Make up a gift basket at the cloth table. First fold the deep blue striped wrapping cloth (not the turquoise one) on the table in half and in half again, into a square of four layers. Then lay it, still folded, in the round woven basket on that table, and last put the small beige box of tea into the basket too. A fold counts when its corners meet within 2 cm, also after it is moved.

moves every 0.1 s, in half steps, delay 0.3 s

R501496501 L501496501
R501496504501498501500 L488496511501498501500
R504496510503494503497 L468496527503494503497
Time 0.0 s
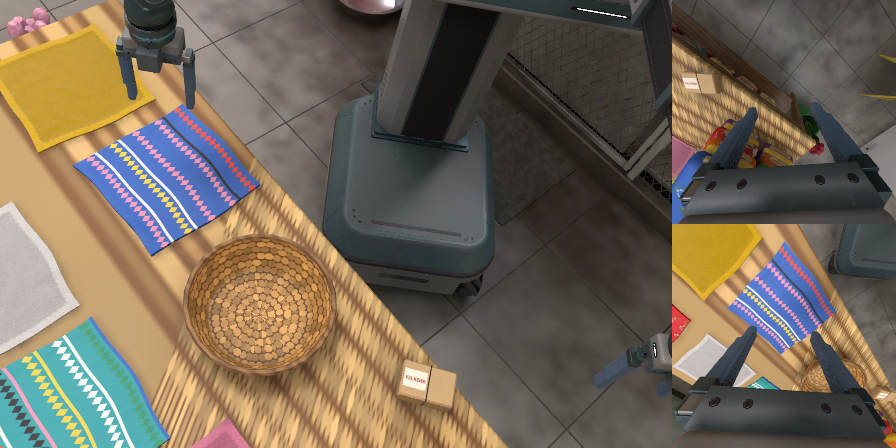C559 R457716427500600500600500491080e477653444 L630716318500600500599500489080e634653344

R504496516504490504500 L443496547504490504500
R503496521507486507495 L419496566505486506500
R504494526508484509500 L404496576507484507500
R503494527510482508500 L401494579508482509496
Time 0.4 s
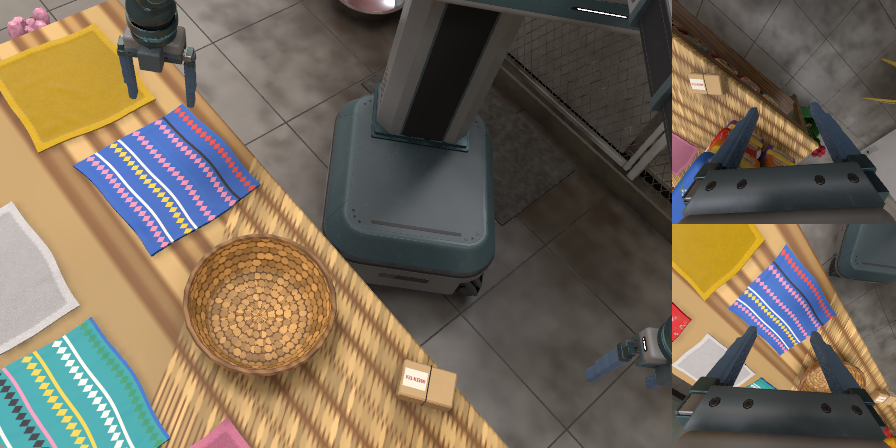C559 R458716428499600501600501494077e478653444 L626716322499600501600501492077e631653346

R503494527510482508500 L401494579510482508500
R504494526508482506496 L401494579510482508500
R504494526508484506500 L401494579510482508500
R504492526510484508500 L401492579510482508495
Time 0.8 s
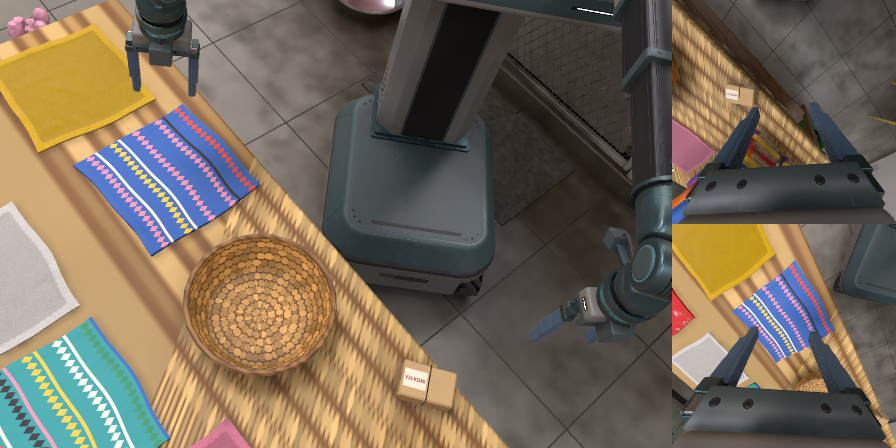C559 R458716433493600507600507506074e482653446 L605716338493600506600506505073e618653357

R504492526511484506500 L403492578510484508500
R504492526510482505496 L403492578510484508500
R503492524510482505500 L400492577511482506500
R502490526511484506500 L400490577511482506496
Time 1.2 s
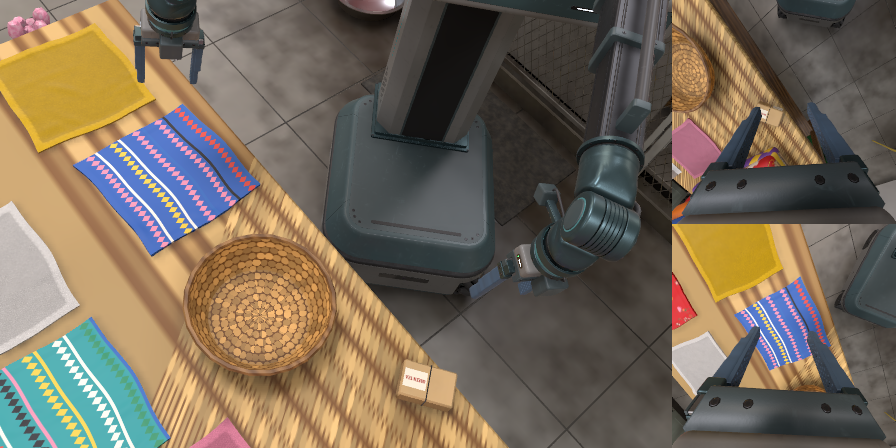C559 R458715438487598512598511519070e486653448 L584715354488599512598510518068e603653369

R503490524511484506500 L403490578511484506500
R504490526510484505496 L403490578511484506500
R504490526510484505500 L402490576511484506500
R503488527511484503500 L400490577511484506496
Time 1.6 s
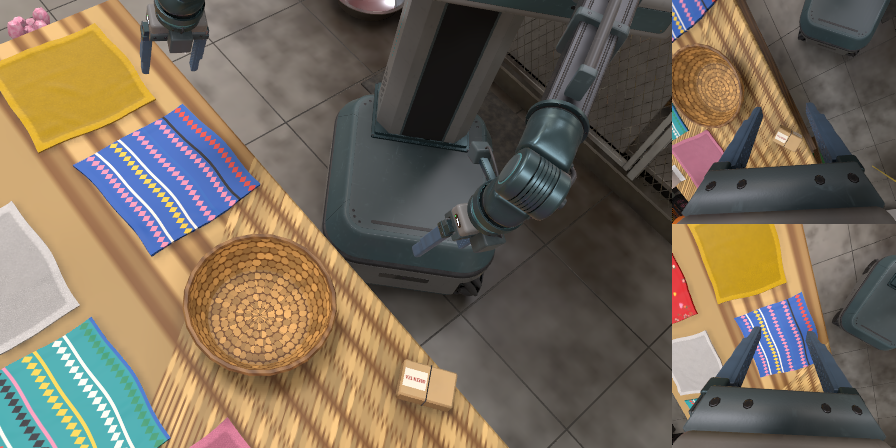C559 R458714443482597518594512532066e489653449 L563714370482597517594512531064e588653381

R503488527513484505500 L403488578513484505500
R504488526513484505496 L403488578513484505500
R504488526511484503500 L403488578513482505500
R504488526511484503500 L403486578513484505496
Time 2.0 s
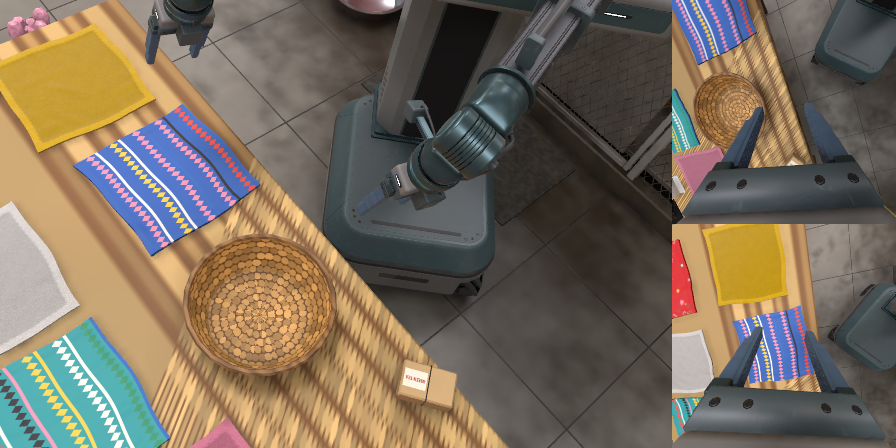C559 R459713449476594523589512544062e493653451 L541713387477595522589512543060e573653392

R504486526513484502500 L403486578513484505500
R504486526514484503495 L402486576513484505500
R504486526514486503500 L400486577513484505500
R504486526513486502500 L403486578514484503497
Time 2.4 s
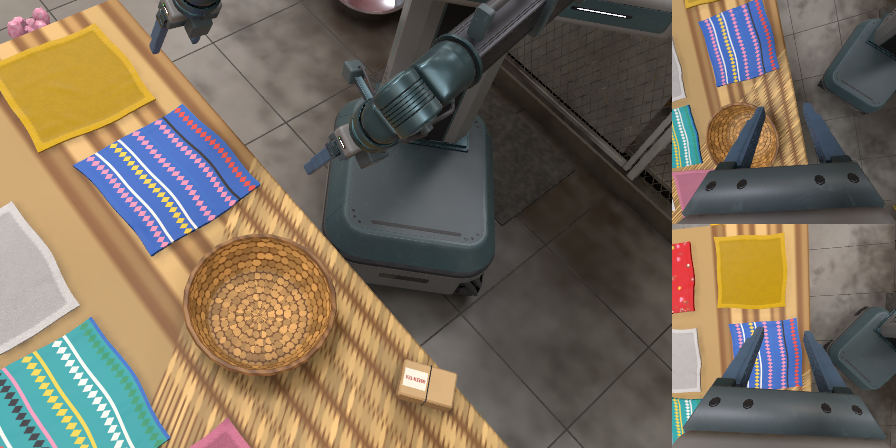C559 R459711454471592527583510555058e497653454 L520711403471592528583510555056e558653403

R503488521510488502500 L419486566511488503500
R504490516507490502500 L443488547508492503500
R504492510504494502500 L469492525504494502500
L490494512
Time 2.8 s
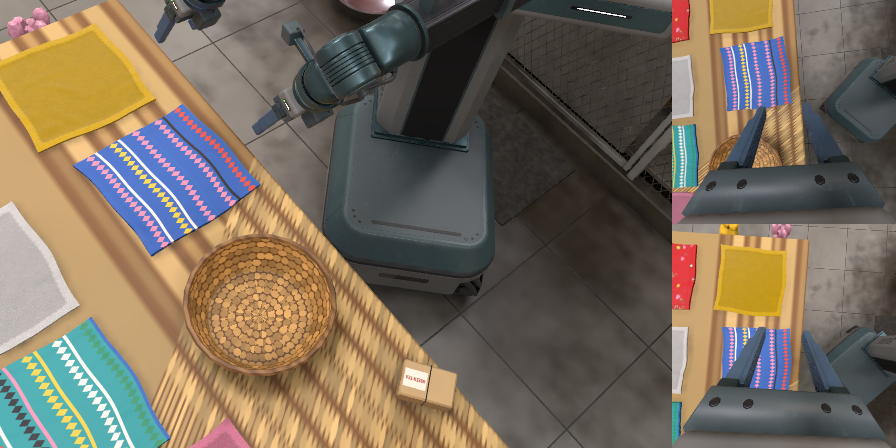C559 R460709459466588533576505565053e500653456 L499709419466588532576505565053e542653414

hold
hold
R501496501
L501496501
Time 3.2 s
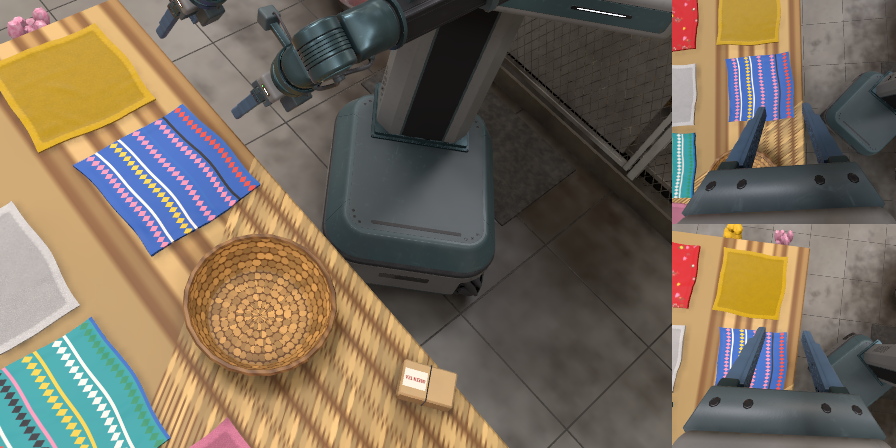C559 R460708460464587534574504567053e502653457 L493708424464587534574504567053e536653418

hold
R501502501e499506499 L501502501e499506499
R501512501e499516499 L501512501e499516499
R501524501e499528499 L501524501e499528499
R501536501e497538500 L503534503e499538499
R501544501e497544500 L504544502e497544500
R503552500e494546503 L503552500e494546503
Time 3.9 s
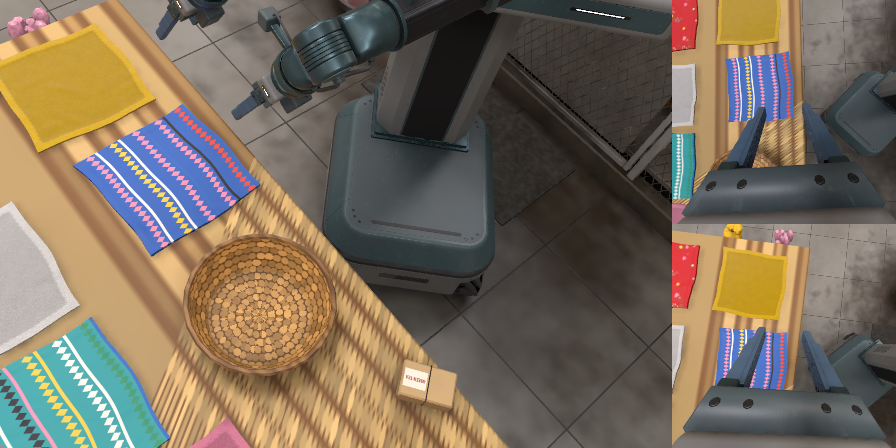C559 R460709460464587534574504567053e502654457 L493709424464587534574504567053e536654418

R504554502e494546503 L501554501e491546502
R503552503e496544501 L501552501e494544503
R501550501e497544500 L501550501503500503500e497544500
R501552501e496546498 L501552501e497546500
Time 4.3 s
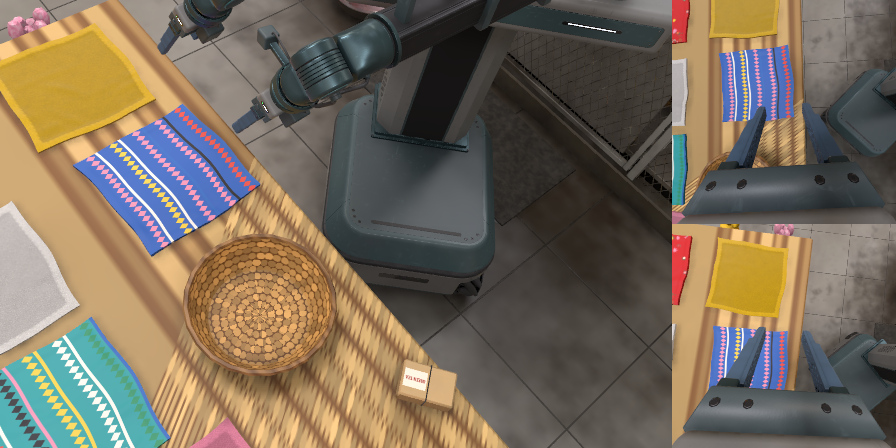C559 R460719460465587533574504567053e501663457 L493718424465587533574504567053e536663418

R501550501e497546500 L501552501e497546500
R501550501e497546500 L503550503e497546500
R503550500e499544499 L504550502e499544499
R503552500e497544500 L503552500e497544500
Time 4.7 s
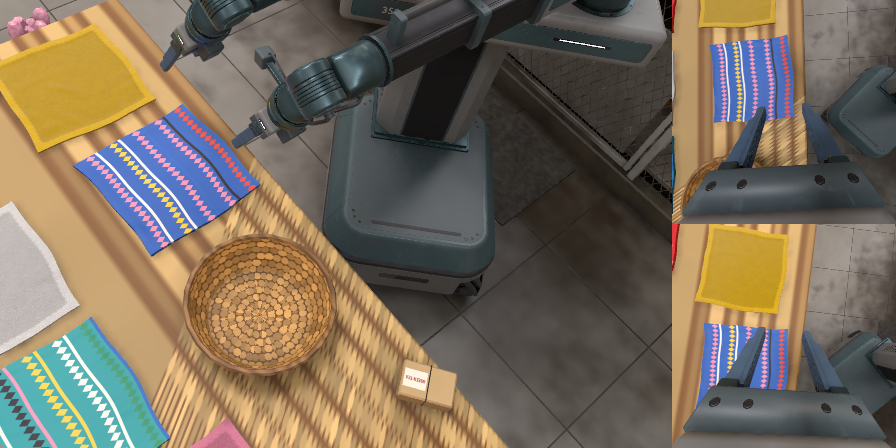C559 R460729460465588533574504567053e501673457 L493729424465588533574504567053e536673418

R501550501e497544500 L501550501e496544498
R501550501e497546500 L501552501e497546500
R503550503e497544500 L501552501e497544500
R503550503e497544500 L501550501e497544500
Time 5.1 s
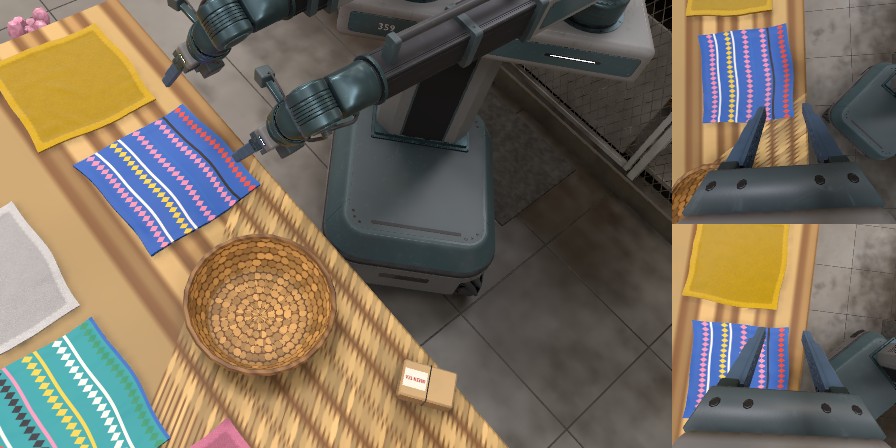C559 R460739460465588532574504567053e501683457 L493739424465588533574504567053e536683418

R501550501e497544500 L501550501e499544499
R501548501e497546497 L503550500e499546499
R501546501e499544499 L501548501e499544499
R501542501e502544496 L501542501e502544496
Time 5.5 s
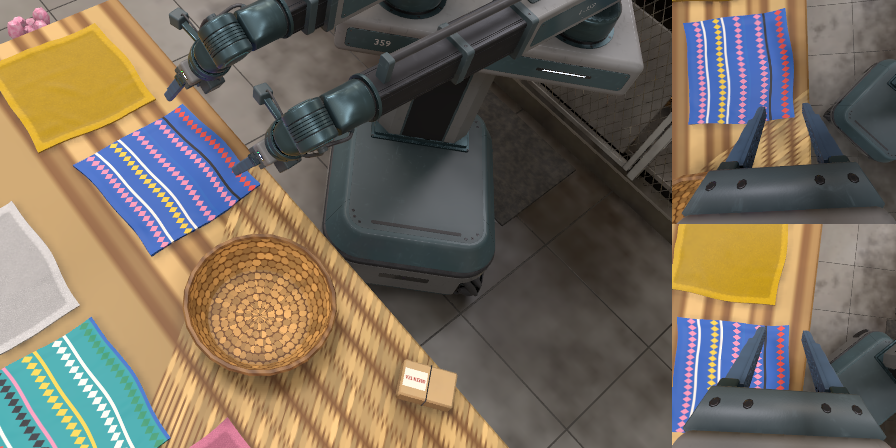C559 R460749461465588533574504567053e501693457 L493749424465588533574504567053e536693418

R503532500e500538494 L501530501e503538494
R503516500e502522496 L503518500e502522496
R501502501
hold
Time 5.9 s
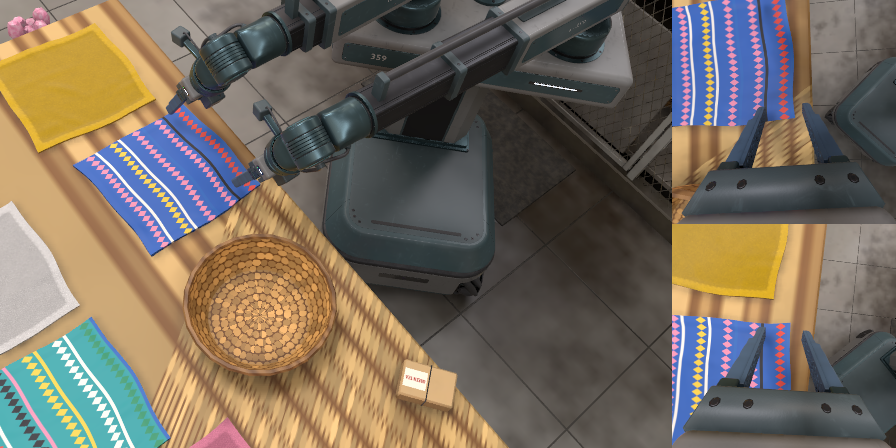C559 R460758461465587533574504567053e501703457 L493758424465587533574504567053e536703418

hold
hold
hold
hold
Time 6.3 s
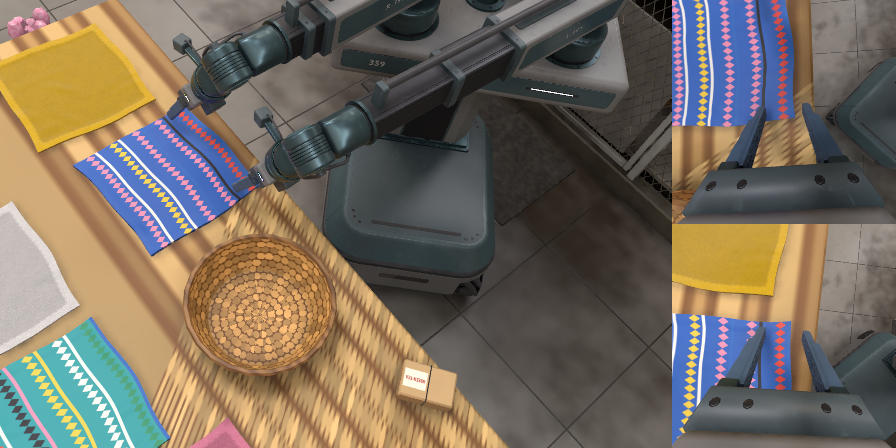C559 R460761460464587534574504567053e502706457 L493761424464587534574504567053e536706418

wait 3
R500502503496500496500 L498504507496500496500
R500510503493498490500 L497510511492502491500
R498514504489498485500 L495514513488502487500
R500516503487498485500 L498516510485502484500
R501514501485500487500 L500514506487500485500
R500510500488500487500 L501510501489500488500
R500504500493500493500 L503504500493500493500
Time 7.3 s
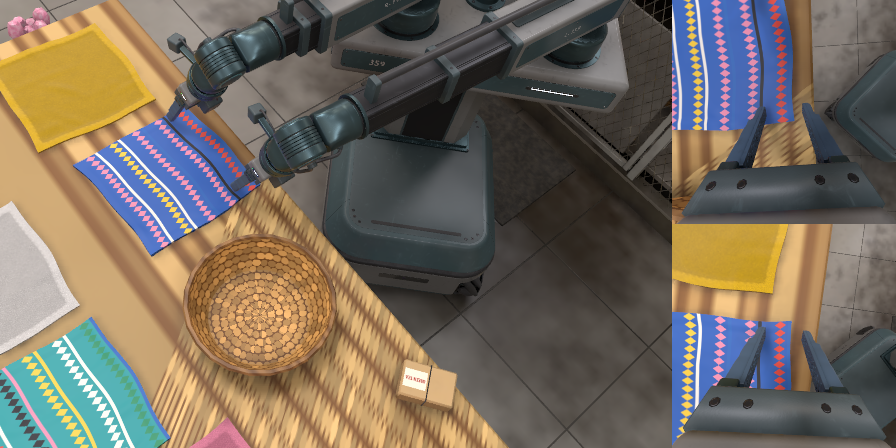C559 R459763461470591530573503568053e499706459 L492763426470591530575503567053e532706421

hold
hold
R500500500501500499489 L503500500500500497489
hold
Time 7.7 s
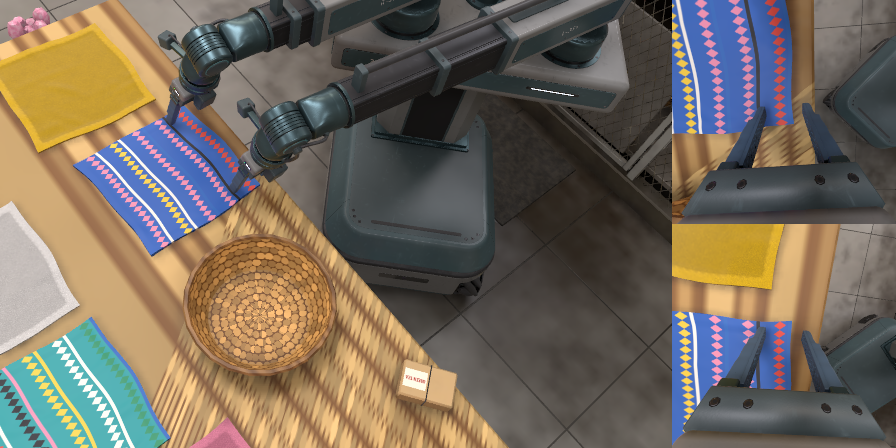C559 R459766461477595522573502568053e494706462 L492766426477595522575503566053e528706425

hold
hold
hold
hold
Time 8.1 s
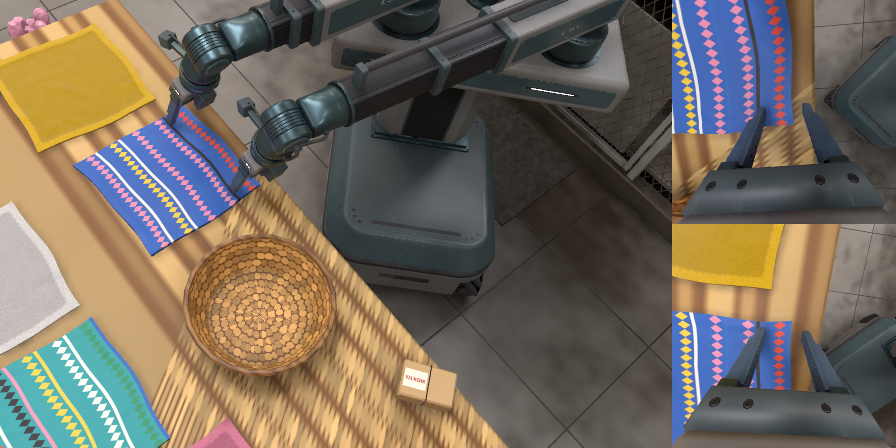C559 R459766461477595521573503568048e494706463 L492766426477595521575503566053e528706426

R504500502501500499489 L504500502503500497488
R500500500 L500500500
R499500499502500496490 L499500499503500494490
R495500494502500496490 L496500496503500494490
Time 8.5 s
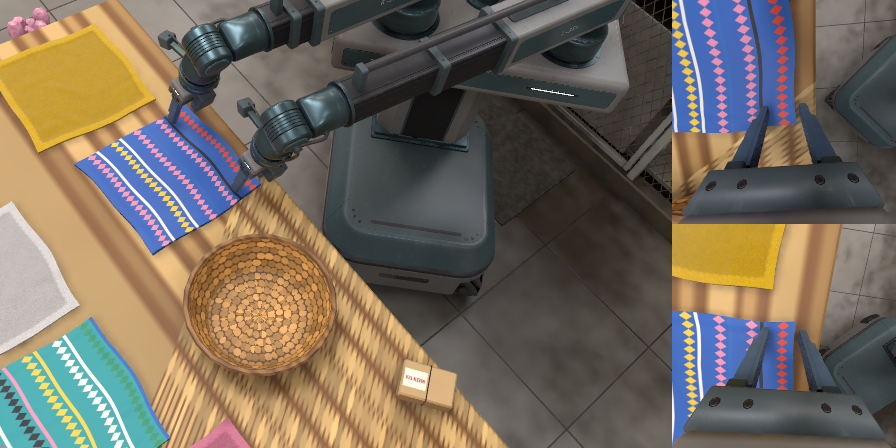C559 R459766461477595521573503568043e494706462 L492766426477595521575504566043e528706426

R495500494503500497490 L496500496502500496490
R493500493503500497490 L492500494502500496490
R495500494503500497493 L493500495502500496492
R490500492501500499494 L490500492503500497493
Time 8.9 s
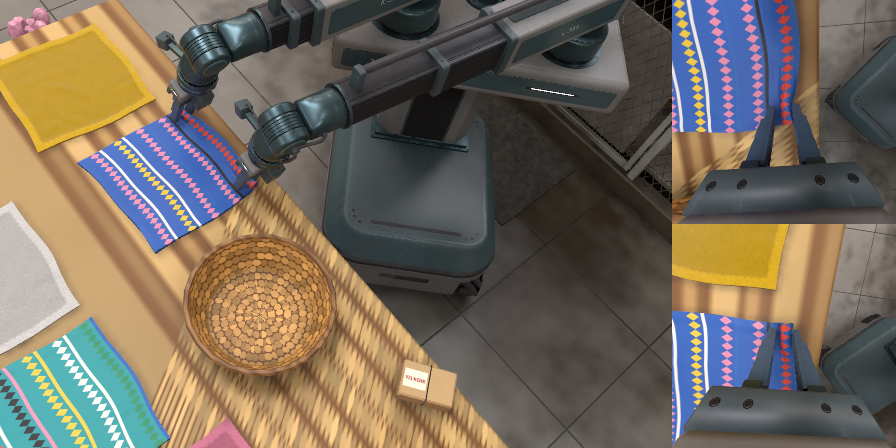C559 R458766460477595521573503568022e493706462 L491766425477595521575503566023e527706425

R489502491500500500495 L490500492
R489502491 L489502491
R491500490 L488502490499500499500
R492500491
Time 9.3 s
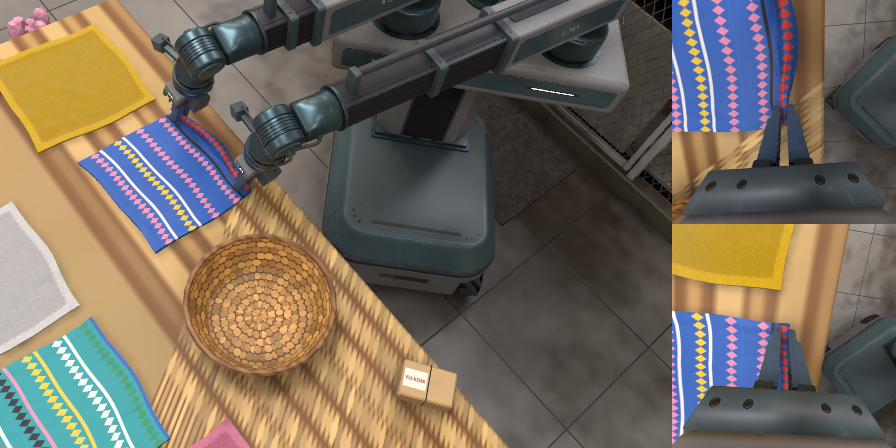C559 R457766459477595522573502568008e491706460 L489766424477595522575503566007e525706423

hold
hold
hold
R497496497507502502500 L493496495504500504500
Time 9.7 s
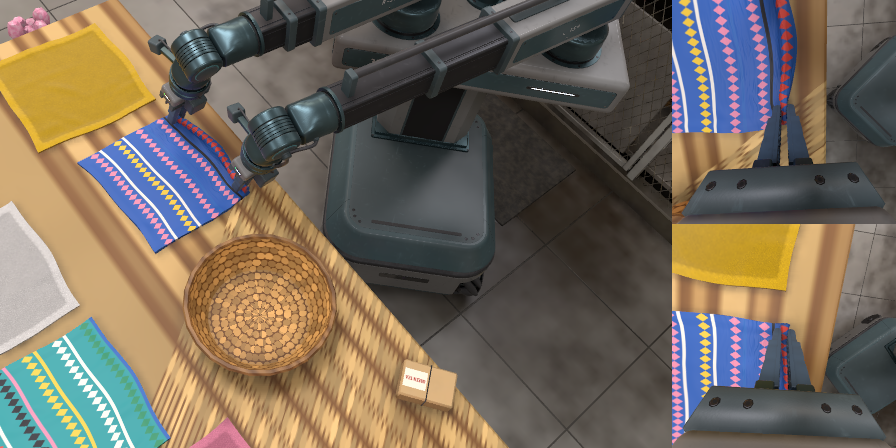C559 R456765457477595522573502568007e490706459 L489766423478595522575502566007e523706422

R496490496517502504500 L494490497512500510500
R491480490528502504500 L489480491519500515500
R484468485535504503500 L484468485523500520500
R476460479538504500500 L476460479523500522500
R470454473540506499500 L470456473524500524500
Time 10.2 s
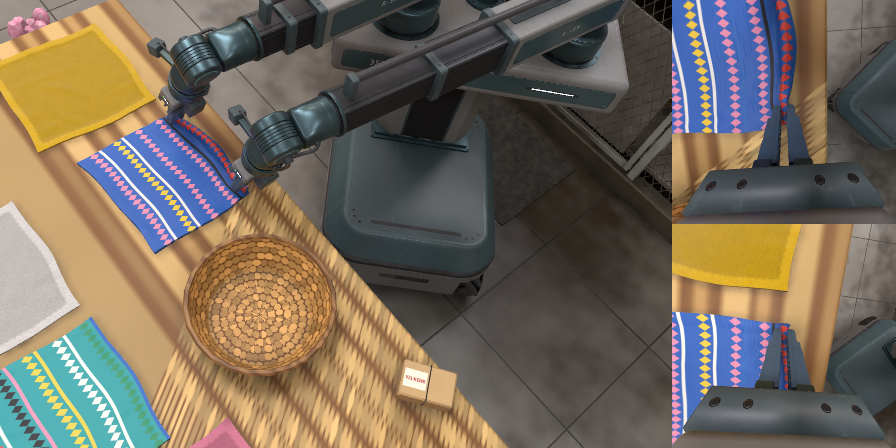C559 R455765457476593527574499567007e490706456 L488765423475593526575501566007e525706420

R459450464538506500500 L456450464526500525500
R447450454535504500500 L447450454524500524490
R435464443524502500500 L432464443516500515500
R428482436510502496500 L424484437
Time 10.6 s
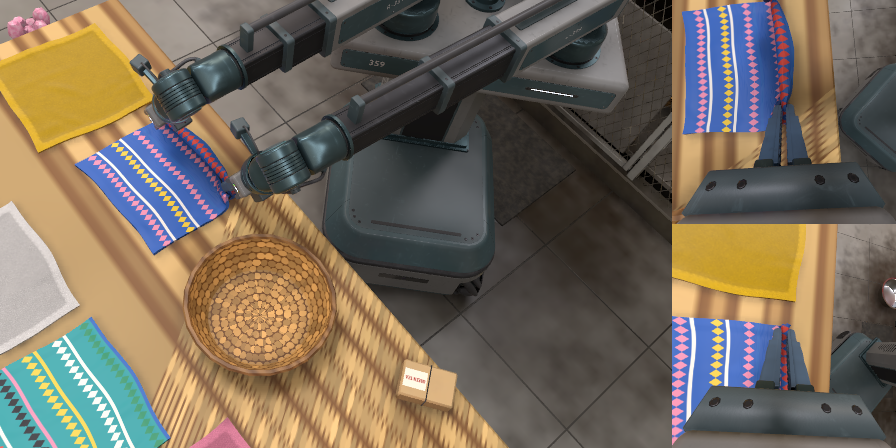C559 R450759452477583551576482563007e483706438 L483759418462583541575501566005e527706408

R426508437495502491500 L422508435493500495500
R431528442481502488500 L429528440481500488500
R444538453471502489500 L441538451472498485500
R459536464468502491500 L456536464470496484500
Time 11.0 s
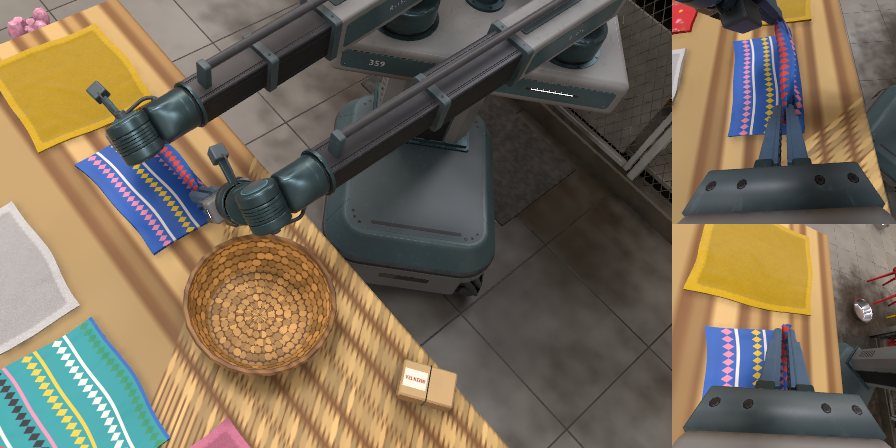C559 R437752440479573566577471557007e468706418 L469752407454573551575501566004e518706391

R476526476473500494500 L474526478474496489500
R488514487480500496500 L488514490482498492500
R496502496 L497504494490498495500
hold
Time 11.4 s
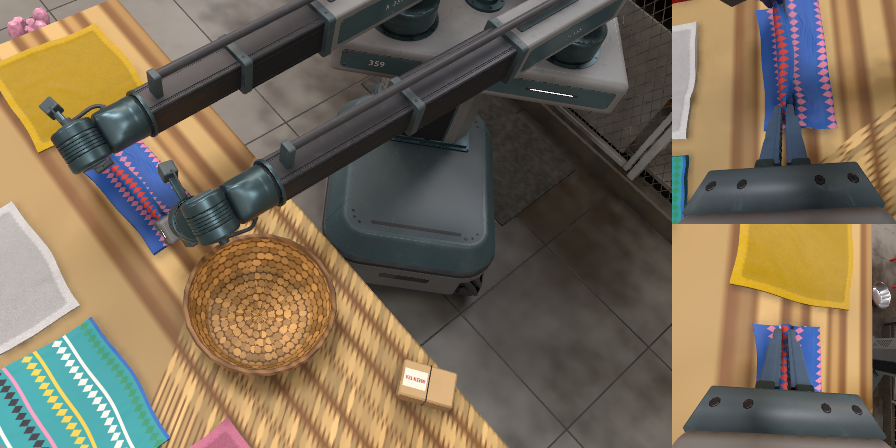C559 R424760430487584552576474560007e452706414 L456760396461584538575504567004e501706387

L501494501499500501500
hold
hold
R501494501 L501494501
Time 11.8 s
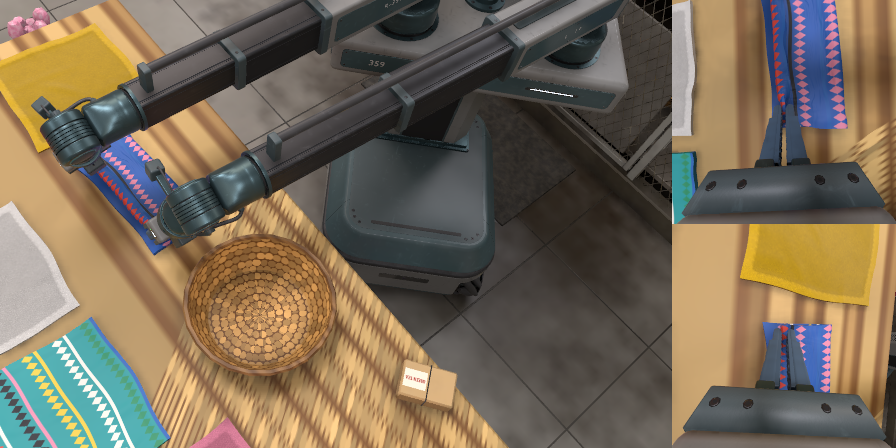C559 R422762428489588545575478562007e449706416 L454763394465589530574507567004e497706390

hold
R500494497 L504494502
R502494493500498500527 L508494500500500500529
R502494493 L508494500
R501494499
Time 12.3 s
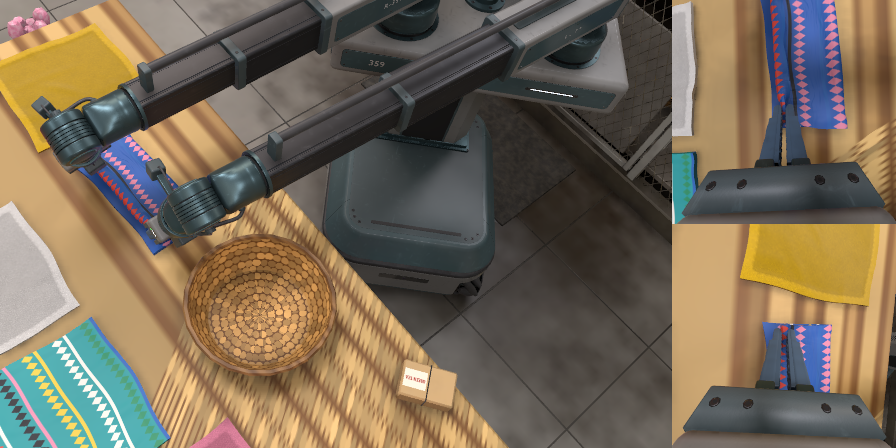C559 R422762428489589545575478562007e449706417 L454762394464589530574508567004e497706390

hold
hold
hold
hold
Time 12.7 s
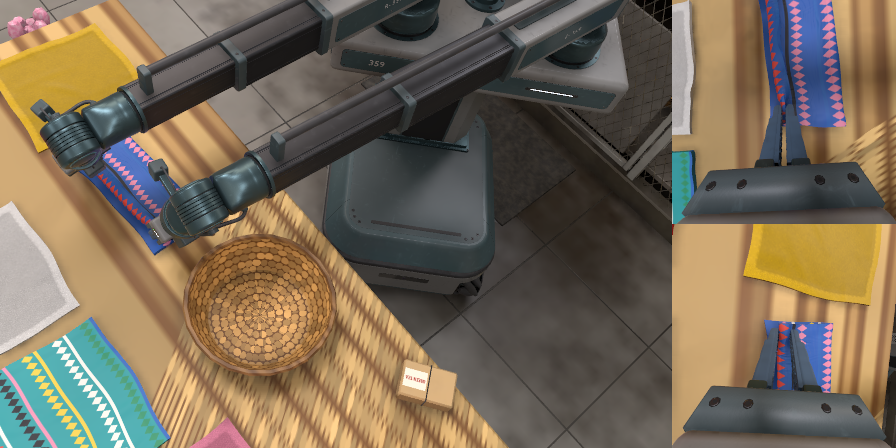C559 R422762426488588545575478563024e449706415 L455762394464589530574507567011e498706390

hold
R501492501501500501514 L501492501499500501515
R500480500511500503500 L500482500501498513500
R499466499524500508500 L499470499504498526500
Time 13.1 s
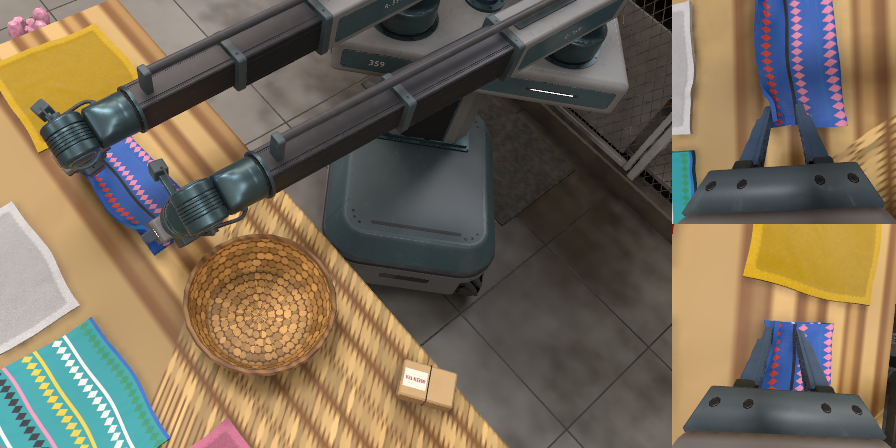C559 R422762426488588545575478563034e449706415 L455762394464589530574507567033e498706390

R496454496531500513500 L497460497506496533500
R495450494530500516515 L496452496505496536508
R499460493520502517500 L506438489507494540500
R509476489506504519508 L525426480508490544520
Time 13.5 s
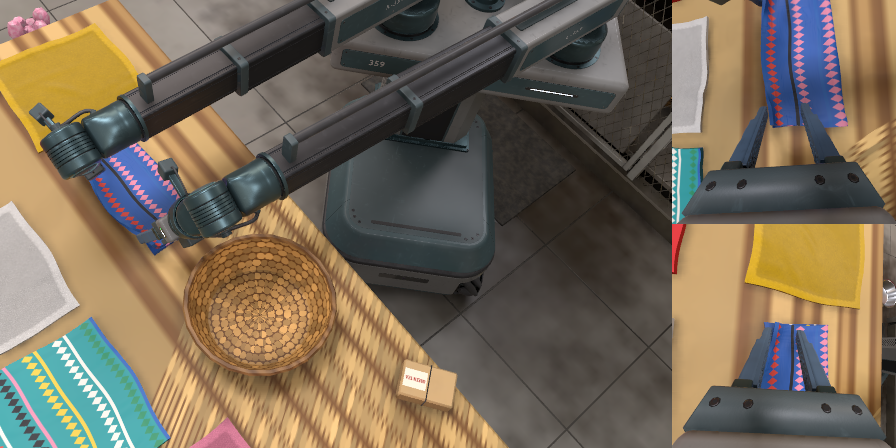C559 R422759426485582555576474560043e450706411 L454759393454583531572515568048e503706390

R522488485495512527500 L554420470511486544500
R532494482486520535500 L581424461514484539510
R536496478481524539500 L599444451514486525500
R541496476478526541500 L606468447514488509500
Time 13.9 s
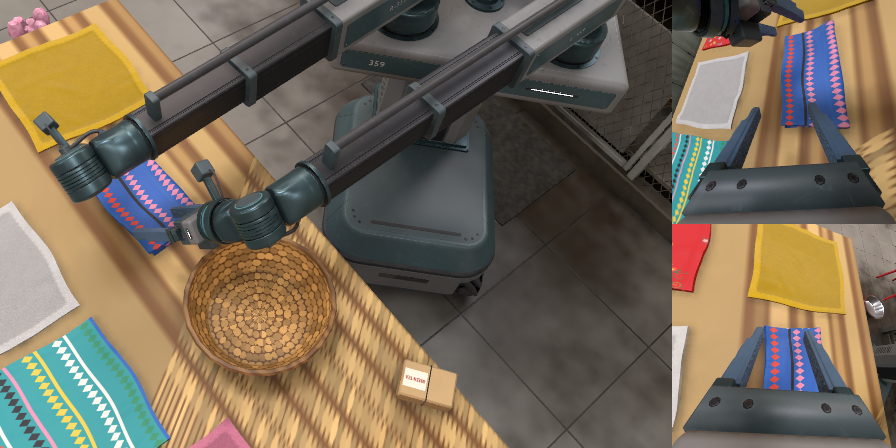C559 R422753424476573564580478555059e454706403 L457747390430564531561531573076e518706388

R542496472475528541500 L610486443514490501500
R544496474476530538500 L613492443516490496500
R544496474477532534500 L612496442516492494500
R545494472480534532500 L612496442516492494500
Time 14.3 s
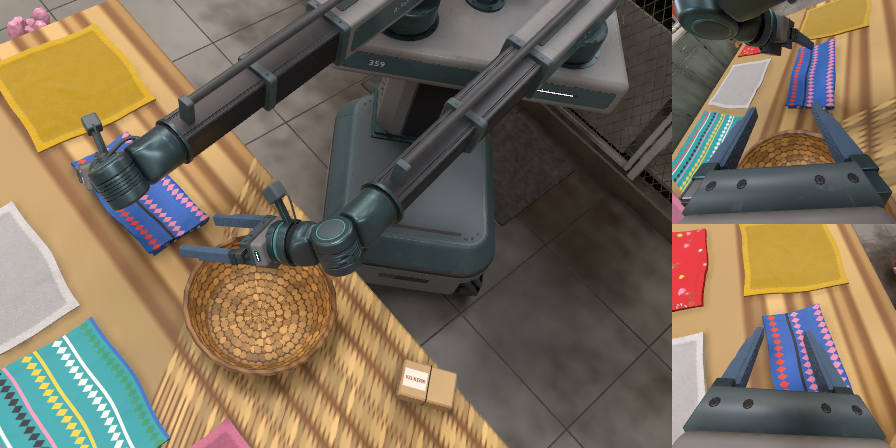C559 R430753419466573559591510540059e466706402 L478738379418549529548531582080e544706381

R544494471480536529500 L613496440514490495500
R542496472480536529500 L615496442516490494500
R544496474480536526500 L615498442516492494500
R545496472480536526500 L613498440516492494500
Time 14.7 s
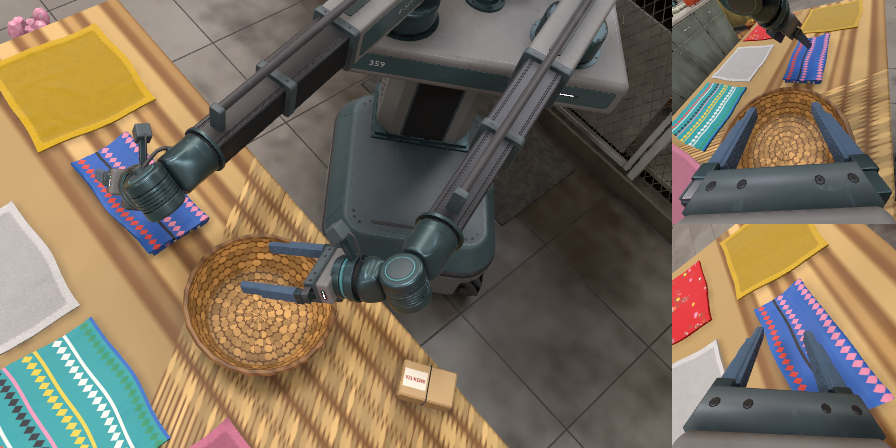C559 R439753413461573556592538514059e478706399 L502737366418549529543519588080e565706371

R542496472480538529500 L612496442516490494500
R542496472479538530500 L610496443516490494500
R541496474479538530500 L609496444516490494500
R542496475482536527500 L609498444515490492500
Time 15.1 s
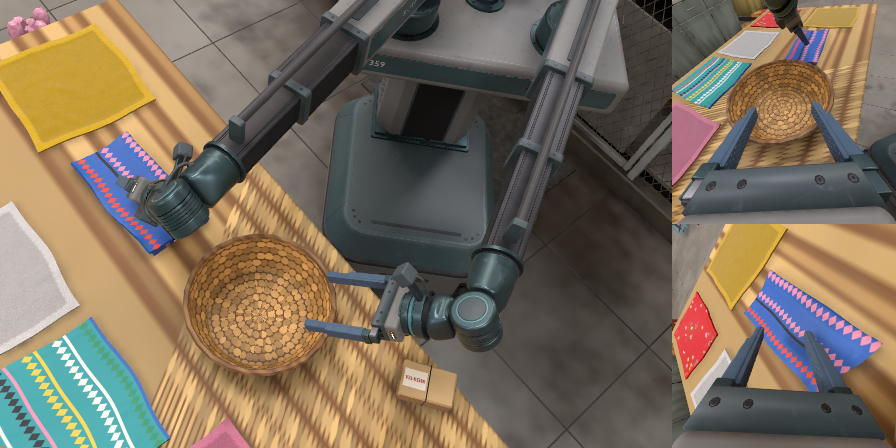C559 R448753406461573556582555484059e485706394 L526738353418549530538507592080e585706360

R542496475485528519500 L607506446509492492500
R539500475490516509500 L602516448501494489500
R533504480493506501500 L587540456491496478500
R528506483492502497500 L571558462483496469500
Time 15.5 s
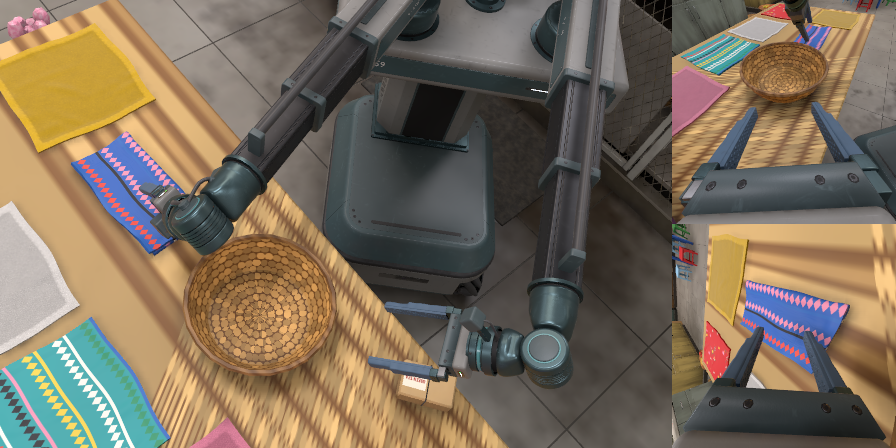C559 R457753401461573556561566456059e493706389 L549738341418550529530495595080e605706349

R519506488493500495500 L548552475483498469500
R512504495 L529534487488498478500
L512516495
R503498500499500499500
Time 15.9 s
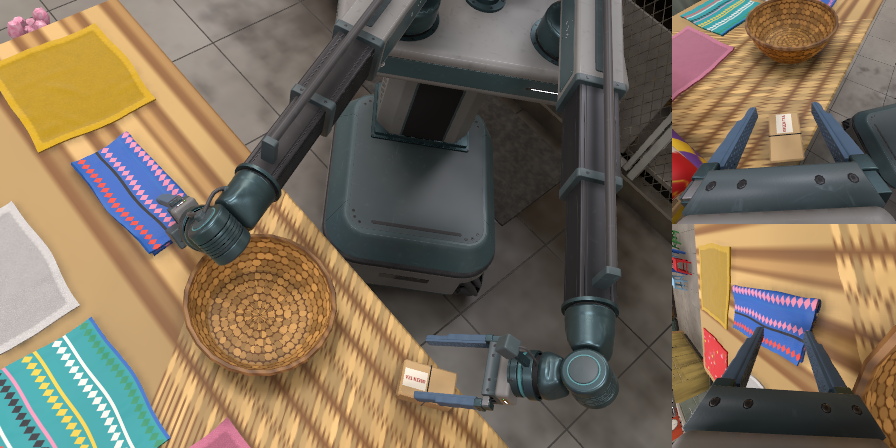C559 R463755396463576553558564449059e498706386 L566747332427565522527497596080e617706343

L501498501499500499500
L501496501
hold
R501494501
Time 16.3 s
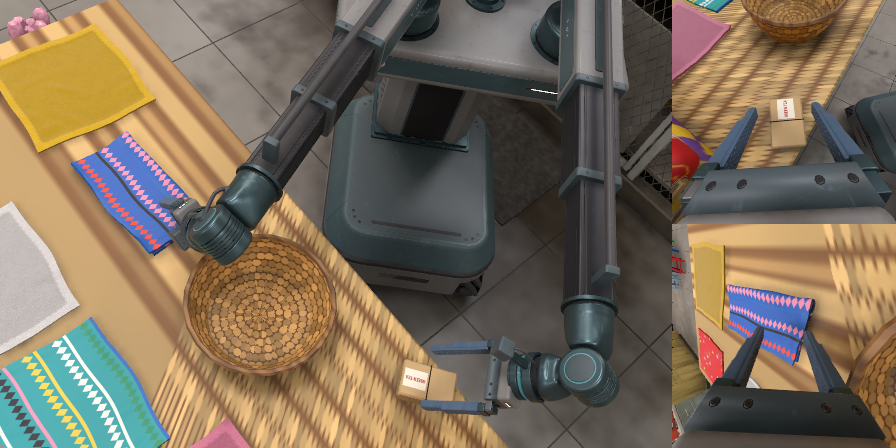C559 R464755395464578552560562449059e498706386 L568751330432570519526499597080e617706343

L503494503
hold
hold
L501494501500500500500
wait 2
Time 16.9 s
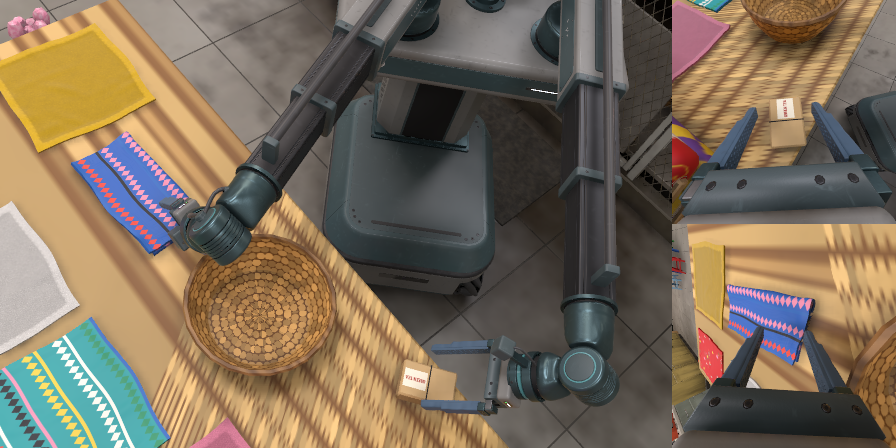C559 R464755396464577552560562449059e498706386 L568751330432570519526499597080e617706344

R501496499495498507500
R499496496490494512500
R496496493484492518500
R495494491478490523500
R496494490475488523500
R499496493472488520500
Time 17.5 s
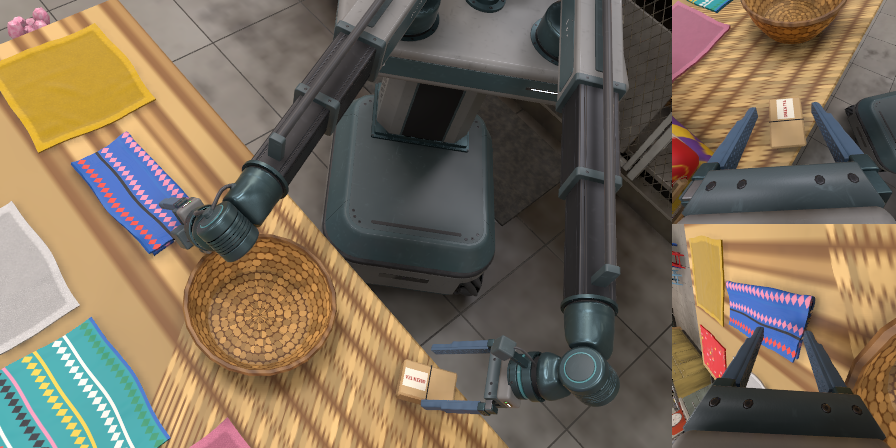C559 R464755395459578547557563447059e500706388 L568751330432570519526499597080e617706344

R497502497468490513500
R500508500469490504500
R501516501469490493500
R503522500471492486500
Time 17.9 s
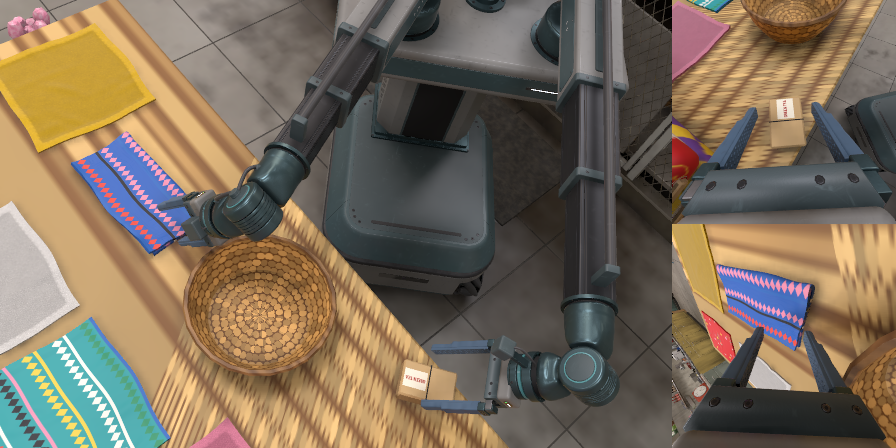C559 R463755393444578529553560440059e508706397 L568751330432570519526499597080e617706344

R501524501471492480500
R501522501471492477500
R501518501474494478500
R503512500477494481500
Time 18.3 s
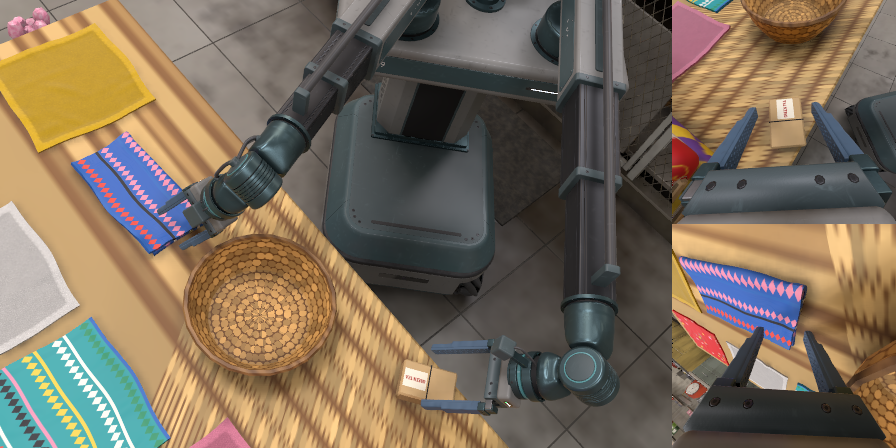C559 R463760393448585507559542432059e508706410 L568751330432570519526499597080e617706344

R503510500477494478500
R503506500477494478503
R503502500487496485503
hold
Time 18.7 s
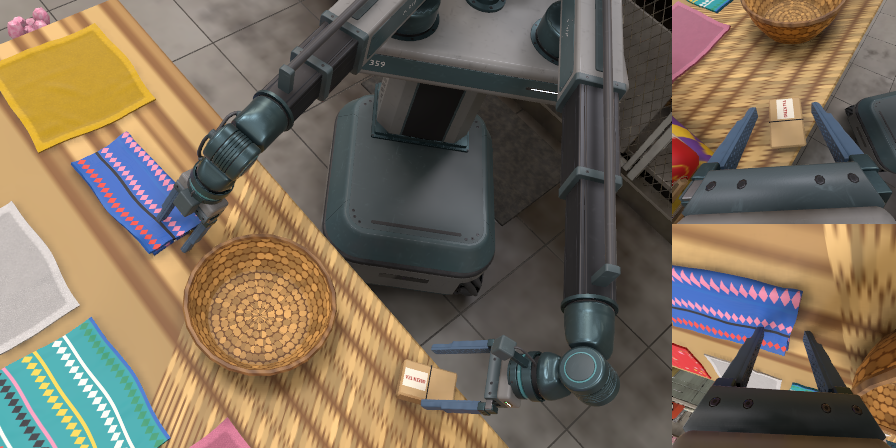C559 R463764393462592488568519429058e502706420 L568751331432570519526499597080e617706344

hold
hold
hold
hold
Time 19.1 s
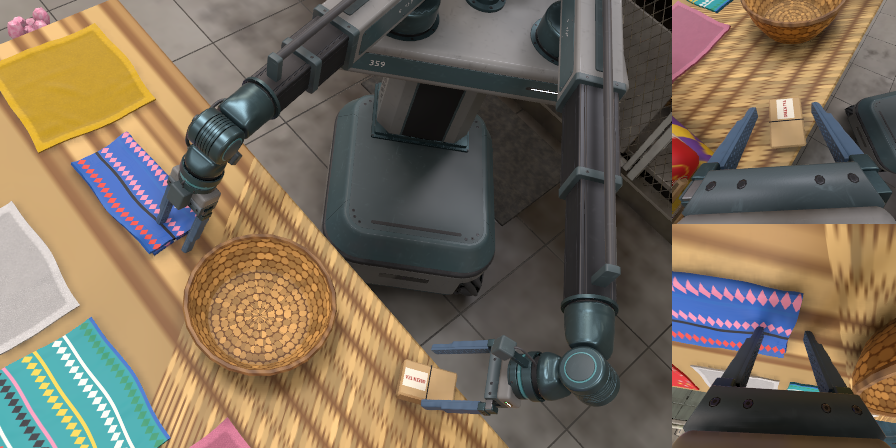C559 R463765392470593480570507429061e497706426 L568751330432570519526499597080e617706344

hold
R501496501500500500488
hold
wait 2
R500496503500500500487
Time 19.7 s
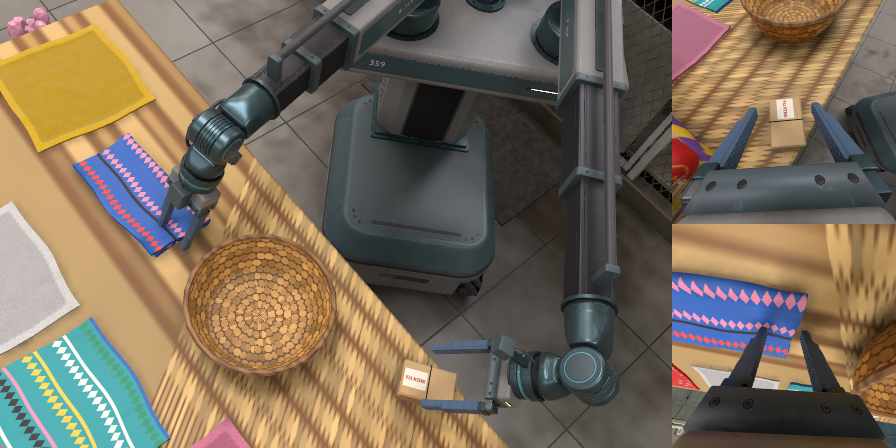C559 R463765393470593480570507429049e497706426 L568751331432570519526499597080e617706344

R498496507
R495496510500500500490
R491498511501500499490
R491498511500500497490
R491496511500500500490
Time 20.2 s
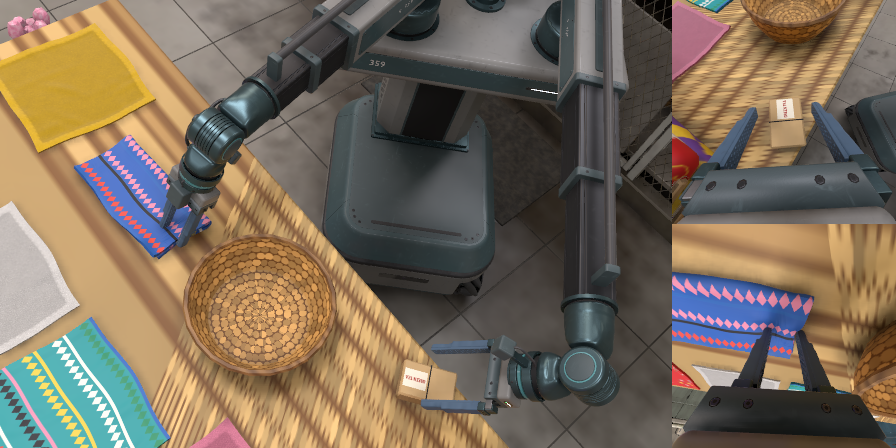C559 R462765393470593480570508429036e497706426 L568751331432570519526499597080e617706344

R492496510500500500491
R490498512500500500492
R491498511500500500495
R491498511500500500495
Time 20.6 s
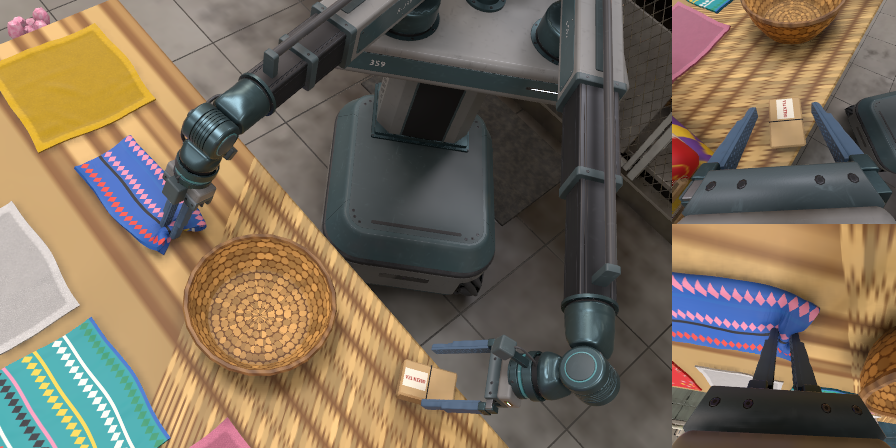C559 R460765395470593480571507429016e495706428 L568751331432570519526499597080e617706344

R492498510
hold
hold
hold
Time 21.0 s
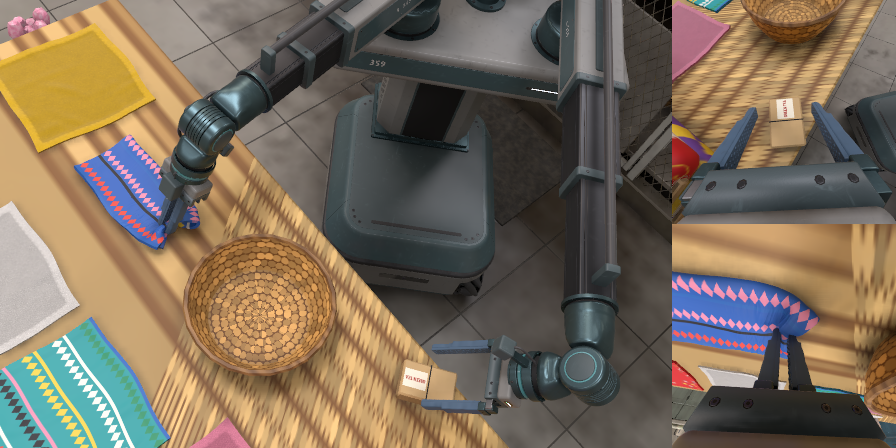C559 R459765396471593480571507430009e493706429 L568751330432571519526499597080e617706344

R498494504491500502500
R497486506483498505500
R492478510473496506500
R488470516466494504500
R481462523463494504500
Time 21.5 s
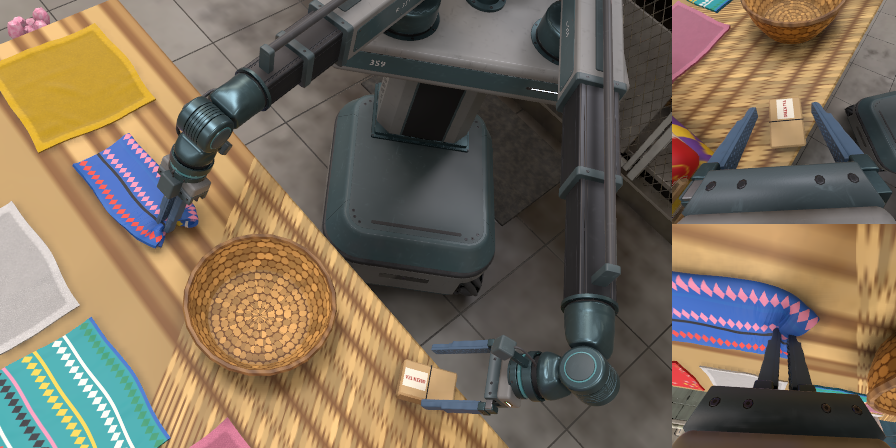C559 R458765397470593478571506429009e493706431 L568751330432571519526499597080e617706344

R476458527460494504500
R472454531462494502500
R464450538463494501500
R452454549467494500500
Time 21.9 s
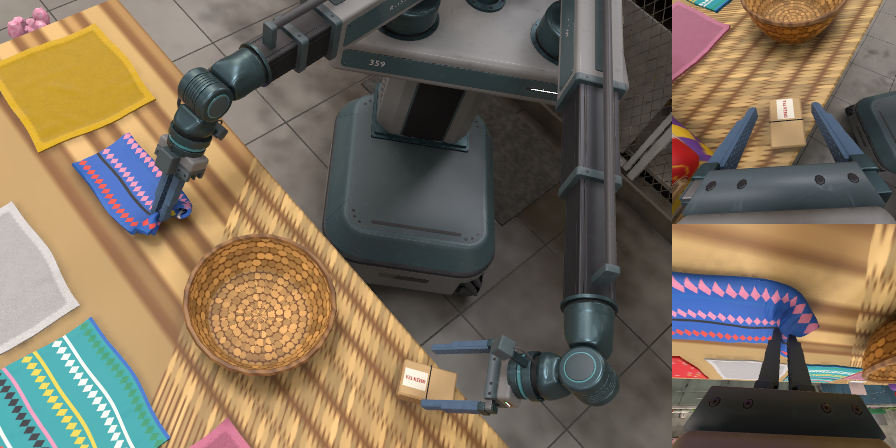C559 R455760400469585457573492432008e493706445 L568751331432571519526499597080e617706344

R441462559475494499500
R432490568493496495500
R430520569513500494500
R441538559524500491500
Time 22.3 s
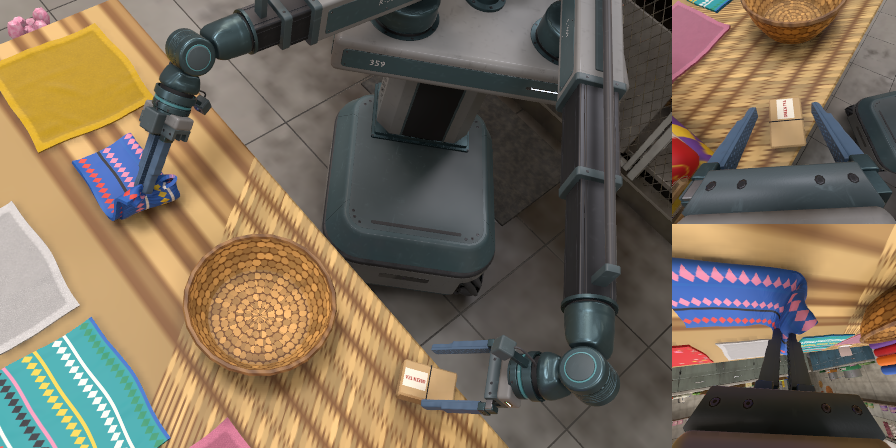C559 R449752407471572437576477439008e487706463 L568751330432571519526499597080e617706344

R454540547527500489500
R470532533523502490500
R485522519517502495500
R495510510509500498500
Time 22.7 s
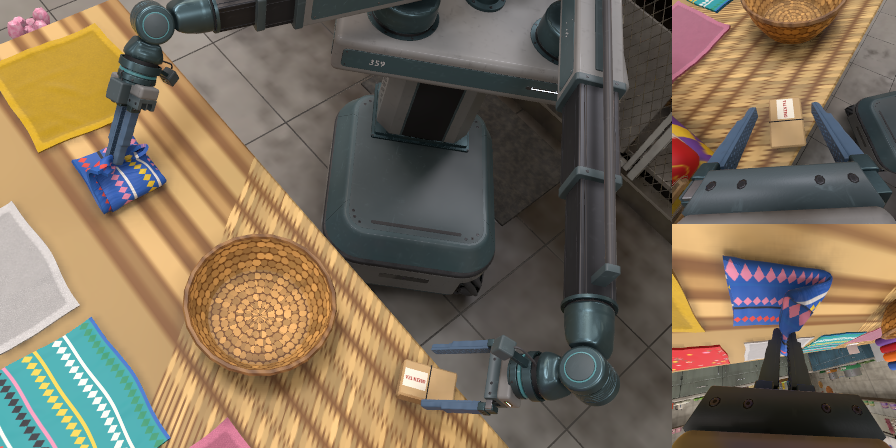C559 R433753422475574438576475440008e472706471 L568751330432571519526499597080e617706344

hold
R501498501500500500500
hold
R501496501
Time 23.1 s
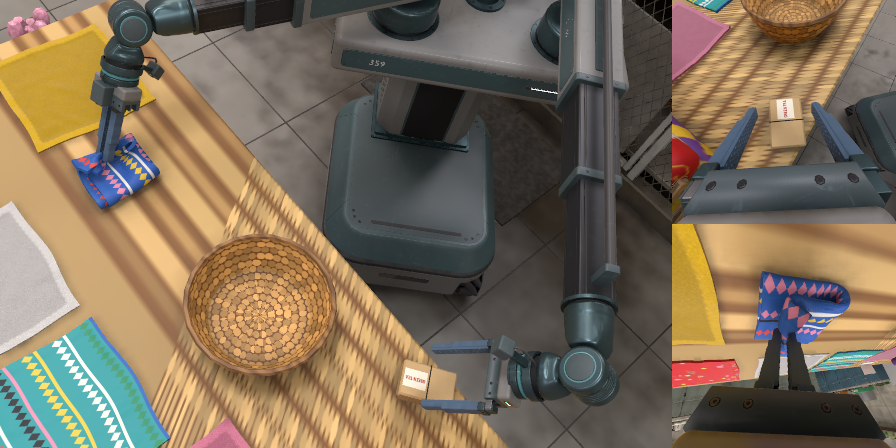C559 R428758426479583448574479436008e465706469 L568751330432571519526499597080e617706344

R500496506
R498496513
R496496517
R498496515
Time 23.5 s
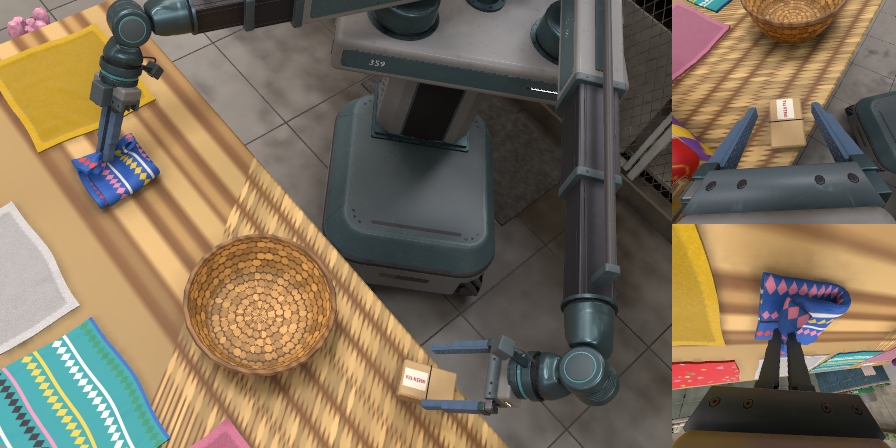C559 R428759426480583448574479436008e464706469 L568751330432571519526499597080e617706344

R498498510
hold
hold
hold
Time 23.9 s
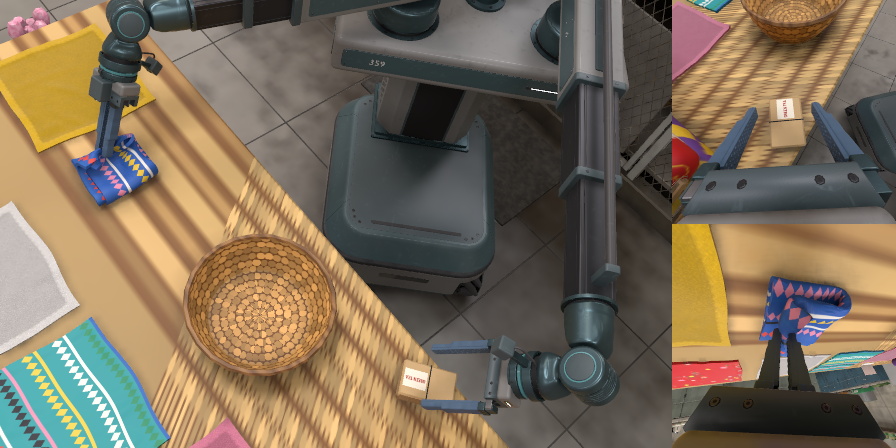C559 R427758429480583448574479436008e464706472 L568751330432571519526499597080e617706344

hold
hold
R501496501499500501526
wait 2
R501498501500500500500
hold
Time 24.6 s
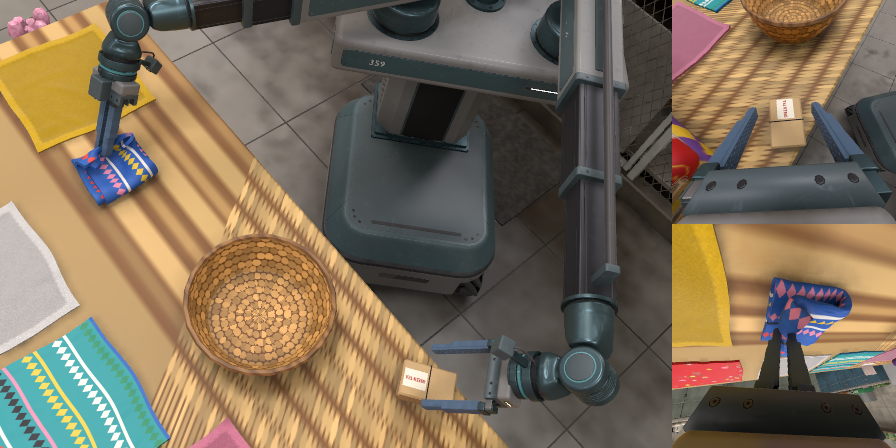C559 R427758429479583448574479436008e464706472 L568751330432571519526499597080e617706344

hold
R501490501494500503514
R501480501488500505500
R500470506480500508500
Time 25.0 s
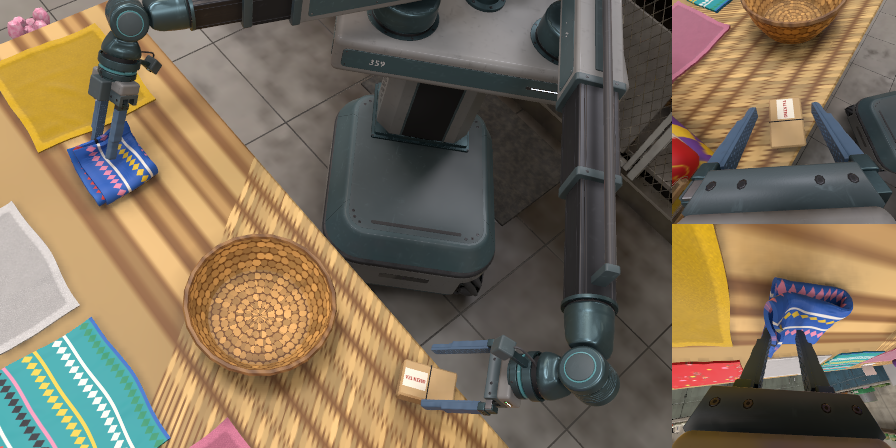C559 R427759429480583449574479436034e464706472 L568751330432571519526499597080e617706344

R497460506474500510500
R492460510476504509527
R490472509482508501500
R485488508490510492500
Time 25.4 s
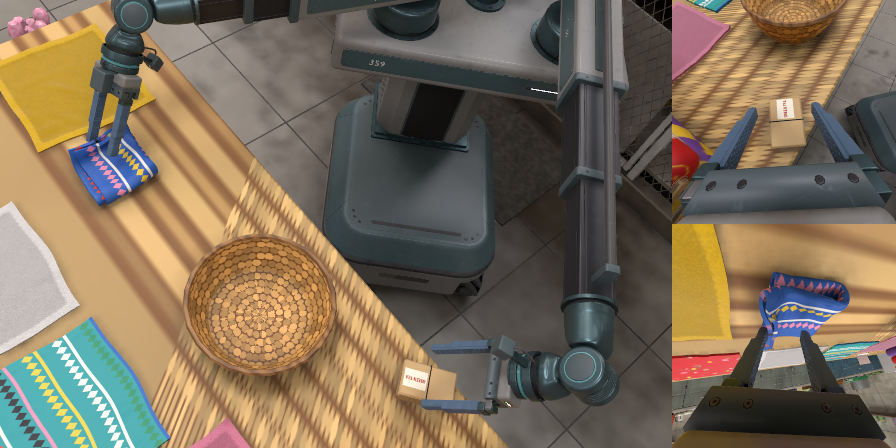C559 R427755430477577440575475439048e465706475 L568751330432571519526499597080e617706344

R487500506498510489500
R491504505500508492500
R497502503502504496500
hold
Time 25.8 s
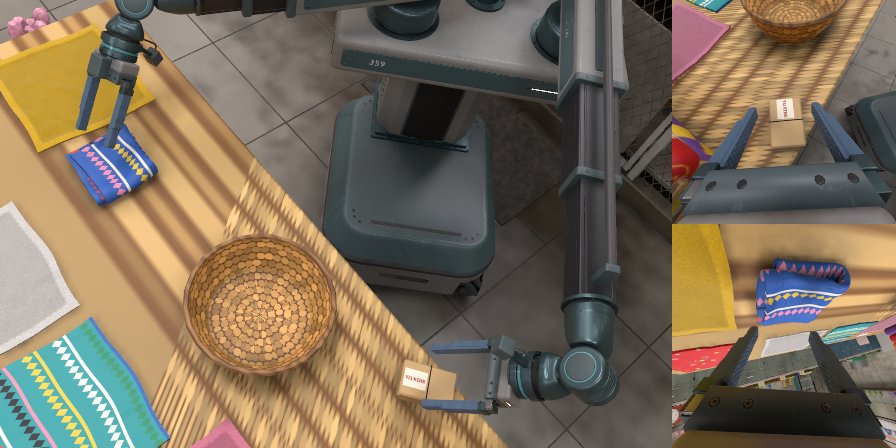C559 R424751431474571434571468437075e465706481 L568751330432571519526499597080e617706344

hold
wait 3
R503496503
hold
hold
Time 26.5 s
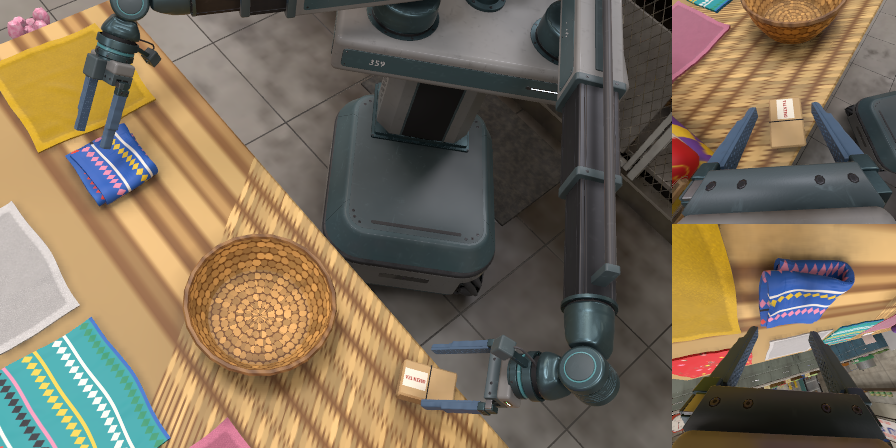C559 R423752432474572436568466435075e463706480 L568751330432571519526499597080e617706344

hold
R501506501504500499500
R500516503513500496497
R497526503520502495500
R497532503527502494500
R496534504530502494500
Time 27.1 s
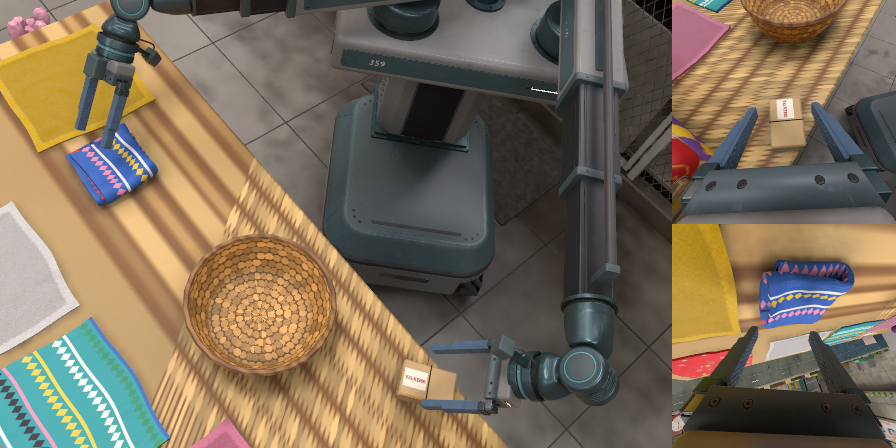C559 R423752432475573437568467435075e463706480 L568751331432571519526499597080e617706344

R497532503530502494500
R497524503527502497500
R501516501521502500500
R501512501517502498500
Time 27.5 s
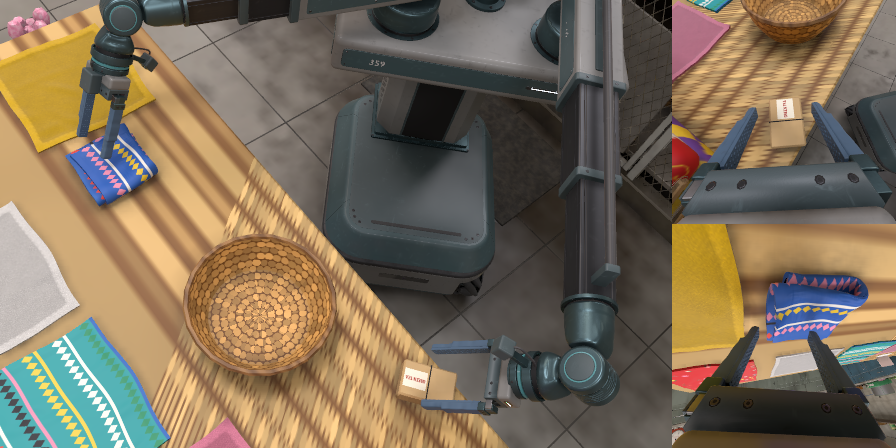C559 R422759432477584451566477429072e460706473 L568751330432571519526499597080e617706344

R501508501514500498500
R500504503509500498500
hold
hold
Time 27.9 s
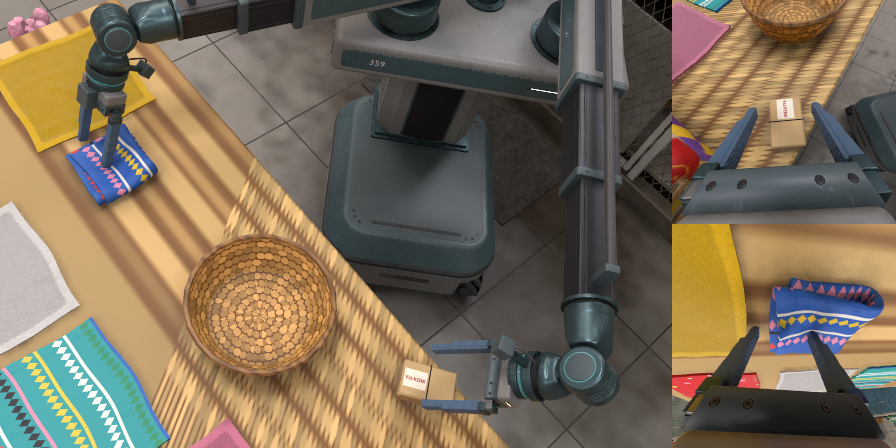C559 R422764432479592466565488425072e459706464 L568751330432571519526499597080e617706344

hold
R501498501501500501485
hold
hold
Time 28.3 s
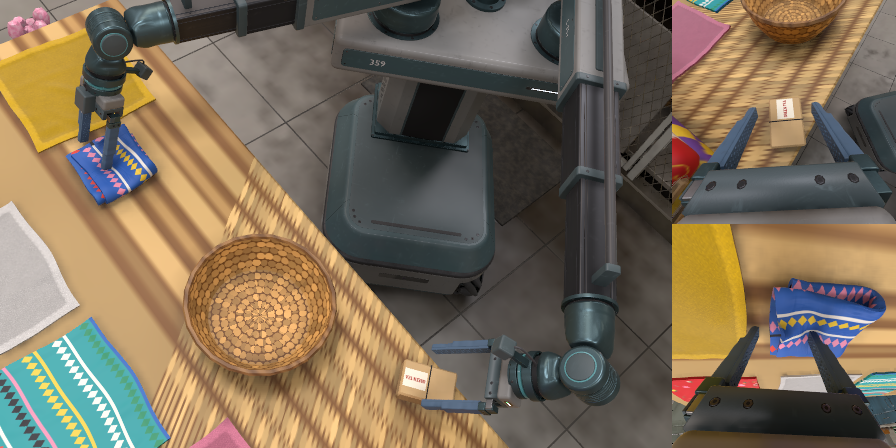C559 R422765432480593469565489424072e457706463 L568751331432571519526499597080e617706344

hold
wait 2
R500498500503500503490
R504498496503500503490
R507500493503500503490
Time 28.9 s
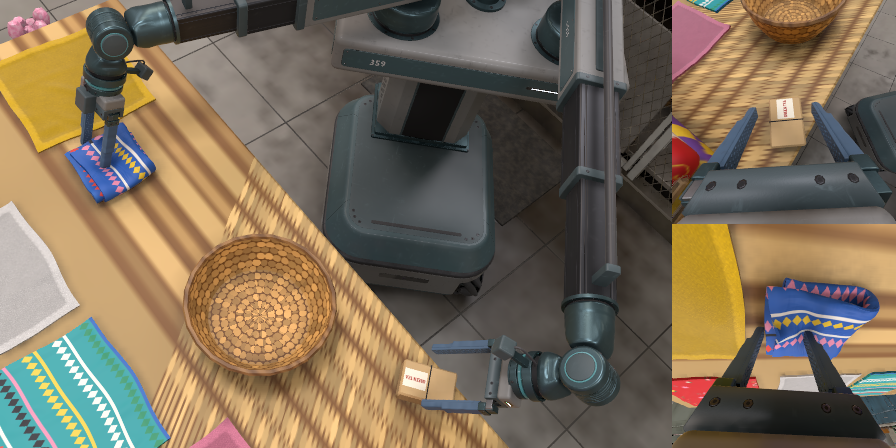C559 R422765432480593469565488425058e458706463 L568751330432571519526499597080e617706343

R509500489501500501490
R512500486501498501490
R512500486501498501490
R512500489501500501490
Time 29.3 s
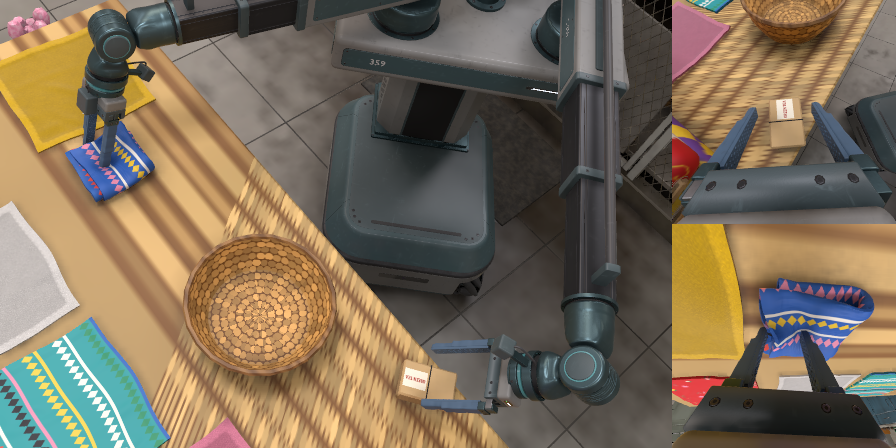C559 R423765431480593470564489424048e458706462 L568750331432571519526499597080e617706344

R512500486501500501490
R510500488501500501490
R512500486500500500490
R509502489500498500490
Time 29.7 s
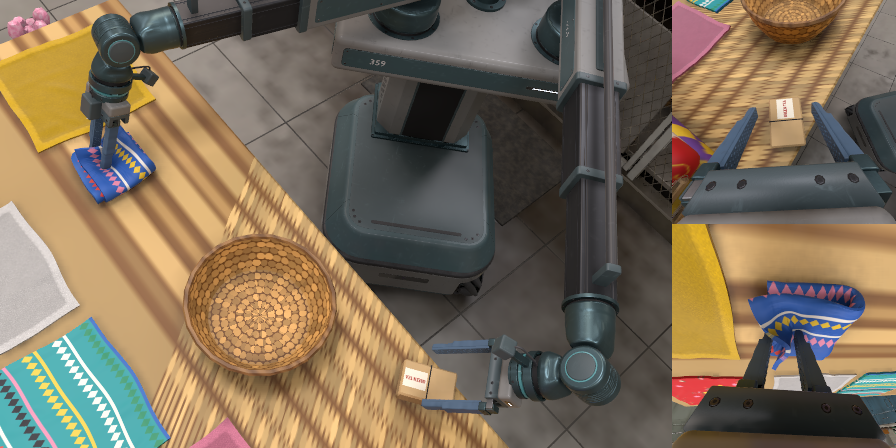C559 R425764429480593469565489424027e460706460 L568750330432571519526499597080e617706343

R507502493500498500491
R504502496500500500492
R504502496501500499492
R504502496501498499493
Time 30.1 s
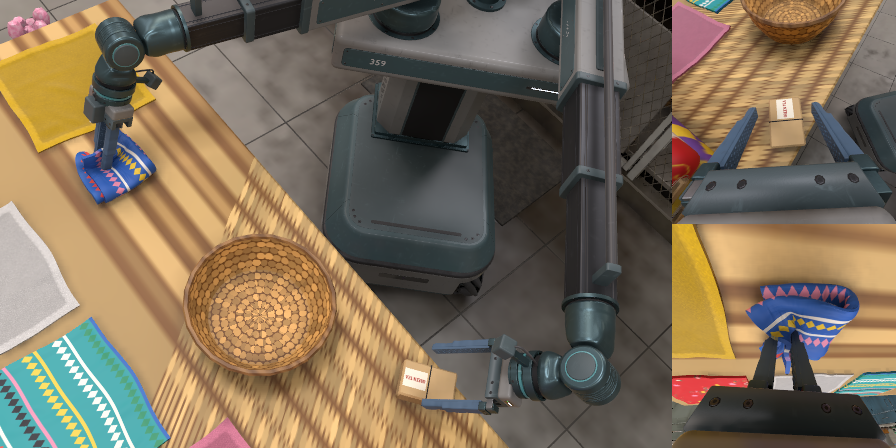C559 R426764427479593469565490425015e462706459 L568750331432571519526499597080e617706343

hold
hold
R503498497492500497500
R504492499483498494500
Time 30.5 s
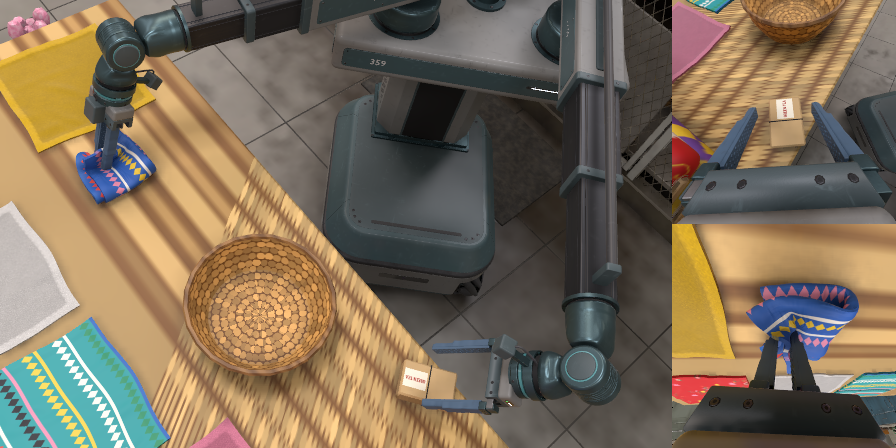C559 R426764427479593470565490424014e462706458 L568750331432571519526499597080e617706343

R507484496475496488500
R510476493470494482500
R510470491469492477500
R510466491469492474500
R513462488470492473500
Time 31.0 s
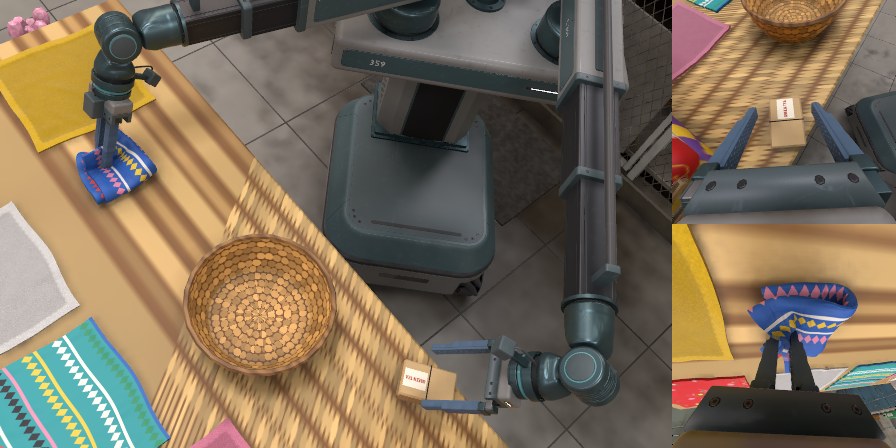C559 R427763427483590460565480427013e460706463 L568751330432571519526499597080e617706343

R516458488470490473500
R519454485473490473500 L503496500
R521450481472490472500
R527444476473492470500
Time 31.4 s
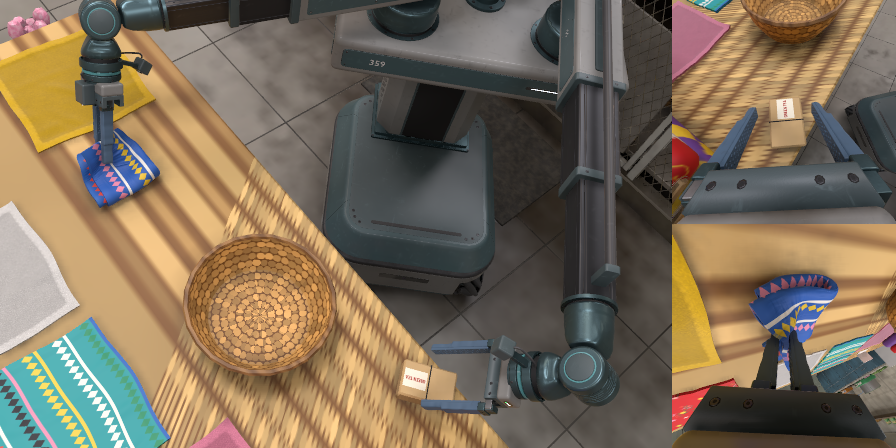C559 R429757424502581442563454437012e452706471 L568751330432571519526499597080e617706344

R530440473473492470500
R536440468474490472500
R538438465476488471490
R546434458477488469500
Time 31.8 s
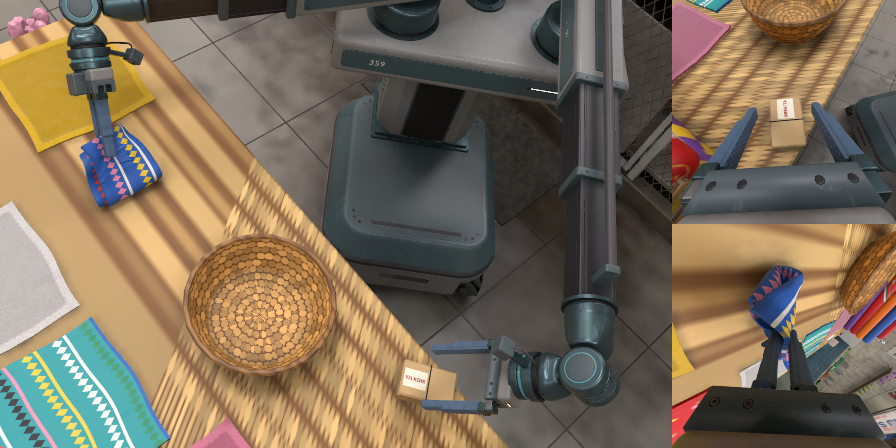C559 R433748420521566428554431452011e444706474 L568751330432571519526499597080e617706343

R552430450477490469500
R562430441476492473500
R568436435477494481500
R576452429482498486500
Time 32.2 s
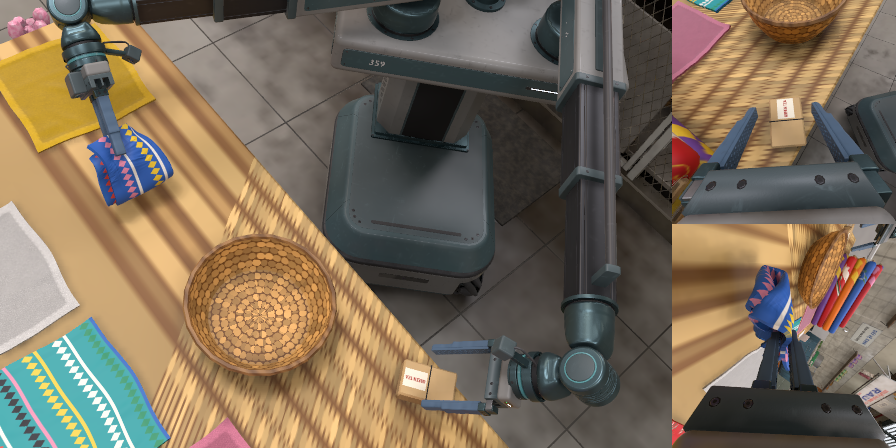C559 R441736413539547421541414469010e441706471 L568751330432571519526499597080e617706343

R579470426490500492500
R581484423
R580492424497500500500
R580494424
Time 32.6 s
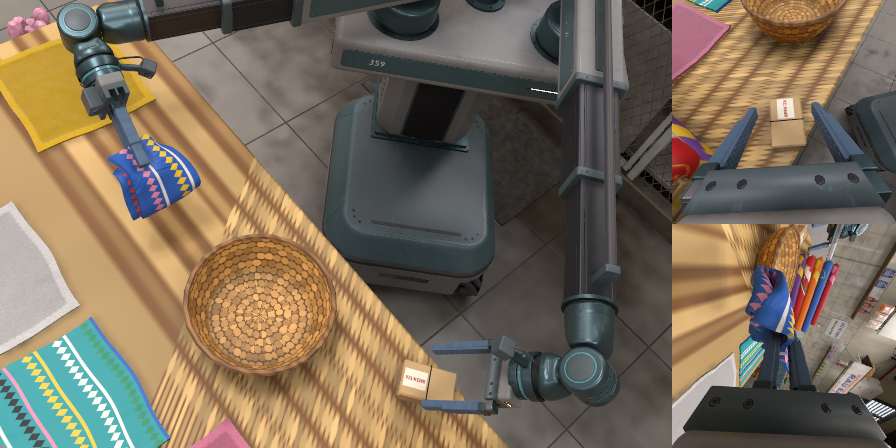C559 R455725399548529417528406483010e448706461 L568751330432571519526499597080e617706343

R580494424
R579494423
R579492423
R580492424
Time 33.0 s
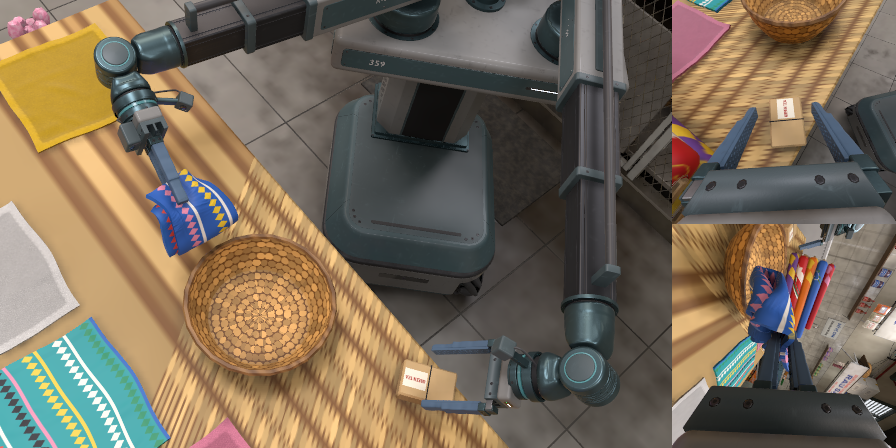C559 R472724382549527417527405485010e463706448 L568751330432571519526499597080e617706343

R579498426500500500500
R573518431510500505500
R564536439517500509500
R543538461517500509500
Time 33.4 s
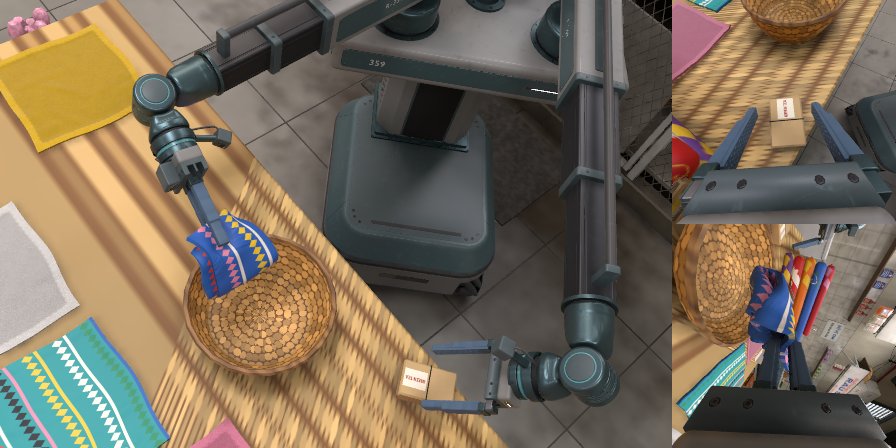C559 R489724365548527417527405485010e477706435 L568751330432571519526499597080e617706343

R522530483514500509500
R506516497
R503504500
R501498501500500500500
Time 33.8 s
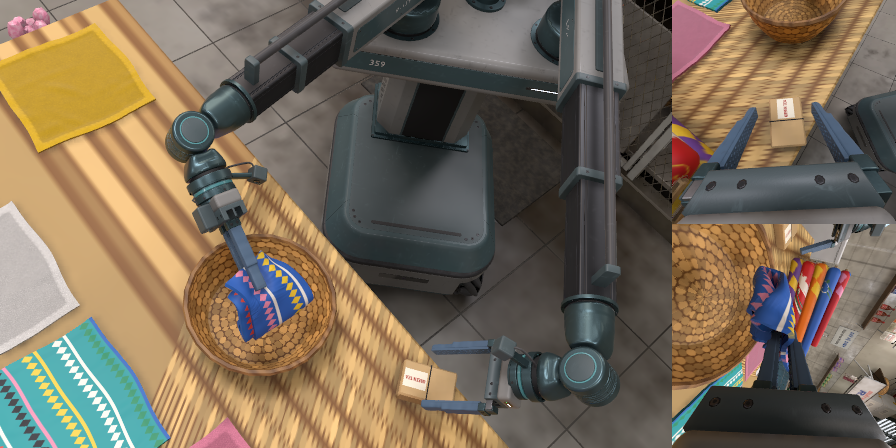C559 R502730352547538420532408476010e489706423 L568751330432571519526499597080e617706343

hold
hold
hold
hold
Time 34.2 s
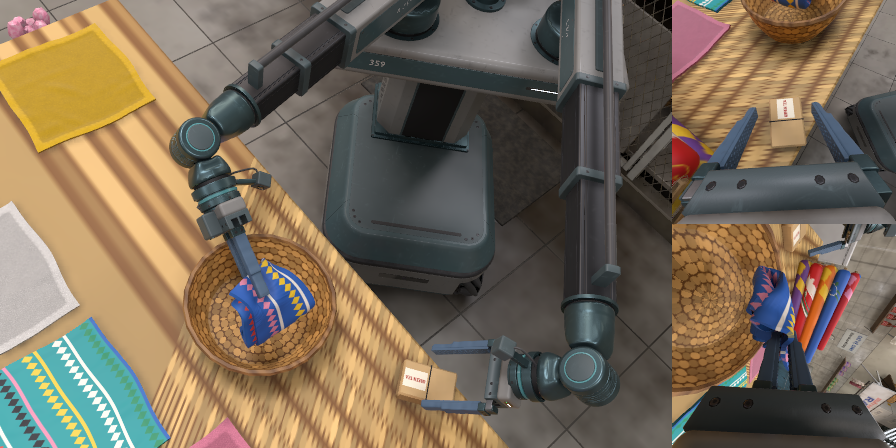C559 R502732352546541421534410473010e490706421 L568751330432571519526499597080e617706343

hold
hold
hold
hold
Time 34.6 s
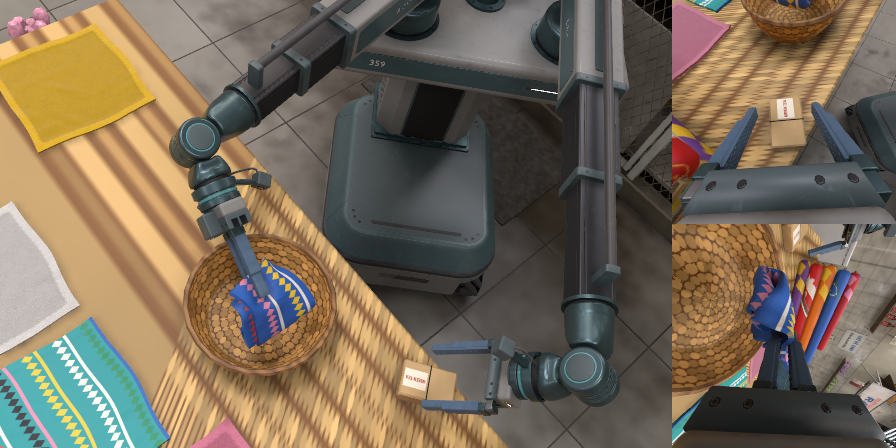C559 R502732352546541421534410473010e490706421 L568751330432571519526499597080e617706343

hold
hold
hold
R505498523
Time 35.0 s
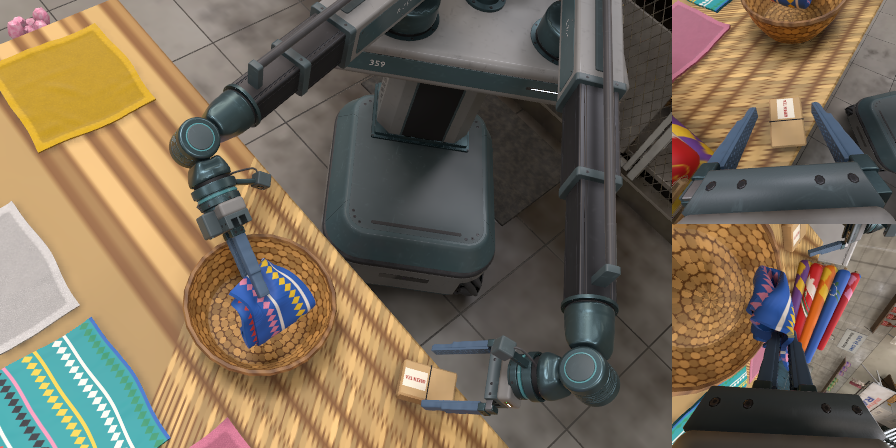C559 R502732352546541421534410473010e490706421 L568751330432571519526499597080e617706343

R508498547
R513498574500500500500
R517498593
R518498603
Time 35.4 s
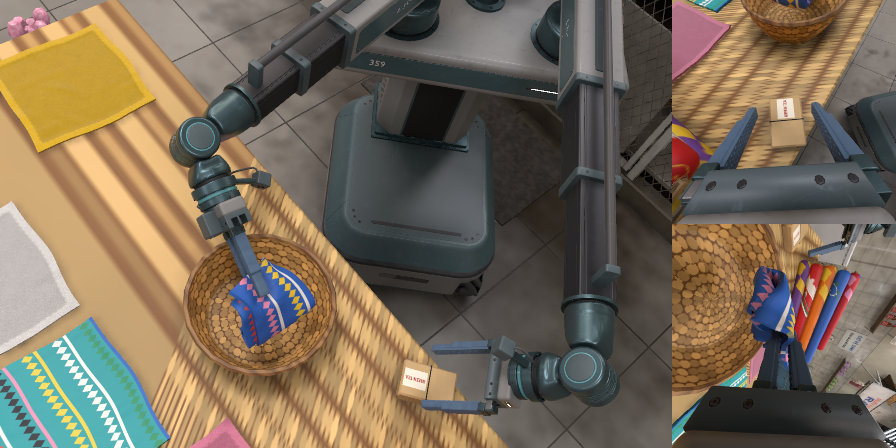C559 R502733353546541421534410473010e490706423 L568751330432571519526499597080e617706343

R517502598503500500500
R514522571511500506500 L501496501
R508542541521500511500
R502556517528500515500
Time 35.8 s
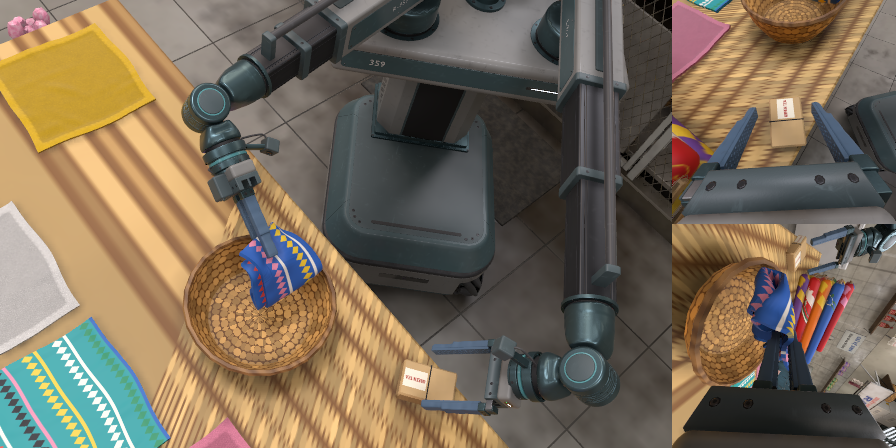C559 R505733371546542421534410473010e494706439 L568751330432571519526499597080e617706343

R500562508530500518500
R495562510532500520500
R491558514533500519500
R481562515533500521500
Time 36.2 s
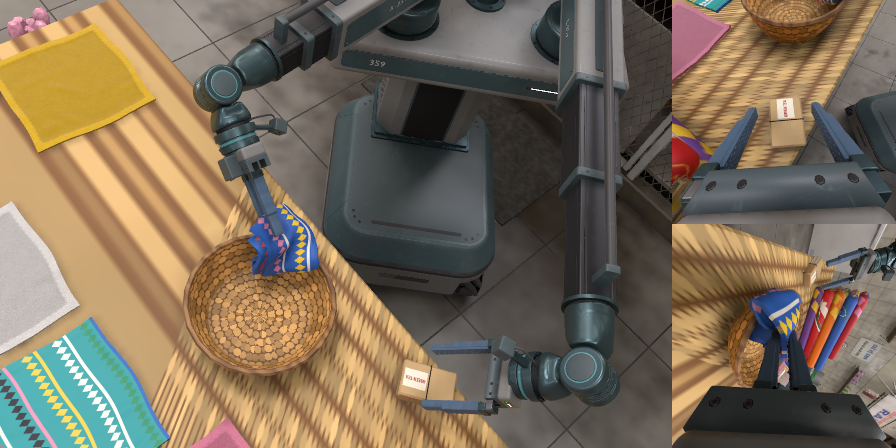C559 R507740382543554427540417462010e498706446 L568751330432571519526499597080e617706343

R512472492486500491500 L500498497
hold
hold
R503492500
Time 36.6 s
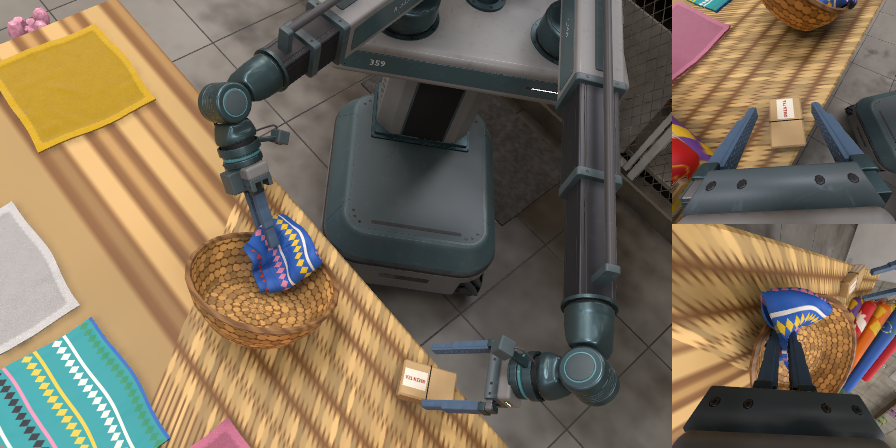C559 R505753384534574442550433445010e500706440 L568751330432571519526499597080e617706343

hold
hold
hold
hold
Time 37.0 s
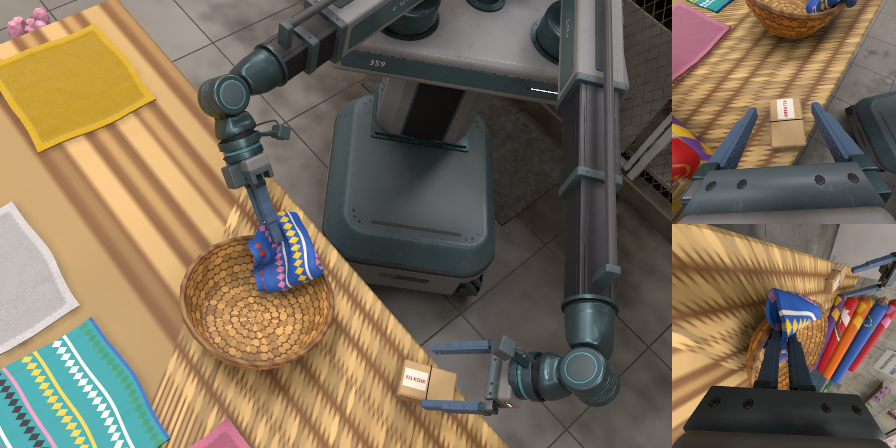C559 R507747383539564434545424453009e500706443 L568751330432570519526499597080e617706343

hold
hold
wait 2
R501486501494498497500
R501474501489498494500
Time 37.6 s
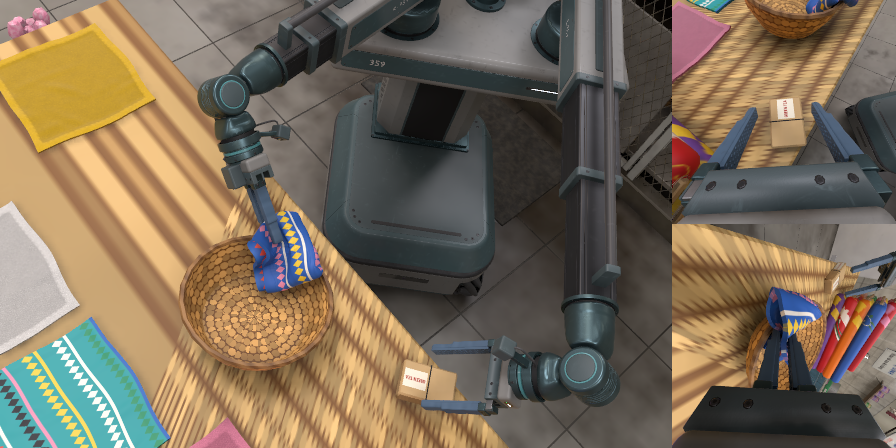C559 R507747383539564434545424453009e500706443 L568751330432570519526499597080e617706343

R501464501483500491500
R501454501481500488500
R501442501477498483500
R501434499476496479500
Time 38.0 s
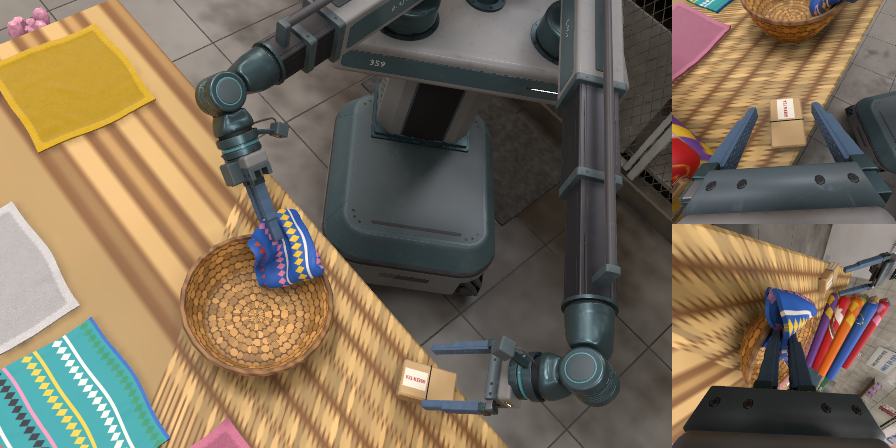C559 R507744383541560431543420457009e499706444 L568751330432570519526499597080e617706343

R502426493476496473500
R501424489477494472500
R499438490481494479500
R500454494487496485500
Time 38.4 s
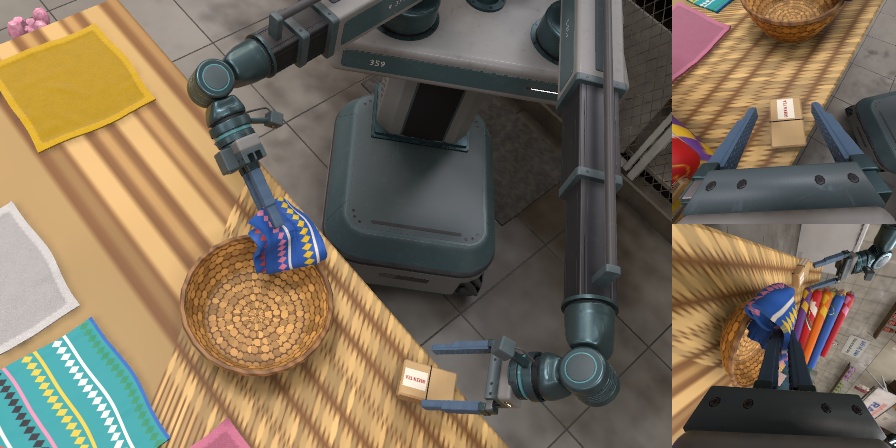C559 R507733383549542424532410471009e495706448 L568751330432570519526499597080e617706343

R503472497
hold
R501492501499500499500
hold
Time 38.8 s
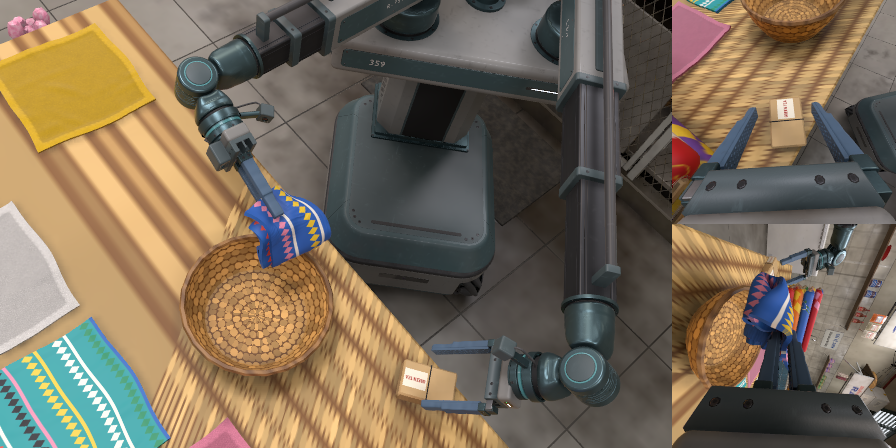C559 R506722381557525422519403483009e490706447 L568751330432570519526499597080e617706343

hold
hold
hold
hold
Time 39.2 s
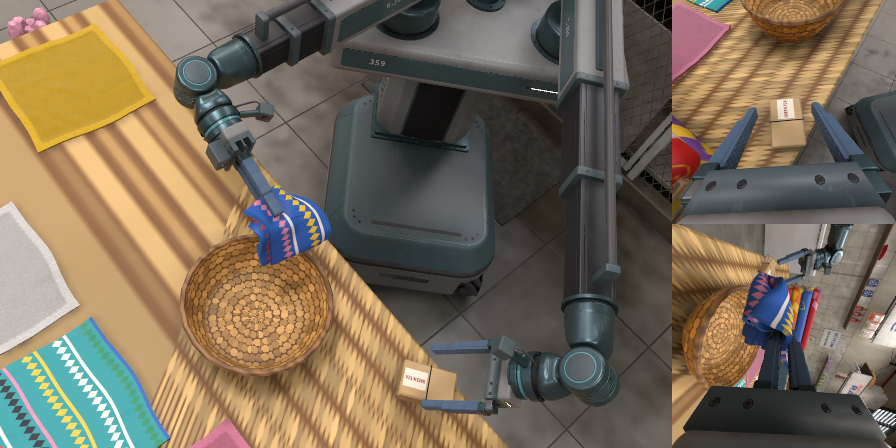C559 R506722381557525422519403483009e490706447 L568750330432571519526499597080e617706343

hold
hold
hold
hold
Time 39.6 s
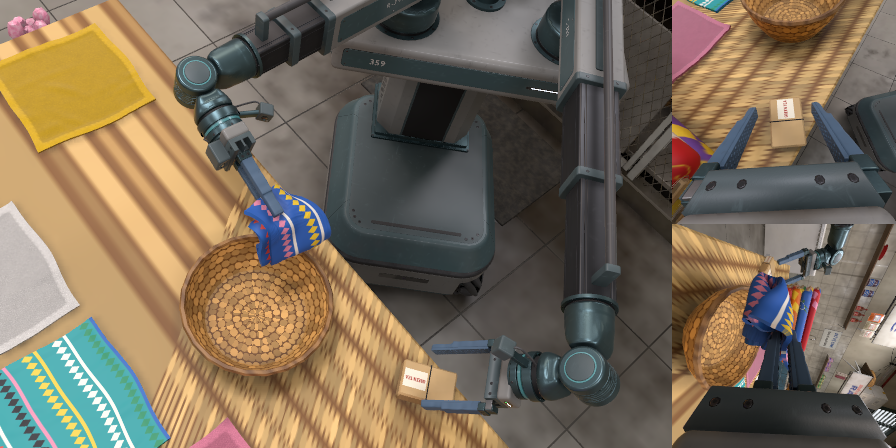C559 R506722381557525422519403483009e490706447 L568750330432571519526499597080e617706343

hold
hold
hold
R500496479497500500500
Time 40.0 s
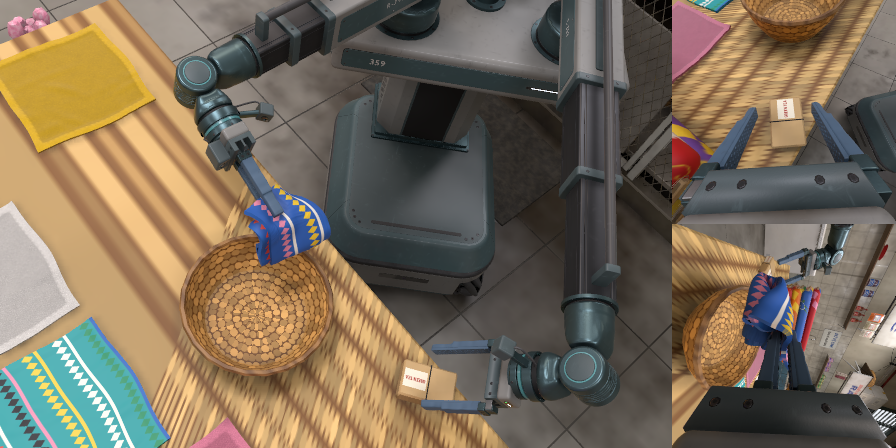C559 R506722381557525422519403483009e490706447 L568750330432571519526499597080e617706343

R497496452497502503500
R492500423498502504500
R489504405500502506500
R488522400507502507500
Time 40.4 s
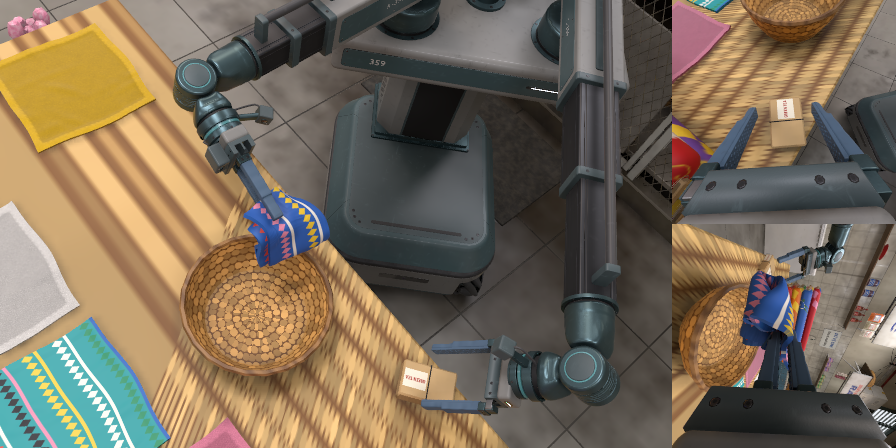C559 R506722377556525421519403483009e490706446 L568750330432571519526499597080e617706343

R489540413516500512500
R494556443523500517500
R497566473527500521500
R500570494530500521500
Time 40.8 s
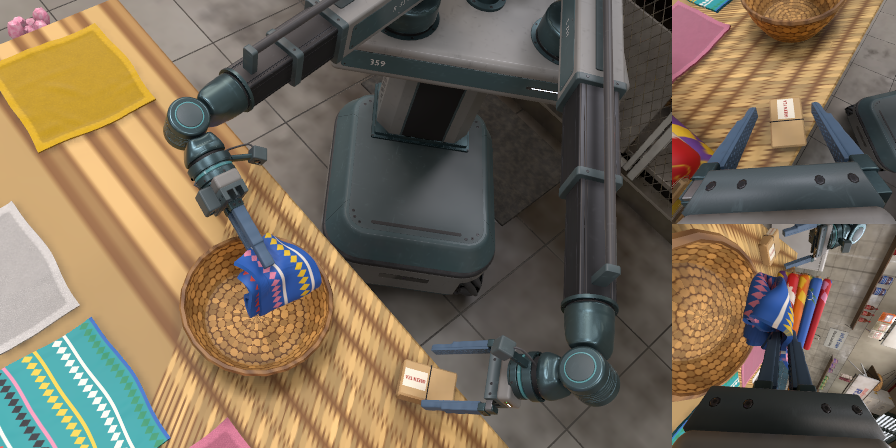C559 R503726358554531422524405479009e487706429 L568751330432571519526499597080e617706343

R500572503531500523500
R497568508531502523500
R491564514531502523500
R486560521531500523500
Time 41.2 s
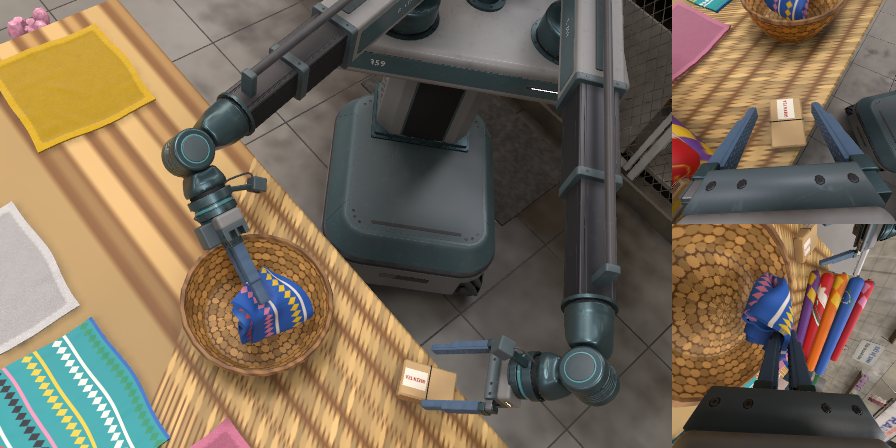C559 R503740352549553431537416461009e488706417 L568750330432571519526499597080e617706343

R485554522530500521500
R488538519526500517500
R489524515518500511500
R494510508508500506500
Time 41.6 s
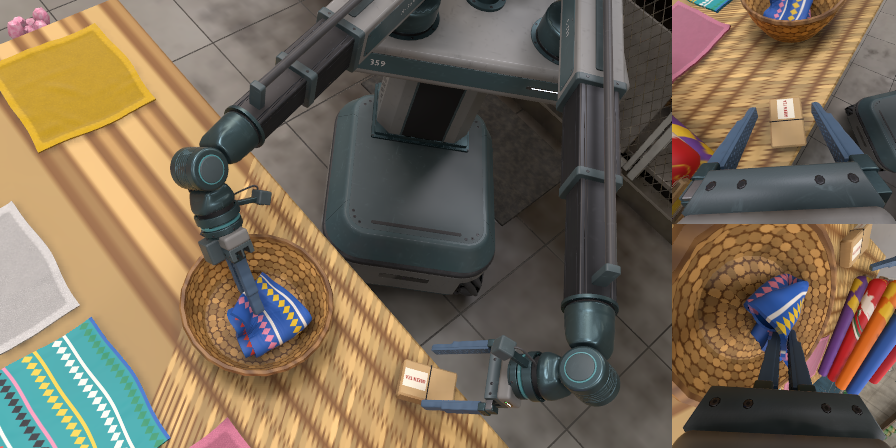C559 R500753355537575445550434443009e491706411 L568751330432571519526499597080e617706343

R500502503503500503500
hold
hold
hold
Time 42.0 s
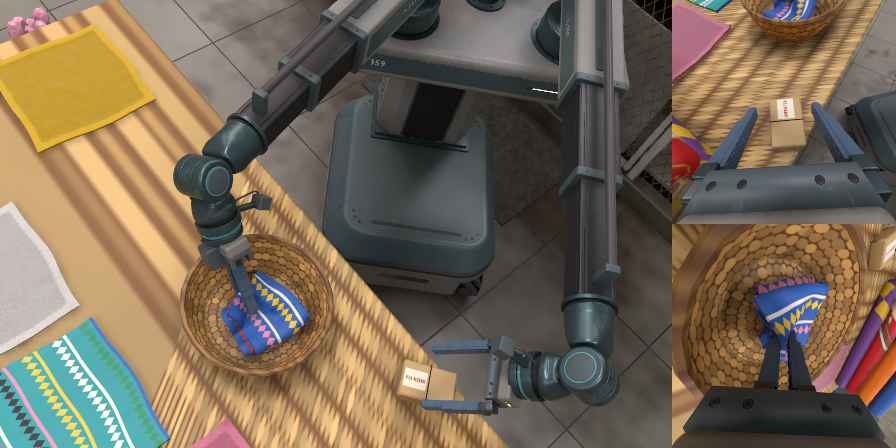C559 R498758357532583454554444437009e492706408 L568750330432571519526499597080e617706343

R501496501500500500525
hold
hold
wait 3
R503494503497500500514
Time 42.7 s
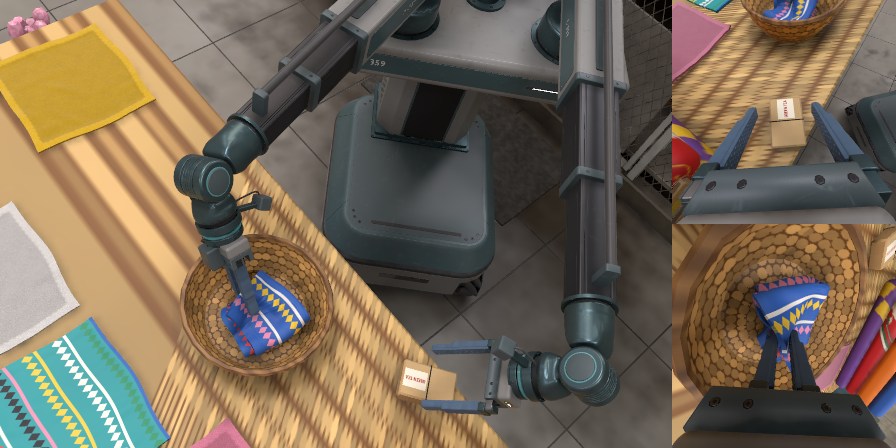C559 R498758357532583454554444437021e493706407 L568750330432571519526499597080e617706343

R501486504493500495500
R498474504486500491500
R497462506478500485500
R497454508475500485500
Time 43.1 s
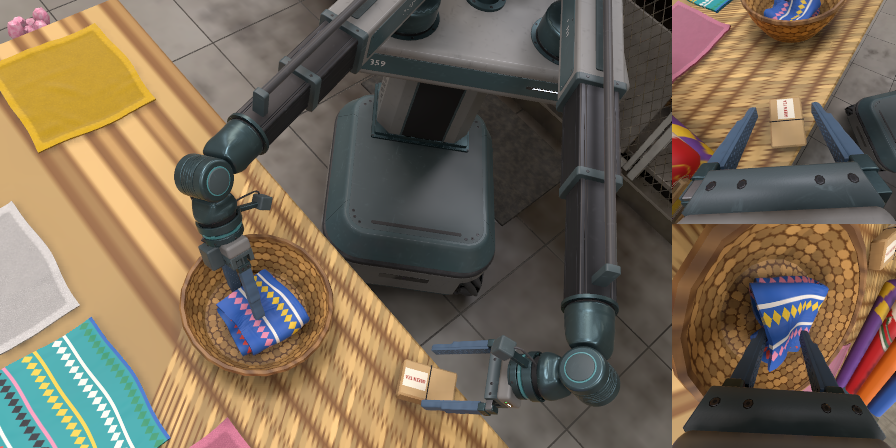C559 R498758357532582453554444437047e493706408 L568750330432571519526499597080e617706343

R497460508479500486500
R498470504486500491500
R500482503493500495500
R501490501496500498500
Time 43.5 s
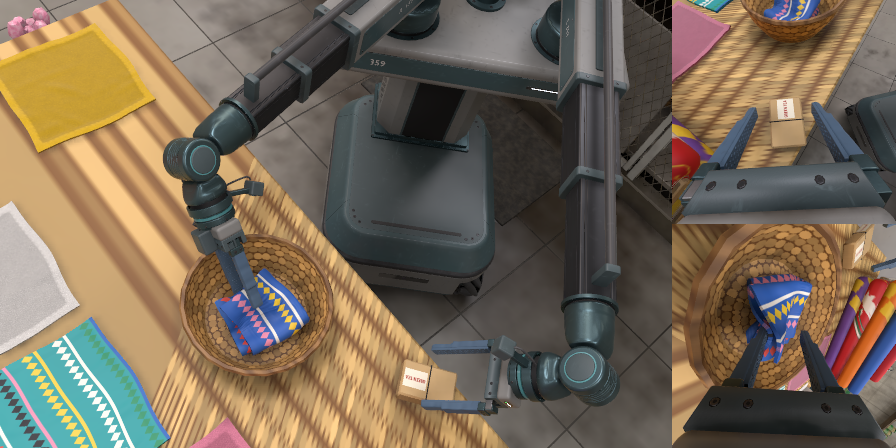C559 R497751358540571442547430446048e489706414 L568750330432571519526499597080e617706343

hold
hold
hold
hold
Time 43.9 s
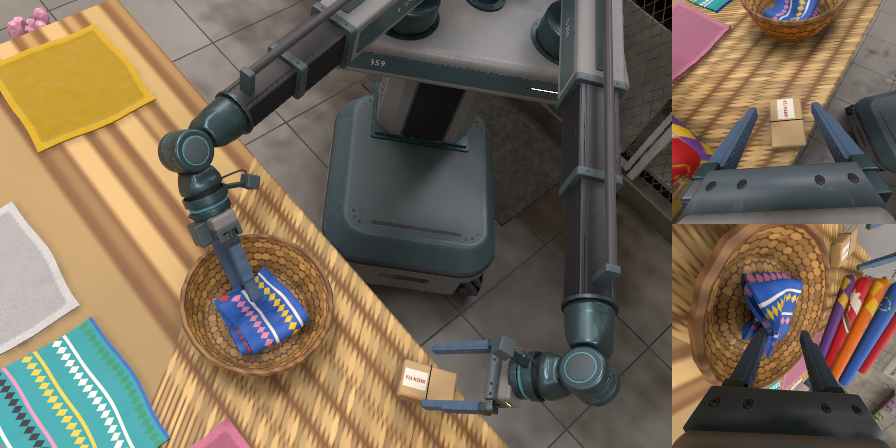C559 R497748359542567439545426450048e487706417 L568750330432571519526499597080e617706343

hold
R501496501
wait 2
R495492507497500497500
R492484512493500495500
R488476519489500494500
R486470523488500492500
R480466526485500489500
R482462525484500488500
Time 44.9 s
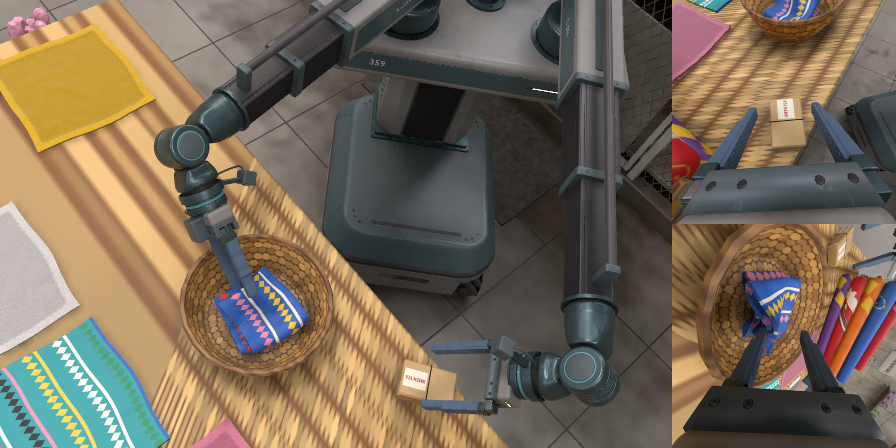C559 R496746360543564437544424452048e485706419 L568750330432571519526499597080e617706343

R486468521486500491500
R491476514490500495500
R495486507494500497500
hold
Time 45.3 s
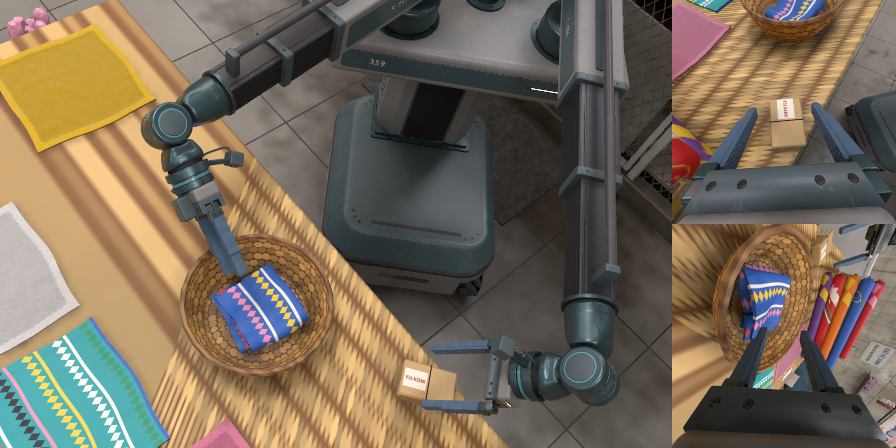C559 R492740365548554431537416461048e480706426 L568750330432571519526499597080e617706343

hold
hold
hold
hold
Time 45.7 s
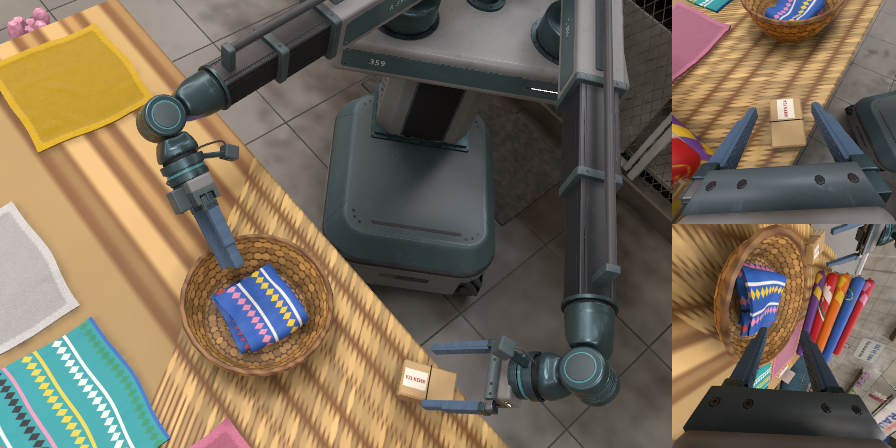C559 R490738366549551429536414463048e478706429 L568750330432571519526499597080e617706343

hold
R515504489501502504503
R528512477502506509500
R536518468504512516500
R537520464503518521500
R538522465503520527500
R536522468504518529500
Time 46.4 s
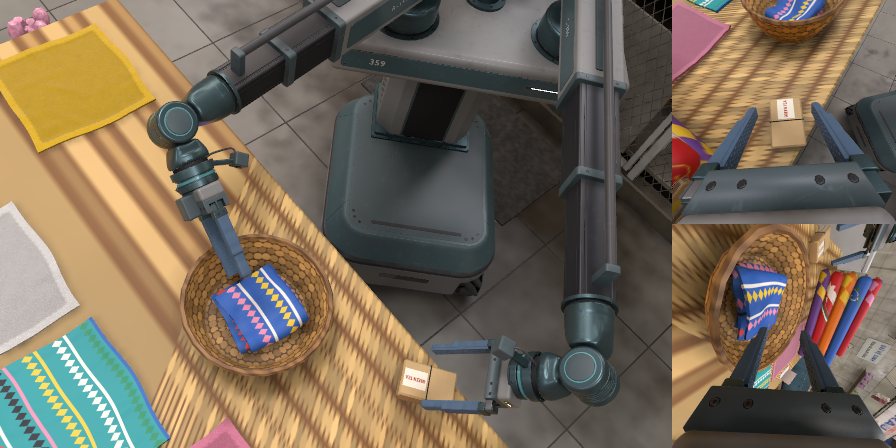C559 R494740363544554429539417460048e482706427 L568750330432571519526499597080e617706343

R536524468509516524500
R536528465512516522500
R530524470513512515500
R522518480511506506500
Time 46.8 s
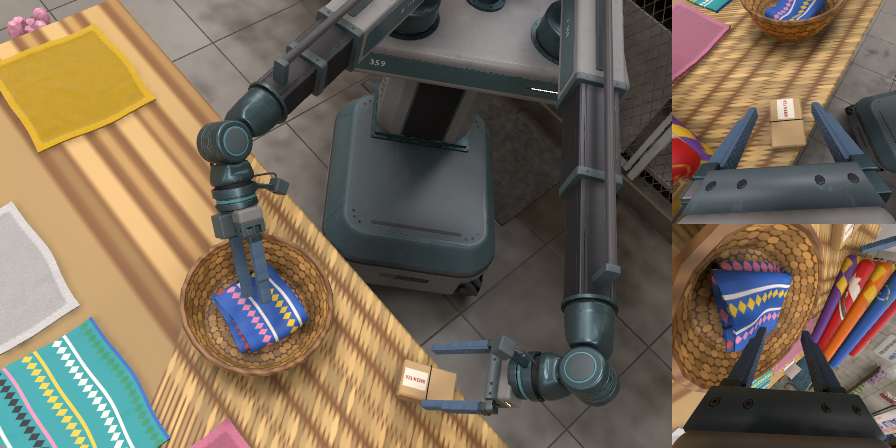C559 R502746355524563426548426452051e499706423 L568750330432571519526499597080e617706343

R513508491507502502500
hold
hold
hold
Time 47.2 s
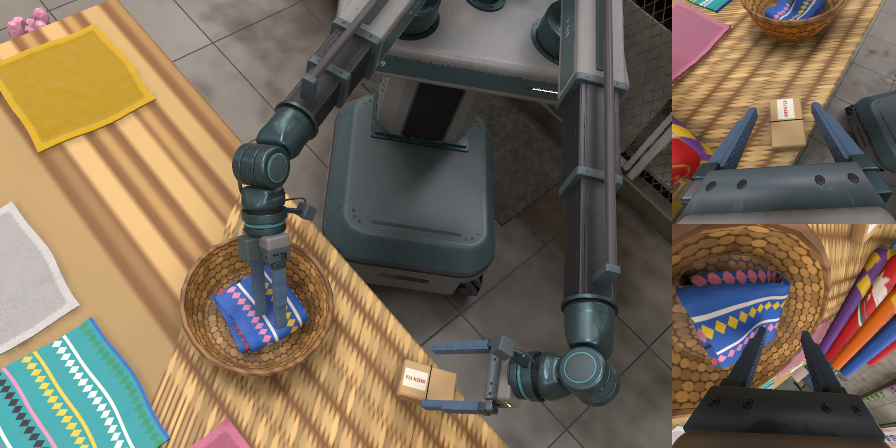C559 R507751349513571431550435442051e511706416 L568751330432571519526499597080e617706343

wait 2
R501498501498504507500
R501498501499508514497
R504500502500512524500
R503502500504516531500
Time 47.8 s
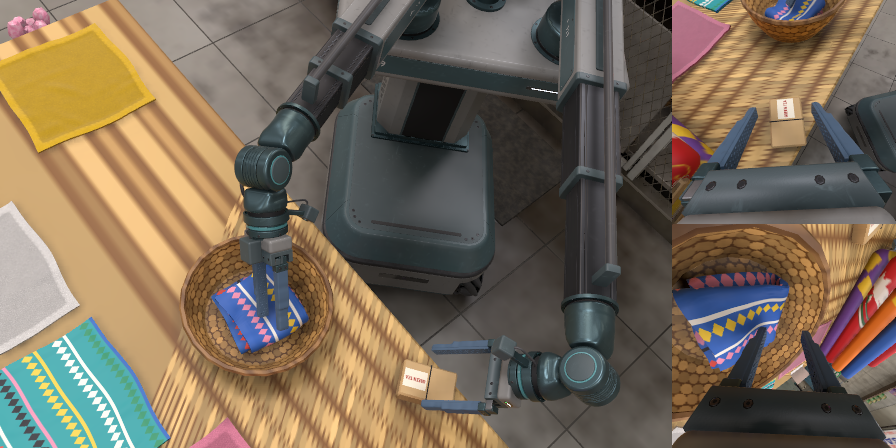C559 R507751349512572431550436442051e512706415 L568750330432571519526499597080e617706343

R503502500507518534500
R501502501510516534497
R503504503514516533500
R503504503518516532500
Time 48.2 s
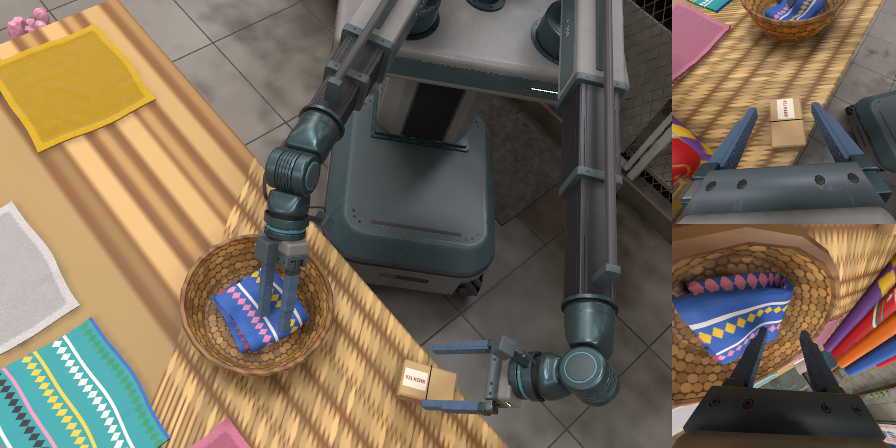C559 R508752349492573433555447436048e521706415 L568750330432571519526499597080e617706343

R501506501521516529500
R500506500526514525500
R500510500529514520500
R501512501532512514500
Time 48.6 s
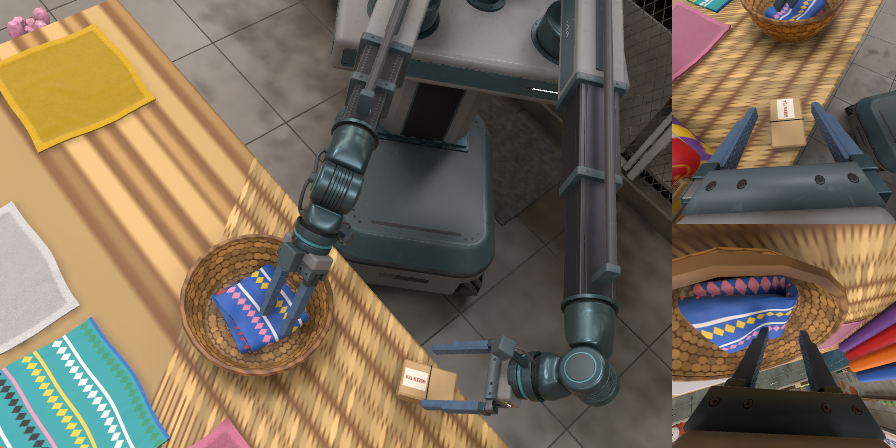C559 R508754349467576444557468424045e534706411 L568750330432571519526499597080e617706343

R500520503534510504500
R500526503536508495500
R501524501530506492500
R501516501524506491500
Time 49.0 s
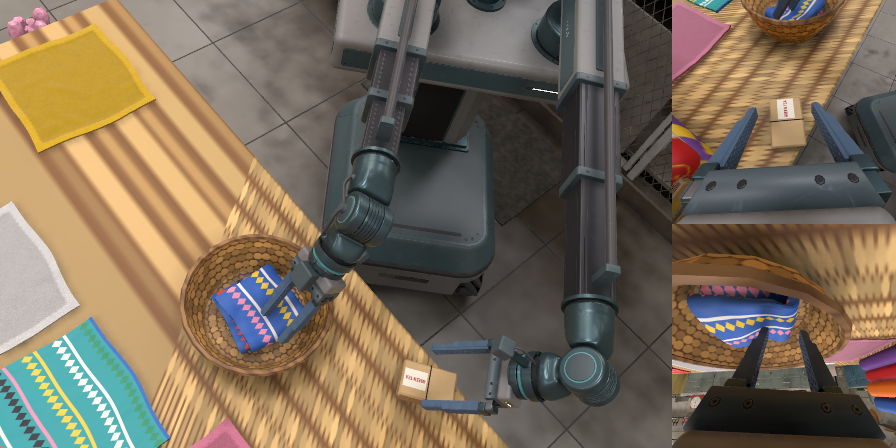C559 R508757349453581464552493415045e542706399 L568751330432571519526499597080e617706343

R500512506522504491500
R498510507520504490500
R500504506513502494500
hold
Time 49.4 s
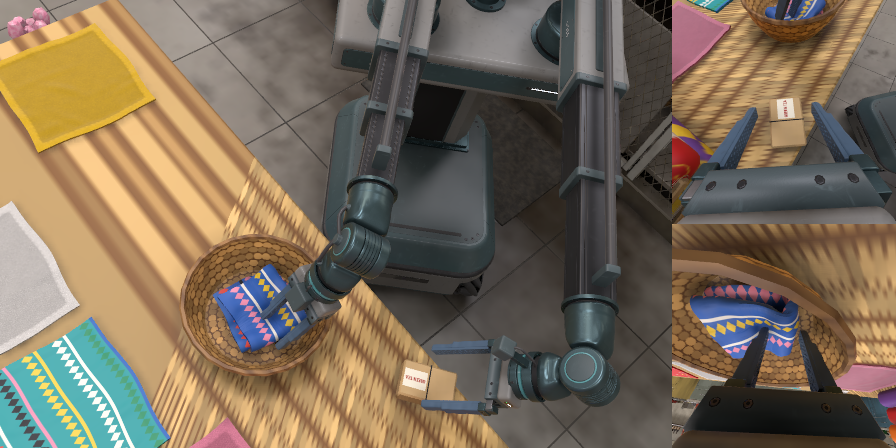C559 R508762349456589484548509413044e540706386 L568751330432571519526499597080e617706343

hold
hold
R500498503497502497490
hold
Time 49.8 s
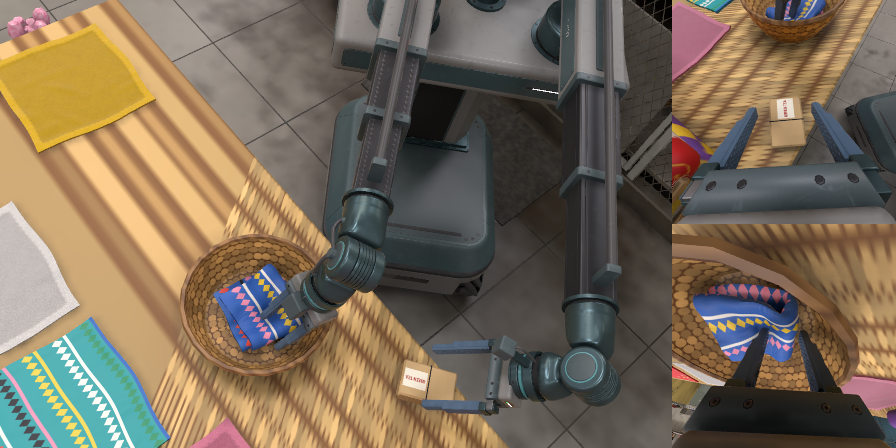C559 R508763350459591492548515414044e538706380 L568750330432570519526499597080e617706343

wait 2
R503500497497500497490
R501498501
R501500501497498497490
R500500503
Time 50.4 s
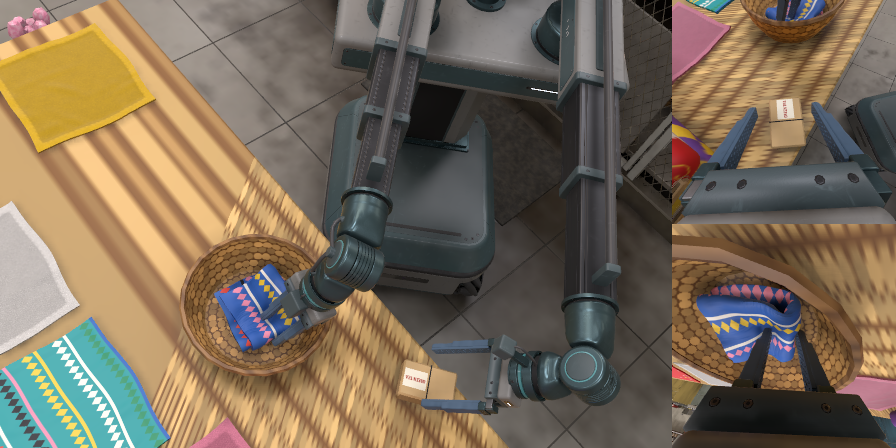C559 R507763350459591493547515413035e538706380 L568750330432571519526499597080e617706343

R500500503497500497490
R498500504
R498502504497500497492
R497500508497500497492
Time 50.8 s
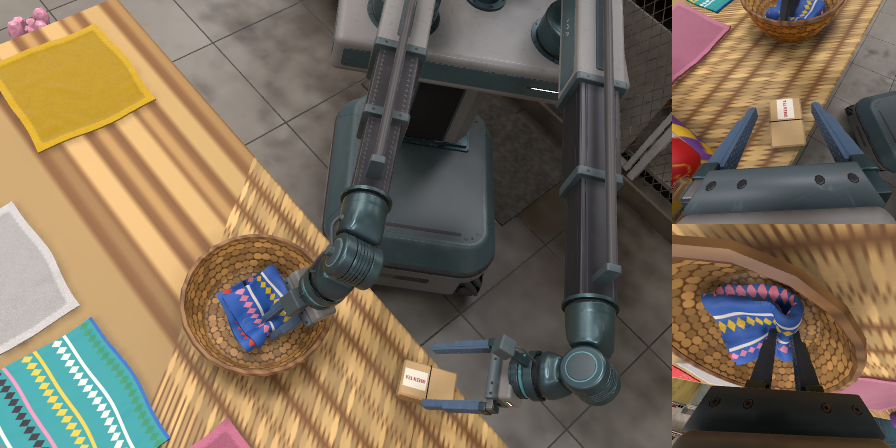C559 R507763351459591493548515413020e538706381 L568750330432571519526499597080e617706343

R497500508497500497493
R495500510497500497493
R495502510499500496494
R495502510
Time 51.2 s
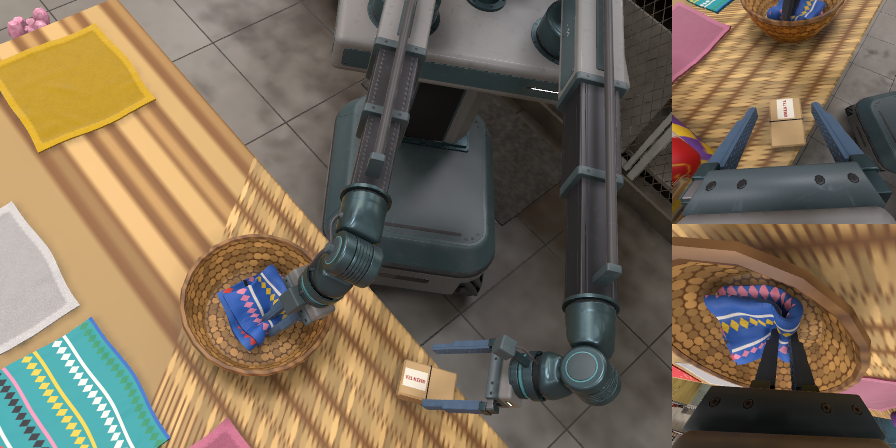C559 R507763352458591493548515413013e537706382 L569750330432571519526499597080e617706343

R495500510500502497500
hold
hold
hold
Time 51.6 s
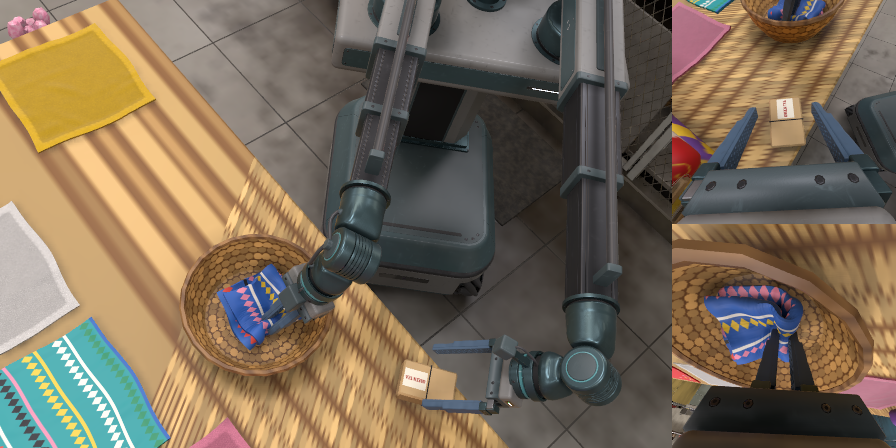C559 R507763352459591491548514413012e537706383 L569750330432570519526499597080e617706343

hold
R498494504503500506500
R500486503508500515500
R497476503513502523500
R494466505517500528500
R493460507521498529500
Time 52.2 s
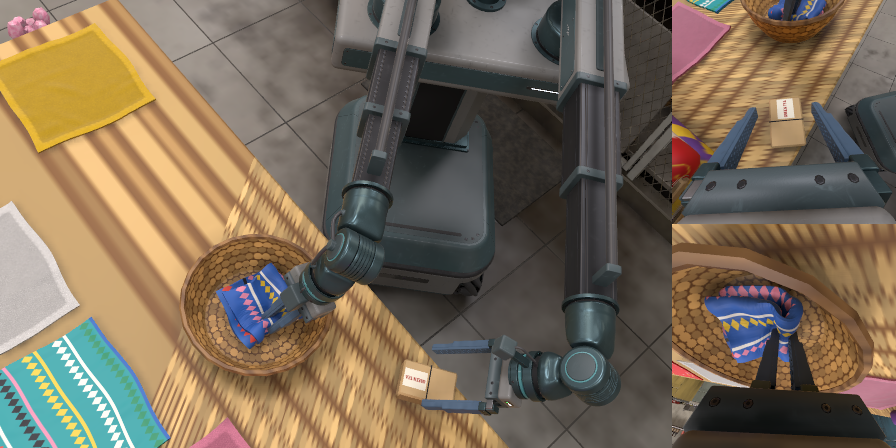C559 R506762353456589493547517414012e538706383 L568751330432571519526499597080e617706343

R492458510524496527500
R490458509527494524500
R490458509530492521500
R488460511532492517500
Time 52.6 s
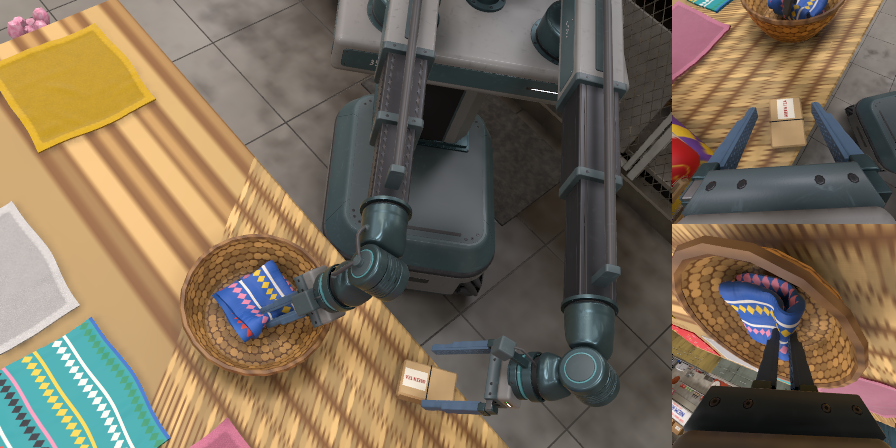C559 R505756354440580504543537417011e545706378 L568751330432571519526499597080e617706343

R487462512532492514500
R487464512532492511500
R488464511534490510500
R487464512532486509500
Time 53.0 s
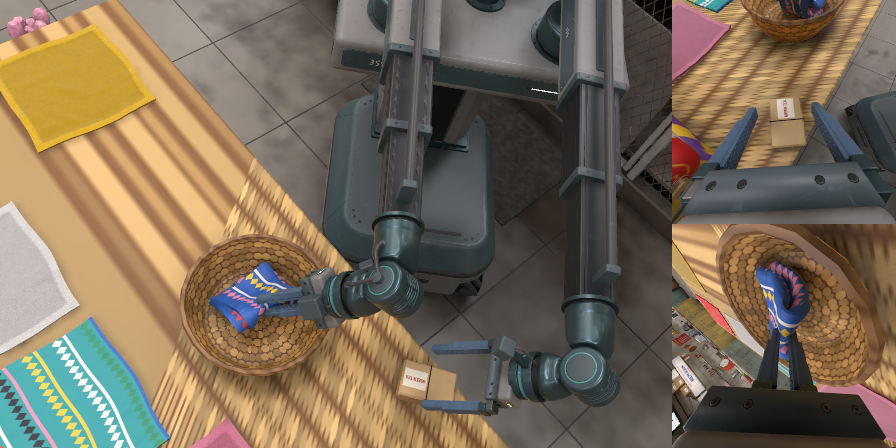C559 R503749356429568517541559430011e549706372 L568751330432571519526499597080e617706343

R485464513532482509500
R485466513531482507500
R485470513531482504500
R487474512531482501500
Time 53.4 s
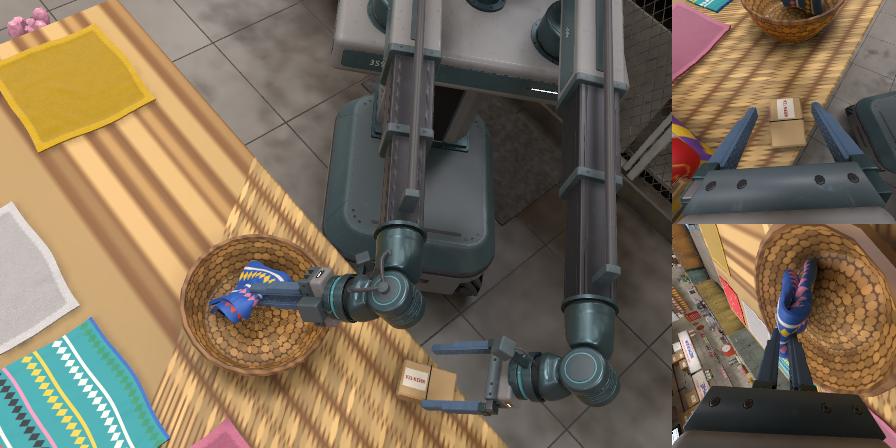C559 R499743358423558525541576450011e550706368 L568751330432571519526499597080e617706343

R487476512531482501500
R490480509525486501500
R494486508517492501500
R498490504508496500500
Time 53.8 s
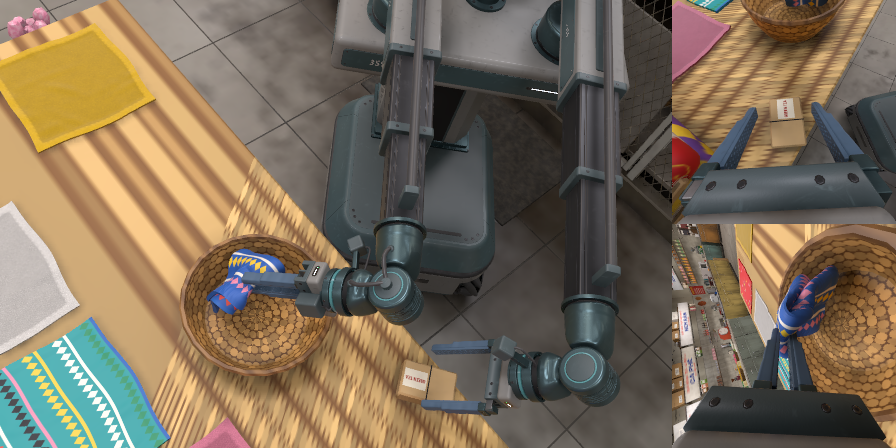C559 R496738360418550526544586475010e550706369 L568751330432571519526499597080e617706343

hold
hold
R501496501
hold
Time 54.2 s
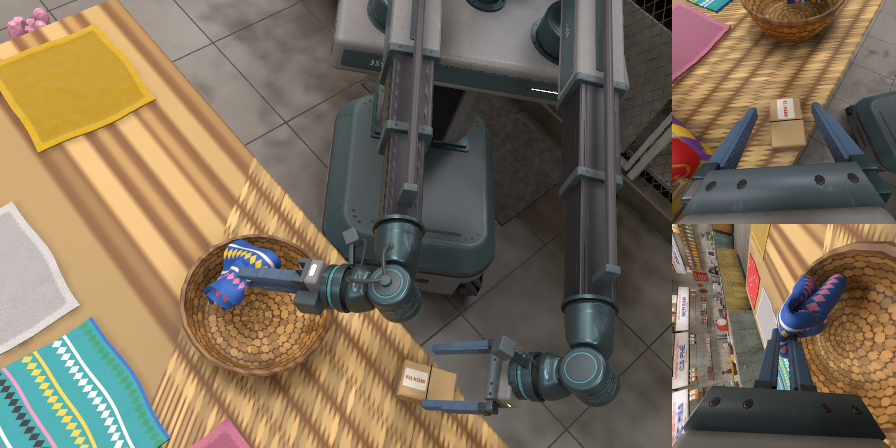C559 R495736361416547527545588486010e549706370 L568751330432571519526499597080e617706343

hold
hold
hold
hold
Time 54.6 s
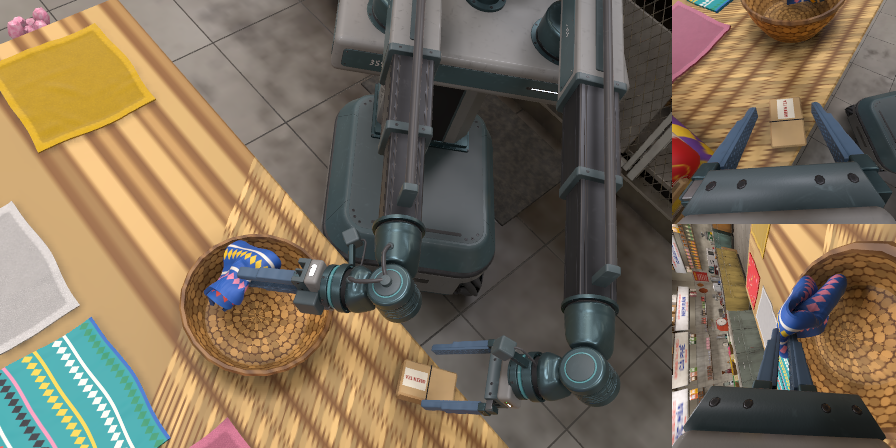C559 R495736361416548527546588486010e549706370 L568751330432571519526499597080e617706343

hold
hold
hold
hold
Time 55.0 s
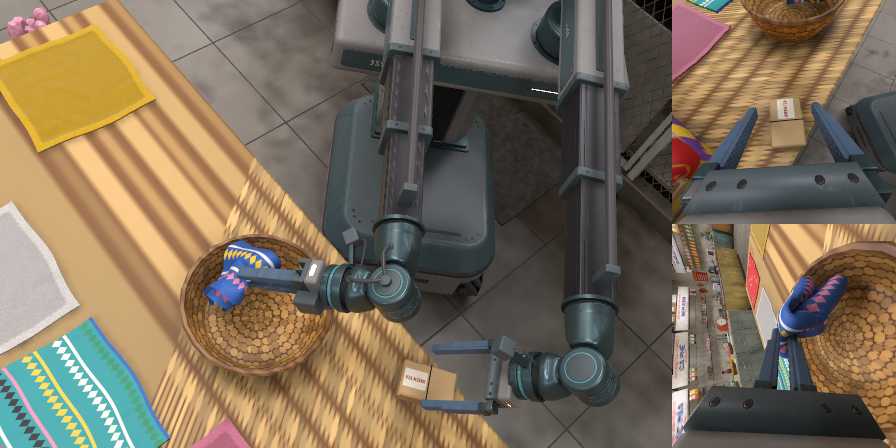C559 R495736361416548527546588486010e549706370 L568751330432571519526499597080e617706343

hold
R499498496497492500500
R496500490494484500500
R494504487489476499500
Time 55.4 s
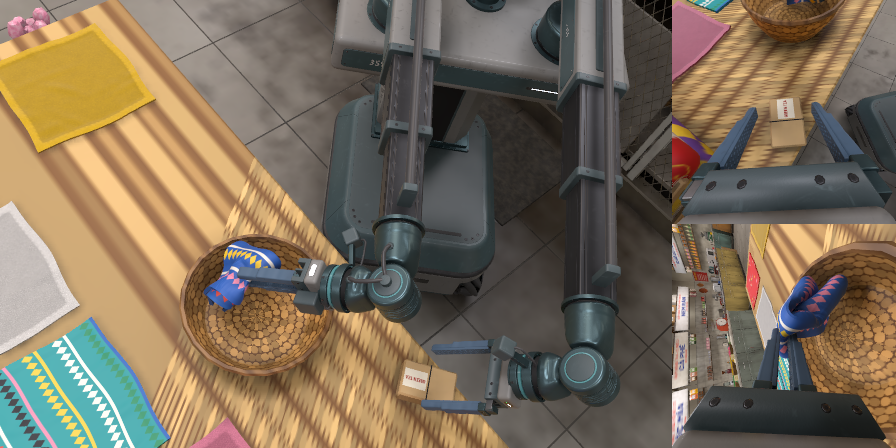C559 R495736361416548527546588486010e549706370 L568751330432571519526499597080e617706343

R492506483483470496500
R495510486479468495500
R501512489476472492500
R512520495477480486500
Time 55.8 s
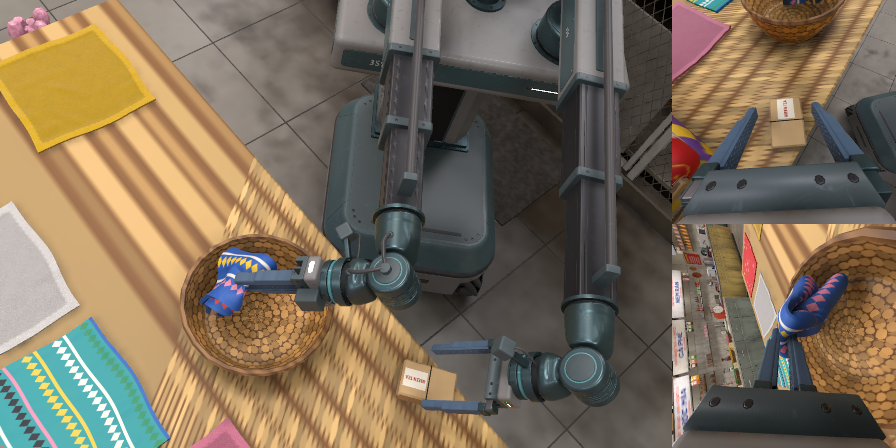C559 R494738359414550513548587487010e550706375 L568751330432571519526499597080e617706343

R521526497480486481500
R537532499484492477500
R548534499488498475500
R551536500491500473500
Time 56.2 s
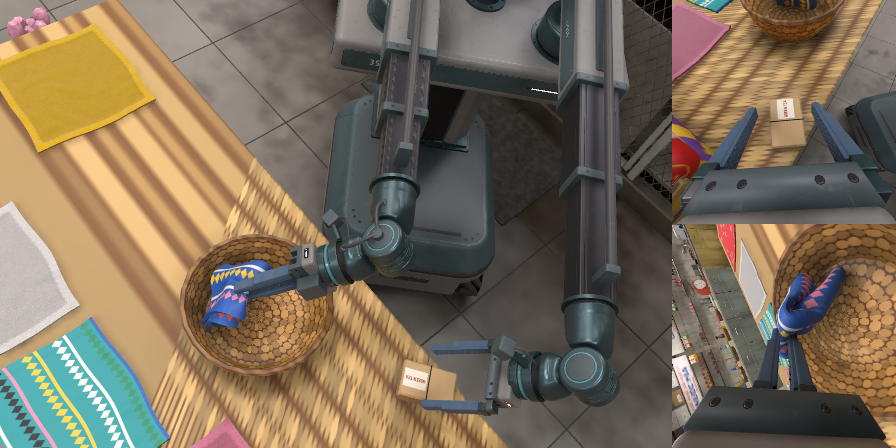C559 R494742357418556490557580482010e549706388 L568751330432571519526499597080e617706343

R550540501490500468500
R541542503487500465500
R532540503488500463500
R523536501488498463500
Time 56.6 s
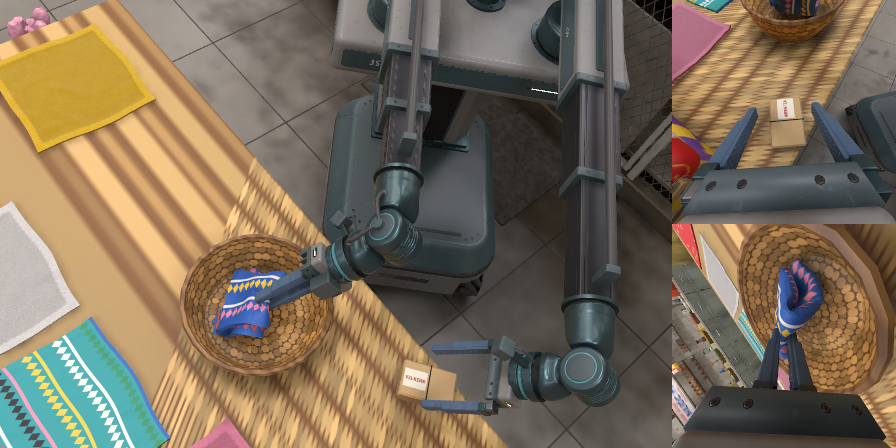C559 R504750356430569483571567477010e550706392 L568751330432571519526499597080e617706343

R517530501489500464500
R510522502492500470500
R504512502495500480500
R501504501
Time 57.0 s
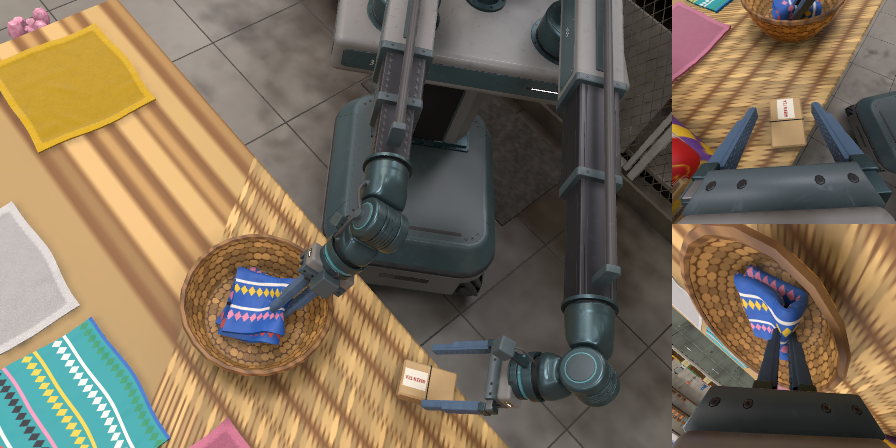C559 R510758356450583475586544472010e546706397 L568751330432571519526499597080e617706343

R501498501500500497500
hold
hold
R501496501499500499524
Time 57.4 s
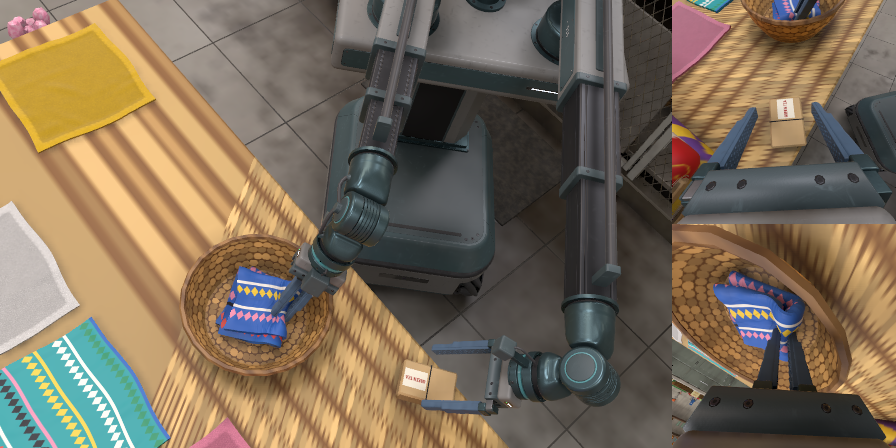C559 R511761356460588473590532471010e541706399 L568751330432571519526499597080e617706343

hold
hold
L501496501
hold
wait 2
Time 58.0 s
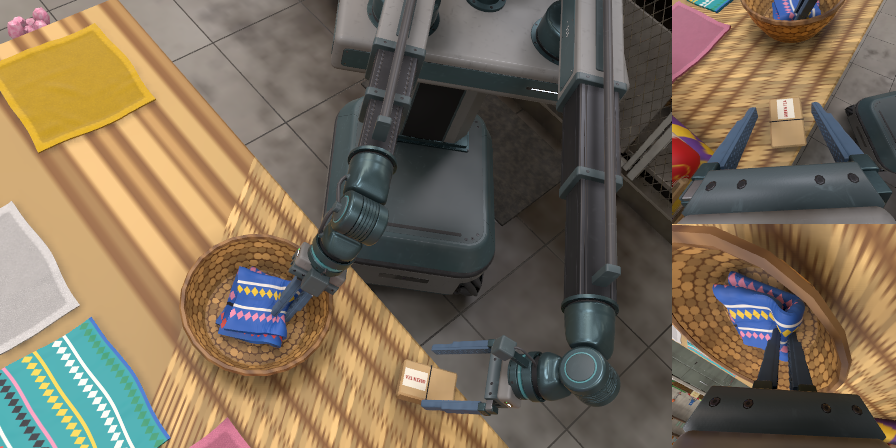C559 R511761356461588473590532471010e541706399 L568751330432571519526499597080e617706343

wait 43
R501490501493500501507
R503480500479496503500
R506470500467492500511
R508466500463492495500
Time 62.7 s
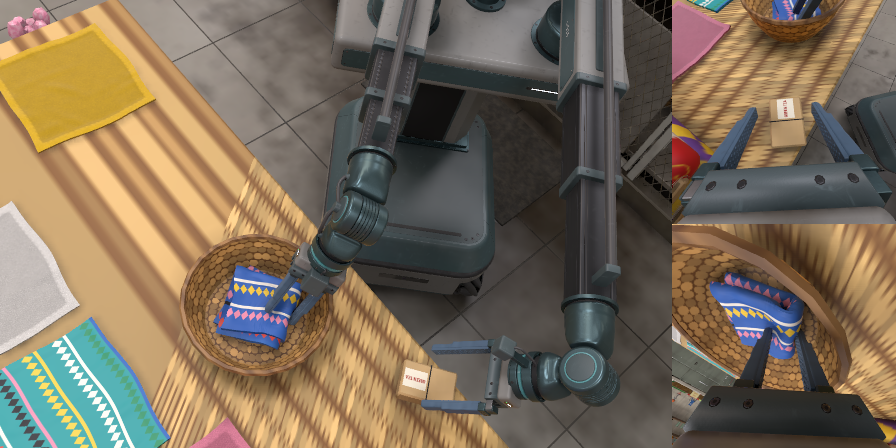C559 R511761356461588473590531471034e540706399 L568751330432571519526499597080e617706343

R510466499464490490513
R510466499465490488500
R506466500467488484500
R501468499469486477500
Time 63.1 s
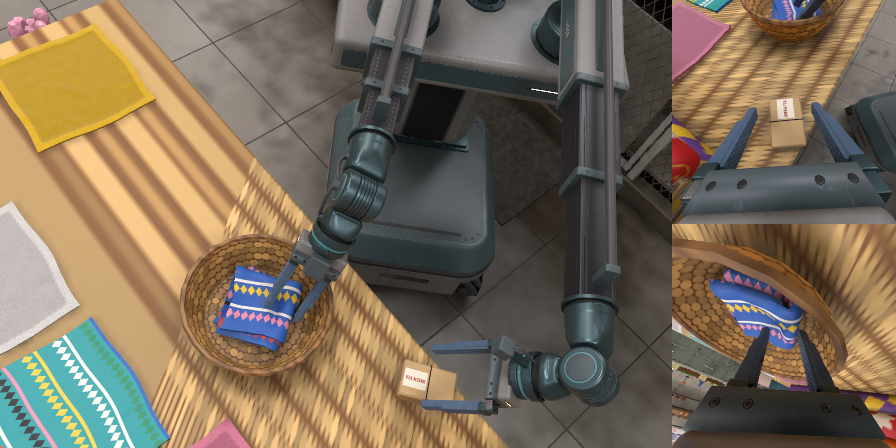C559 R512757356463581454592525469045e541706410 L568751330432571519526499597080e617706343

R493470498473486470500
R486472499478484466500
R479474500480482464500
R472474499485482460500
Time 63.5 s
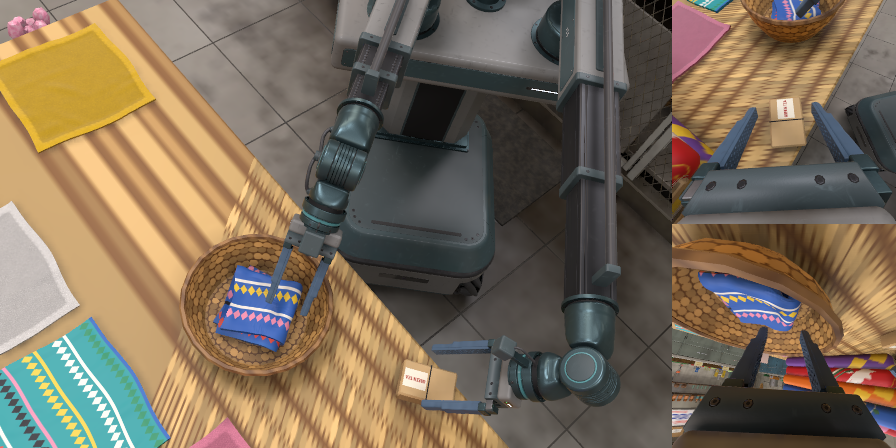C559 R513751356477571433596506473047e535706422 L568751330432571519526499597080e617706343

R470474497489480458500
R470476497495480459500
R470478497499480457500
R469478493503480459500
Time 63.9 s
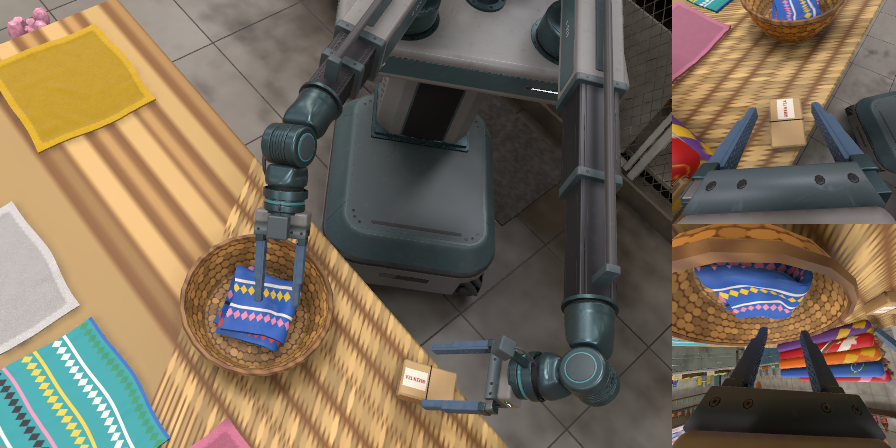C559 R508746355503563423596477486047e518706427 L568751330432571519526499597080e617706343

R468478489508478461500
R468480486512478462500
R465480483517478463500
R466482480519478464500
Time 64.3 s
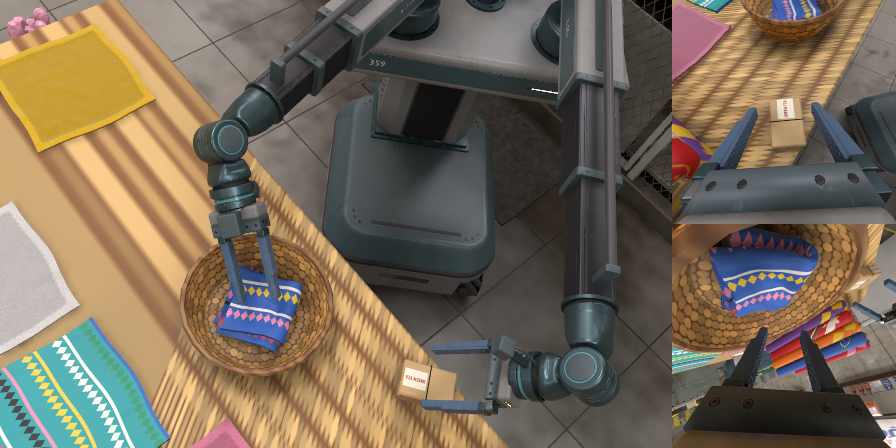C559 R501742354533557425586449499047e495706422 L568751330432571519526499597080e617706343

R470484482520480471500
R481488488517486480500
R490490492509492489500
hold
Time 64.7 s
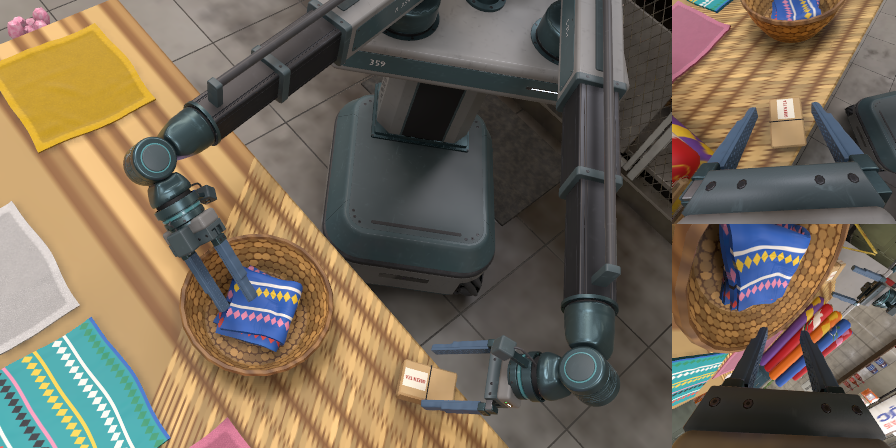C559 R493739351559552438568427505047e473706409 L568751330432571519526499597080e617706343

R501494501
R501496501500500500500
hold
R504500502500502503489
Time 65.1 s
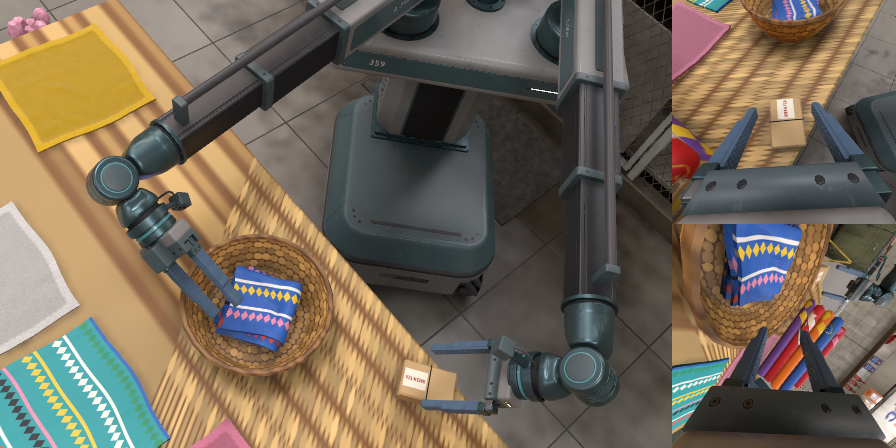C559 R490738348569550447561421504047e464706401 L568751330432571519526499597080e617706344

R507508505500504508500
R511518506499506517469
R515530508499508525500
R518536508501510531460
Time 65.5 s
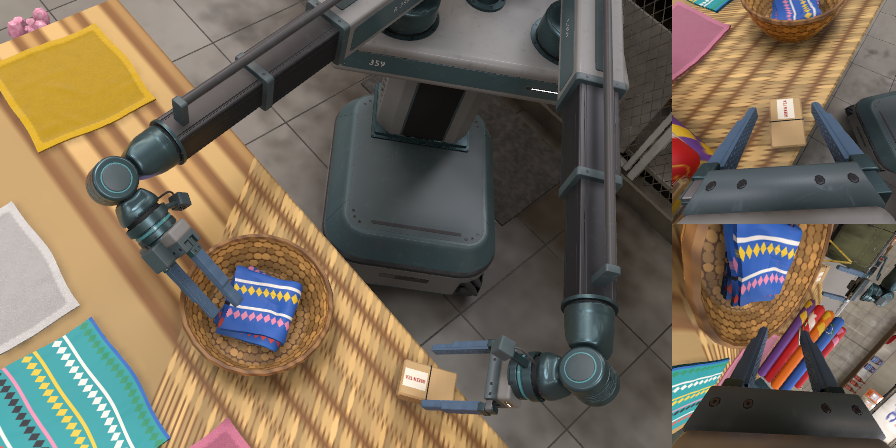C559 R490738348568550447561421503047e464706401 L568751330432571519526499597080e617706343

R517536509503510533468
R512538508506510533476
R511538506510508532500
R507536505513506529500
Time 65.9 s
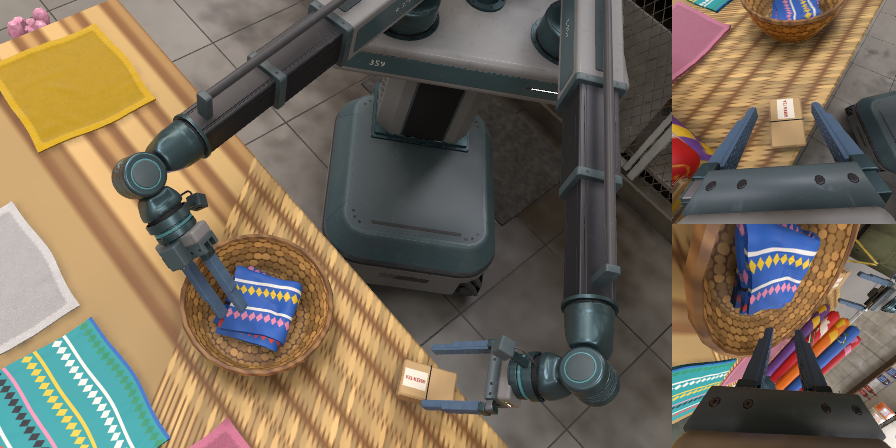C559 R493744350556561443573432499024e474706405 L568751330432571519526499597080e617706343

R507534505516506526500
R504530504517504522500
R503522503515502516500
R500514500511500509500
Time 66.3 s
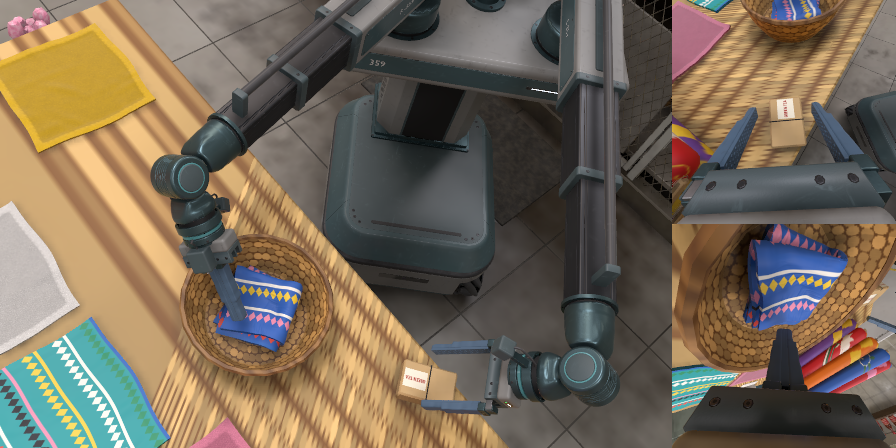C559 R495753351537575445586450491000e486706406 L568751330432571519526499597080e617706343

R501506501510500505500
R501502501
hold
hold
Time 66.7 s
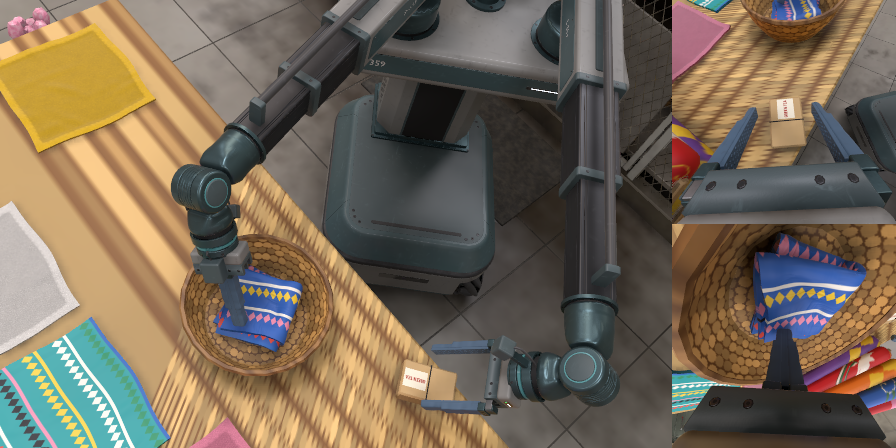C559 R495759351527584452591462485000e492706403 L568751330432571519526499597080e617706343

R498496507
R495496513
R494496514
R494496511
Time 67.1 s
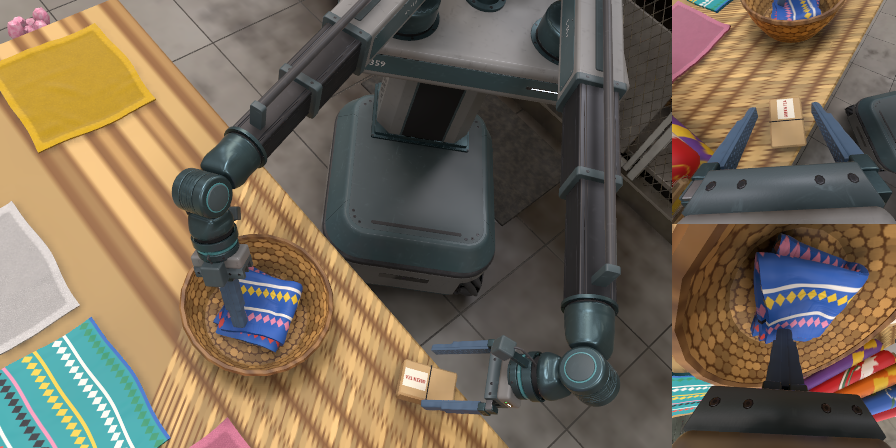C559 R495760351526585455592463484000e492706401 L568751330432571519526499597080e617706343

R497496508
hold
hold
hold
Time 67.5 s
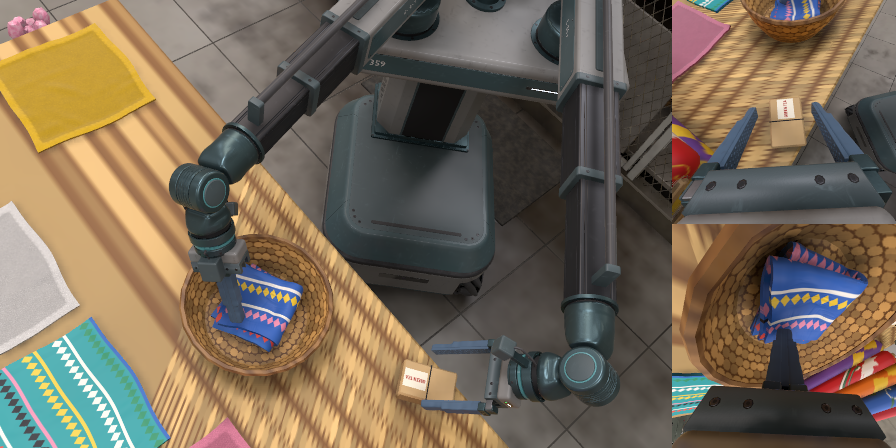C559 R493760353526585455592463484000e491706403 L568751330432571519526499597080e617706343

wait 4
R501490501496502498500
R500484503490506498510
R497478506483510499508
R493474507480512505528
R487480515481512512500
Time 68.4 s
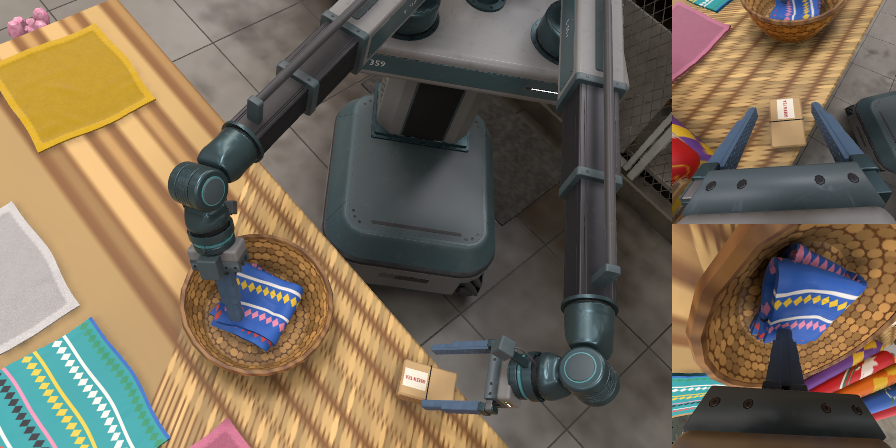C559 R493759353526585454591463484000e491706404 L568751330432571519526499597080e617706343

R481486520486510518537
R482492519492506518500
R488494514497504511500
hold
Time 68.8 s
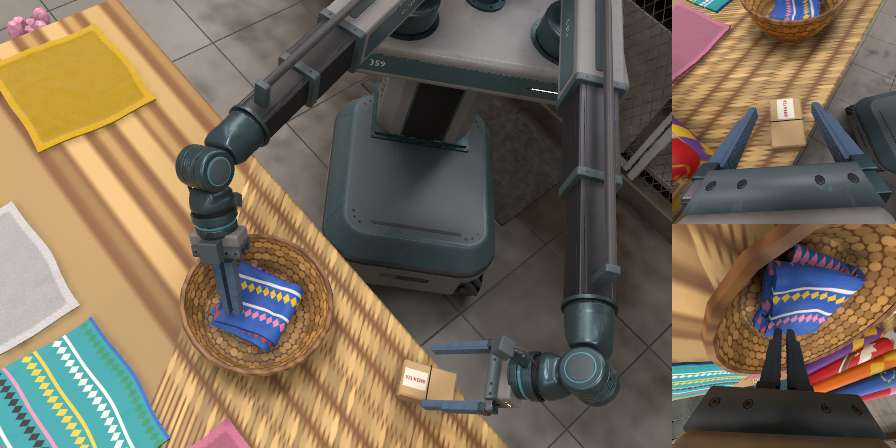C559 R491756355520579442591464482006e494706413 L568751330432571519526499597080e617706343

R498496504500500503500
hold
hold
R503502500504502504500
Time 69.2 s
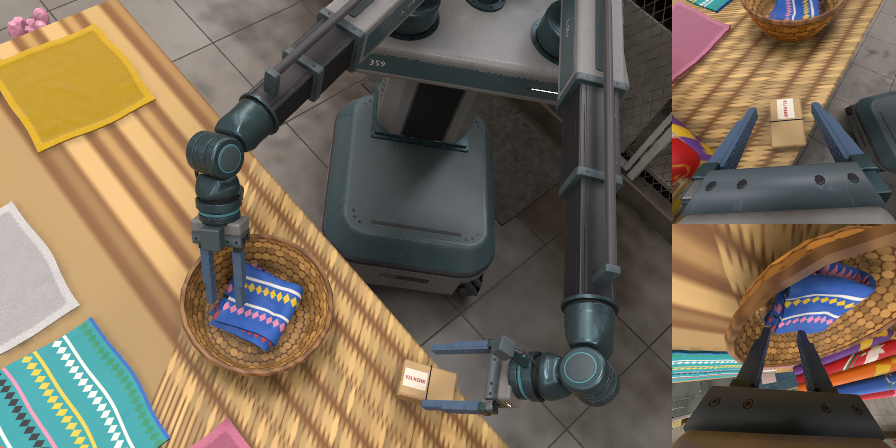C559 R488755358511578438593471480038e496706418 L568751330432571519526499597080e617706343

R503508497508504506500
R503512497512504508500
R501516499515504511500
R503514500515502508500
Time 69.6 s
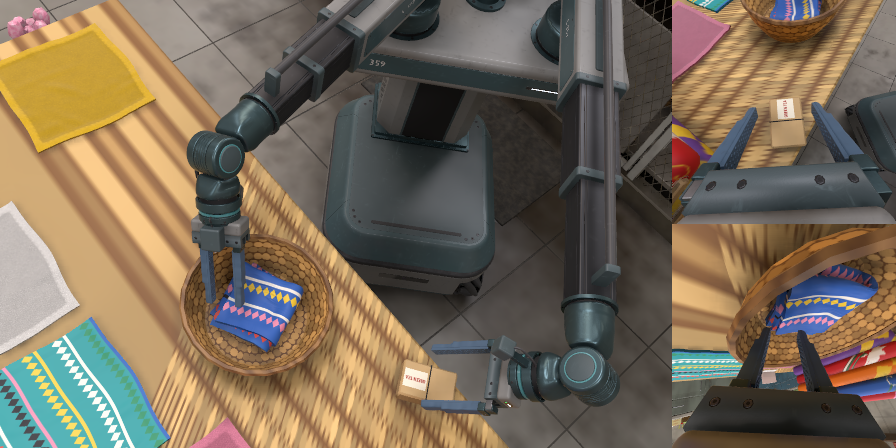C559 R488756358509579439594473479038e497706417 L568751330432571519526499597080e617706343

R503510500511500503500
R501502501506500500500
hold
R503496503500500500497
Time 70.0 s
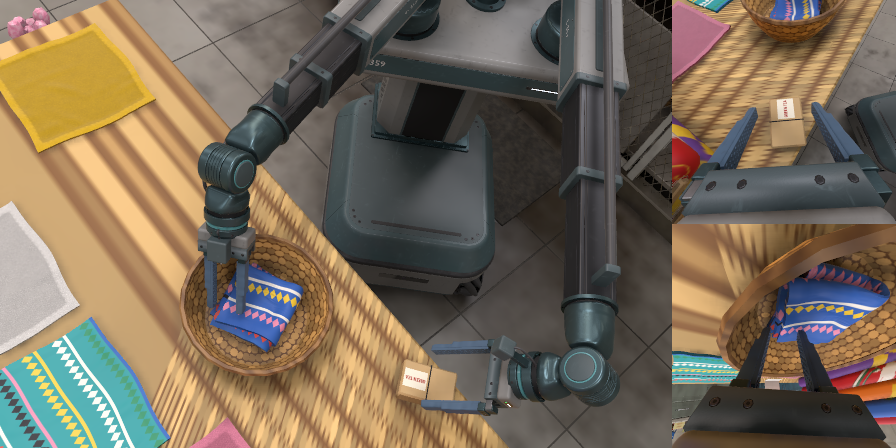C559 R489759357503585447595481475038e500706412 L568751330432571519526499597080e617706343

hold
hold
hold
hold
hold
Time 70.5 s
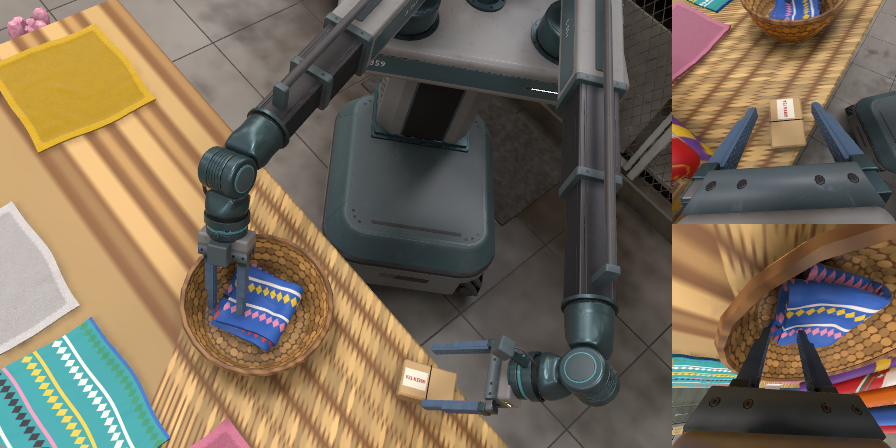C559 R489760357503586449595481474038e500706411 L568751330432571519526499597080e617706343

R501494501498502510500
R501494501498504518500
R503492500499504514500
R500494500
hold
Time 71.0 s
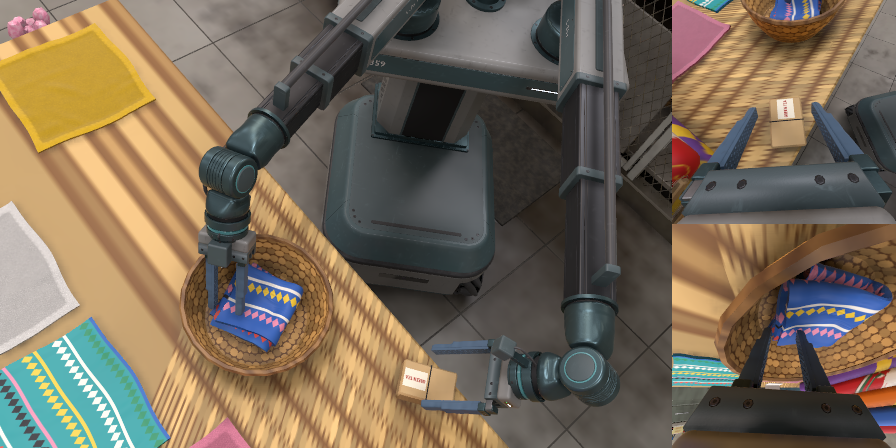C559 R489760357501586449595484474036e501706411 L568751330432571519526499597080e617706343

hold
R501496501500500500494
hold
hold
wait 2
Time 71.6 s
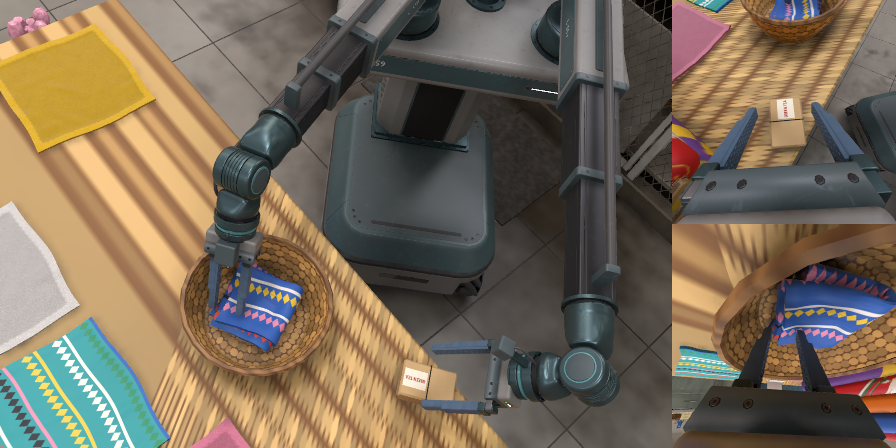C559 R489760357495586449595489472036e505706412 L568751330432571519526499597080e617706343

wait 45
R503494500500500500490
R506494500500500500490
R506494500500500500490
R507496499
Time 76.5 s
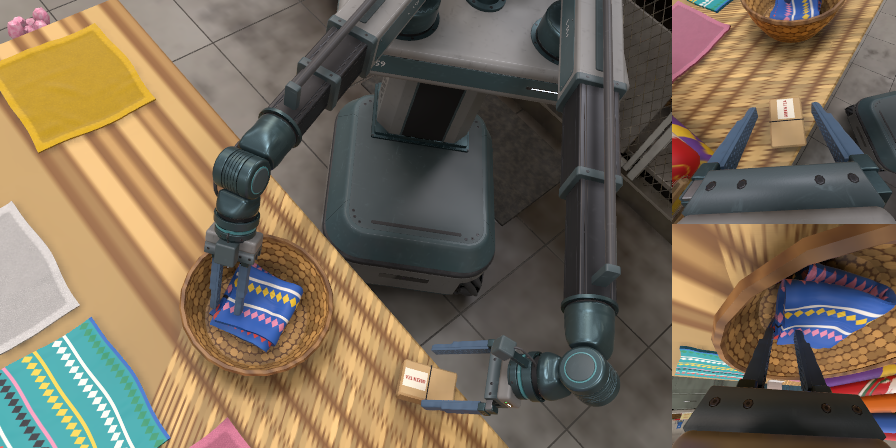C559 R489760357495586449595489472030e505706412 L568751330432571519526499597080e617706343

R510496499
R510496499500500500490
R507494499499500501490
R507494499499500501494
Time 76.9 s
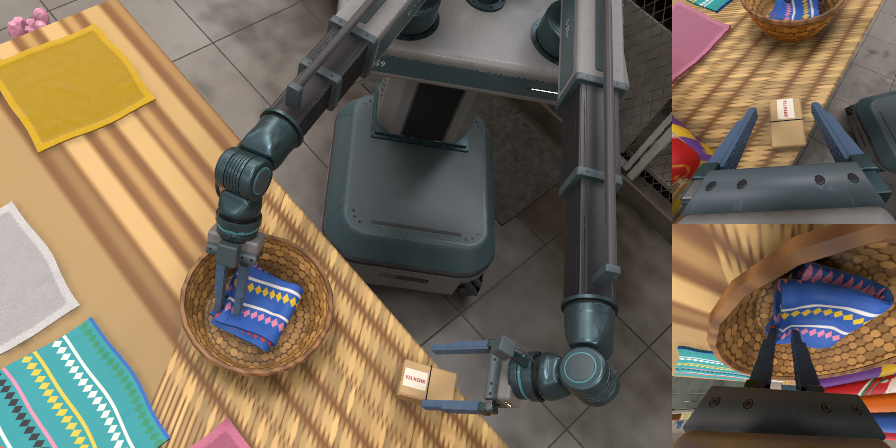C559 R490760357495586449595489472020e505706412 L568751330432571519526499597080e617706343

R508496500500500500495
R507496499
R507496499
hold
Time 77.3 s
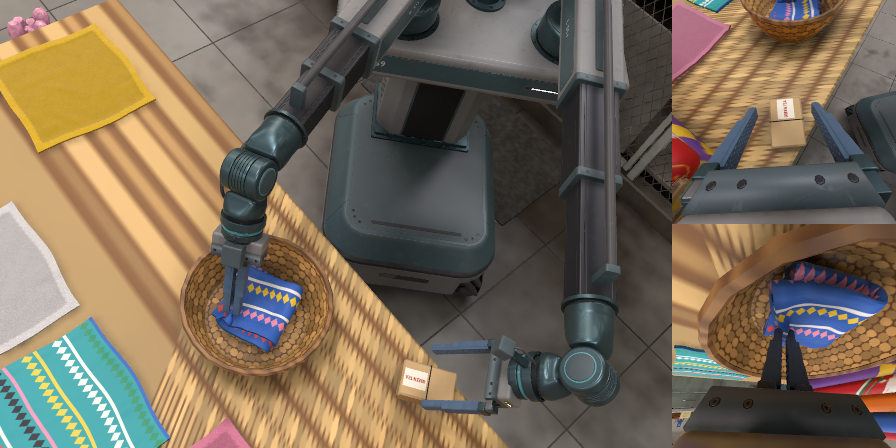C559 R491760356495585448595489472005e507706412 L568751330432571519526499597080e617706343

R503496500500500500490
hold
R501496501
hold
hold
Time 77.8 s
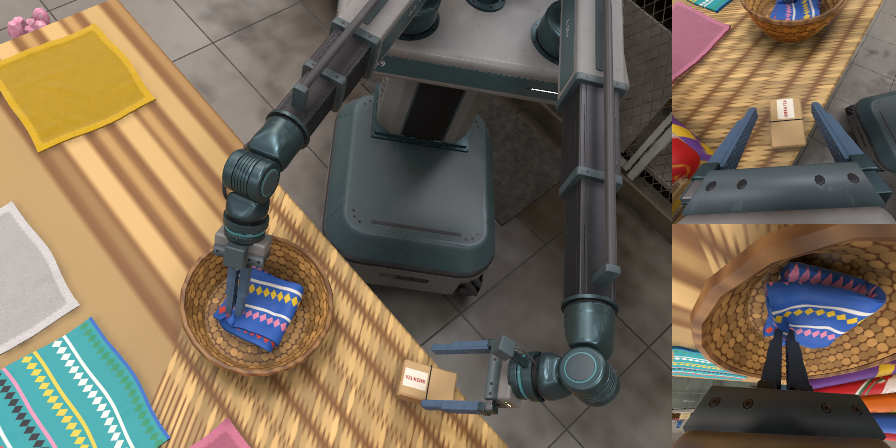C559 R492760356495586449595489472005e508706411 L568751330432571519526499597080e617706343

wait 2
R501486501492500500500
R500478503484502501500
R500480508487506498500
R499488514493510495500
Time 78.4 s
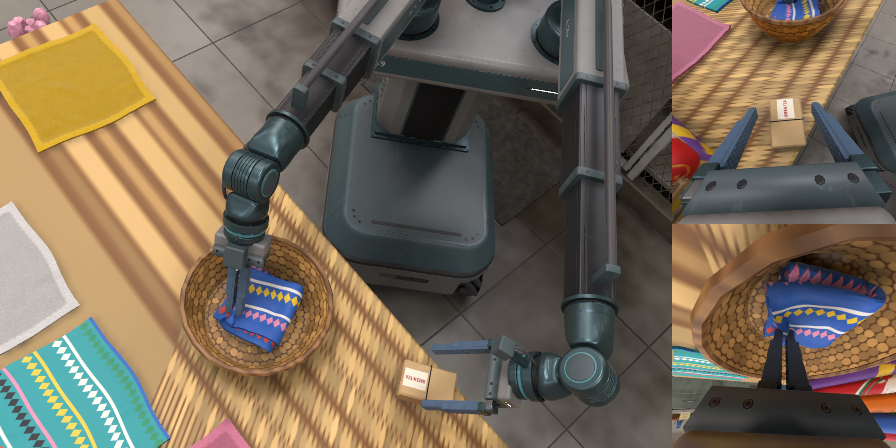C559 R492760356495585448595489472004e508706411 L568751330432571519526499597080e617706343

R498494518499510493500
R498498518502510493500
R499498511
hold
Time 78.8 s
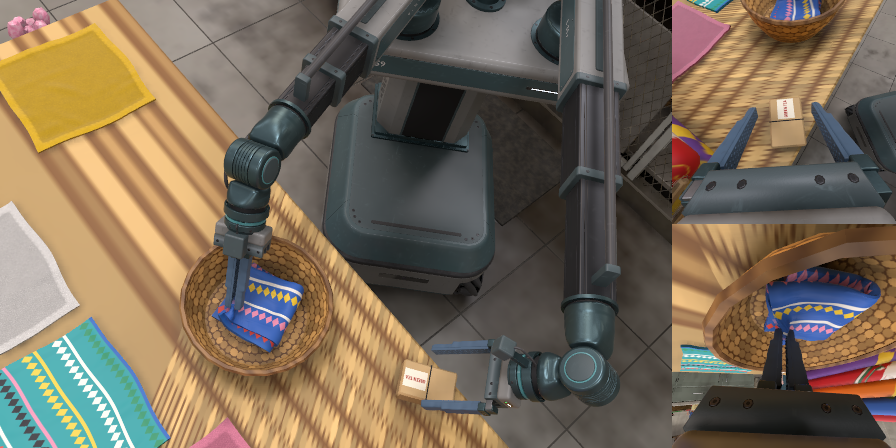C559 R492757358494581442594485468004e508706416 L568751330432571519526499597080e617706343

hold
R498496504
R498496507499500499528
hold
hold
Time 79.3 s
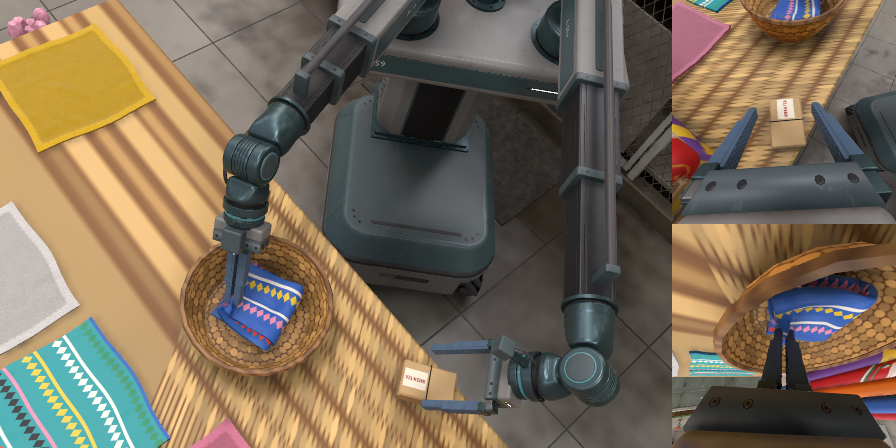C559 R491758360494582443592483465004e508706418 L568751330432571519526499597080e617706343

hold
hold
hold
R500494503499500501504
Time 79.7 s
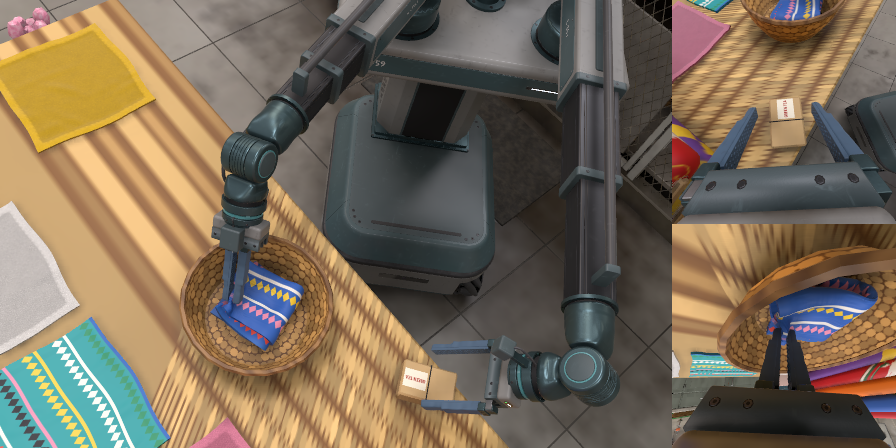C559 R491758361494582443592482465014e507706419 L568751330432571519526499597080e617706343

R497486503490498495500
R494474503484496488500
R494468503480494481500
R497462500478492476500
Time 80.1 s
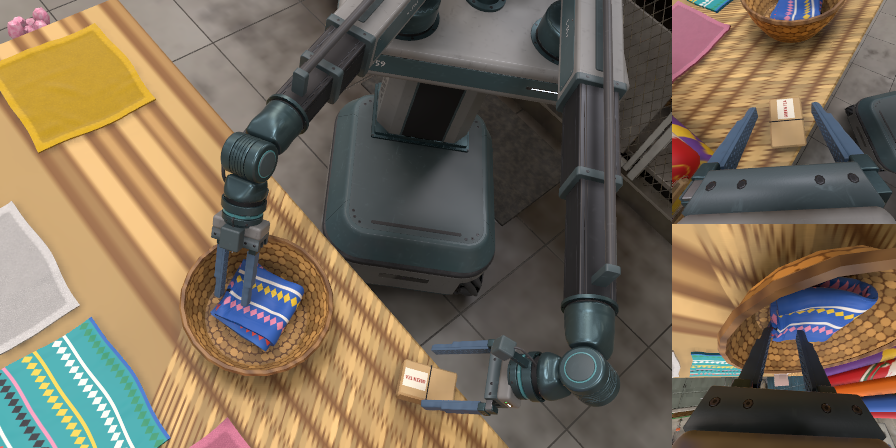C559 R491758361494582443592482465036e507706419 L568751330432571519526499597080e617706343

R497460497479490474500
R497460497482488471500
R500462494487486465500
R502464490493484463500
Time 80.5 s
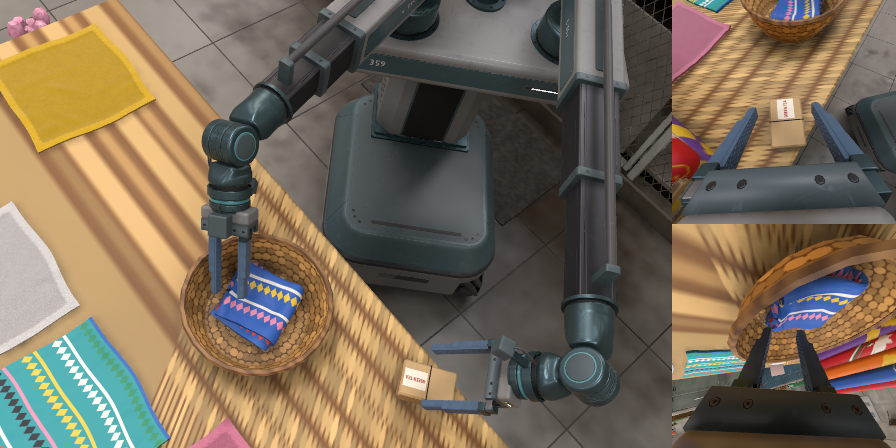C559 R489752361507573432590466472036e500706424 L568751330432571519526499597080e617706343

R502466485498484462500
R504468480502482460500
R505468476508480461500
R506470473510480464500
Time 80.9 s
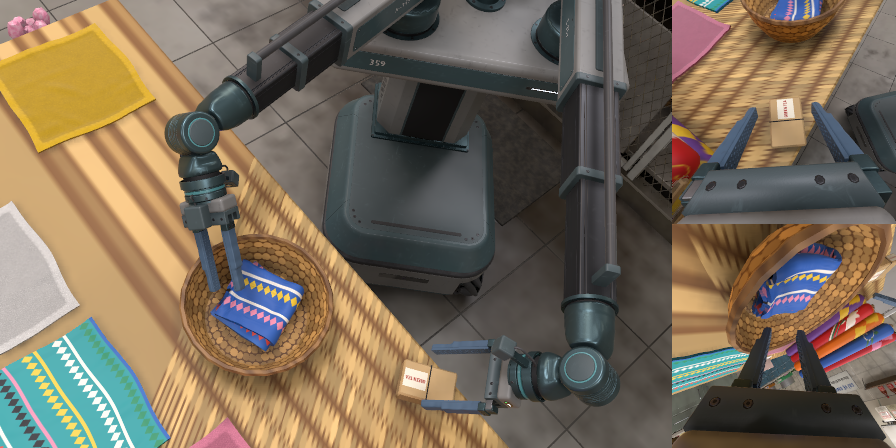C559 R489745359530562427581443485036e487706424 L568751330432571519526499597080e617706343

R507476478508486473500
R506482486506490483500
R506488495503494492500
hold
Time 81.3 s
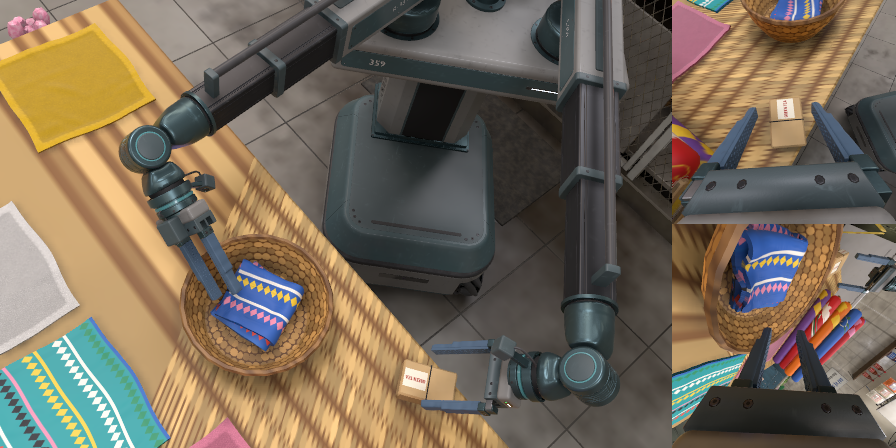C559 R489740354556553436563423492036e472706414 L568751330432571519526499597080e617706343

hold
R501496501
hold
hold
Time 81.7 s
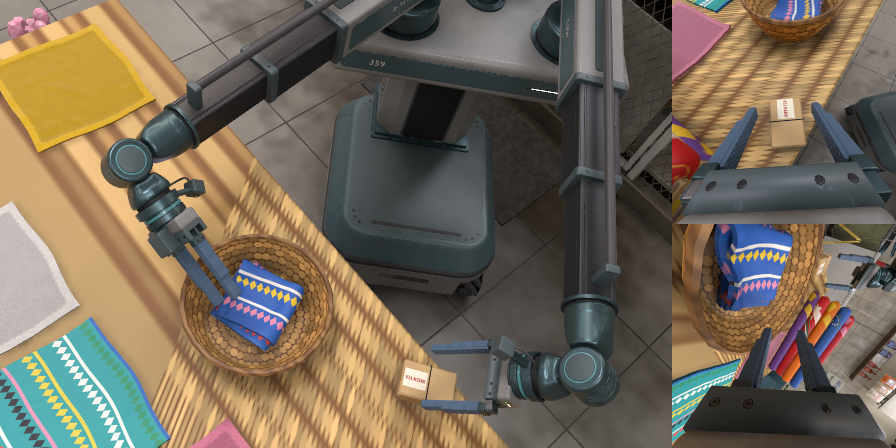C559 R490738352563550440557418492036e468706409 L568751330432571519526499597080e617706343

R484496488500500500512
R464496473
R443496455
R431496442
R422496435
R425498438503500500500
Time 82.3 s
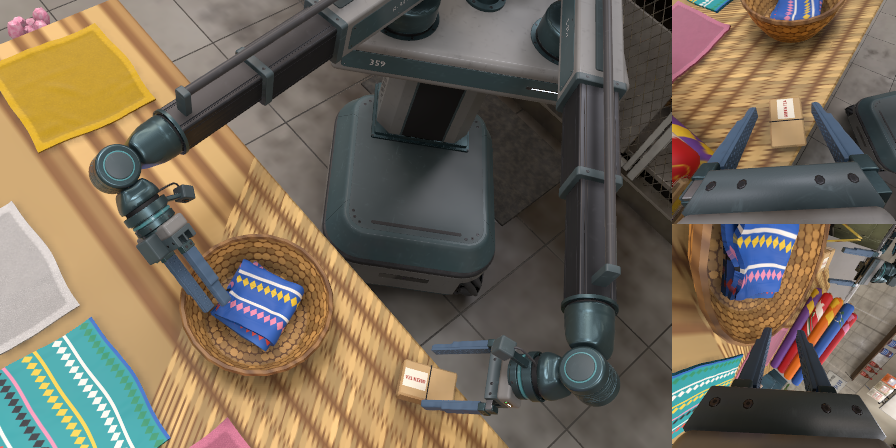C559 R485738348563550440557419492036e464706406 L568751330432571519526499597080e617706343

R436510450510498502500
R452526462520494507500
R471542477526494511500
R485548487529494517500
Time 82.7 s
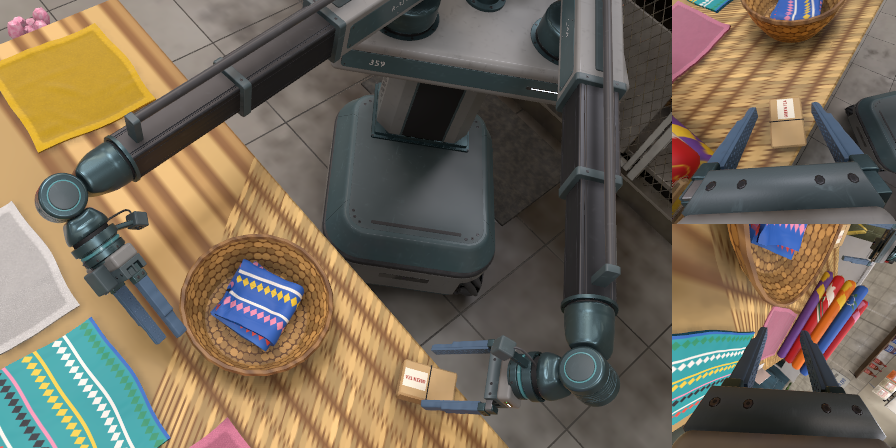C559 R469739335563551442557419491048e449706392 L568751330432571519526499597080e617706343

R495538494523496517500
R496524498515498513500
R500510503
R501500501503500503500
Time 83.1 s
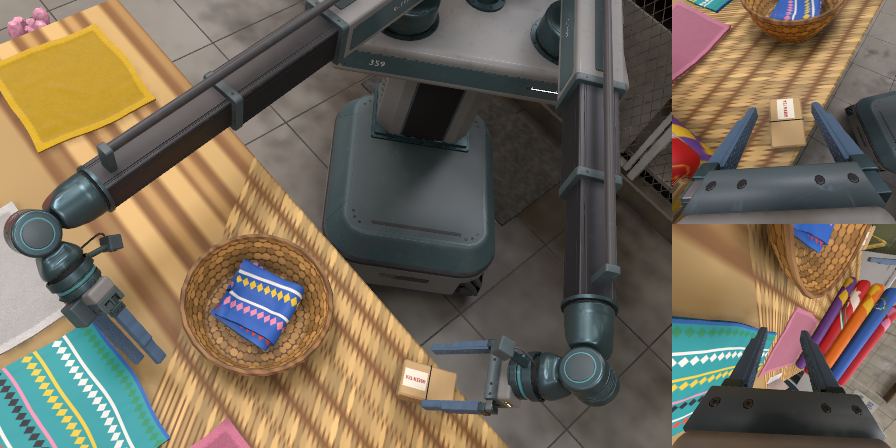C559 R463748330560566455565427479048e442706379 L568751330432571519526499597080e617706344

hold
hold
L504508502499500493500
L506520500496498484500
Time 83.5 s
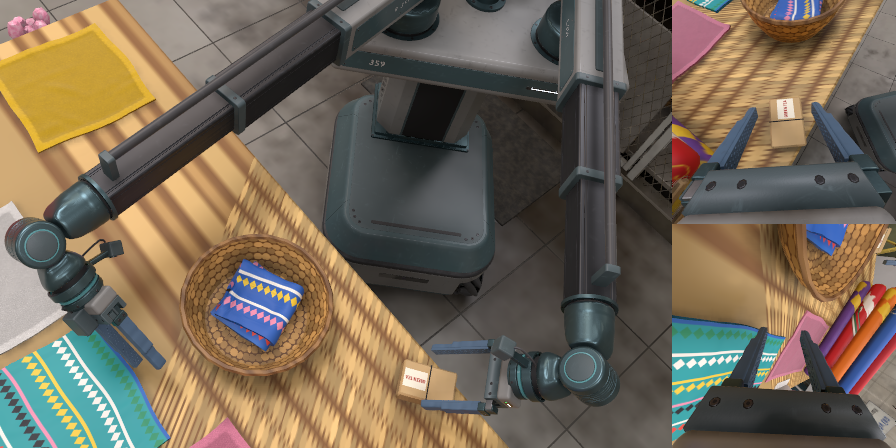C559 R462751330557571459568431476048e443706376 L568751330432571519526499597080e617706344

L507534502493498474500
L507540502492498467500
L507536502492498467500
L506528500493498471500
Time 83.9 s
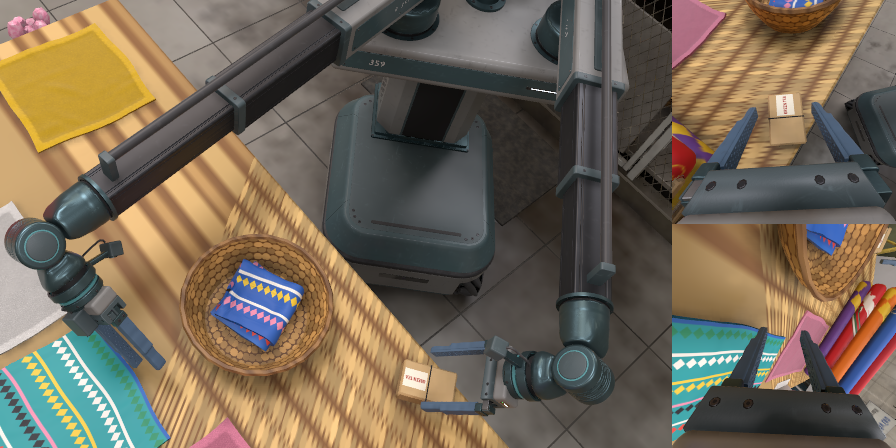C559 R462751330557571459568431476048e443706375 L569754330437576517525499597080e615706344

L503520500493500477500
L501512501492500483500
L501504501
hold
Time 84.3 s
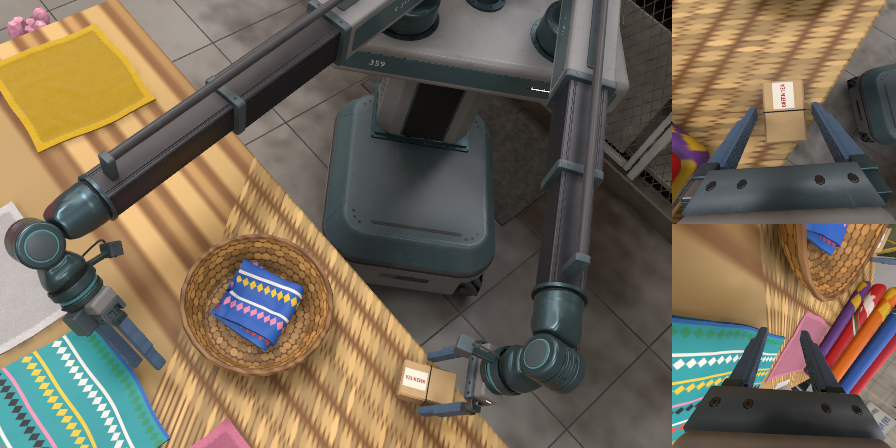C559 R462751330557571459568431476048e443706375 L570762330455589512523499597080e606706347

hold
hold
L501496501500500500497
hold
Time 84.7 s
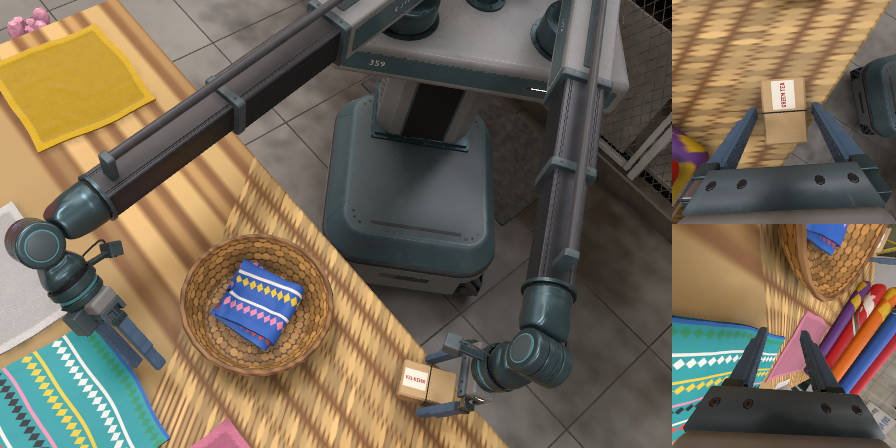C559 R462751330557571459568431476048e443706375 L570764330461591510524500597080e603706349

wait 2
L501494501499500501497
hold
L501496501500500500497
L501496501
L501496501500500500497
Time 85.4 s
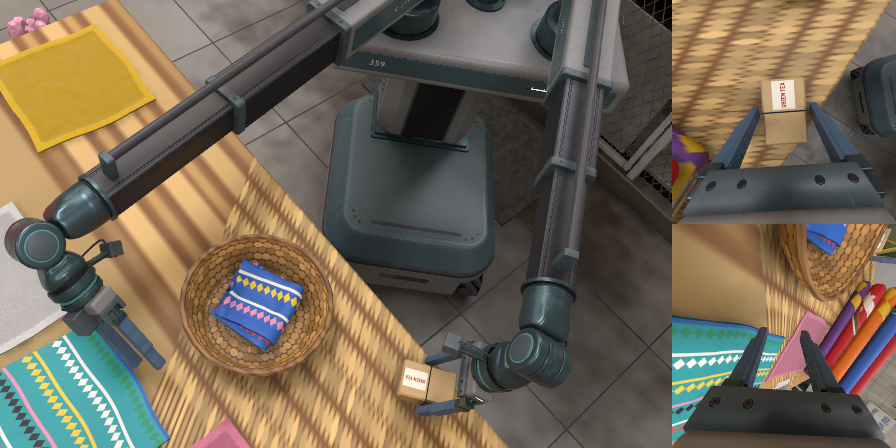C559 R462751330557571459568431476048e443706375 L570764330461591509524500597074e603706349

hold
L501494501500500500497
hold
L503496500500500500497
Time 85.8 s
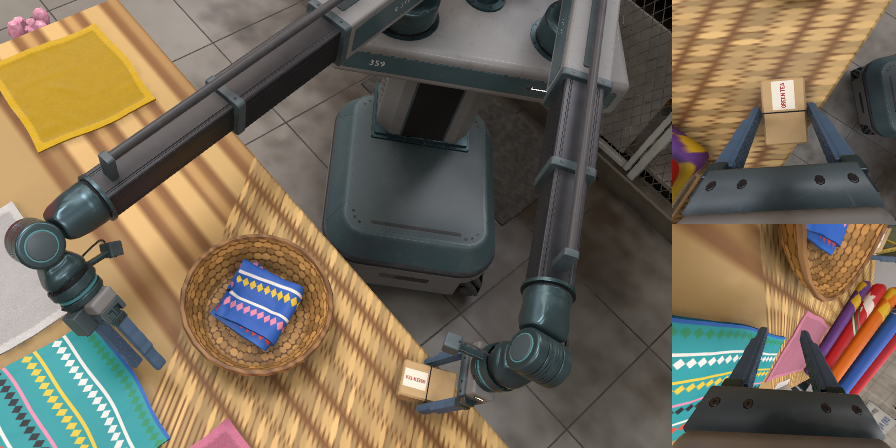C559 R462751330557571459568431476048e443706375 L570764330461591510524500597068e603706349

hold
L501496501500500500497
hold
L501494501499500501497
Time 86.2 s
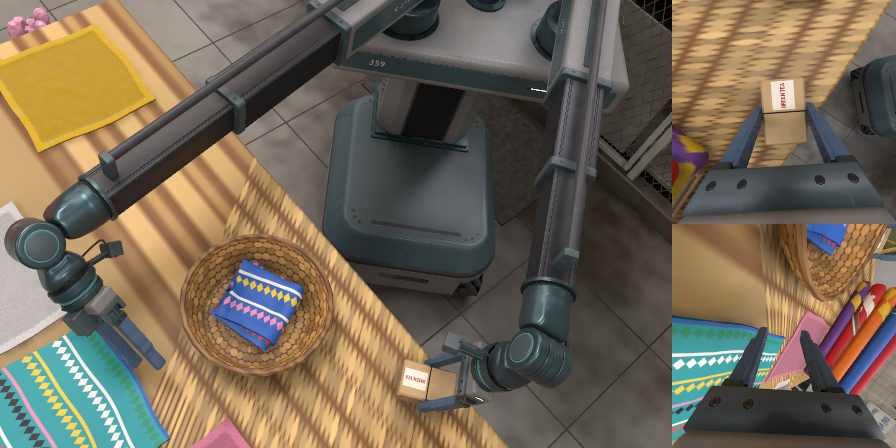C559 R462751330557571459568431476048e443706375 L570764330461591510524500597062e603706349

hold
L501496501500500500497
L501496501
hold
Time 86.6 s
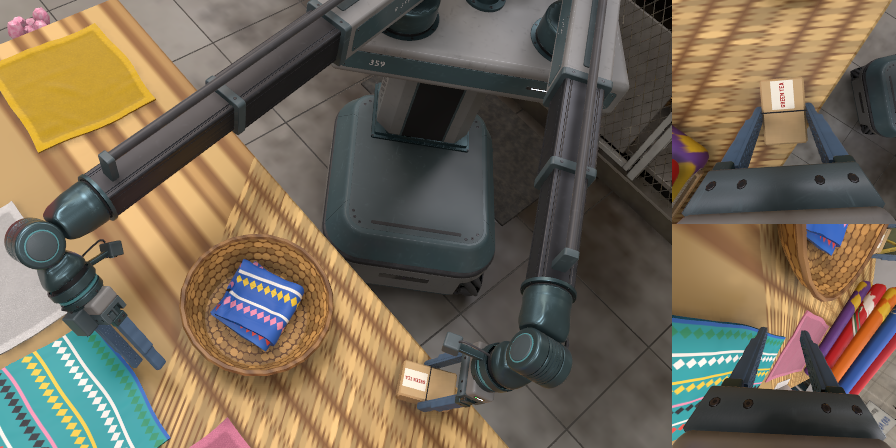C559 R462751330557571459568431476048e443706375 L570764330461591509524500597059e603706349

L501494501500500500497
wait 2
R501484501e500490497 L501486501e499490499
R501470501e500476497 L501470501e499476499
R501452501e499462499 L501454501e501462499
R503440500e497456500 L501442501e506456497
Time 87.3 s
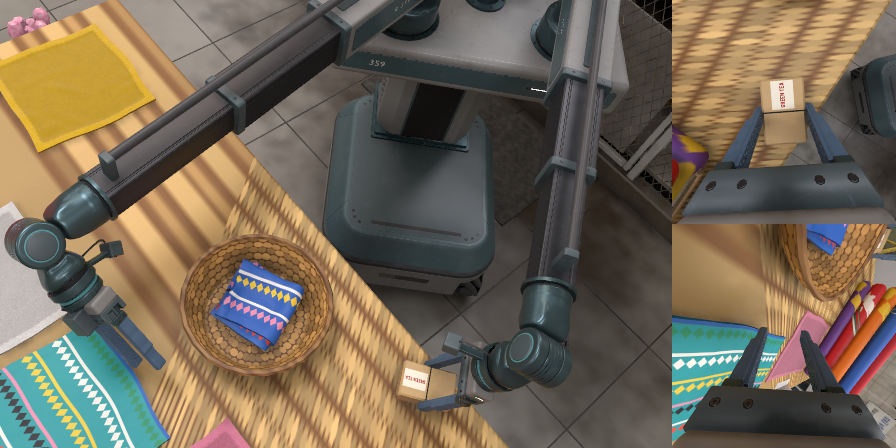C559 R462751330557571459568431476048e443706375 L570764330461591509524500597059e603706349

R501434501e494454503 L501434501e510454496
R503438503e496454501 L503438500e506454497
R503442503e497454500 L503440500e501454499
R503442500e499456499 L501440501e500456500
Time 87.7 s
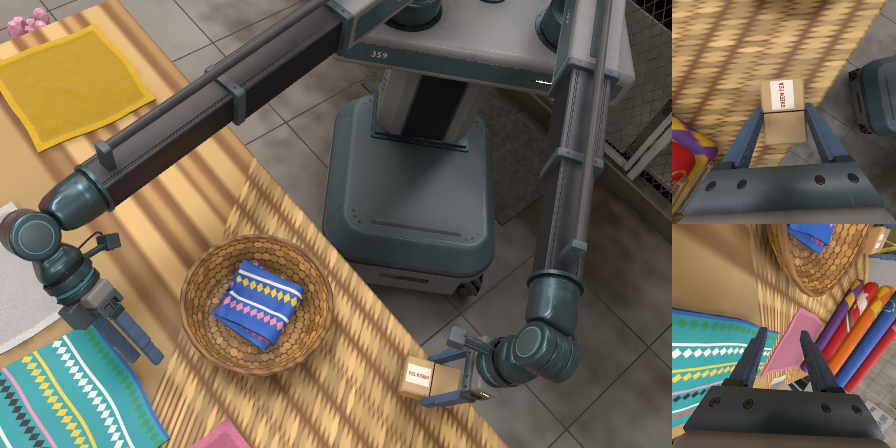C559 R462743330558570459568430476048e443699376 L570756330460591510524500597059e603699349

R501448501e500456497 L501446501e497456500
R501462501e503460494 L501458501e493460501
R501478501
hold
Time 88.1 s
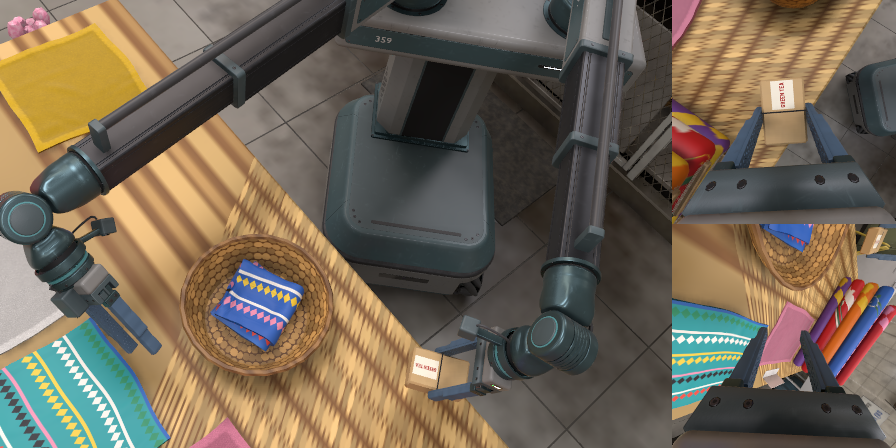C559 R462733330559569458567430477048e443689376 L570746330459591510524500597059e604689348

L501498501
hold
hold
L483494511
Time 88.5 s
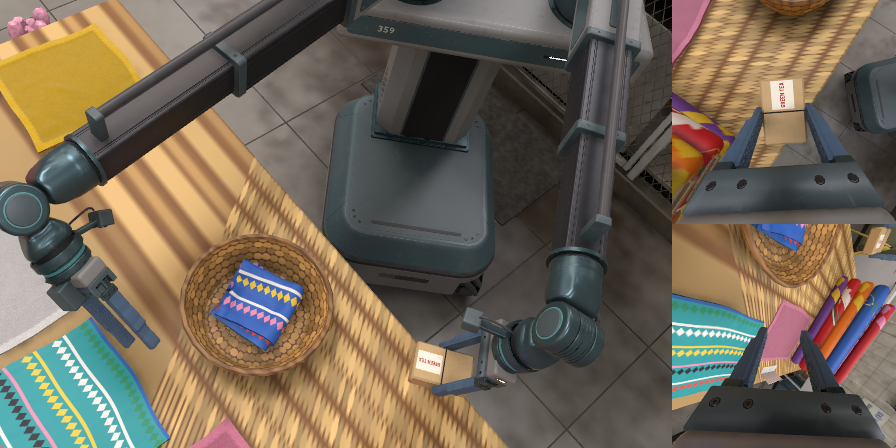C559 R462729330557571459568431476048e443684375 L570741330461591510524500597059e603684349

L460494518
L434494528
L416494536
L407494541
L407494541
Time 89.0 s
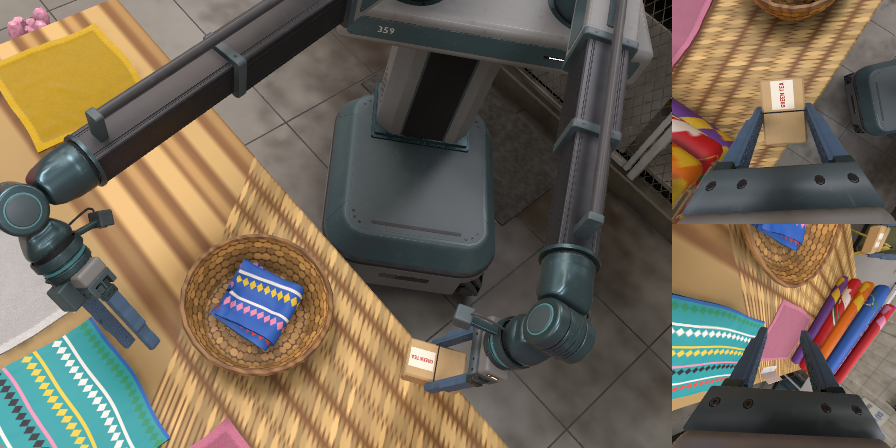C559 R462729330558571459568431476048e443684376 L566741332461591510524500597059e599684350

L409494540
L409494540
L407494541
L407494541
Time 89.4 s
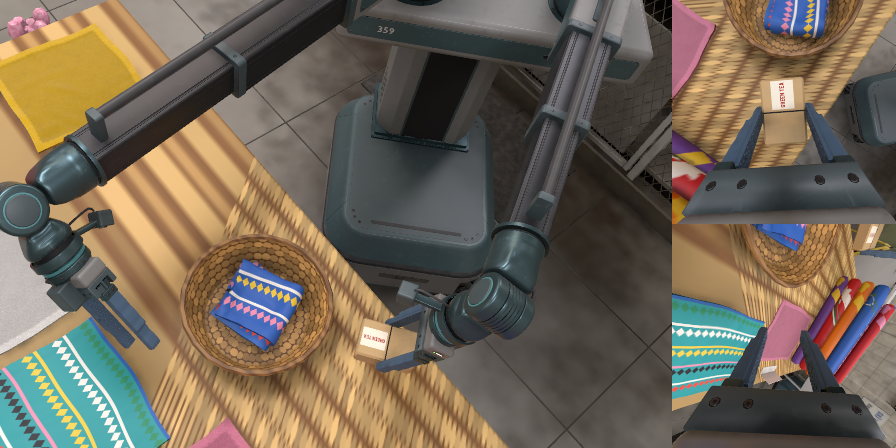C559 R462729330558571459568431476048e443684376 L547741340461592510524500597059e583684357

L407494541
L406494539
L408494538
L412494537
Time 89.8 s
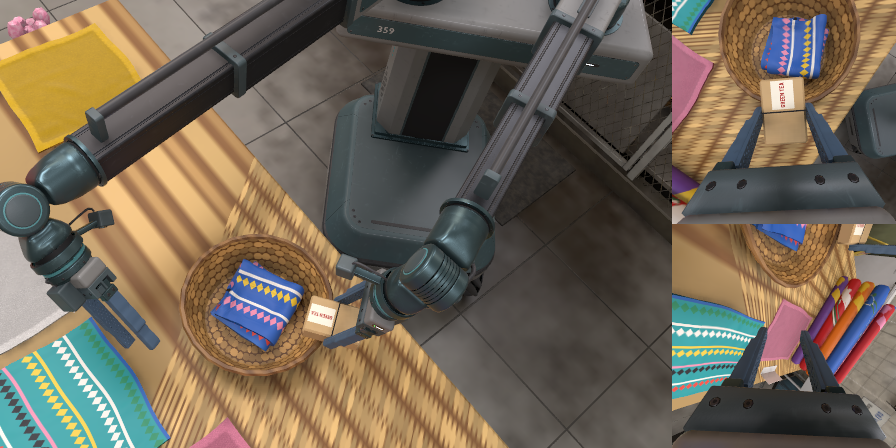C559 R462729330558571459568431476048e443684376 L527742348461592510524500597059e565684364

L431494531
L455494522
L481494512
hold
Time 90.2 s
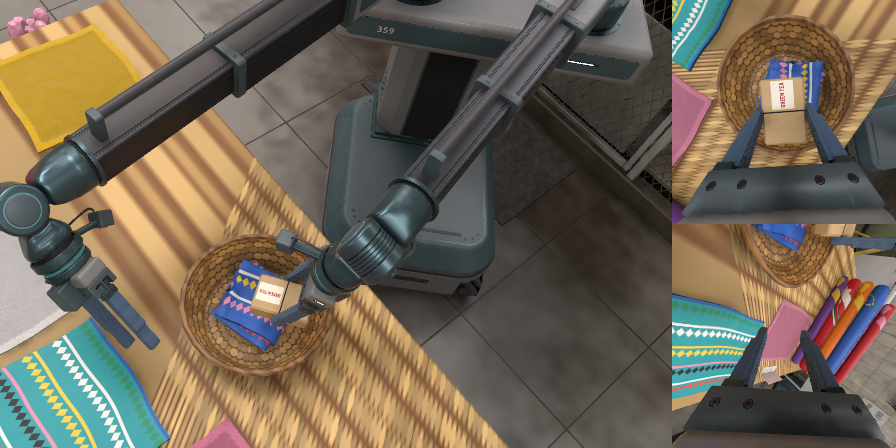C559 R462729330558571459568431476048e443684376 L507742356461592510524500597059e547684370

L501494501
hold
hold
L501494501
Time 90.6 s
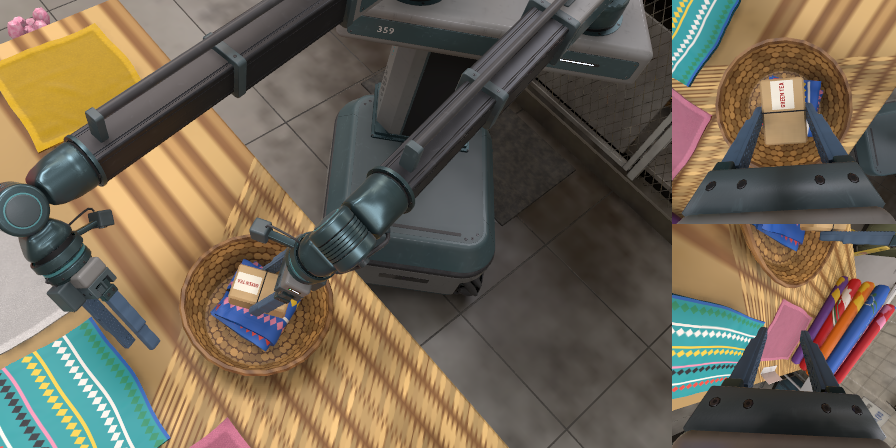C559 R462729330558571459568431476048e443684375 L500742359461592510524500597059e542684373

R503498500 L501498501
R503512500e500518497 L501512501e500518500
R501528501e499534499 L501530501e500534500
R501542501e500544497 L501544501e497544500
R501548501e503546497 L501548501e494546500
R503546503e503546497 L501548501e497546500
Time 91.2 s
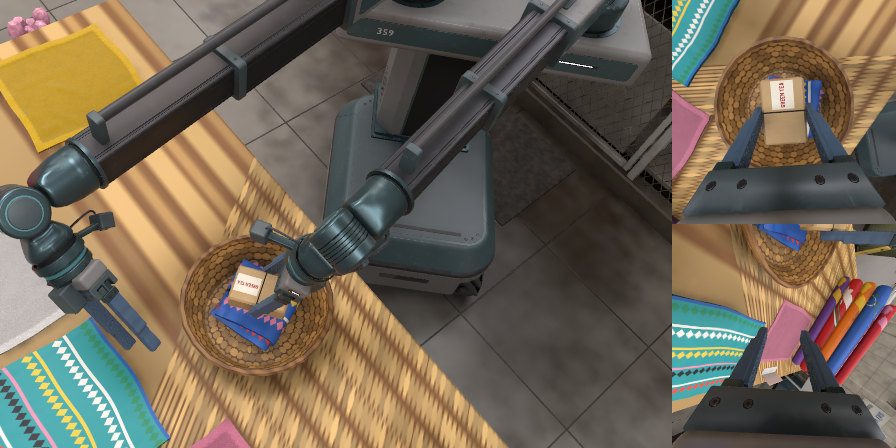C559 R462731330557571459568431476048e443685375 L500744359461591510524500597059e542685373

R503538503e497546500 L503540500e501546499
R501522501e496532501 L503524500500500503500e504532499
hold
hold
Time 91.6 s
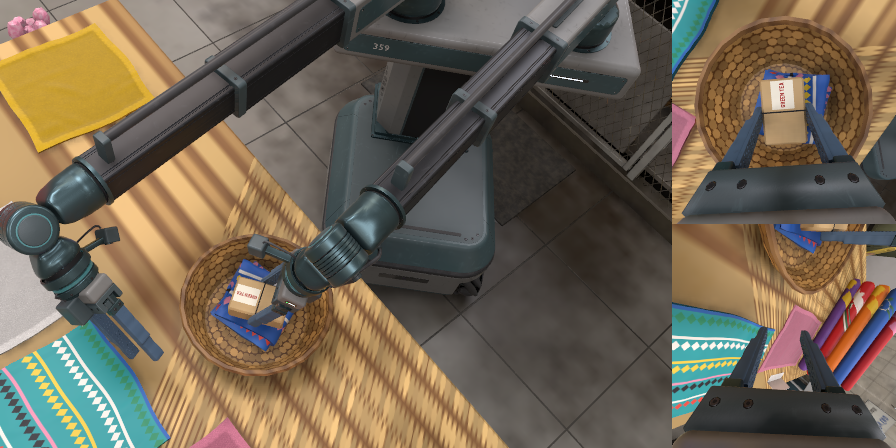C559 R462742330557571459569431476048e444695375 L500754359462592509524500597059e541695373

hold
hold
L501496501500500500515
hold
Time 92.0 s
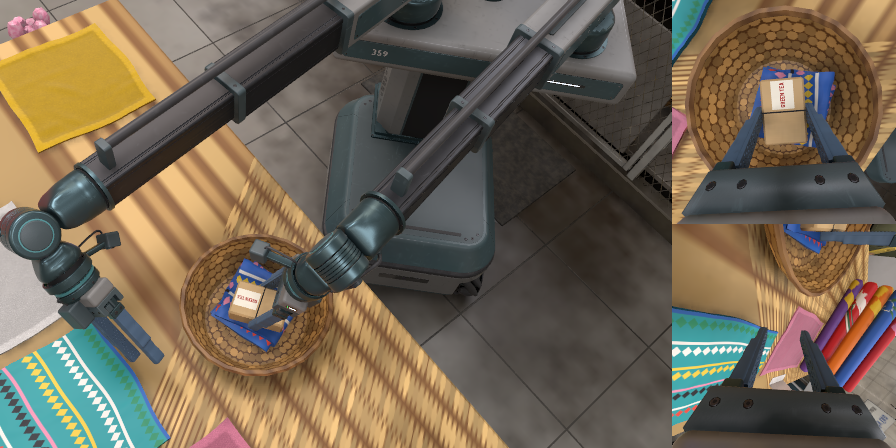C559 R462744330557571459568431476048e443699375 L500757359461591509524500597059e542699372

hold
hold
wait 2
L501494501
L501490501501500507500
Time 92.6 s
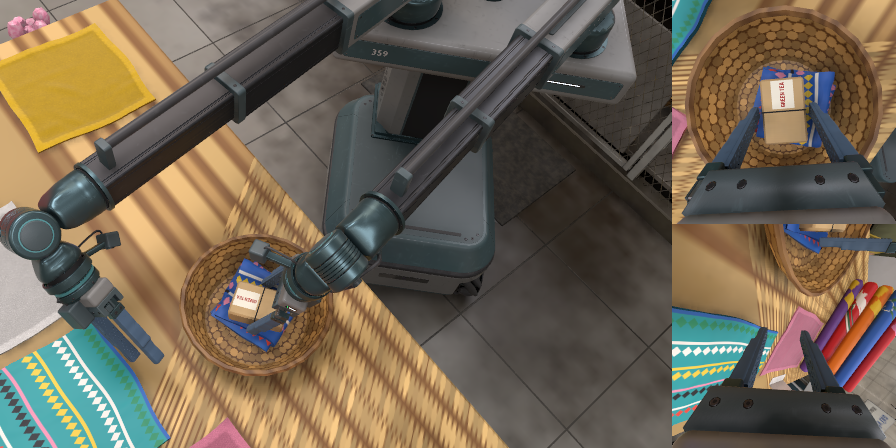C559 R462744330557571459568431476048e443699375 L500757359461591509524500597074e542699372

L501482501501498516500
L501470501502498526500
L503458503504500534503
L506450500507500537500
L506446500507500537506
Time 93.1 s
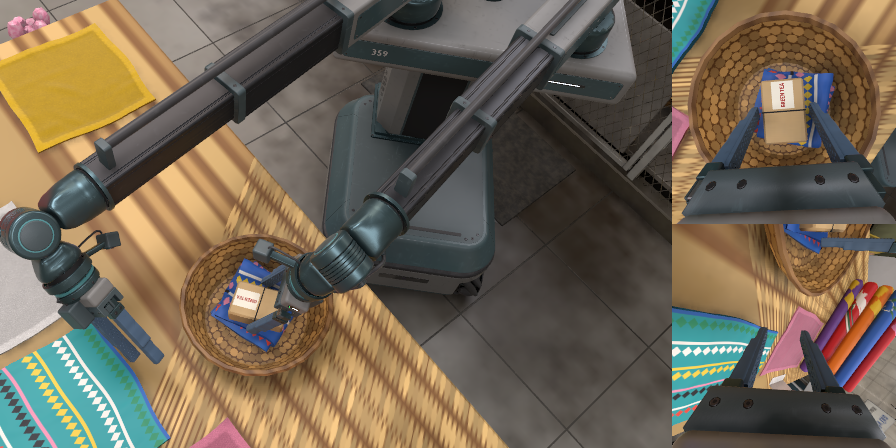C559 R462744330557571459568431476048e443699375 L500755359456589510523501597074e544699373

L511442498507500537500
L520438498507500537500
L534434493507500537500
L549432491507500537500
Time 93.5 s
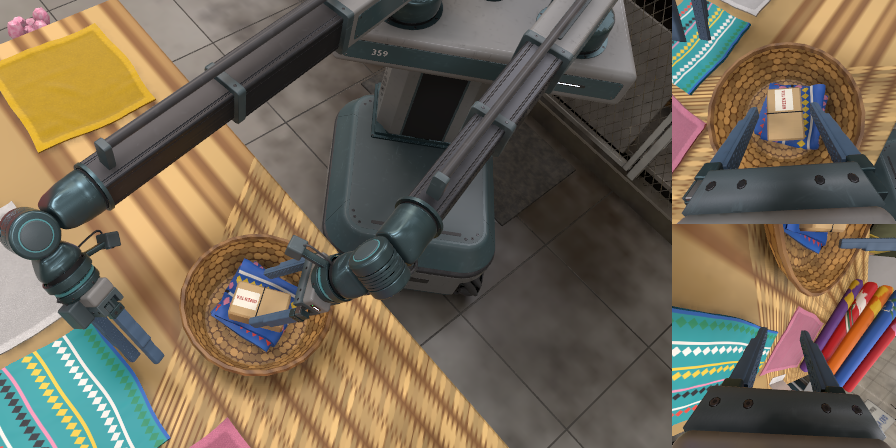C559 R462744330557571459568431476048e443699375 L501746359436575513522503597080e557699372

L549442491506500530500
L538460495503500519500
L521478497502500509500
L508488500501500504500
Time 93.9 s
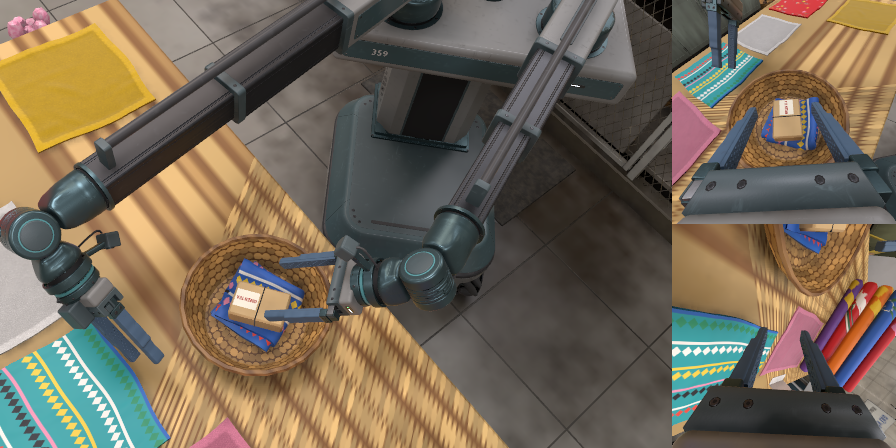C559 R462744330557571459568431476048e443699375 L508734357418555516521503598080e572699369

L503494500
hold
hold
hold
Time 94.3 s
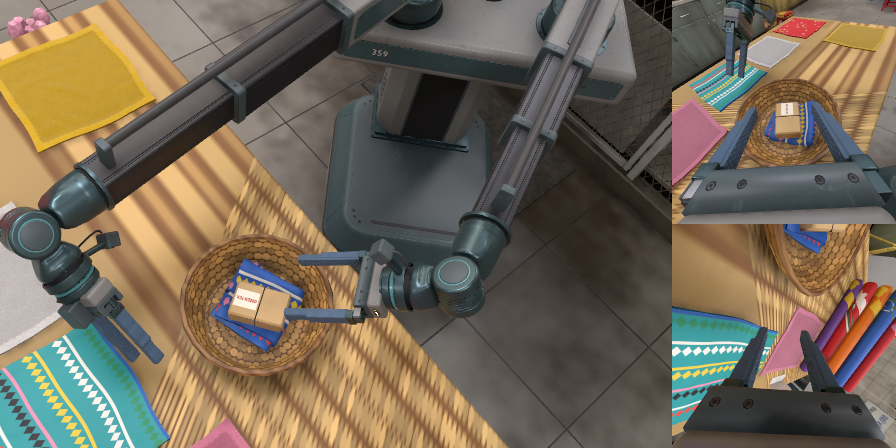C559 R462744330557571459568431476048e443699375 L513729356414547517521503598080e579699368

hold
hold
hold
hold
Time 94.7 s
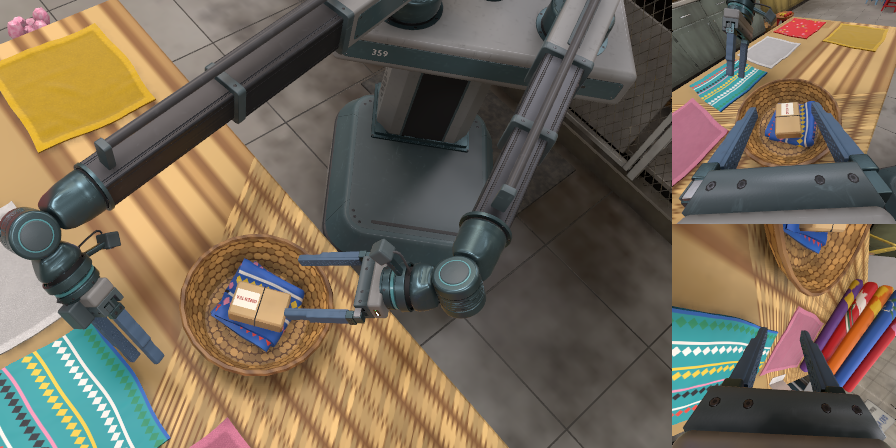C559 R462744330557571459568431476048e443699375 L513729356414547517521503598080e579699368

hold
hold
hold
hold
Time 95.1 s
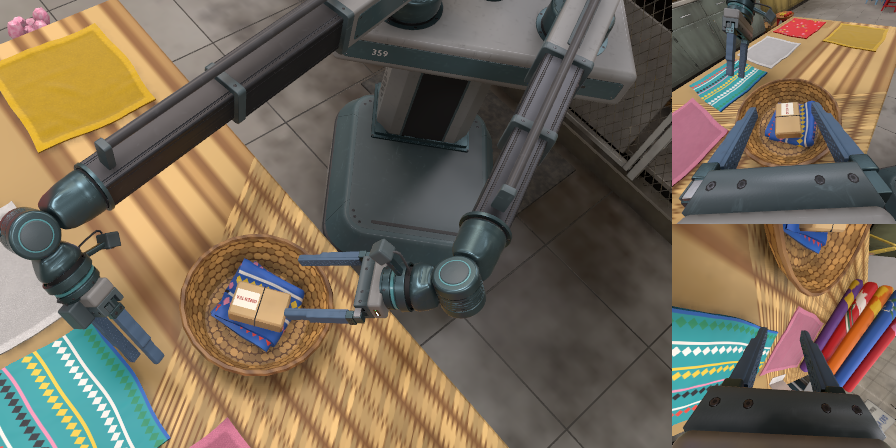C559 R462744330557571459568431476048e443699375 L513729356414547517521503598080e579699368

done
